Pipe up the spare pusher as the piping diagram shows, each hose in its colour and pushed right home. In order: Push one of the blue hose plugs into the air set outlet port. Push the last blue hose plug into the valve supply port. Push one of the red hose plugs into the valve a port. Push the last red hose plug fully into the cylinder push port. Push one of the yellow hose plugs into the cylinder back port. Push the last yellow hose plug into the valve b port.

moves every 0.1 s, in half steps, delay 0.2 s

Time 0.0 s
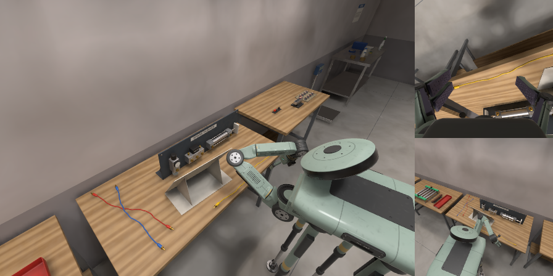C538 R623730469485593533407498464120e544690445

hold
R500494500
R500482500e500482500
R500470500e500468500
R500470500e499468501
R500484500e500482500
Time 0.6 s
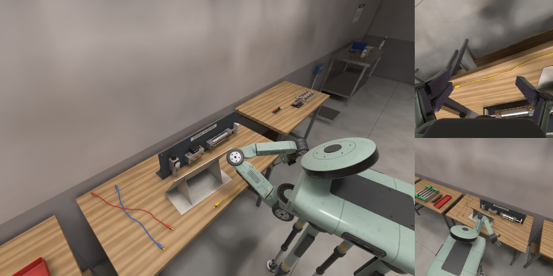C538 R623727470485593533407498464120e544687445

R500496500
hold
hold
hold
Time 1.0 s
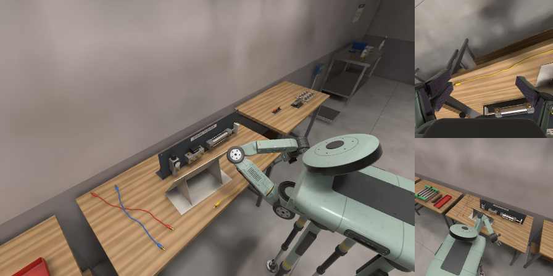C538 R623725470485593533407498464120e544684445

R483508497493498498460
R465518492486496494460e463520466
R448528486478494488460e444530443
R440534480471494483460e436534423
R439534472468494481460e438532407
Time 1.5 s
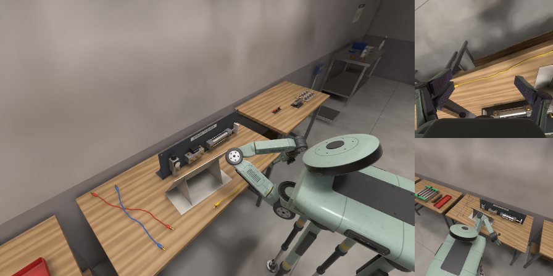C538 R619727468487596526407498463109e537688438

R443526468470494476460e445528401
R452516463473494474460e453544415
R456510462473494471460e460546417
R466502463477496470460e470540421
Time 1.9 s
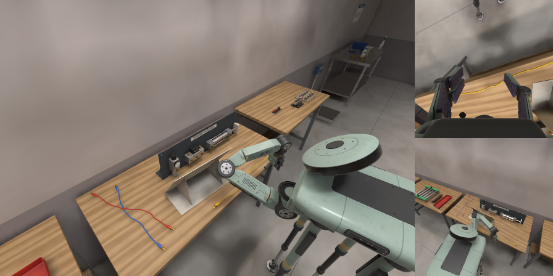C538 R607733462502600504409504459073e525696419

R471494464478496468500e474546428
R477484464480496467500
R480478464481498465500
R481468465484498463500
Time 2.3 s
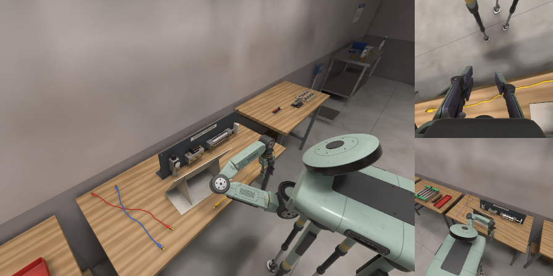C538 R600733454525596489413518454037e520707404

R486460467487498463500
R484450468488500464500
R484442468490502463500
R484436468491502462500
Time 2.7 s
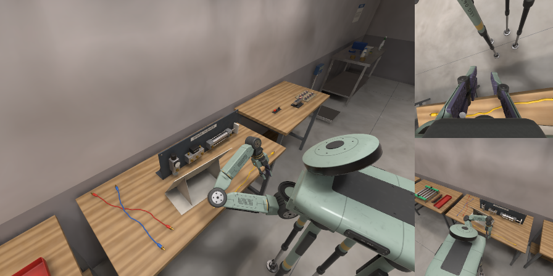C538 R596726447550584480421536450029e518718394

R483428470493502460500
R483420470494504462500
R481414471496504460500
R478408468498506460500
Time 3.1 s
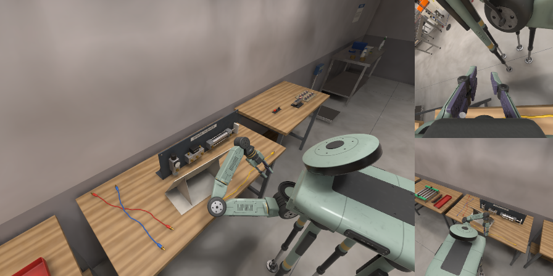C538 R592711441571566476433554449029e518725389

R474400467500506459500
R474398467500508462500
R473394468501508460500e501512521
R473394468503510462500e499512525
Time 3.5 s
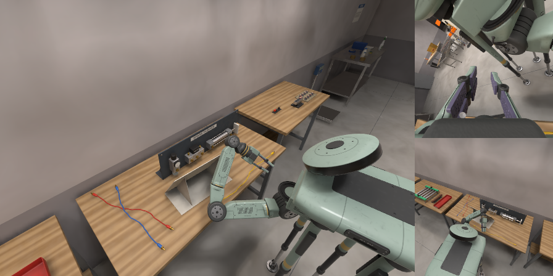C538 R587692434586544473449571451029e518727387

R471392469506510462500e499504525
R473388468507510463500e499488523
R474388469507510463500e499480523
R474388472508510465500e499478525
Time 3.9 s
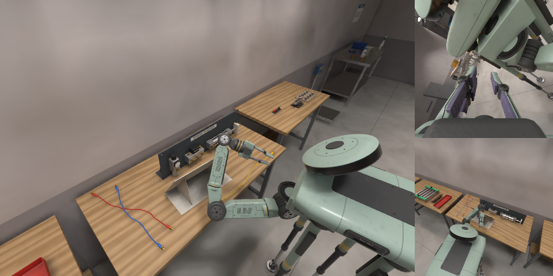C538 R581670427593521469466584457029e518727391

R475390477508510465500e499476525
R479386481510508464500
R484384485510506464500
R486380494513502464500
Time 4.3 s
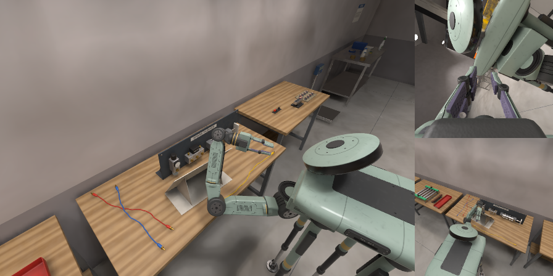C538 R576647421593501463485592465029e518722396

R491382503514498462500
R501386516514492462500
R508390526513488464500
R514396539511484465500e508460523
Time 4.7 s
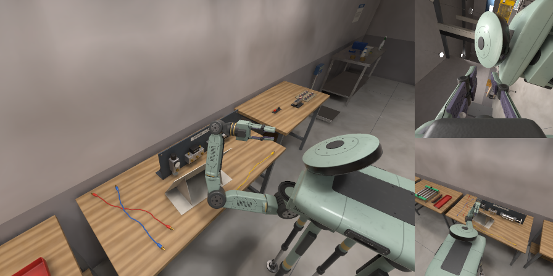C538 R573623420591481462510596475029e519714403

R520404550510480466500
R522412562508476468500
R522422570507472469500
R523430577505470470500
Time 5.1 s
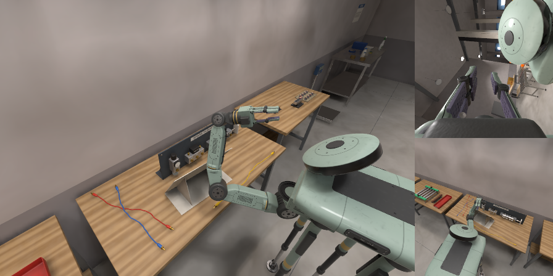C538 R575602428588463471534593486029e520706408

R523438583504468472500
R521448587501466475500
R518458590498466477500
R517466594496466479500
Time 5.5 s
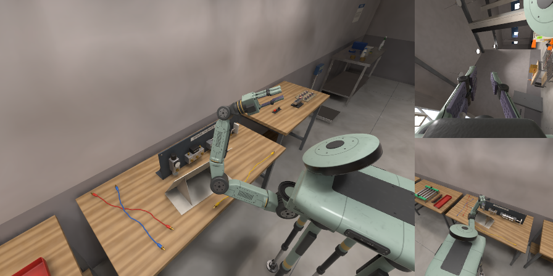C538 R579588444584447486554584499029e522702413

R515474595495464480500
R512482601492462480500
R508492599491464481500
R504500598489464483500
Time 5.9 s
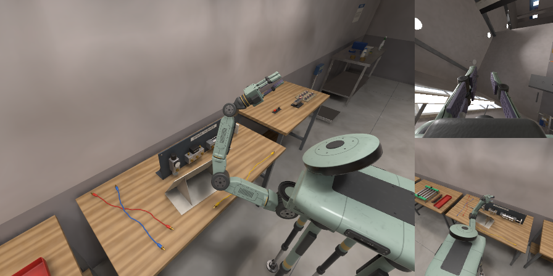C538 R581581463575435508564576512029e523701417

R502508599488464484500
R498516595486464485500
R495524595485464487500
R491532593481464488500
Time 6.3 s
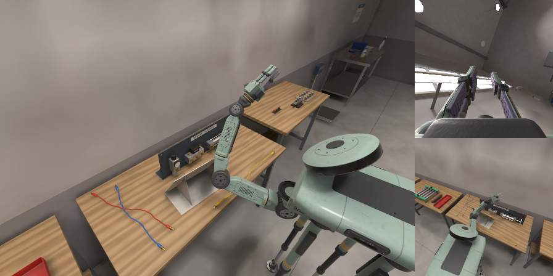C538 R581581483562428530569569523029e524701419

R489540590479466489500
R483548584479466489500
R480554581479466489500
R476560577476468489500
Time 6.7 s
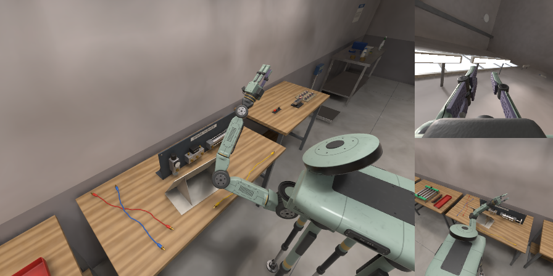C538 R579588502546428552568566532029e523701417

R478562570475470491500e499480476
R482566563475470491500e501476475
R485572558475470493500e504466472
R488574552473470495500e507456469
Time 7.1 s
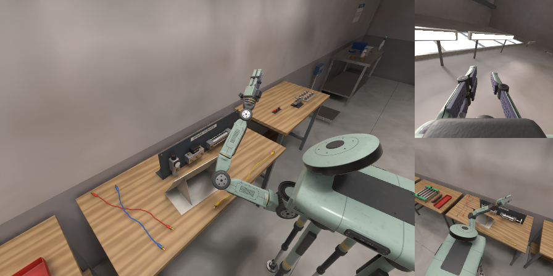C538 R573601518526436572565567536029e523698413

R491576546470470495500
R497580541469472496500
R499582534470472498500
R501588524470472498500e513470496
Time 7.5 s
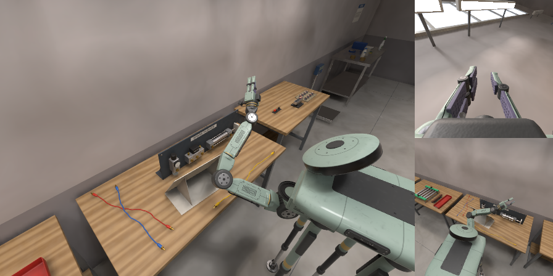C538 R571617528506450587560571536029e525689407

R505590514470474500500e504502519
R515596505466476502500e500512530
R528598495466478502500e502508531
R544584483469488502500e505502526
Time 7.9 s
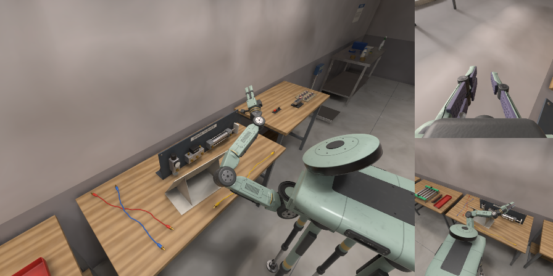C538 R571636533488469595554578532029e526687409

R553570478473496503500e505506526
R547546480480500502500e503512530
R539528486487502501500e502508523
R521512494
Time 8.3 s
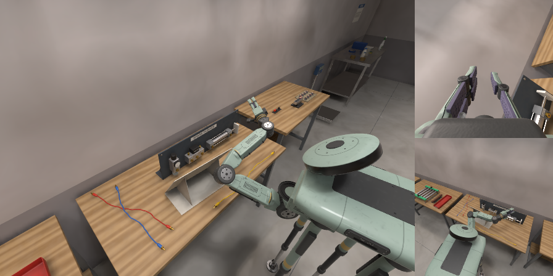C538 R581652529482489598551584519029e527689415

hold
hold
hold
B500501500
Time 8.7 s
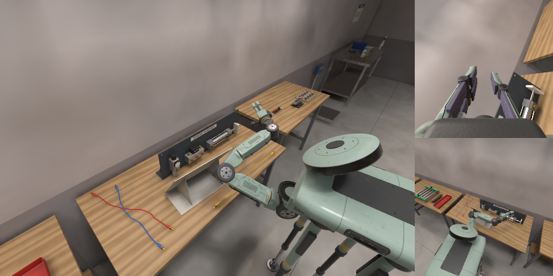C538 R584655528482493598551585515029e527689417

B501503499
B502507498
R499500499 B502512497
B503516497
B504519496
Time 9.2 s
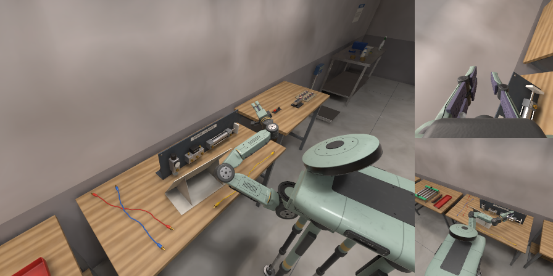C538 R584655527483493598551585515029e525689415

B505522495
B506526494
B506530494
B507533493
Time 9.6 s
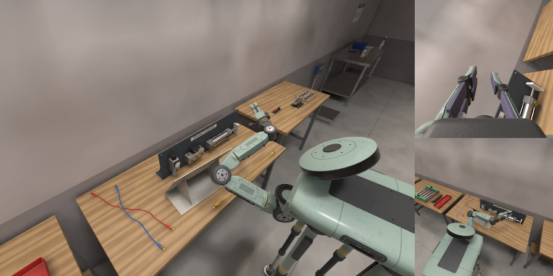C538 R579655522484493598551585515029e519689411

B507535492
B508537491
B509539491
B510542491
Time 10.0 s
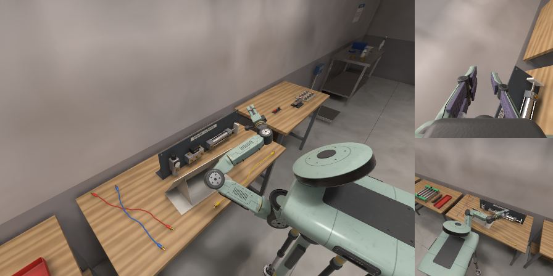C538 R572655514486493599551585513029e510689404

B509543491
B509544490
B510546489
B510546489
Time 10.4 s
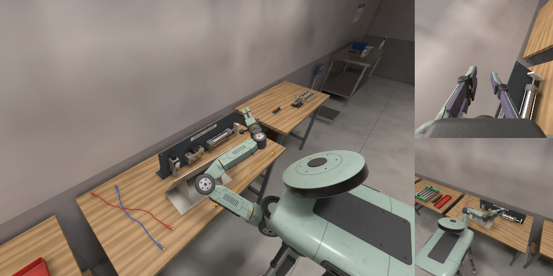C538 R563655504489493599552585512029e497689395

B510546490
B510546490
B510545490
B510545490
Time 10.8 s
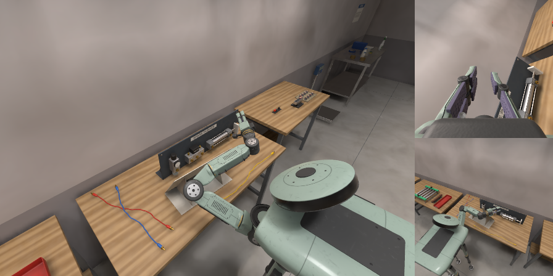C538 R553655493492493599552585511029e484689387

B510544490
B510544490
B509541491
B508539491
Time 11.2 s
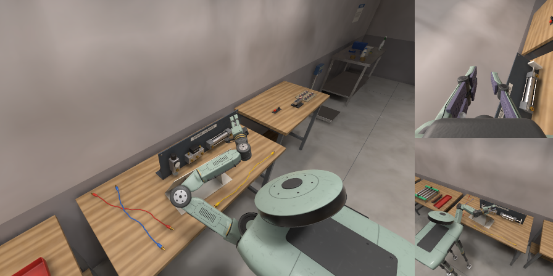C538 R543655483495493600552585509029e471689379

B508536492
B507534492
B507531493
B506528494
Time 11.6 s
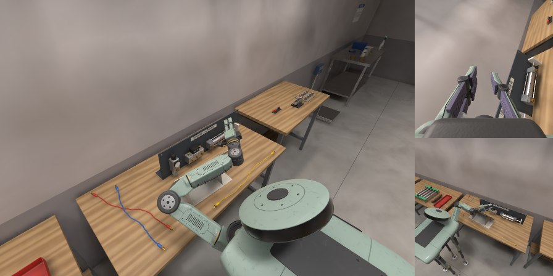C538 R534655475497493600552585508029e460689372

B505524495
B504521495
B504517496
B503514497
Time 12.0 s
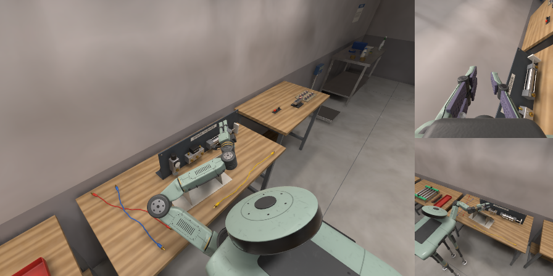C538 R528655469499493600553585507029e452689368

B502510498
B501506499
hold
hold
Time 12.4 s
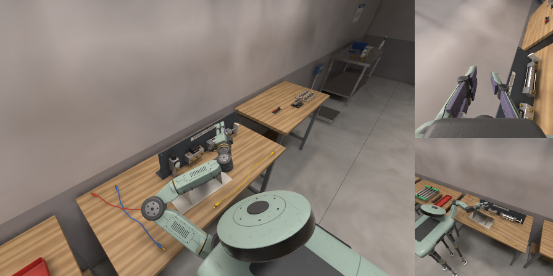C538 R524655466500493600553585506029e449689366

R492506484496504495500
R482514467492508491500
R470530447485514486500
R464544435479518484500
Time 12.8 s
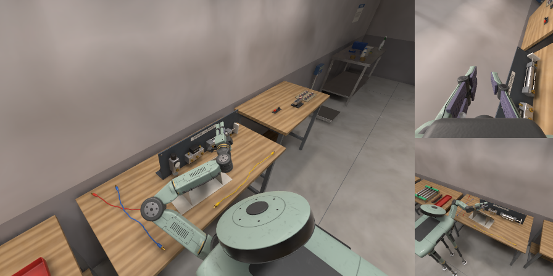C538 R524655464501494600555584504029e446692364

R460552427475520484500
R458558423471522486500e462564411
R458560423470522487500
R456562422467522490500
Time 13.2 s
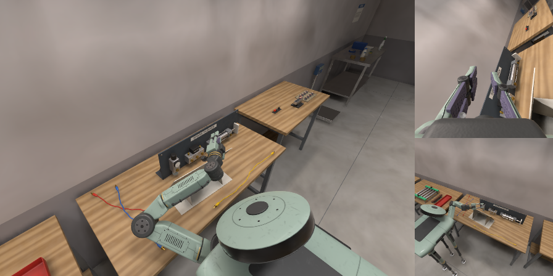C538 R516665450514509599563576485029e438705348

R456562425466522495500
R454566425466524499500
R454566425466524502500
R454566425468524503500
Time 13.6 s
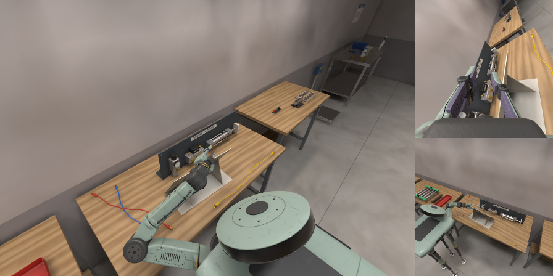C538 R507677434530529591563566459029e434720333

R452570424467524508500
R451570426467522510500e504540458
R448572426468522513500e505532456
R445572426469524514500e508526463
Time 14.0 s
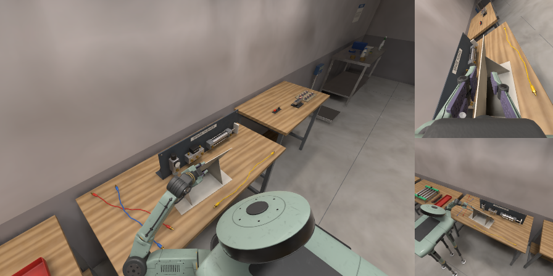C538 R497691418542548577552556436029e435731324

R446568429470524517500
R446566432471524518500
R448564433472524521500e505506474
R450560437473524522500e505480446
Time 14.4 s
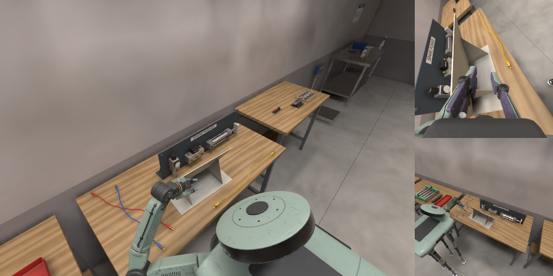C538 R486706403547567558535546418029e436738317

R450556440475526524500e507454430
R450550443478526523500e510448430
R451548446479526524500e512446437
R452546447482524527500e517442438
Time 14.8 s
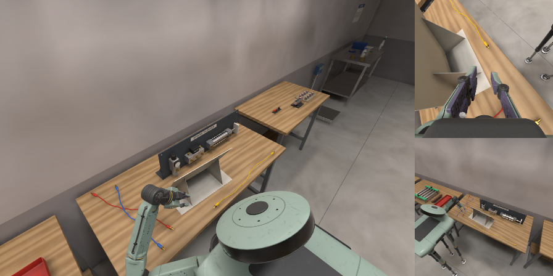C538 R476718390545582536513534407029e438732304

R456542449485526526500e516444442
R458540453487526528500e522444444
R455540454487526528500e525442446
R456538455490526527500e528446449
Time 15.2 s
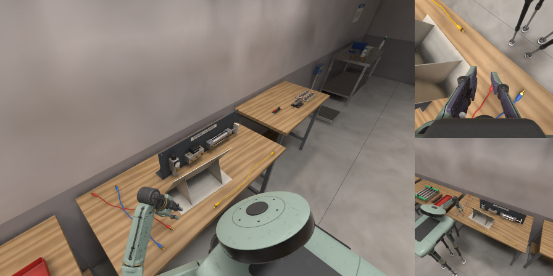C538 R467727379535592519490524403029e442721292

R460536457492526527500e533446450
R460538457494528528500e538448446
R460536460494528528500e541450446
R462534461495526526500e543452452
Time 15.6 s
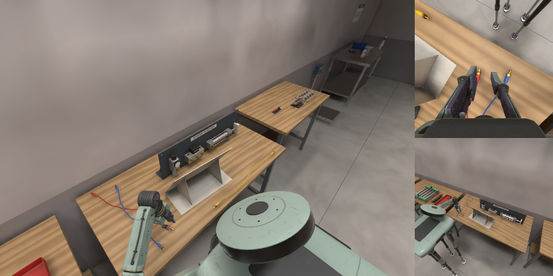C538 R458735370518598507468513406029e449710281

R467532468498524523500e542460457
R473528472500520520500e538472463
R482524481501514516500e525490474
R487518488501508508500e514502485
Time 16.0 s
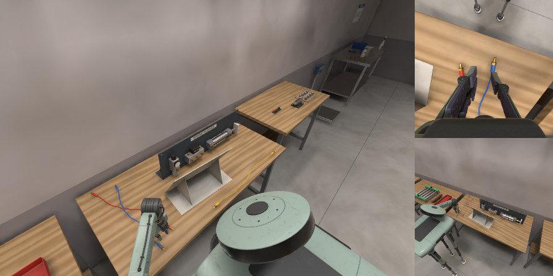C538 R450743362502600503450503413029e458702272

R494512495500504503500
R497506498500502503500
R500504500
R500502500500500500500
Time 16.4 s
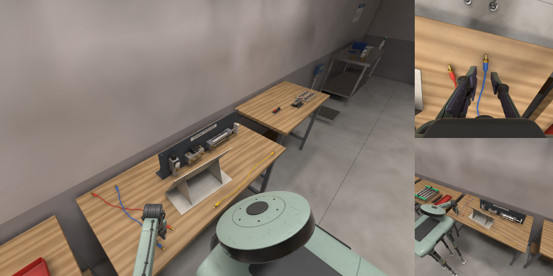C538 R448746360496600503445500416029e459703270

hold
hold
R498516499500502500500
R494534498
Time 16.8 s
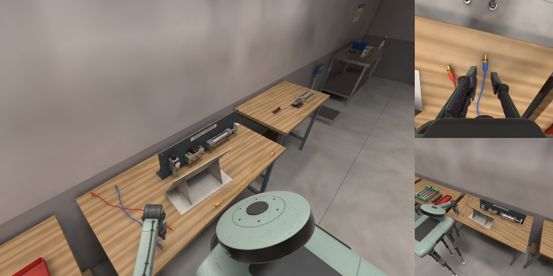C538 R448746360496600503445500416029e459703270

R494548498500502500500
R496550499500502500500e499524494
R498540499
R498530499
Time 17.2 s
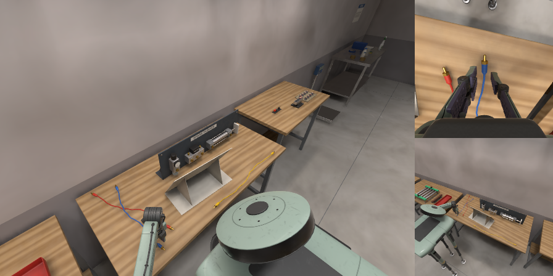C538 R447754360496600503444500417029e459708269

R498522499
R500518500
R500512500
R500506500
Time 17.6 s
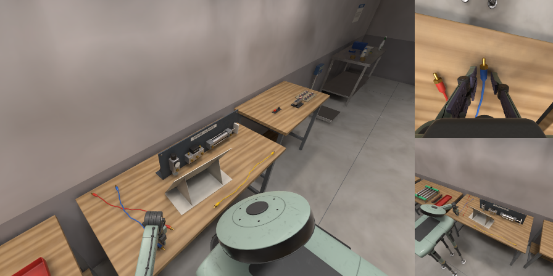C538 R446760359496600503444500417029e459711268

R500506500
hold
hold
R500504500
R500500500499500502471
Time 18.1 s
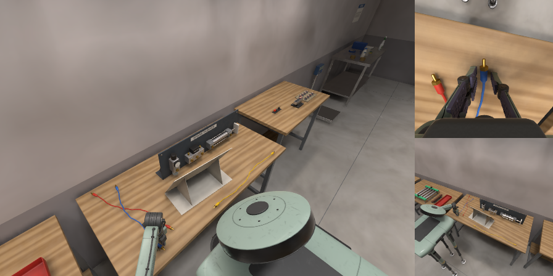C538 R446761359496600503444501417029e459711268

hold
hold
hold
hold
hold
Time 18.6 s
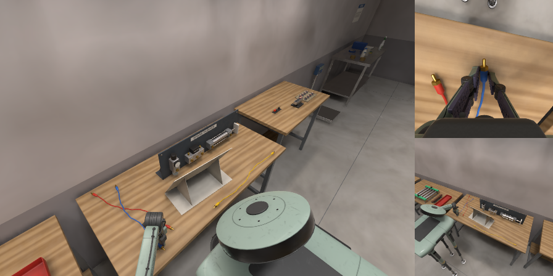C538 R446761359496600503444500417015e459711268

hold
hold
R502498501
R501484506500494500500
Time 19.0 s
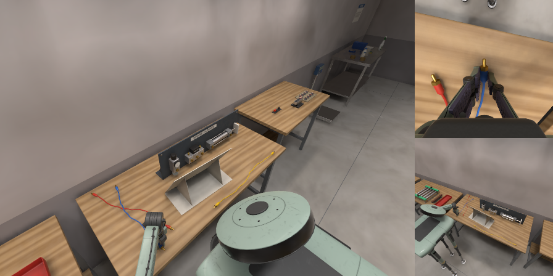C538 R446761359495600503444500417014e459711268

R499468512499488502500
R496464519497478500500e486460525
R494468525497470500500e484454535
R492472531497464500500e480458540
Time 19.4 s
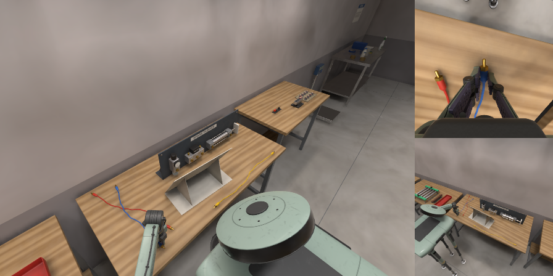C538 R446756361495600502448499414014e457706271

R493476532496462502500e479460544
R494482535496462502500e481458546
R494484535497462500500
R492484534497462500500
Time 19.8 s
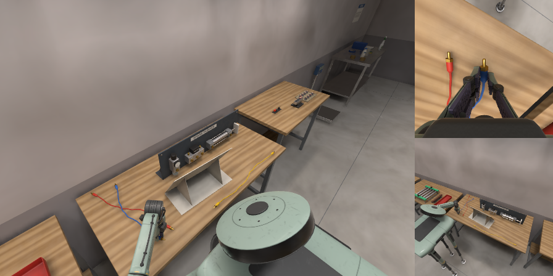C538 R445751367494600497473496404014e453697280

R492484534496462499500
R492486537496462499500
R492488537497462500500e490468547
R492488537497462500500e492468547
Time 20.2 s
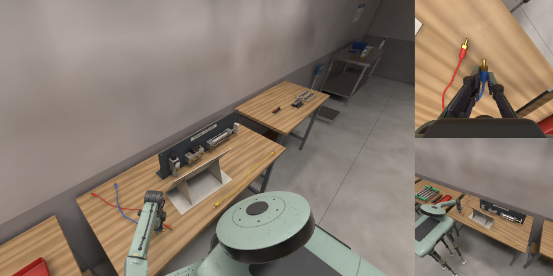C538 R443748375496600493500493400014e449691290

R492488537496462499500e491474548
R493488540497462498500e486490549
R493488540498462499500e478512546
R493488540498462499500e480512547
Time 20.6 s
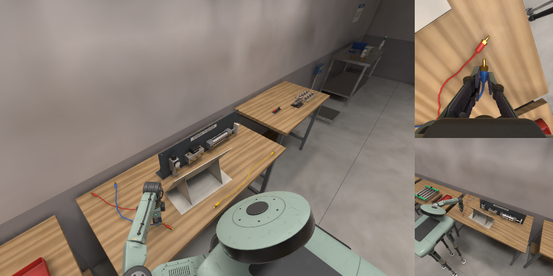C538 R442745383499599489527490404014e447686300

R492490541497462498500e486498549
R490490543497464498500e493486550
R489488544497462498500e496486549
R490486547497462498500e496488552
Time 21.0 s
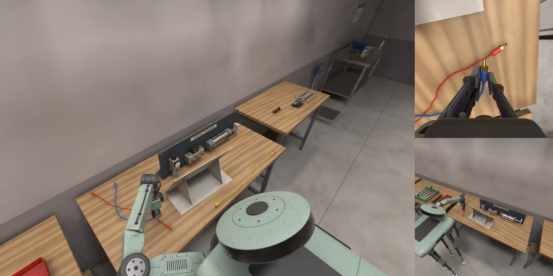C538 R440743391504599487552487416014e443686310

R489486552497462498500e496490555
R490486557497462498500e497490558
R488484563498460496500e499492562
R487482568500462497500e500494567
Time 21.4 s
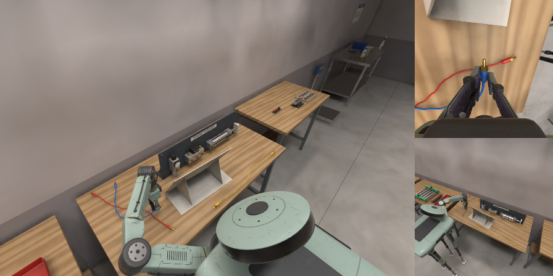C538 R438740401510599486573483434014e442684322

R489482574500462497500e502498574
R496484582498462496500e504500581
R504486585496462495500e509502582
R514490581498462496500
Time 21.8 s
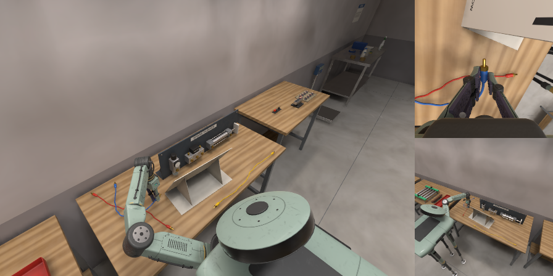C538 R435736416517598488588480456014e443684337

R522494574498462496500
R531500566499462494500
R537504558499462494500
R540506550501462496500
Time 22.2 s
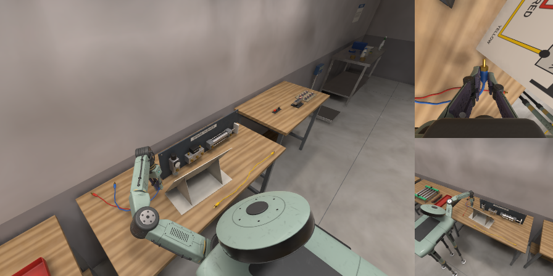C538 R438734433523597491595475483014e445685351

R541506546501462496500e498518519
R542508541502462494500e496516512
R543512540500462493500e494520511
R544510538502462494500e492522507
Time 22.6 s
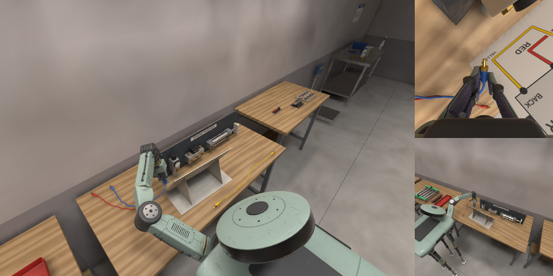C538 R447736443528596498596472509014e445688356

R542512537502462494500
R541512536502462494500
R542514534502462494500e493522502
R544516535504462495500
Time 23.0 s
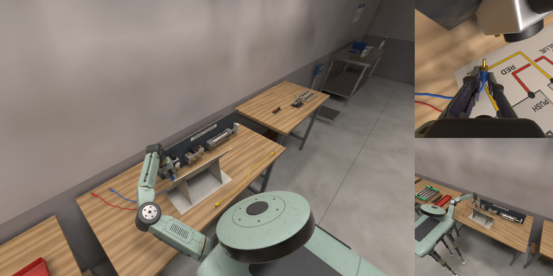C538 R455738451531595507588468534014e444691357

R542516534504462495500
R536516532504466495500
R528516526504472495500
R516514519502480497500
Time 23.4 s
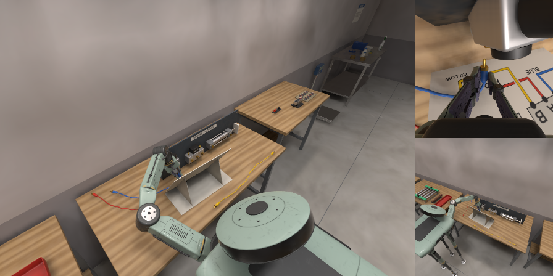C538 R464741458531593517575465556014e443694358

R509510512501488498500
R504508508501494498500
R501506506
hold
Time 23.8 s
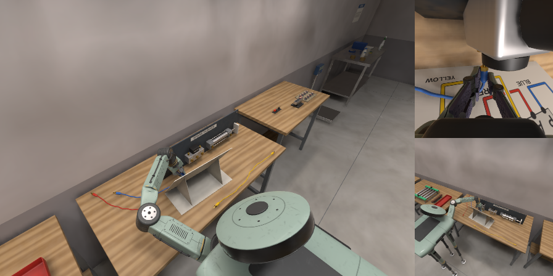C538 R467744462531593522566463565014e443695358

hold
hold
R495500504499498502500
R488498506500496503500
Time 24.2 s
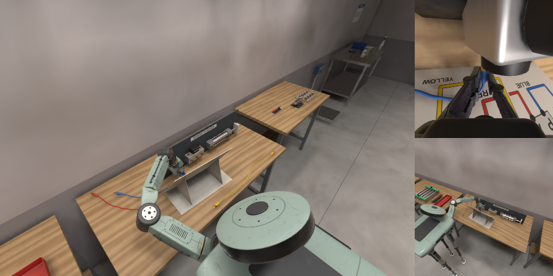C538 R467744463531592523566462565014e443695359

R488498506
R491500506500498500500
R495500506
R495500506
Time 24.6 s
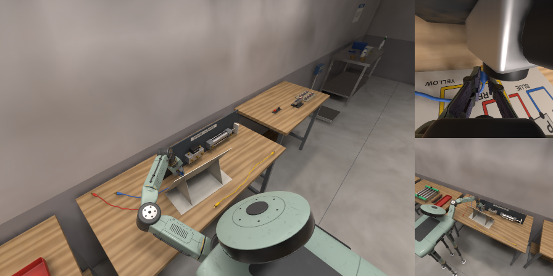C538 R465744464530593523565463566014e443695359

R494500505
R494500505
hold
hold
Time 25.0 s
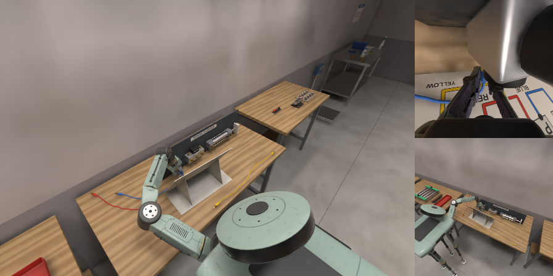C538 R464744465530593523565463566014e444696361

hold
R492500507502498501500e503492502
R489500512
R486500515503496502500
R486500515503494502500
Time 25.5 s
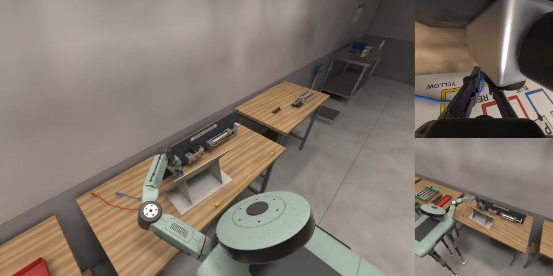C538 R463744466530593523565463566014e444695362

R485500514
R484500515
R484500515
hold
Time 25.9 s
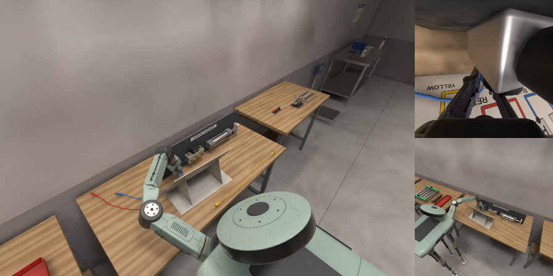C538 R462744467529593523564463567014e445695363

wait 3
R492500507503500502500
R497500500502502501500
R500500497
R502500497
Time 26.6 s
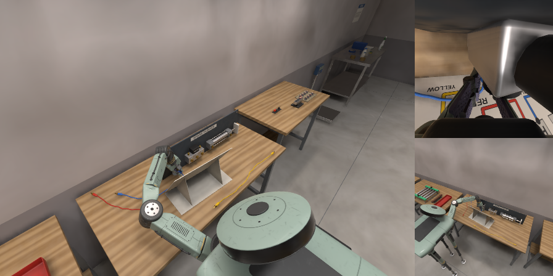C538 R462744467529593523564463567014e445695363

R502500497500500500500
hold
hold
R502500497500500500514
hold
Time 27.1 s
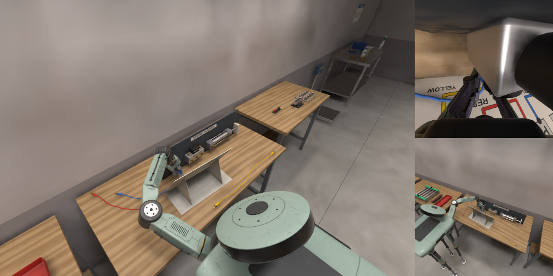C538 R462744467529593524565463566014e444695362

hold
hold
hold
hold
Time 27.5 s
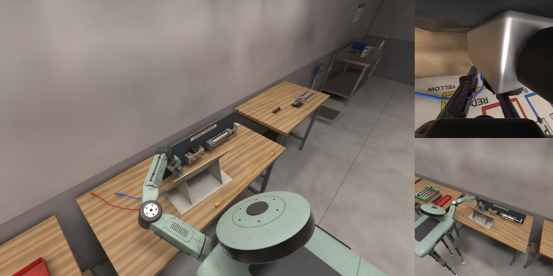C538 R463744466529593524565463566028e444695362

R495490496
R487474488500498500500
R472458471502494504500e498470466
R452452457504486508500e490474447
R433454442505480514500e483486430
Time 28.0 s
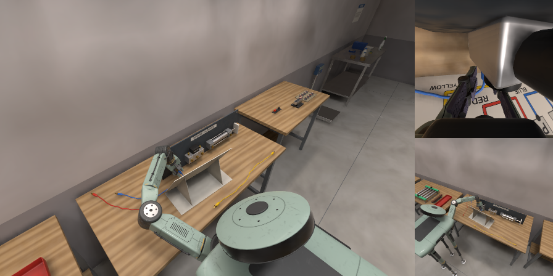C538 R461741465529593524564463567028e444693359

R422464437505474516500e478506423
R416472435506472519500
R412480431504470521500e487500420
R412488431502470521500e491502428
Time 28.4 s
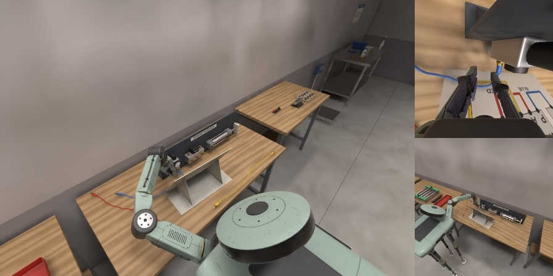C538 R447732453514594531557466575028e440691342

R412500431500472523500e498496433
R412510437492476517500e504488455
R409520444480482503500e502494494
R409520454474488491500e499502524
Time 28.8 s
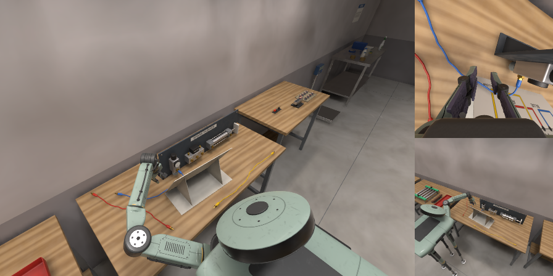C538 R428730438493594533545473585028e440690328

R413518460474490485500
R428508466479490484500
R450502477487492488500
R470502487492494494500
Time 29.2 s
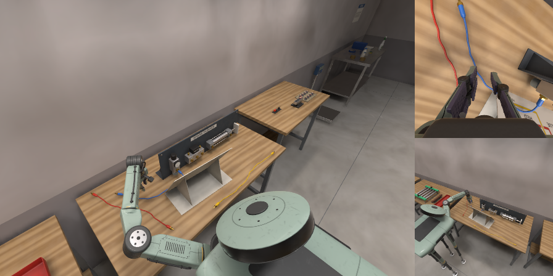C538 R409734428497599517535486593028e439692335

R486502495
hold
hold
B504498500
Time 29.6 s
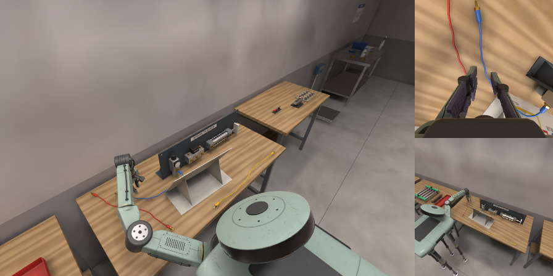C538 R404734426501599512531488594028e439693338

B514492500
B528483500
B539476500
B544473500
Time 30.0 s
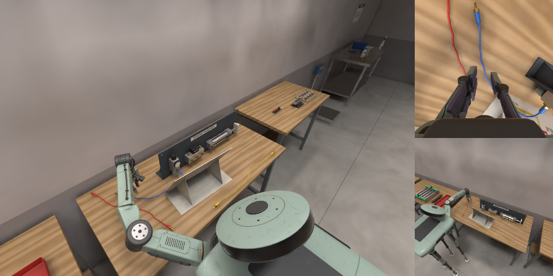C538 R403733429501599512531488594028e438693343

B540476500
B529482500
B515491500
hold
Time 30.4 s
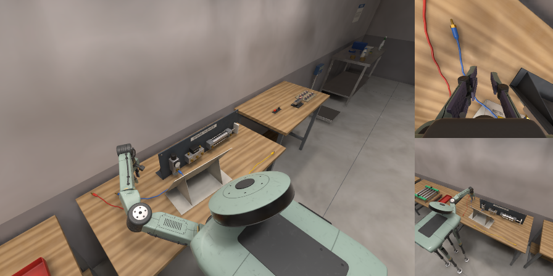C538 R398734449501599512531489594028e433693362

hold
hold
hold
hold
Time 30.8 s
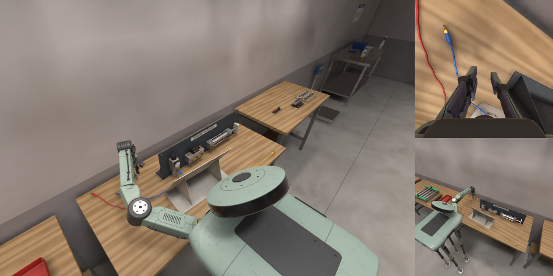C538 R398734451501599512531489594028e433693363

hold
R486502492501496506500
R469506484502492511500
R450518473500488517500
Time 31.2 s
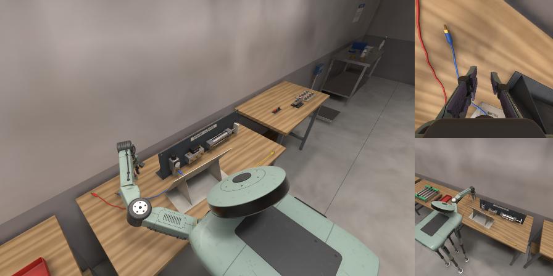C538 R397734451499599512530489595028e433692362

R439530464497486520500
R432534457493484512500e498504486
R429532452487482500500e499508512
R438528456487484490500e497516528
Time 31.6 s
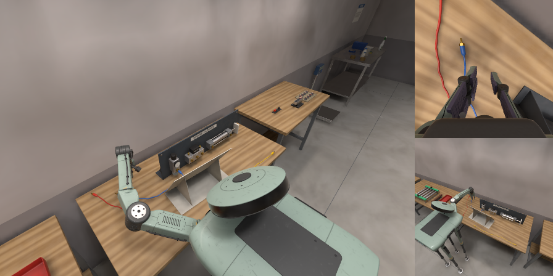C538 R385739444487599509522494597028e432693358

R454528465490488487500e497520530
R473524480494494491500
R487518490498498496500
R495512496
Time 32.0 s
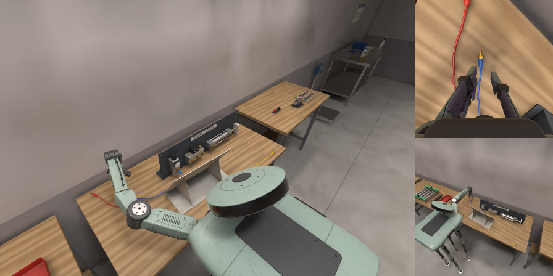C538 R375745436494600501513500599028e432697363

R497508498
hold
hold
hold
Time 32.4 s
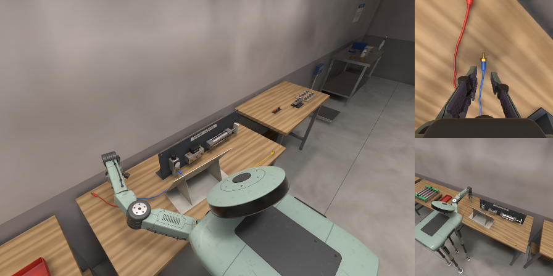C538 R374747436494600501513500599028e431698363

R497518500498500499500
R494540501
R493554500
R493552500
R496542499
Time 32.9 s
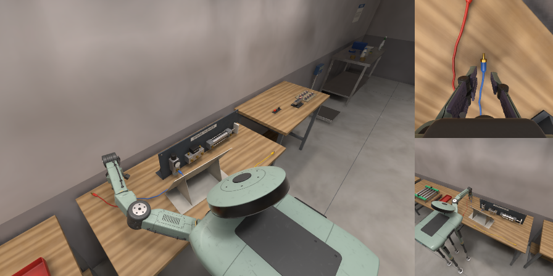C538 R373752436495600500513500599028e430702364

R500530500e497506498
R500516500e500498497
R500506500e500502497
Re498506499
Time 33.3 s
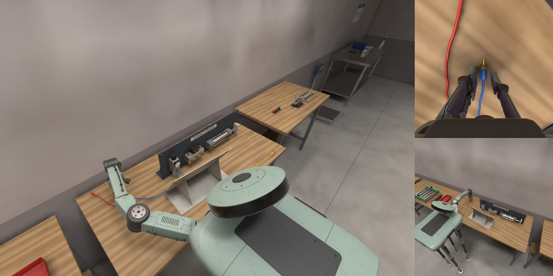C538 R373760436495600500513500599028e430704363

hold
hold
hold
R500500500500500500472
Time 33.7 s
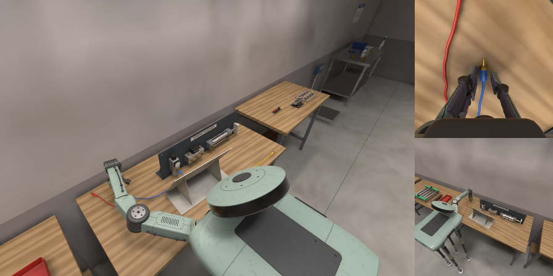C538 R373761436495600500513500599028e430705363

hold
hold
hold
hold
hold
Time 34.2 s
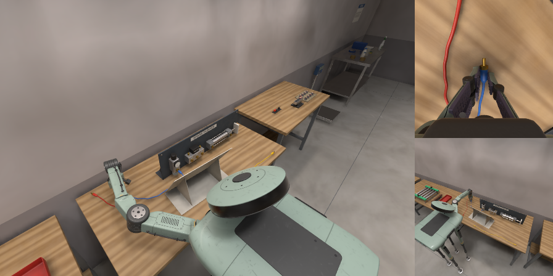C538 R373761436495600500513500599015e430705363

hold
hold
R504492501
R515474504500502500500
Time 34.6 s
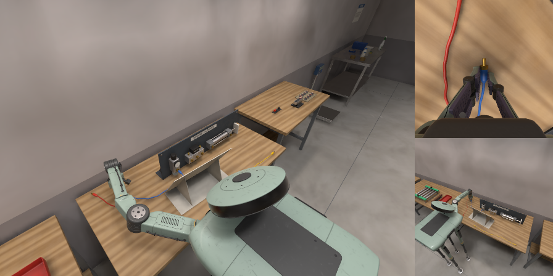C538 R373761436495600500513500599014e430705363

R537460508502504501500
R564456511502504501500e506466469
R586462515503506500500e508464463
R601466518503508500500
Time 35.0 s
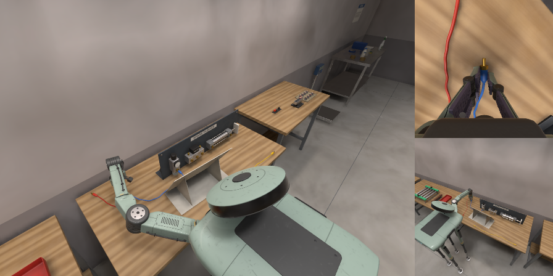C538 R380754437494600501515500599014e430700359

R607470520503508500500
R610474520503508500500e507476478
R607478520502508497500e508476486
R609478522502510497500e507480490
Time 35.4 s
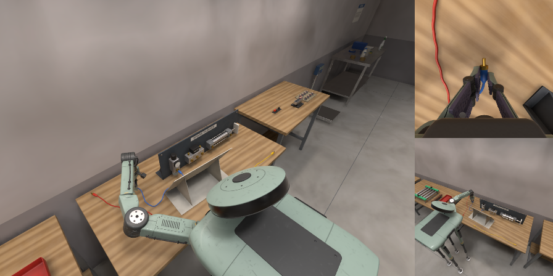C538 R401748441492600504521498598014e432694353

R610478523502510497500e507482498
R609478522504510498500
R609476522504510495500e497508510
R606474522504510495500e494514521
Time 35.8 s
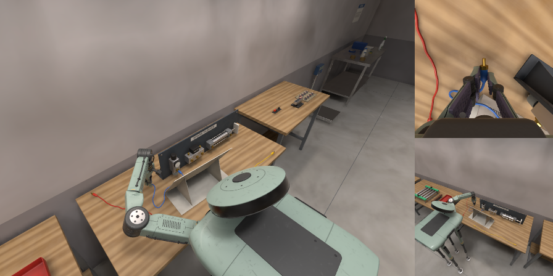C538 R424743446493600507528495596014e433690352

R605472524502510494500e500500527
R605468524502510494500e506486532
R602466527503512492500e507484538
R600466533503516490500e508486546
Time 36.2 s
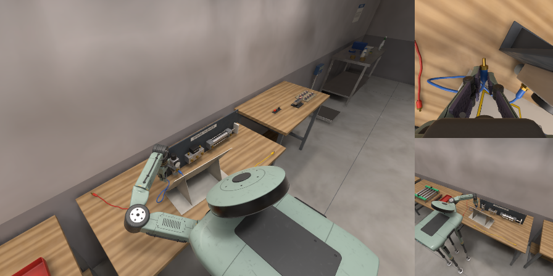C538 R446737450497600509534493594014e433690357

R598474543503520490500e508492556
R595486554504522491500e509498564
R592500561508524493500
R585514566508524496500
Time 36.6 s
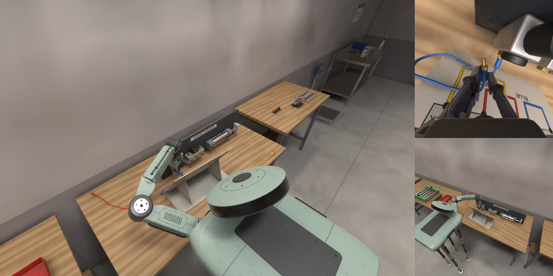C538 R466731459504599511546488588014e435688368

R577528570508524496500
R574538575510526497500e518520576
R563540570508524499500
R548538559508518499500
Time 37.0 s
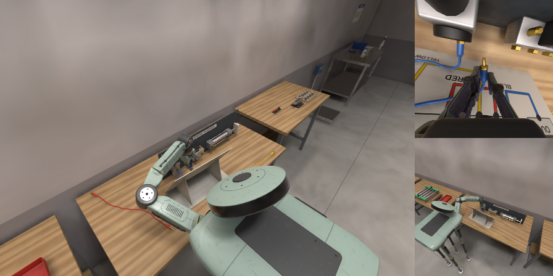C538 R483737474509598515561483577014e438691385

R531534546507514500500
R515526534506508499500
R503516520503504500500
R498510509
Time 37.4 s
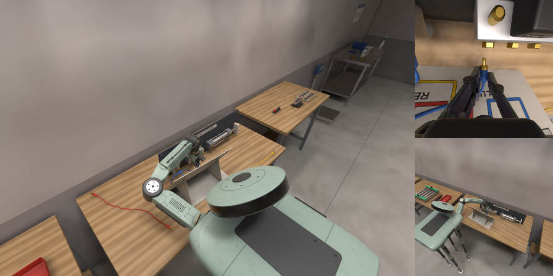C538 R491743484511598518569480570014e441696394

R498504503
R499502502
hold
hold
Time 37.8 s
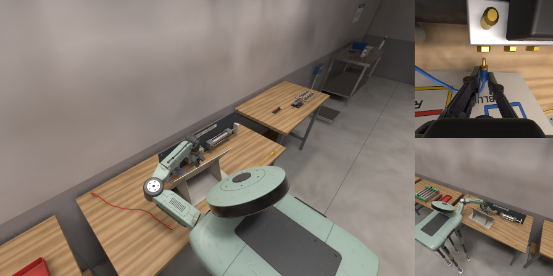C538 R491745485511598518569479569014e441697395

hold
R495496504
R490494507502498501500
R490494507
R491498506
R494500505
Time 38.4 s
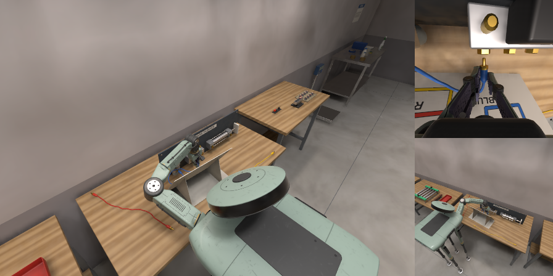C538 R489744486511598519569479569014e441697395

R494500508
R495500506
R494500505
hold
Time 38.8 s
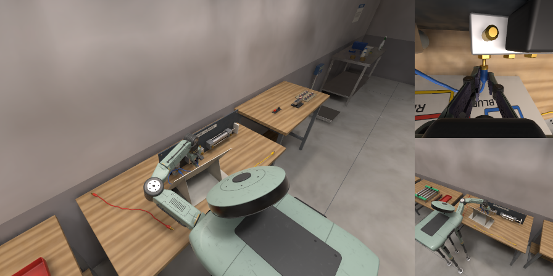C538 R488744488511598519569479569014e441697396

hold
hold
R492500507
R489500512e503494502
R485500514502498501500
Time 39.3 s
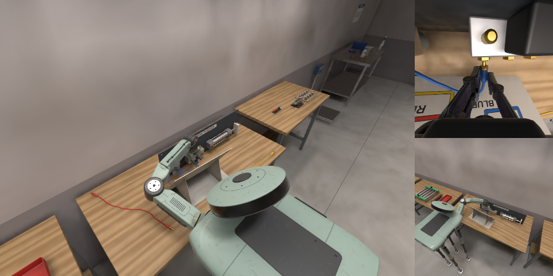C538 R488744488511598518569479569014e441697396

R485500514503496502500
R484500515
R482500517
hold
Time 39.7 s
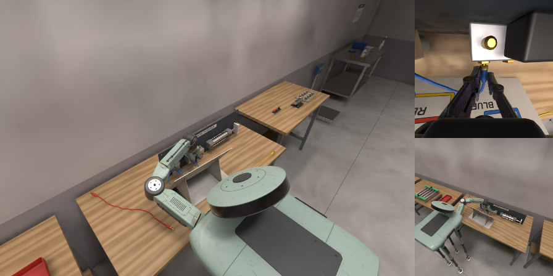C538 R487744489511598518568479570014e442697397

R487500510
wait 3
R492500507503500502500
R496500502502502501500
R498500499
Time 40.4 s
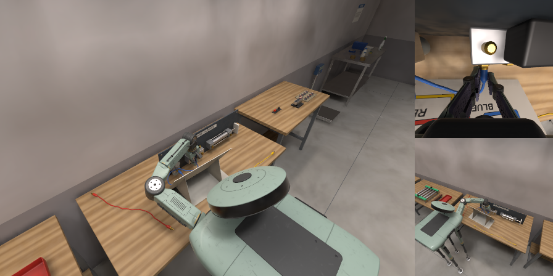C538 R486744490511598518569479570014e442697397

R501500498
R502500497
hold
hold
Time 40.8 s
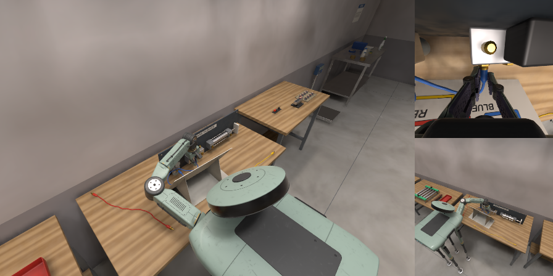C538 R486744490511598519569479569014e442697397

R501500498500500500514
hold
hold
hold
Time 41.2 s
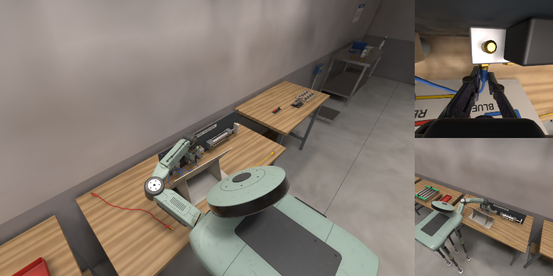C538 R486744489510598519569479569021e442697397

hold
hold
R498488496
R496468489500504500500
R488444479500512503500e498474479
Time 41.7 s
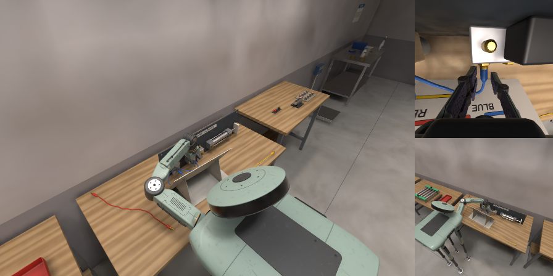C538 R486743489511598519569479569028e442697396

R480426470504522505500e497466470
R476420462504530508500
R472420457504536508500
R471424456506540509500
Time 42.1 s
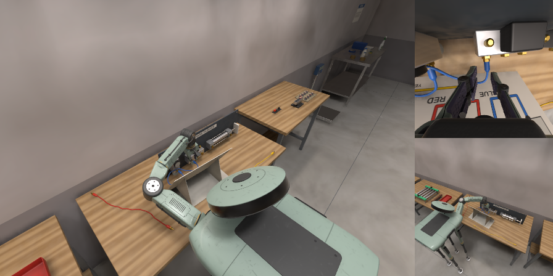C538 R482729483510598520579480558028e441691391

R471432456507538508500e490484460
R471436456507538508500e490486460
R469442454507538508500e490492463
R469446454505540506500e489498464
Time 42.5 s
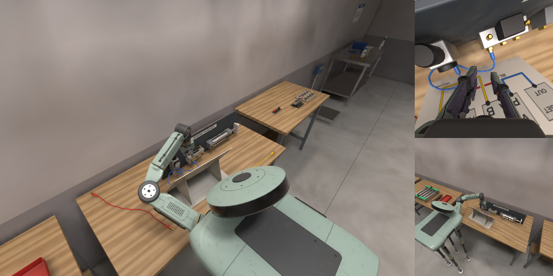C538 R476714474510597522593483533028e439688382

R469452454506538505500
R469454454506538505500
R468458453509538504500
R466462452508538503500
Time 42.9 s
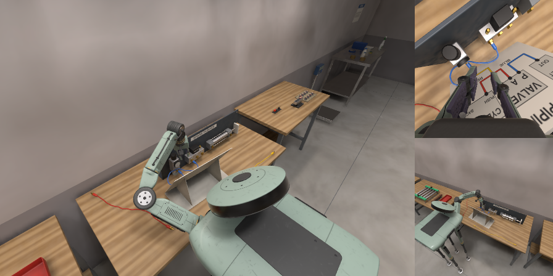C538 R470704464512596524599486505028e436689375

R464470451508538503500e489510462
R462476447508538503500e492498444
R459484442509538502500e492498437
R457494438507538500500e493502432
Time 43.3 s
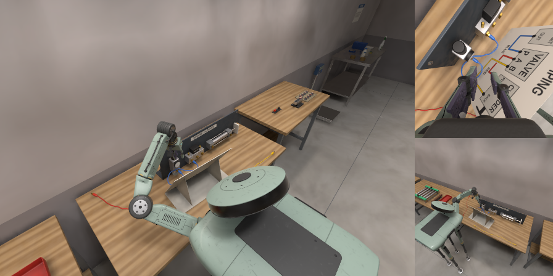C538 R463697454517595526597489477028e434691366

R454508435506538502500e493512432
R452524431506540502500e496514422
R452538427504540501500e501512416
R452552424502540501500e505512414
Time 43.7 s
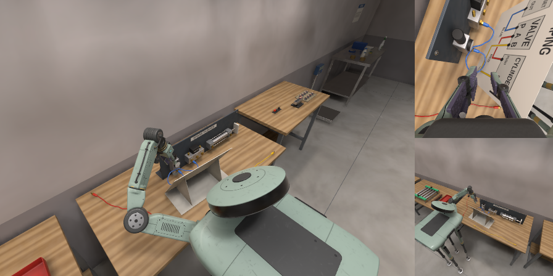C538 R453698440523594526587492451028e433693351

R458560426500540503500e507518420
R462568427499540504500e511516426
R472568431498538506500e515510434
R481564436498538506500e515508444
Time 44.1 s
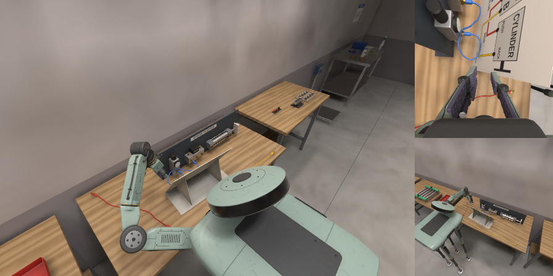C538 R444710424528594520569495428028e434696333

R487560440496540505500e516502449
R494552448497540508500e514500461
R499546452497540508500e516492465
R505542454497540508500e515496466
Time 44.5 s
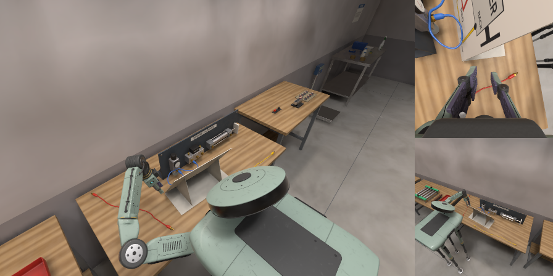C538 R442723412529595511547496412028e437697322

R507536458500538507500e514498471
R507534460500538507500e517492470
R509532462500540507500e516494472
R512528464500540507500e516494472
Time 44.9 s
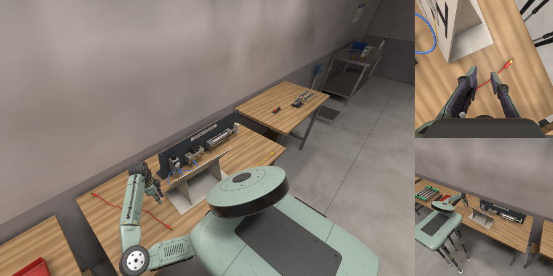C538 R443731403526597502520497402028e441697315

R514528465501538508500e519490472
R514526465502536507500e517498470
R515524466502538507500e514508471
R515526466502538507500e522496471
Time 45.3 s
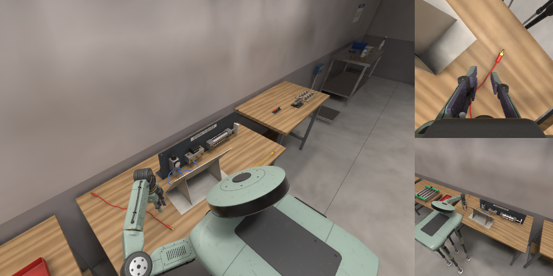C538 R446737395520598497492498400028e444695309

R517526468502538507500e522496471
R517524470502536507500e515510474
R515522476502532504500e507524478
R510520483503524502500e508518483
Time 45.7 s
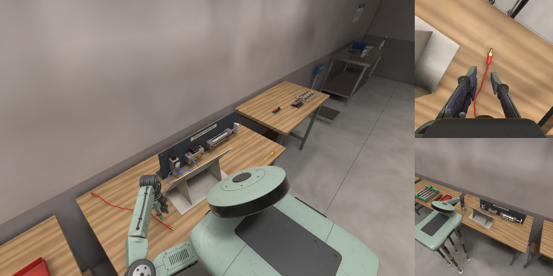C538 R449742389513599494465499406028e448697303

R508516489502516501500e511500486
R506510492502508501500e513486492
R504508495500504500500e512482494
R501506498500502500500e507486498
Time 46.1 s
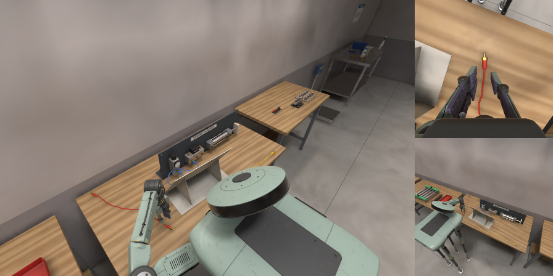C538 R451746386511599494453500412028e450697300

hold
hold
hold
R501518498
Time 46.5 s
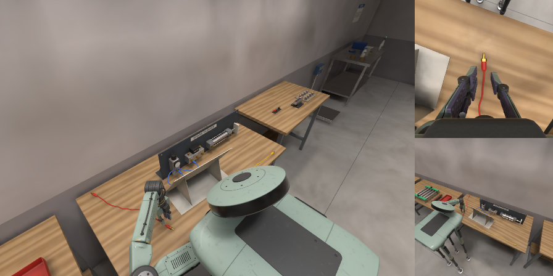C538 R451747386511599494452500412028e451696300

R505538496502498501500
R508552493e503522490
R506550495e502518491
R505542496e501514496
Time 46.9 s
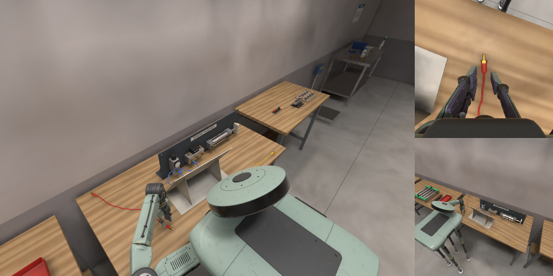C538 R452753385511599495453500412028e451699298

R504530498
R501516498
R501508498
hold
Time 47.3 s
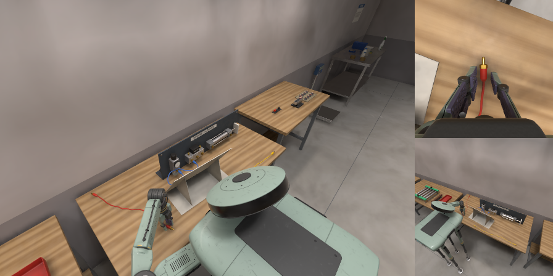C538 R453760384511599495453500412028e451702297

hold
hold
R500500500500500500472
hold
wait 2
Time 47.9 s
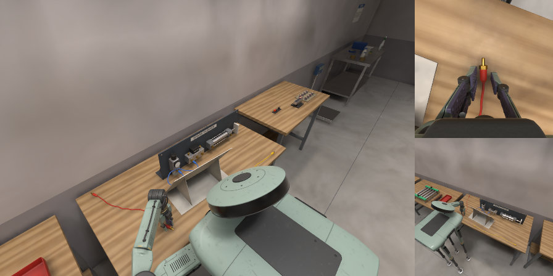C538 R453760384511599495453500412027e451702297

hold
hold
hold
hold
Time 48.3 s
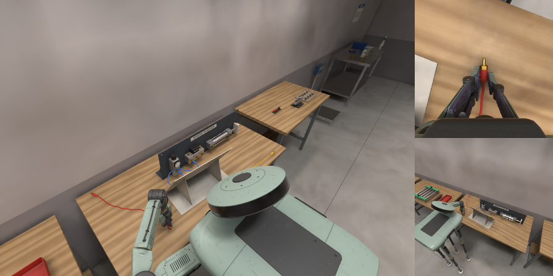C538 R453760384511599495453500412015e451702297

R496492505499496502500
R489474514499492502500
R477462528499484502500
R465460544497474500500e478466543
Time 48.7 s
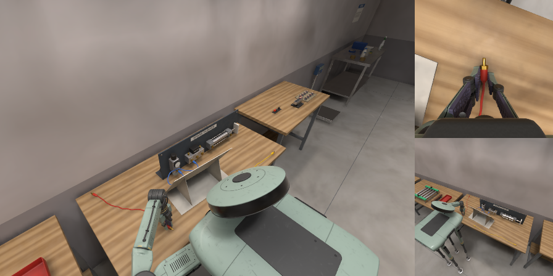C538 R452759385510599494455500411014e451700299

R456468555496466502500e474458558
R453472562496462502500e473460562
R455476564498462503500e476466562
R456478562498462503500e479470562
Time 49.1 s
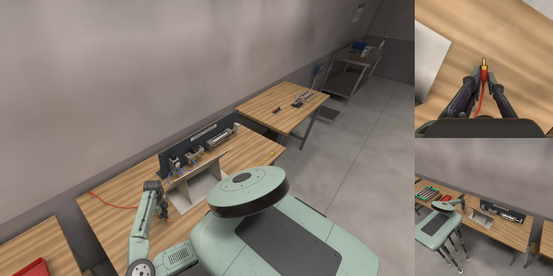C538 R445751394511599494473497404014e445693310

R460482560495462504500e475486564
R462482561495462504500e468508566
R465482564496460502500
R468482563496460502500
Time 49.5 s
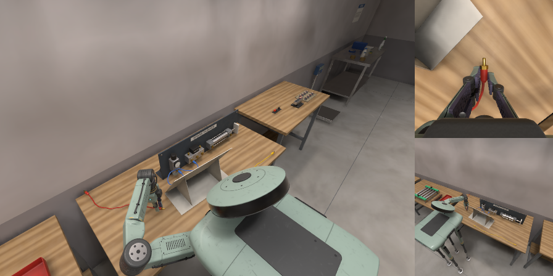C538 R436747407511599493501493400014e440690323

R474482561496462502500
R480480560496462502500e495476564
R483478562494462501500e492488564
R489476562494462501500e486506565
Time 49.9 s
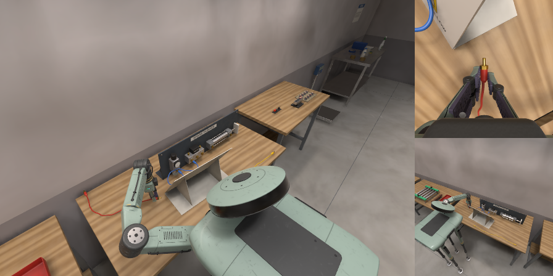C538 R429743420512599493529490405014e436687337

R500474560496462499500
R510470560494462498500
R526464559494462498500
R537462558495462496500e512474554
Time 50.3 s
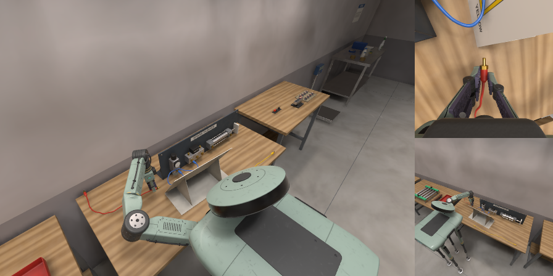C538 R428738433515599493554486417014e435687351

R552460554495462496500e510484550
R566460555495460494500e506496549
R579464552495462494500e506496545
R586466549495462494500e504502541
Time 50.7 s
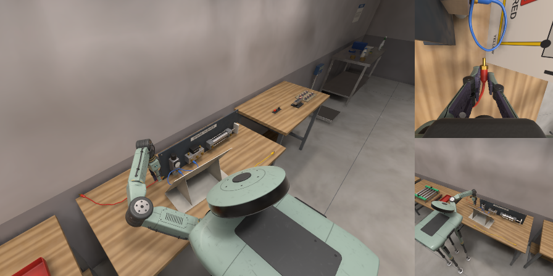C538 R437730445519598493574481436014e436684362

R592470547498462493500e504504538
R592478547498460493500e500516537
R588488543499460492500e500512533
R582494541499462492500e499516532
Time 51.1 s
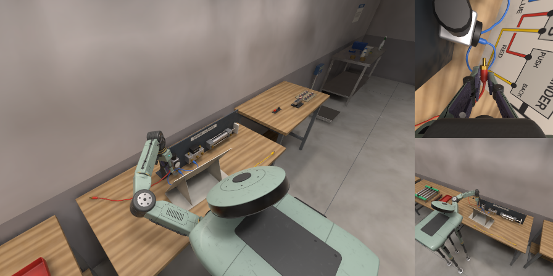C538 R455723456525597497588476459014e437684370

R574502541500462493500e498518529
R567508540502460494500e496528529
R562514541502460494500e498524526
R557516540502460494500e502512521
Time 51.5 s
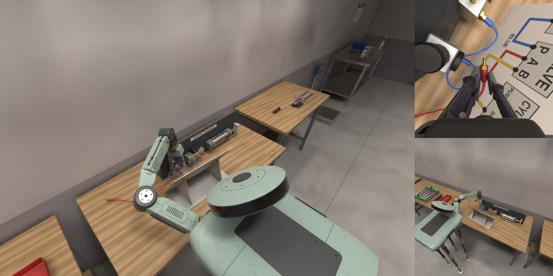C538 R471722464529595503595471485014e437688377

R553520540501460496500e503510522
R547524538502460497500e499522522
R544526538504462495500
R541528538504462495500
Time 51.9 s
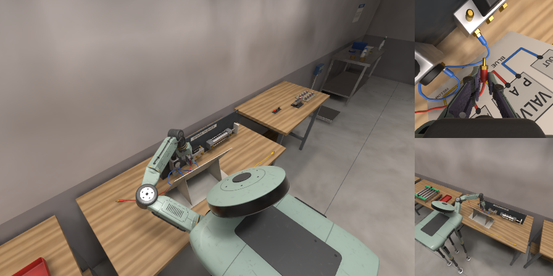C538 R483726473530594513594468513014e437691382

R540530540502462497500
R537530540504460498500
R534534538504460498500
R531536538505460496500e506512525
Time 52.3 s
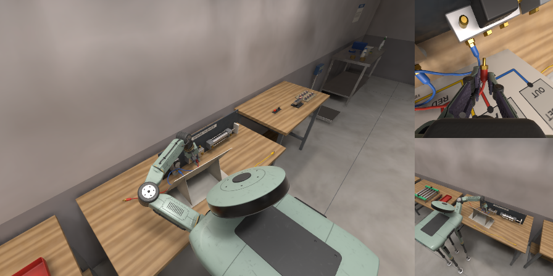C538 R492732481527594522586466537014e439691387

R527536538504464498500e507514528
R521534536504470498500
R514530528503476500500
R507522520503482500500
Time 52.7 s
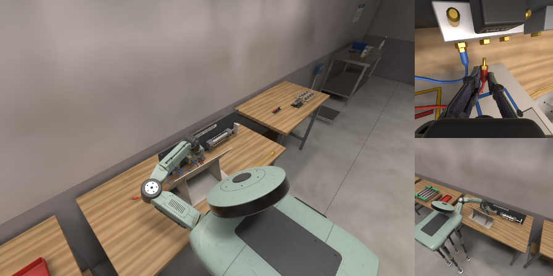C538 R498740489521593531573463558014e441693392

R503514512503490500500
R500510507
R498506503500498500500
hold
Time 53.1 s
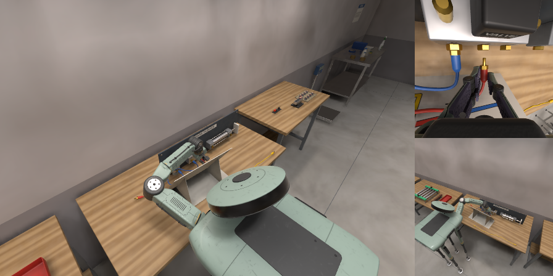C538 R499744493518592535566462565014e442693394

hold
hold
R495496504
R488494506
R488496506
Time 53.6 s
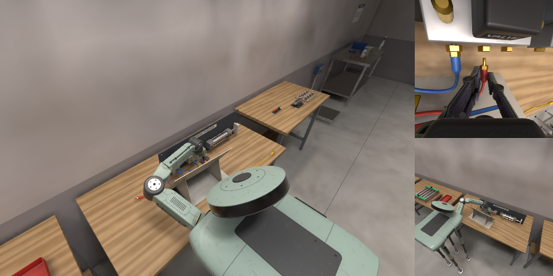C538 R499744494518592535566462565014e442693394

R492500507
R494500508
R494500508
R494500505
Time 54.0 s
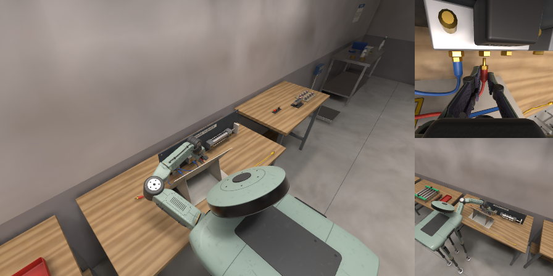C538 R497744495518592535566462565014e442694395

R495500504
hold
hold
R496500502
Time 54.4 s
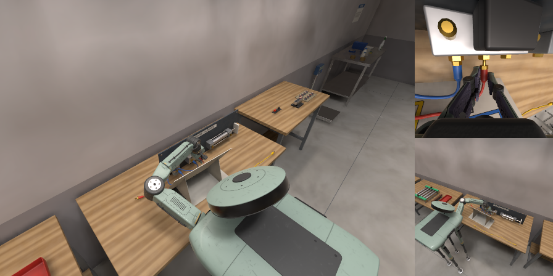C538 R496744496518592535566462565014e442694395

hold
R494498505
R490498510500498503500
R488498513
R485500514
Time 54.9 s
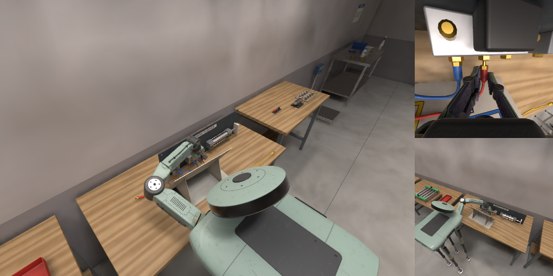C538 R496744496519592534566462565014e442694396

R485498514503496502500
R484500515e503492500
R482500517
hold
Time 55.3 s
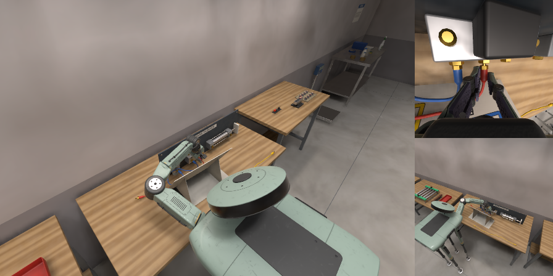C538 R495744497518592534565463566014e443694396

hold
hold
hold
hold
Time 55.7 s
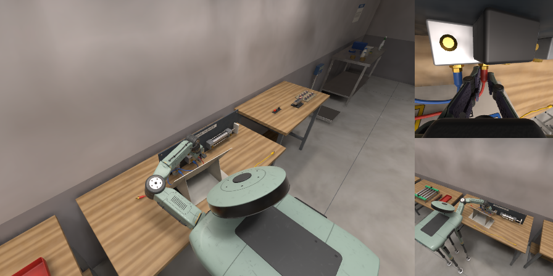C538 R494744498518592534565463566014e443694397

R491500506503500502500
R496500502502500501500
R498500499502500501500
R500500497
R501498496
hold
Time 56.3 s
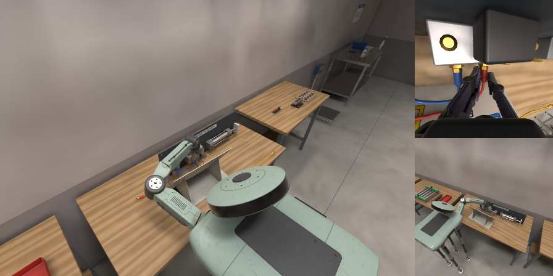C538 R494744498518592535565463566014e442694396

hold
R500498497500500500514
hold
hold
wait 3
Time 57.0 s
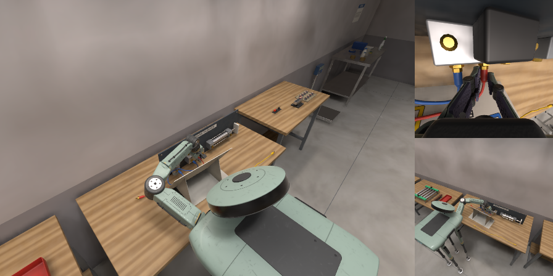C538 R494744498518592535566462565014e442694396

hold
hold
R498492493
R492476484500498500500
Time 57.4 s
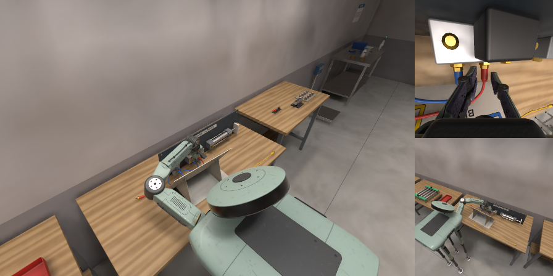C538 R494744498518592535565463566028e442694396

R480460470499492502500e490488473
R463450452498486506500e484490458
R448450439497478508500e480484443
R438454429497474508500e477494438
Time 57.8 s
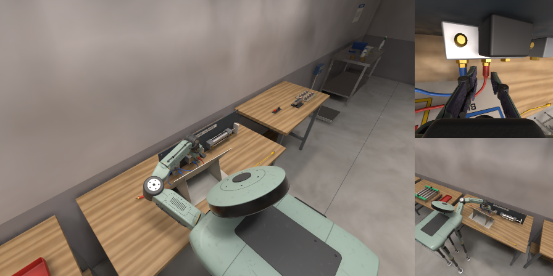C538 R492738493516592535563463568028e440692390

R435462424496470509500e478496436
R430470423494468511500e480506440
R426476422493466512500e486496439
R424480421492466514500e492482434
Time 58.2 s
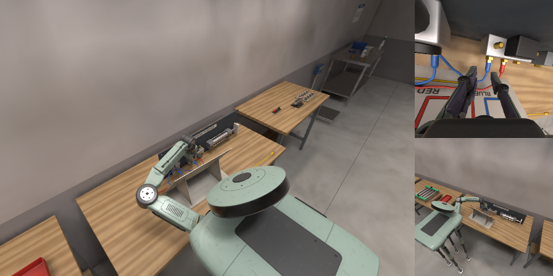C538 R479729478503594535551468580028e436691377

R422486424491466516500e500470433
R421496428490468517500e498488446
R416506432488468519500e492508457
R412518441487468520500e495504464
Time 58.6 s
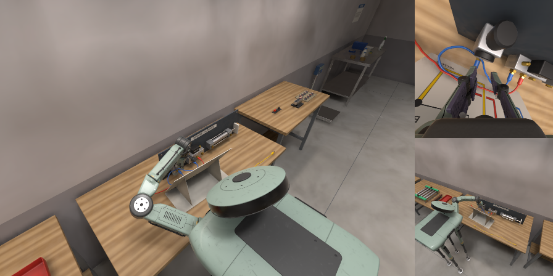C538 R463725462485594529533477591028e435688363

R410532450488470519500e500496467
R408540456488470516500e502494471
R410542457487470510500
R408542453486468505500
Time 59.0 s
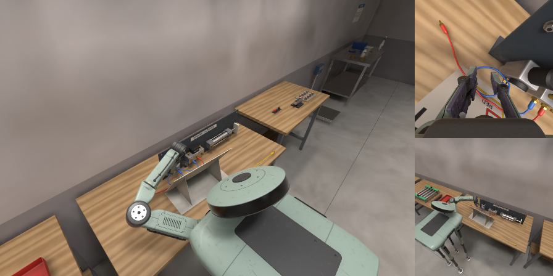C538 R445729450468593517515487598028e434688356

R409538452489468502500
R413536452491468498500e497510478
R421536456492468497500e497510480
R435532464495474496500e499506484
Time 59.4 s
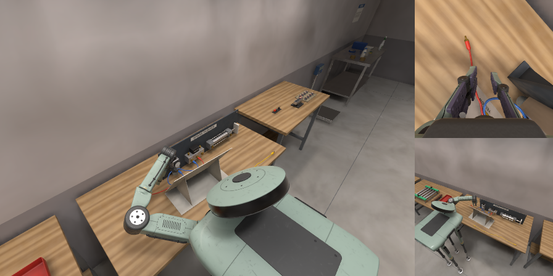C538 R426738440463593501492496600028e433691351

R450528473497480498500e501498488
R470522483498488499500e502496491
R486514492
R495510496500498500500
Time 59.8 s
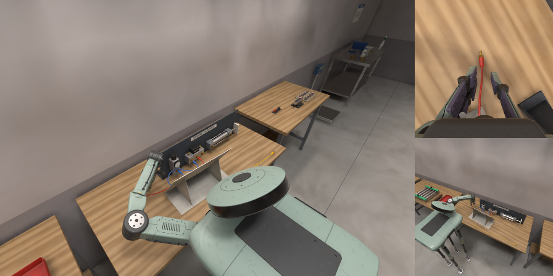C538 R413744433467594492475500597028e433692348

hold
R500502500
hold
hold
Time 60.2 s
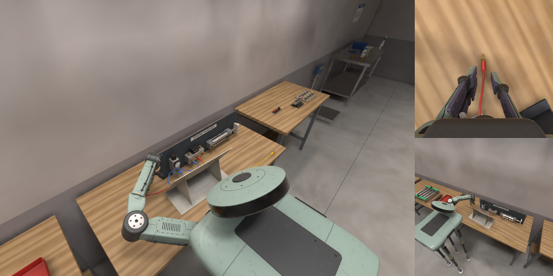C538 R412746433467594491473500596028e433692348

R491518498500498497500
R484536495502496494500
R479550494502496494500
R480550493501496496500
R486540495
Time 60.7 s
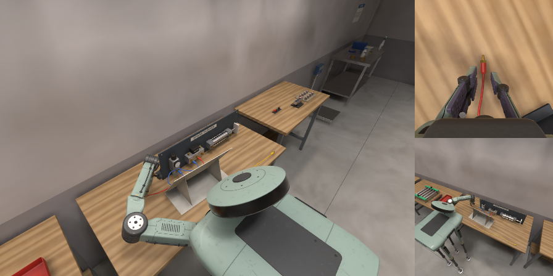C538 R410752432470595491471500596028e432696347

R491526498e498508496
R496516499
R498508499
hold
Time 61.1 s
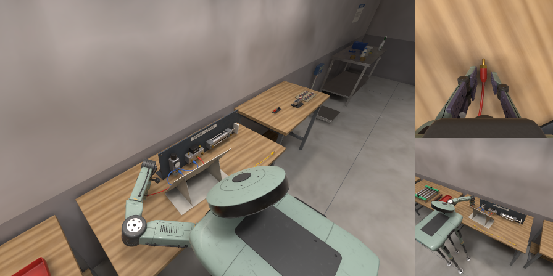C538 R407759431471595491470500596028e431699347

hold
hold
R500500500501500498471
hold
R500500500500500500500
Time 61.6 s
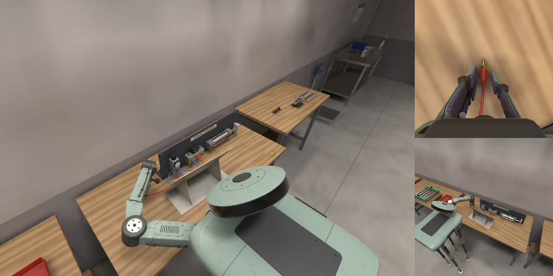C538 R407759431471595491470500596027e431700346

hold
hold
hold
hold
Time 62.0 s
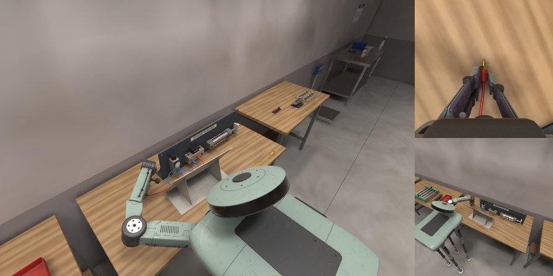C538 R407759431471595491470500596015e431700346

hold
R502488501
R503468502500502500500
R508444509500510500500
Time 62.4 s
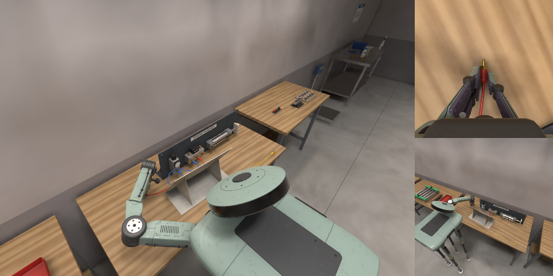C538 R407758431471595491470500596014e431700346

R517426518500520500500e511464506
R529424522500530500500e511462506
R537432520497534500500e510468503
R533430512497536500500e510472497
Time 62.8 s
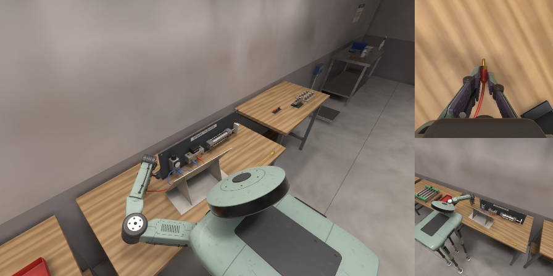C538 R411745434470595495484500599014e433693347

R522412507499538502500e513468490
R512398504502536504500e515464486
R508400503502534504500e516468489
R506420502500528503500e512476494
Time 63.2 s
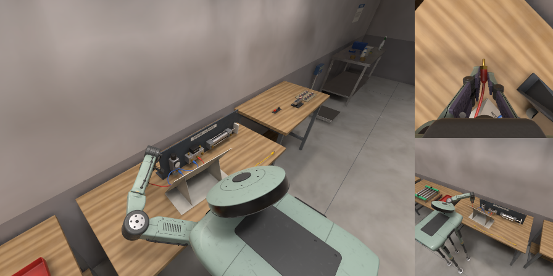C538 R416727436468595503510500599014e435687346

R503442502500520503500e508482496
R502464501500512503500
hold
hold
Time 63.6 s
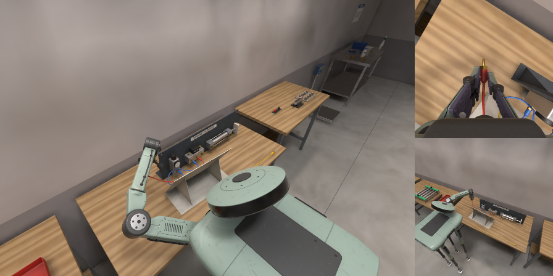C538 R417714437467594509526500597014e437682345

hold
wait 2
B499499500
B499497500
B499494500
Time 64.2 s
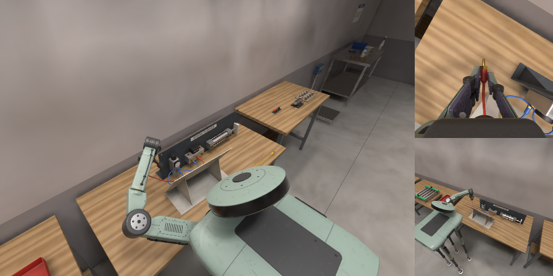C538 R417714437467594509526500597014e437682345

B498491500
B497489500
B497486500
B497484500
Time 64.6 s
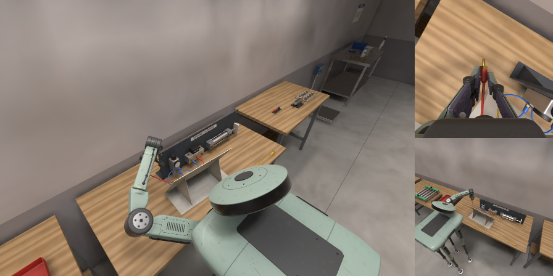C538 R420714438467594509526500597014e440683346

B496481500
B495479499
B494477499
B494475500
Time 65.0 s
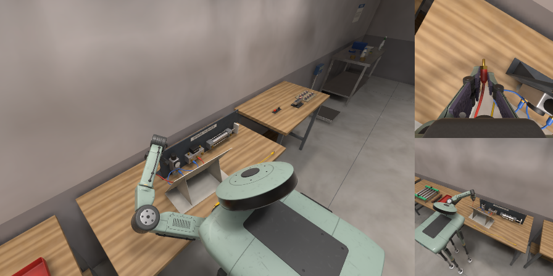C538 R426714443467594509526500597014e447683351

B494473500
B494471500
B493469500
B492466500
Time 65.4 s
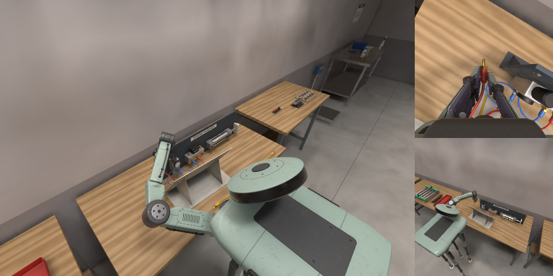C538 R436714449467594509526500597014e456683357

B492465499
B492463499
B491462500
B491460500
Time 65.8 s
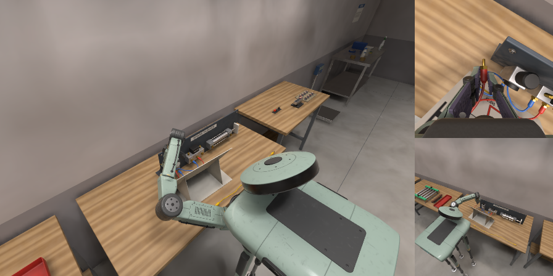C538 R449714457467594509526500597014e469683365

B491459500
B490457499
B490456499
B490455500
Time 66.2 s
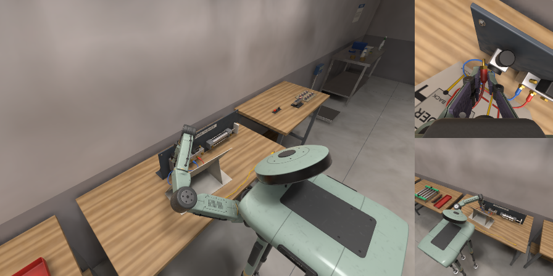C538 R464714467467594509526500597014e484683374

B490454500
B489453500
B489453499
B489453499
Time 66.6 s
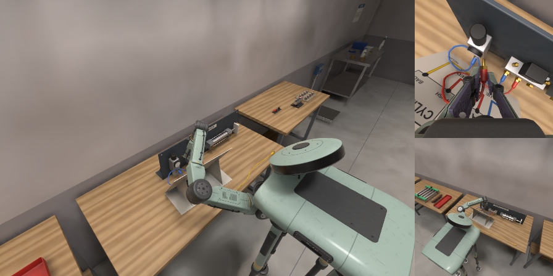C538 R481714477467594509526500596014e500683385

B489453500
B489452500
B489452500
B489452499
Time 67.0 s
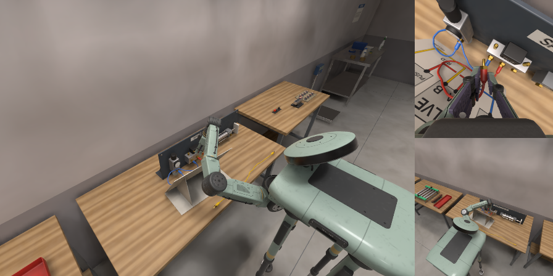C538 R498714488467594509526500596014e518683396

B490453499
B490452500
B489453500
B489453500
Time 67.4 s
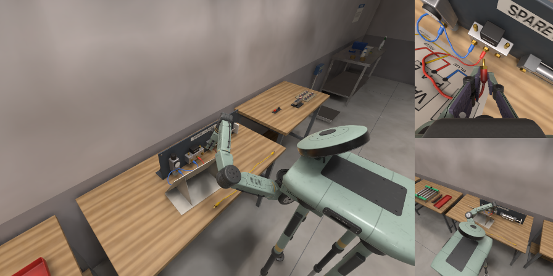C538 R516714499467594509527500596014e535683407

B489455499
B490454499
B490455499
B490457500
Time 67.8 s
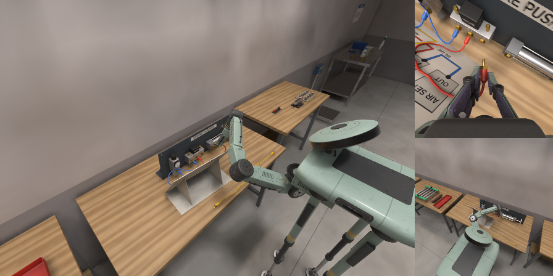C538 R533714510467594509527500596014e552683418

B491459500
B491460500
B491461500
B491463500
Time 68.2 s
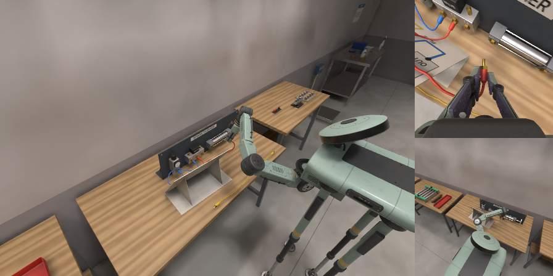C538 R548714520467594509527500596014e567682428

B492463499
B492465499
B493467500
B493470500
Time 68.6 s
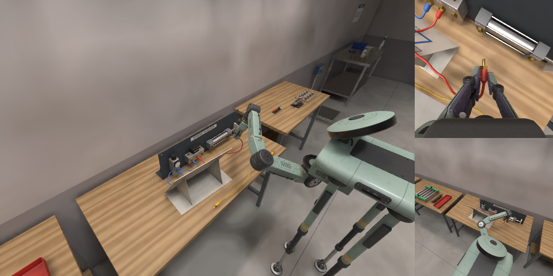C538 R561714528467594509527500596014e580683436

B494472500
B494474499
B495476500
B495479500
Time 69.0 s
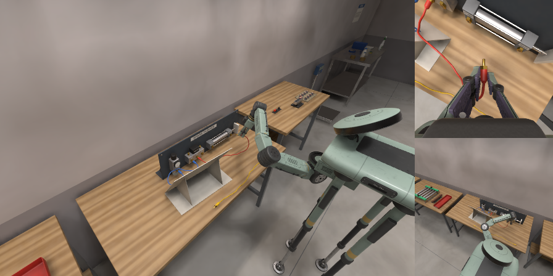C538 R572714535467594509527500596014e591682442

B496481500
B496483500
B496485500
B497488500
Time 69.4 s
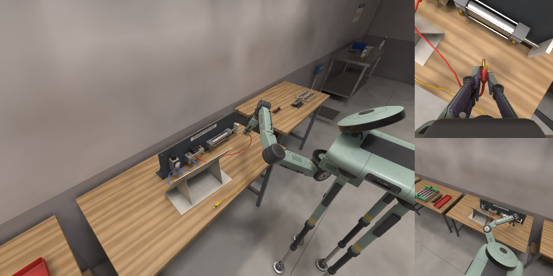C538 R579714539467594509527500596014e598683447

B498491500
B499493500
R500500500501500498500 B499495500
hold
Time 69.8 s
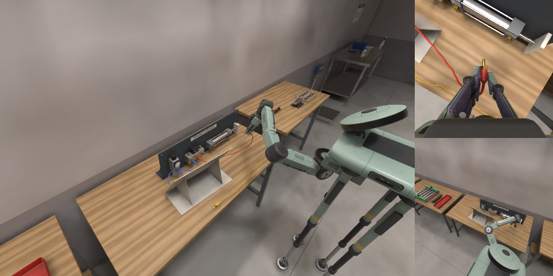C538 R583714541467594509527500596014e602682449

hold
hold
hold
hold
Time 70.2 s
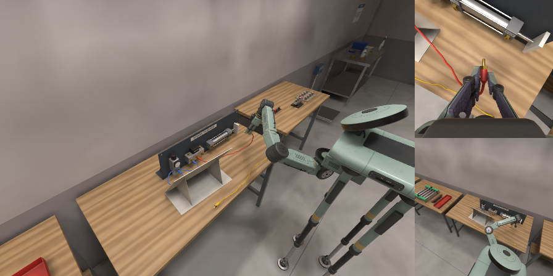C538 R583714542468594510527500596014e602683449

R486512495500504500500
R469526488500510500500
R453542480500514500500
R441552476502518501500
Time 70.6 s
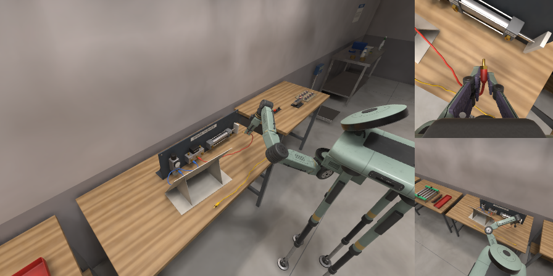C538 R580716540468594510530500595014e601685448

R430560471500522503500e490546456
R425562467500524503500
R424558469499522502500
R419556468499522502500
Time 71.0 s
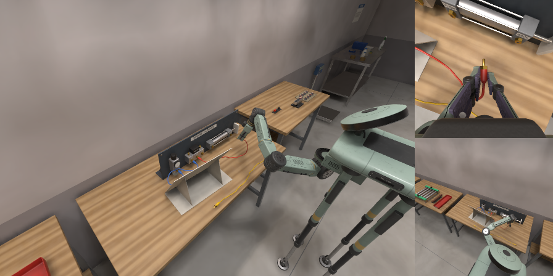C538 R567728535469594515544500590014e599695439

R412542465499522502500e497538478
R410526464500520500500e499524484
R406516459500522500500e498522489
R414516459500522500500e498524493
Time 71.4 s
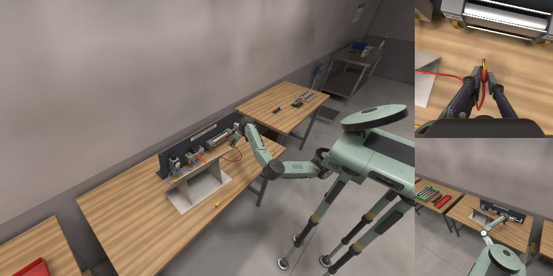C538 R549737528472594519558500582014e598703435

R425518467500520500500e496522502
R444522481502516501500e496520502
R463518493500512503500
R478514499
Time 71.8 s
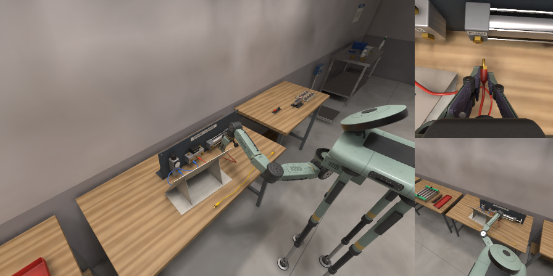C538 R533741521476594523569500573014e597708434

R488510503
R493506502500500500500
hold
hold
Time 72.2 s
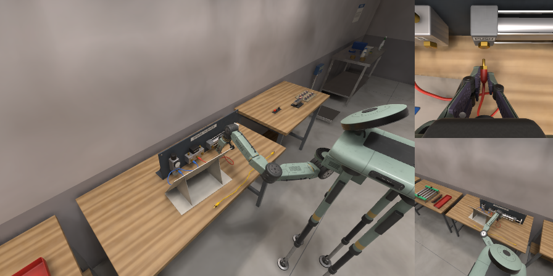C538 R530744521476594524571500571014e597709436

hold
R495498506
R491496513
R489494515
R489494512
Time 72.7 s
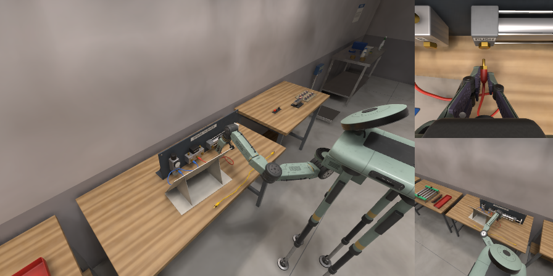C538 R529743521476594524571500571014e596709437

R490496510
R491498509
R494500508
R494500505
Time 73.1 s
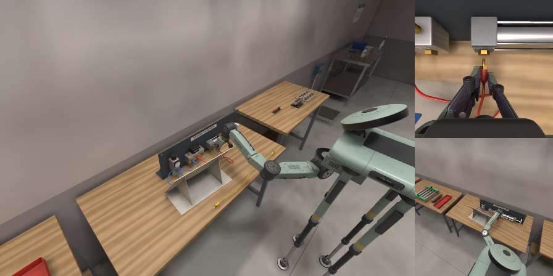C538 R527742524476594524571500571014e596709441

R494500505
R496500505
R498500503
hold
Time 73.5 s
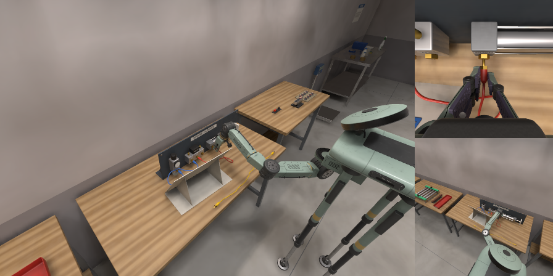C538 R526743525476594524571500571014e595709443

hold
R495500506
R490500510502502501500
R488500513
R487500515503502502500
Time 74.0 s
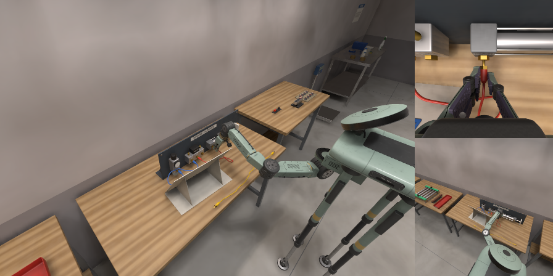C538 R525742526476594524571500571014e595709444

R488500513
R487500515
R487500515504500505500
R487500515
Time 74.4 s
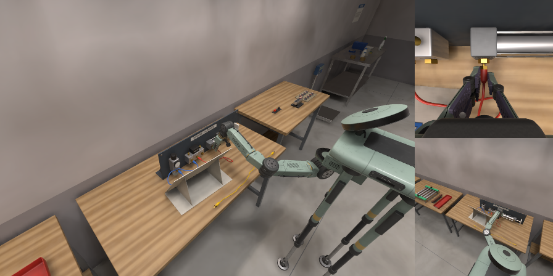C538 R524742526477594524572499570014e595709446

hold
hold
hold
R494500508504498505500
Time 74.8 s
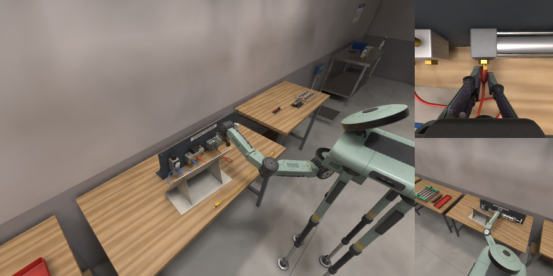C538 R524743527477594524572500570014e595709446

R499500504503498502500
R500500503503498502500
R500500503502500501510
R499498504502500501508
hold
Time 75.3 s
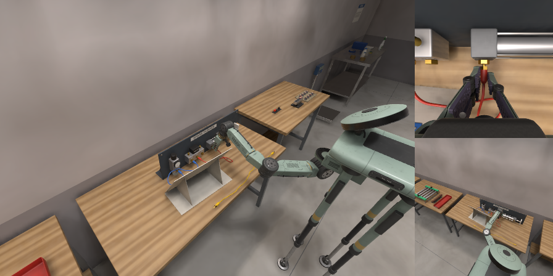C538 R524743527476594524571500571014e595709445

R500500500
hold
hold
hold
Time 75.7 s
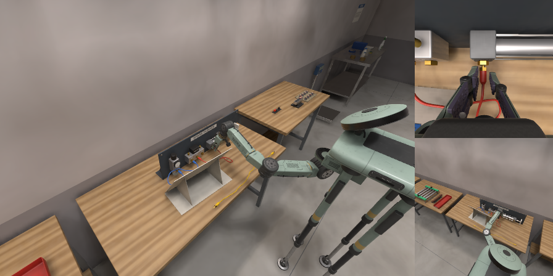C538 R524742527476594525571500571022e595709445

hold
R500500500500500500478
hold
hold
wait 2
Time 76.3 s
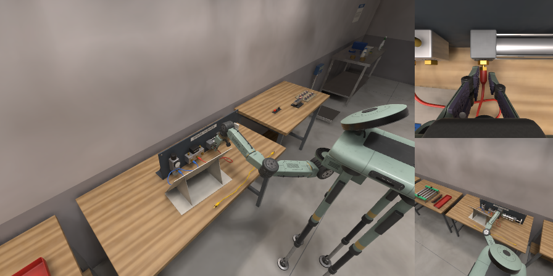C538 R524742527476594525571500571015e595709445

hold
hold
hold
R496500502
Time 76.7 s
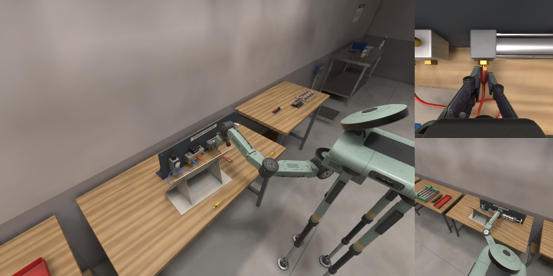C538 R524742527476594525571500571014e595709445

R492500507
R490500510502502501500
R488500513e499492512
R487500515
R485500517504500505500
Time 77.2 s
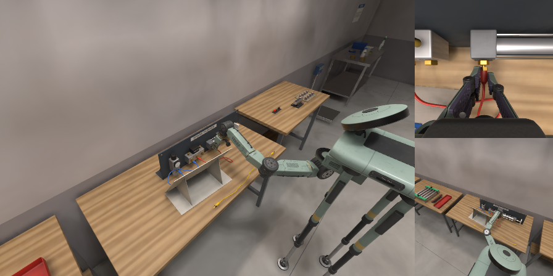C538 R524742527477594524571499570014e595708447

R487502515
R485502517
hold
hold
hold
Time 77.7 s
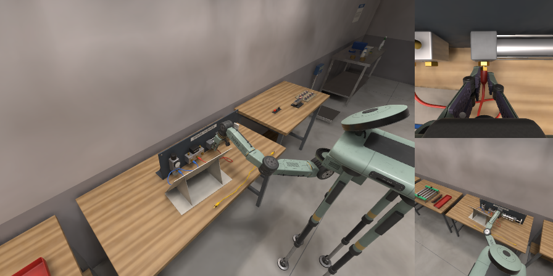C538 R523742527478595524571500570014e595708448

R493500510504500505500
R498500503502498504500
R499500502
R499498502502500501510
R498498503502500501508
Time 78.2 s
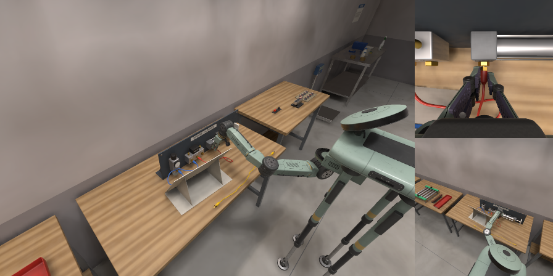C538 R523742527476594524571500571014e595708447

hold
hold
R497500500
R500500497
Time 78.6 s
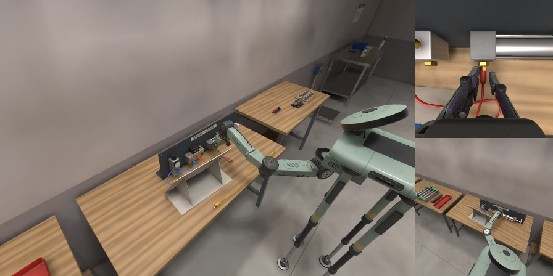C538 R524742528477594524571500571021e595708447

R501500496
hold
hold
hold
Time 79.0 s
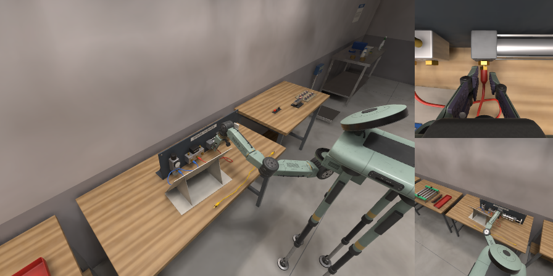C538 R524742527476594524571500571022e595708445

R500502500500500500478
hold
hold
hold
hold
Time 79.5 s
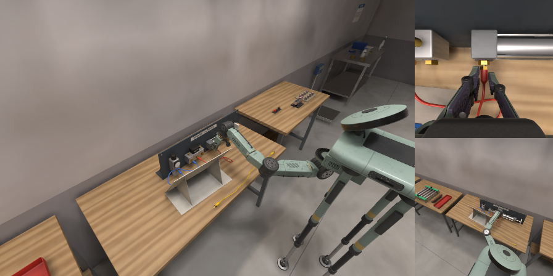C538 R524743527476594524571500571015e595708445

hold
hold
hold
R498500503
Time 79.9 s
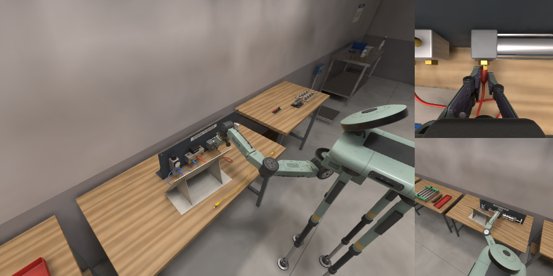C538 R524743527476594524571500571014e595708445

R495500506
R493500510502502501500
R490500510503504502500
R489500512
R488500513
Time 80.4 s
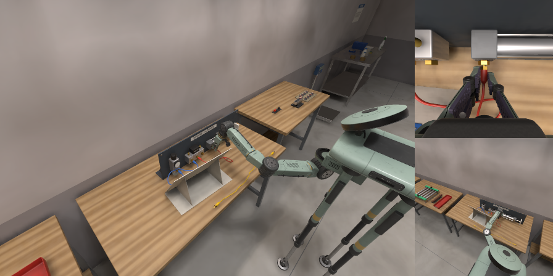C538 R524743527477594524571500570014e595709446

hold
R489500515504500505500
hold
hold
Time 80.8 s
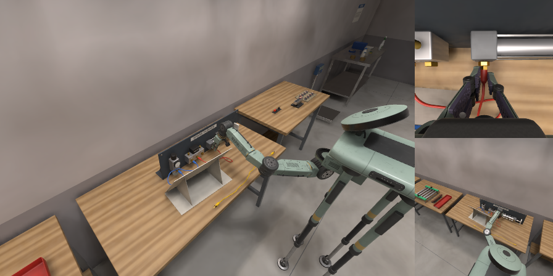C538 R523742527477594524571499570014e595709447

hold
R494500508502500504500
R498500503502498504500
R500498500
R501498498502500501500
hold
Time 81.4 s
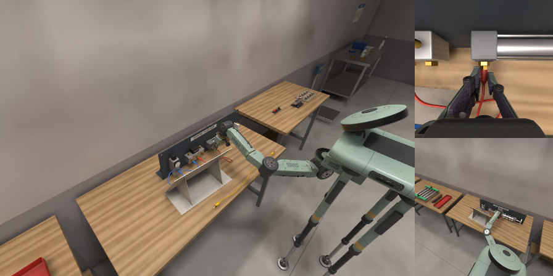C538 R523743527476594524571500571014e595709446

hold
hold
hold
R501498498500500500514
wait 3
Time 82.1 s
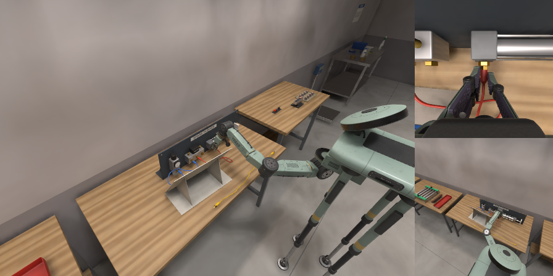C538 R523742527476594524571500571017e595709446

R502498501
R511482498500502500500
R524462495500506500500
R545446493500518500500e509474474
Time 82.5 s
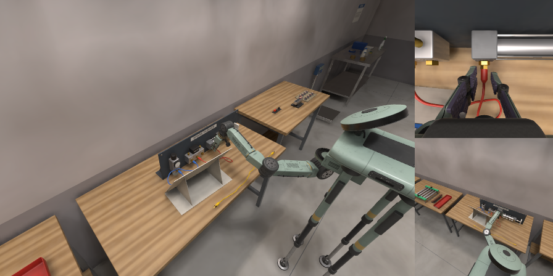C538 R524742527476594524571500571028e595708445

R566438498502528501500e512474464
R578446502502534501500e509480467
R584458507501538498500e508490471
R586470508501540498500
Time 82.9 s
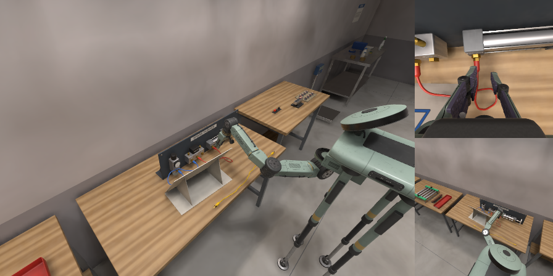C538 R534731526479593528580500560028e597704439

R586476508501540498500
R586484508501542498500
R587490509501542498500e503510482
R588500508501542498500e502512484
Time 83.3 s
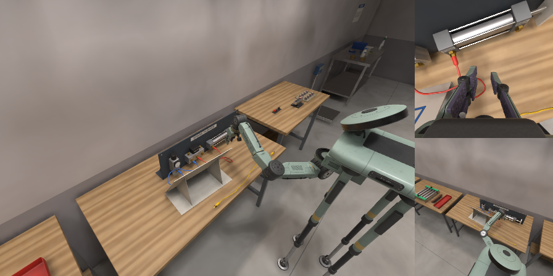C538 R552724528487593534594500535028e598704433

R591506507500540497500e502518484
R591516505500540497500e501524486
R595524505501542498500e499532487
R598534502500540500500e499536487
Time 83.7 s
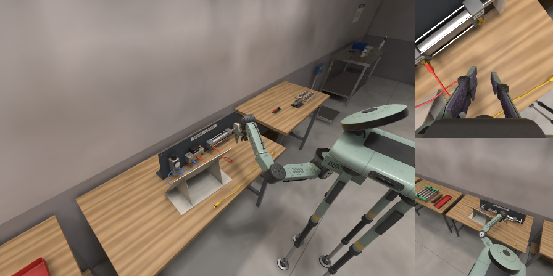C538 R571724529497593536600500507028e599707430

R602542500498540499500e499540487
R603546498498542499500e500536490
R603548498500542497500
R604546500500540497500
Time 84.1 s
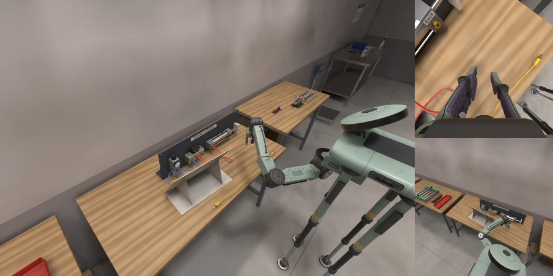C538 R591732530507593535598501479028e599715427

R604540500498540499500
R603530501497542500500e493520517
R600524502497540500500e491510523
R586518501498534499500e493506527
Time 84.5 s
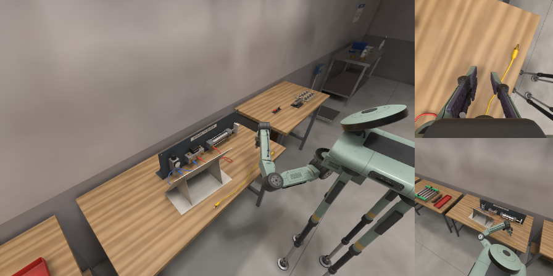C538 R612740529517593531587501451028e598721429

R572514503498528499500
R550514502498522499500
R530514502500514500500
R514512501
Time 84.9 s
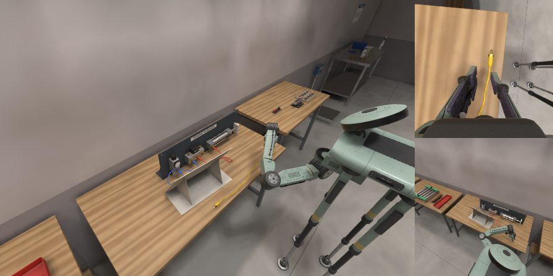C538 R629744530523594525574500433028e596722434

R504508501
hold
R500500500
hold
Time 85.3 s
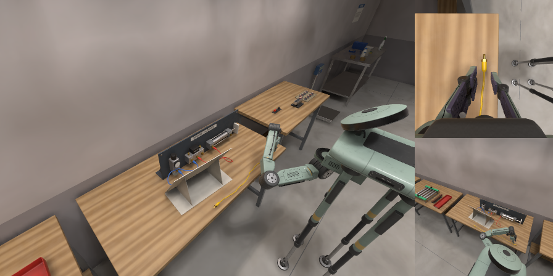C538 R632746530524594525571500430028e596724434

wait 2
R506518505498502499500
R511538508498504499500
R515552513500506500500
R515550513e500522510
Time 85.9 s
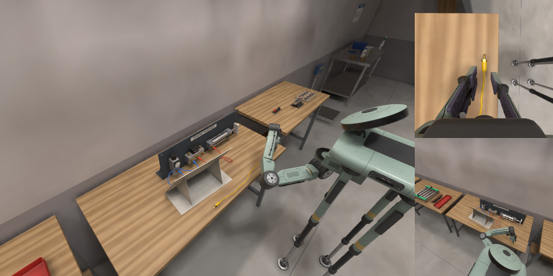C538 R633748531525594524570500429028e596726436

R512540511e500512503
R506526505500500500500e500512503
R503514502e500510503
R503508502e500504503
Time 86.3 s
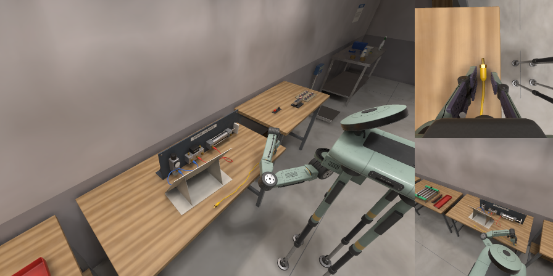C538 R635758533525594523569500427028e596730437

hold
hold
hold
R500502500500500500472
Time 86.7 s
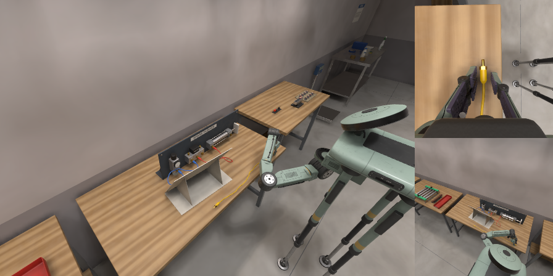C538 R636759534525594523569500427028e596730437

hold
hold
hold
hold
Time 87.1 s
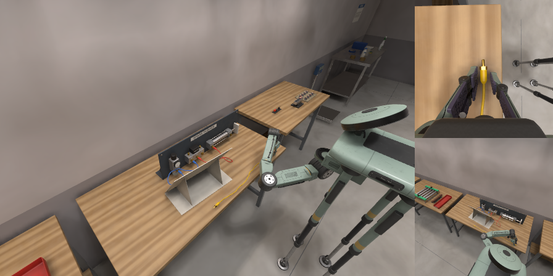C538 R636759534525594524569500427019e596730437

hold
hold
hold
R498498499
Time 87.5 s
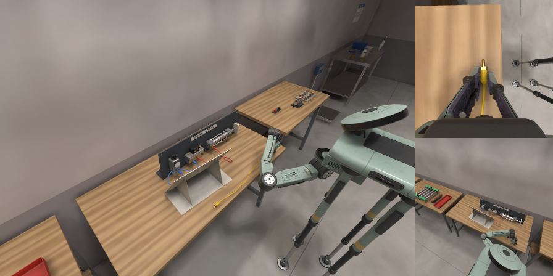C538 R636759534525594524569500427014e596730437

R493482502500496500500
R482462507500488500500
R469454512498478499500
R457456518498470499500
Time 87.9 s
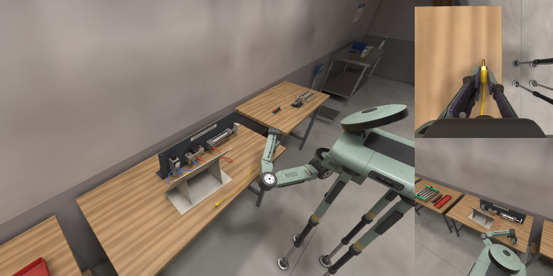C538 R634756534524594524571500430014e596728437

R447464521501464498500
R442470525501460498500e500470497
R441476524500460500500e501466496
R441482524500460500500
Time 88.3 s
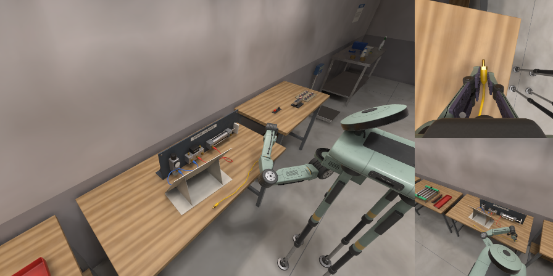C538 R624748538519594529586498449014e596722437

R439484525500460500500
R437486526500460500500
R434488529500460500500
R430490531502460501500e499474512
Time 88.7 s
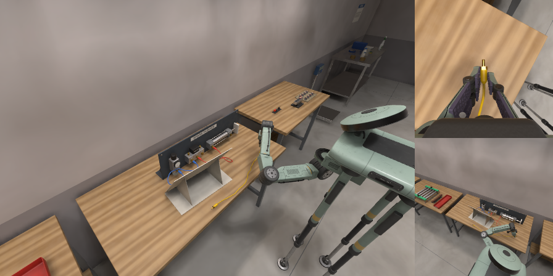C538 R611744543511594533597498476014e595717439

R421494534502460501500
R413498538499460502500
R413502538499460502500
R421504534499460504500e498480530
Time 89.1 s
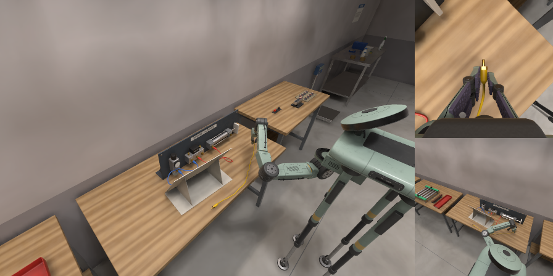C538 R595743550501594534600497504014e595713443

R436502523499460504500e499478524
R451496516499460504500e501474518
R461496513500460503500
R463494510500462503500
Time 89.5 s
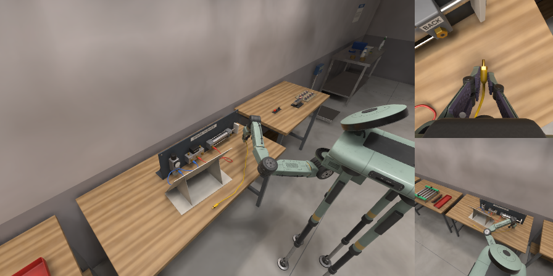C538 R581743556490594532594499533014e594709449

R463496510500462500500
R466496510502462501500
R467498511502464501500
R473500510499472502500e503484517
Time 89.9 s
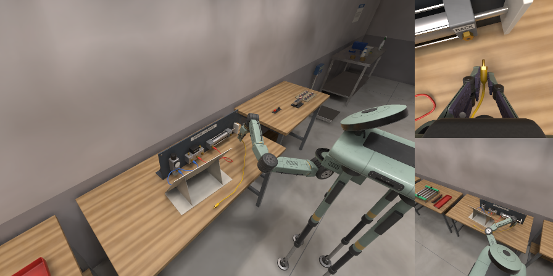C538 R573742558481594528582499558014e594706453

R479504509500480500500
R484506508502488501500
R491506506500494500500
R495504504
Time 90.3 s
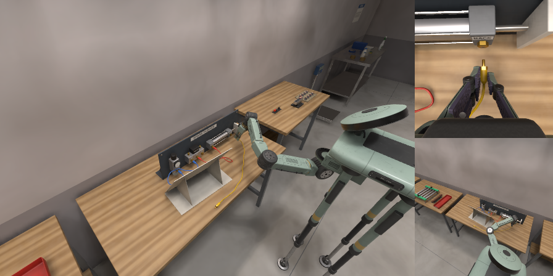C538 R569743560476594525572500570014e595704457

hold
hold
R500500500
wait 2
R497498508
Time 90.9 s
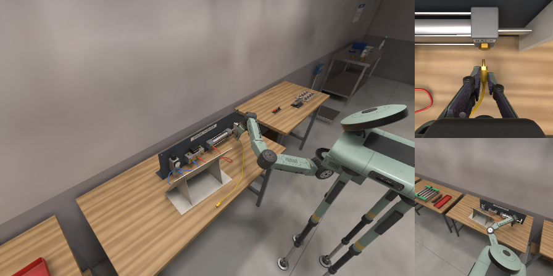C538 R568744560476594524571500570014e595704457

R493496512
R491494513500500503500
R491494513
R492496511
R492500507
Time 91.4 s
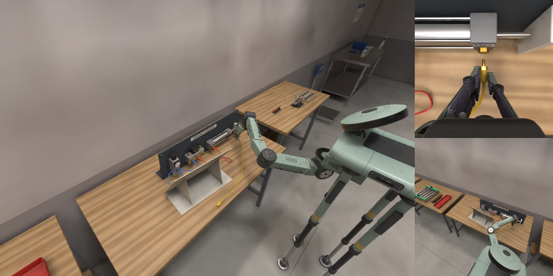C538 R567743562476594524571500570014e595704460

R494500505
R494500508500502500500
R494500508
R494500505
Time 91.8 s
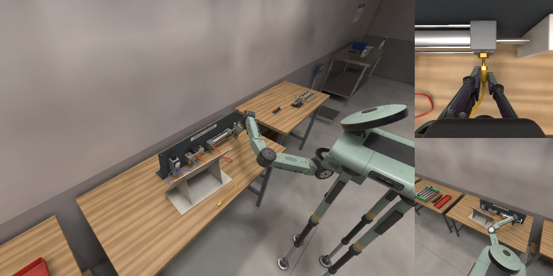C538 R565742564475594524571500570014e595704462

hold
hold
hold
R495500506
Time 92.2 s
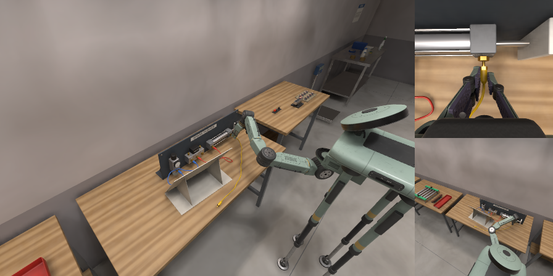C538 R564743565476594524572501570014e595704463

R492500511
R488500513503502502500
R487500515
R487500515
R485500517505502504500
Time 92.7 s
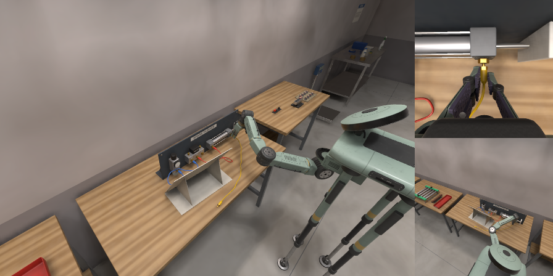C538 R563743566476594524572501569014e595705464

hold
hold
R491500513
hold
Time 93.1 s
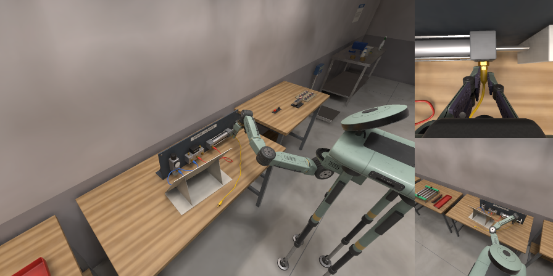C538 R562743566476594524572501569014e595705465

hold
R494500508503500502500
R499500504502498501500e502492494
R502500501
R503500500
R503500500
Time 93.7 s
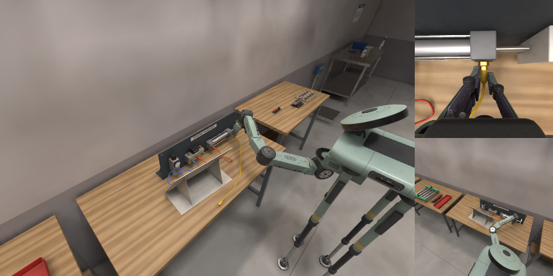C538 R562743566476594524572501570014e595704465

hold
hold
R503500500501500498514
hold
hold
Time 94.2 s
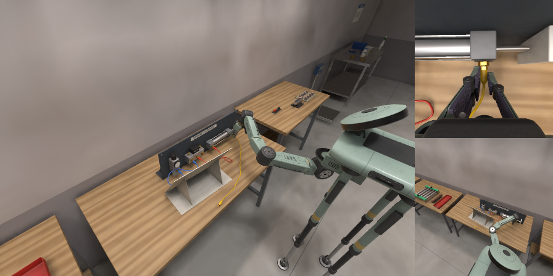C538 R562743566475594525571500570015e595704464

hold
hold
hold
R502490494
R505472484500496500500
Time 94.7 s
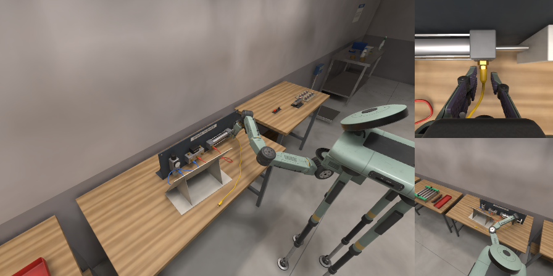C538 R563743566476594525571500570028e595704464

R502454464500490500500
R496446438502480501500
R488446415502472501500e510464433
R482452403500466503500
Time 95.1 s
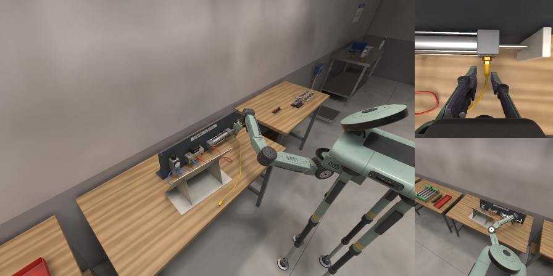C538 R563735559474594524566500575028e595700458

R478460397500464503500
R478468392502462501500
R479478390502462501500e521480424
R480484391500460503500e524480426
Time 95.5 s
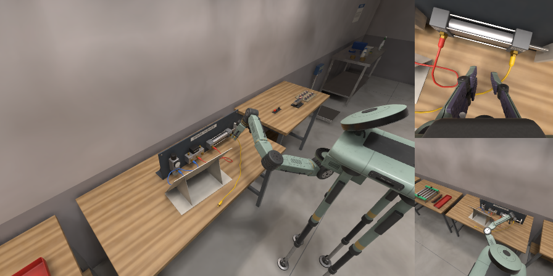C538 R559726538466593517545500589028e598695442

R483490388499460502500e528484428
R487496389499460502500e528492431
R491504387497460500500e531494431
R494512386497460500500e532496432
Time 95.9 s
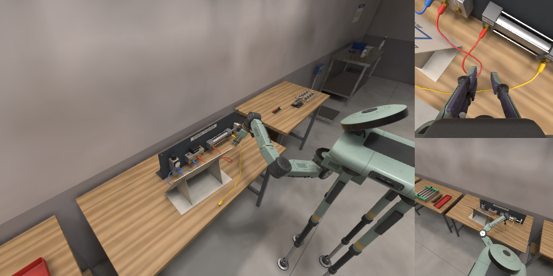C538 R556723515461592508518500598028e604692427

R497522386497460498500
R500530388498462496500
R498534392499462494500
R493536391499462494500e533514445
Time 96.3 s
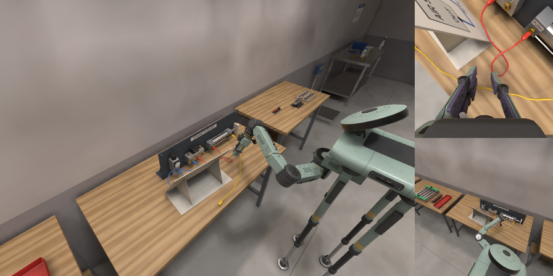C538 R555727491461592495490501600028e611693412

R485536392499462492500e533510452
R476534393500462490500e527516460
R468532398504462488500e521518468
R462528400505462489500
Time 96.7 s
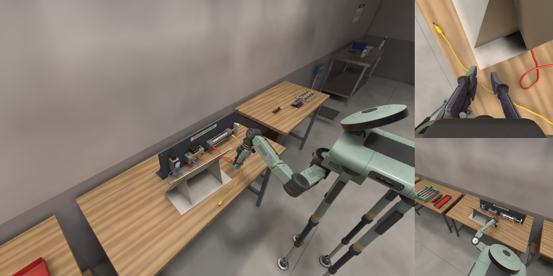C538 R553735469469594486464502593028e618697402

R456522401505462489500
R452520403507462490500
R448520405510462490500e502512494
R446518408509464491500
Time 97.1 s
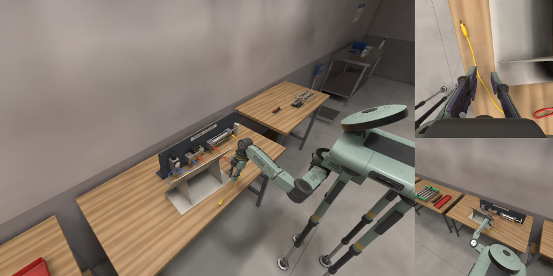C538 R544740448481597484439501580028e620701398

R445516415508468493500
R450518429509472494500
R462518447508478496500
R476514465504486498500
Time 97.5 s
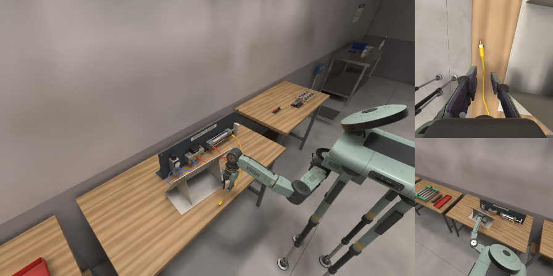C538 R533744430491599488422501563028e618704399

R486510482500492500500
R491508491
R497506498
hold
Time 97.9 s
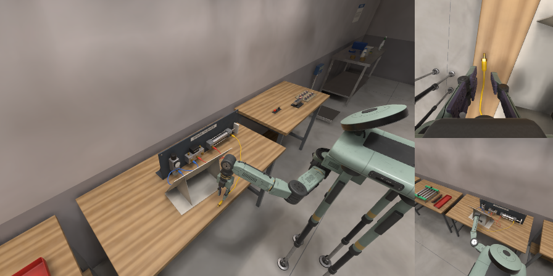C538 R529746425494599489418501557028e616706401

hold
hold
R498520499502502501500e505504494
R497540498
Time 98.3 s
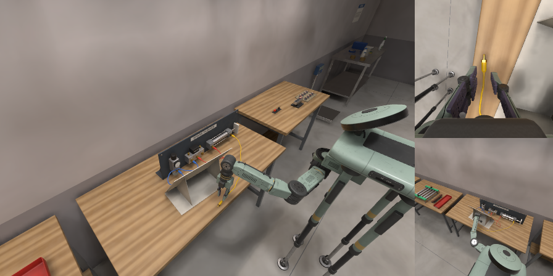C538 R529747425493599489418501557028e616706400

R498554496502502501500
R497552498
R497540498500502500500
R498528496
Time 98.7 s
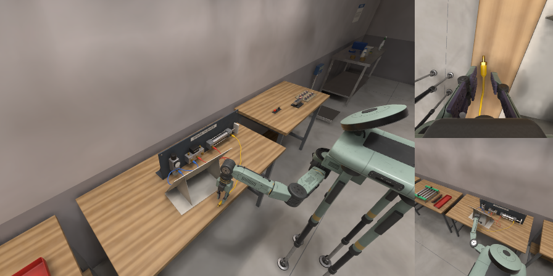C538 R529756424492599490419499558028e617711399

R498516499
R500508500
R500502500
hold
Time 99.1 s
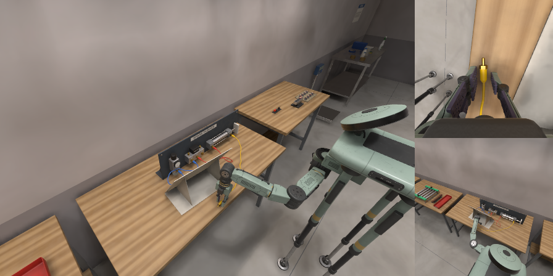C538 R528760424493599490419500559028e617713398

hold
R500502500500500500471
hold
hold
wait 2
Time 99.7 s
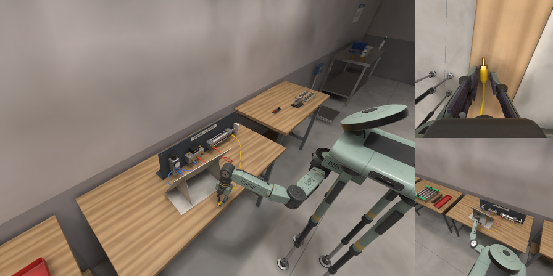C538 R528760424493599490419500559018e617713398

hold
hold
hold
R503490502500502500500
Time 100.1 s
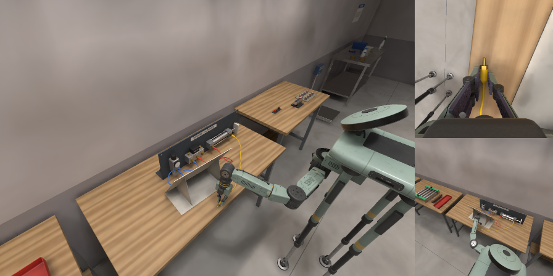C538 R528760424493599490419500559014e617713398

R510474510500506500500e504478498
R525458523498512499500
R544454542498522496500
R556456559496530495500
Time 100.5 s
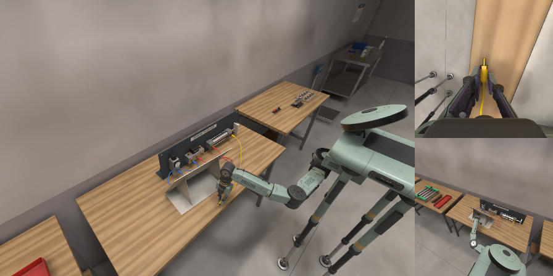C538 R530757425492599490421500561014e618710398

R562462570495534494500e512474494
R563468573494536495500e513452499
R561474576494538495500e508450506
R555476577494538495500e499468512
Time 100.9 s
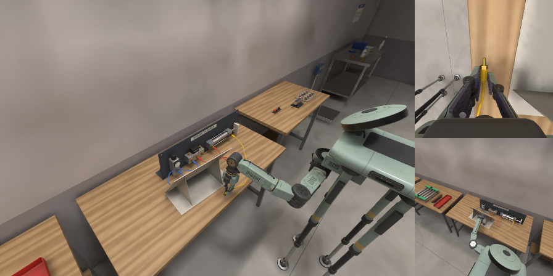C538 R541748438492599488436504576014e621703396

R551476579494538495500e489480519
R546478583494538495500e483480527
R539480583494538495500e478478533
R529478588492538497500
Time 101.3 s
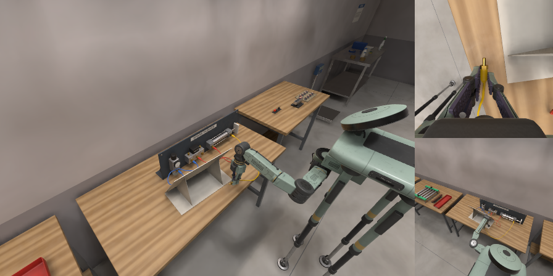C538 R552743453491598485458510590014e620697399

R518478590491536499500
R504478592491536499500
R492478596491536499500
R478478595491536499500e459482584
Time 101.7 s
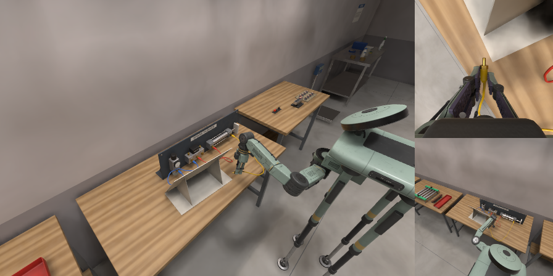C538 R558739472488598482484516597014e612694410

R464478597490538500500e462478593
R450478592490538503500e465484596
R435482586490538503500e469494596
R425490572492536504500e474500590
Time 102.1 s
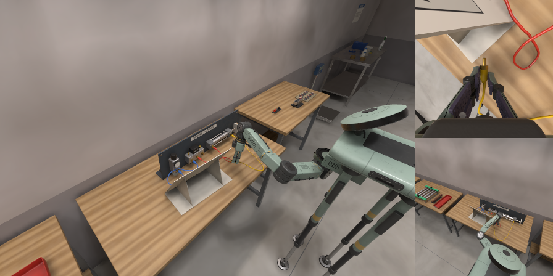C538 R552734492484596479511523597014e604690429

R417498559492536504500e480506582
R414506539492536504500e484510565
R416516520492538504500e489514546
R416524503494538505500
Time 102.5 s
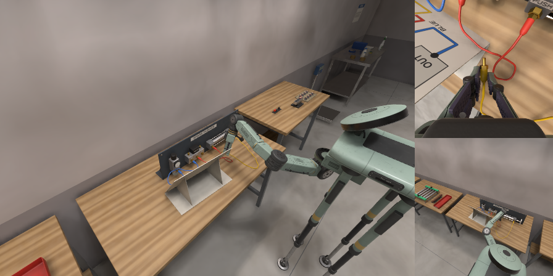C538 R537732506478595478535529589014e599691447

R419530488494536505500
R425534480494534505500
R437538478496530505500
R450534481496522505500
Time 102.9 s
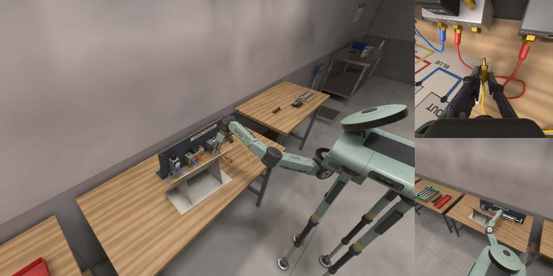C538 R520737506471593480556534575014e597696452

R465528487498514503500
R481518496
R490510500
R496504499
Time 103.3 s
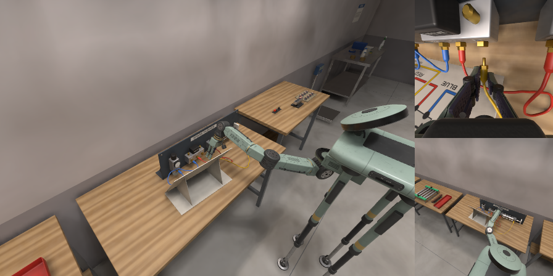C538 R511743504466592482566537566014e596700452

R498502499
hold
hold
hold
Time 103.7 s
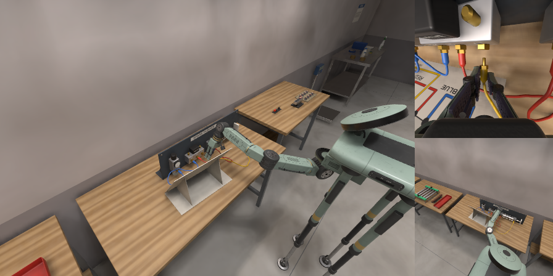C538 R510744504466592482565537566014e596700453

R494498505500502500500
R487494511
R489496512499502502500
R493498510
R494500505
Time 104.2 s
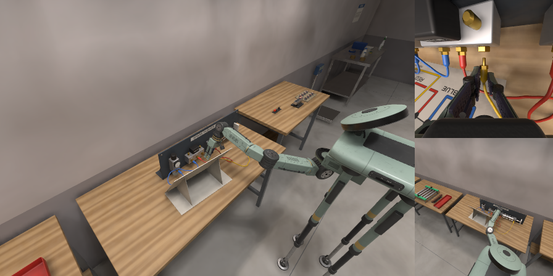C538 R508744505466592483566537565014e595700456

R492500507
R492500507
R494500505
hold
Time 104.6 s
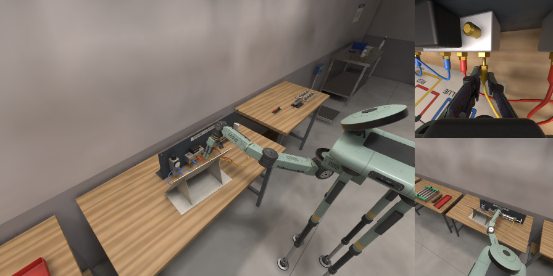C538 R507744507465592482566538565014e595701459

R499500502502500501500
hold
hold
R495500506
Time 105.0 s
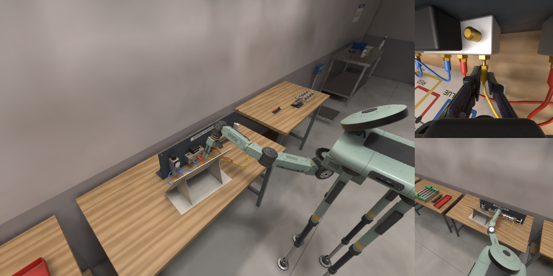C538 R507744507465592482566538565014e595701459

R490500510
R486500512
R485500514502500504500
R488500513
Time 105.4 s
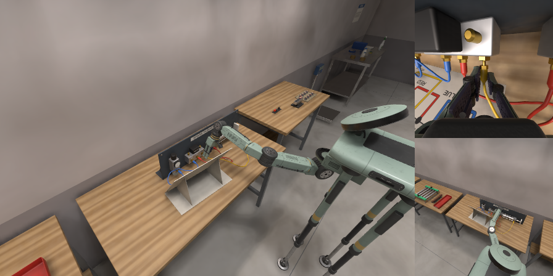C538 R506744508466592482566537565014e595701462

R485500514504502505500
R485500514
hold
hold
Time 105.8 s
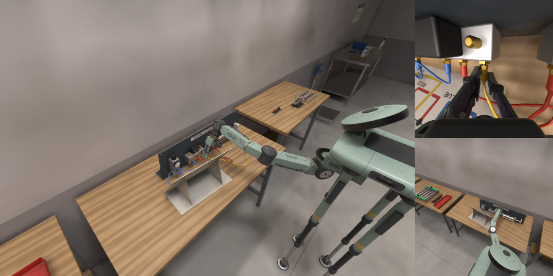C538 R505744509465592482566537565014e595702464

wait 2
R494500505502502501500
R498500503
R500500500
R501500498500500503500
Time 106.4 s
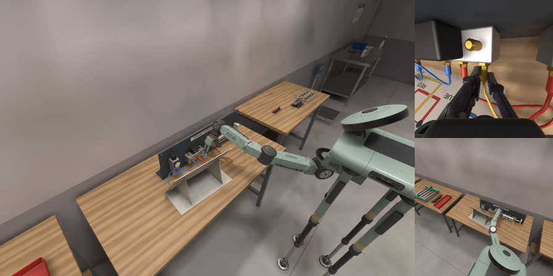C538 R505744509466592482566537565014e595702464

hold
R501500498
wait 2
R501500498500500497514
hold
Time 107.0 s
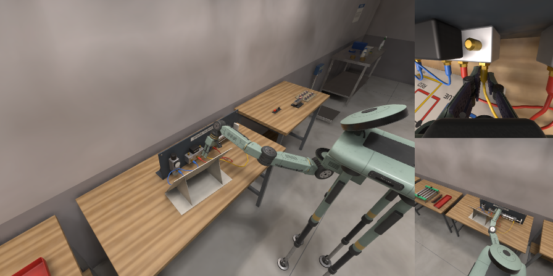C538 R505744509464592482565538565014e595702462

R501500498500500500500
hold
hold
hold
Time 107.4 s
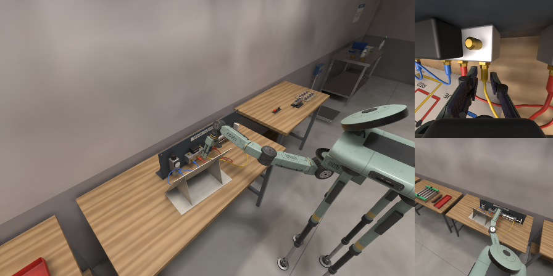C538 R505744508465592482566538565028e595702462

R503490502
R509474504
R515452506504502501500
R519430504508502499500
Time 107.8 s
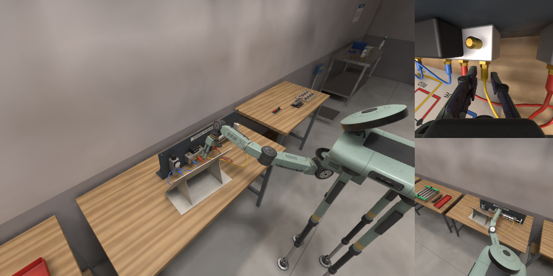C538 R506742509465592482566538565028e595701462

R520414500514502498500e513460479
R518406496520504500500e511458471
R514406491524504501500e514460463
R513406485528504498500
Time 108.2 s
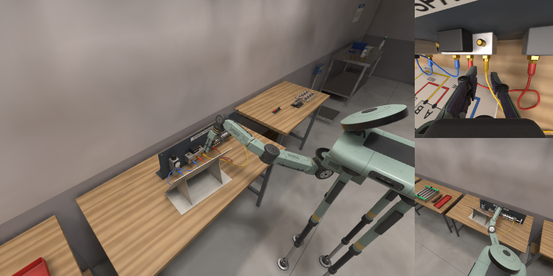C538 R510725509465593492567531567028e597693458

R511416481531504495532
R510434473532504494500
R507454473530504492500
R507468478523502492500
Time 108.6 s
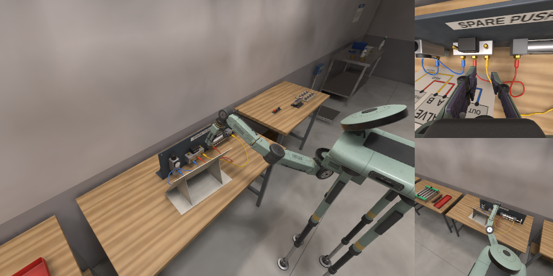C538 R512707505467593513569515570036e600688450

R506474485518502493500
R505480489511502495500
R505488494505500496500
R501494498502500497500
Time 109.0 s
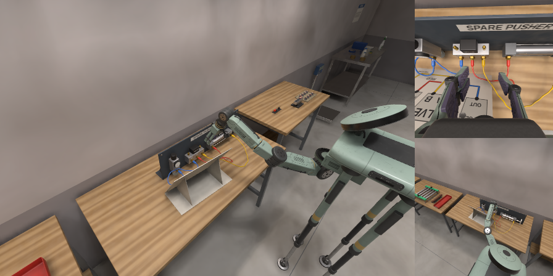C538 R514701501471592526571502570060e601688446

R500496500
hold
hold
hold
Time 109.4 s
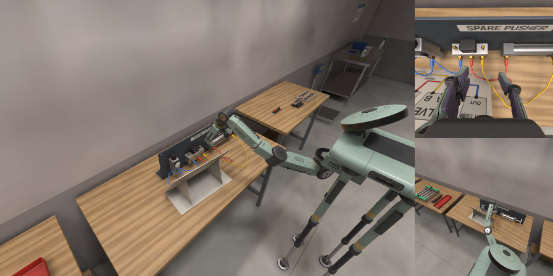C538 R514700501473592527571500570060e601687447

hold
hold
hold
hold
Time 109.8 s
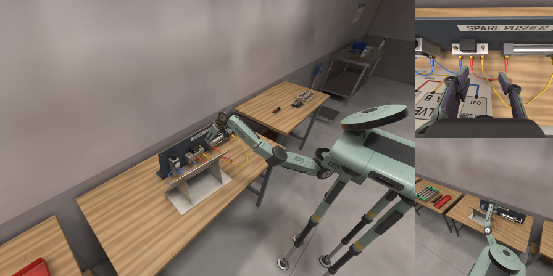C538 R514700501472592527571500570060e601687447

hold
hold
hold
hold
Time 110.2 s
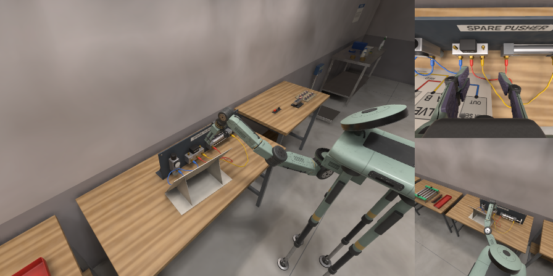C538 R514700501472592527571500570060e601687447

done
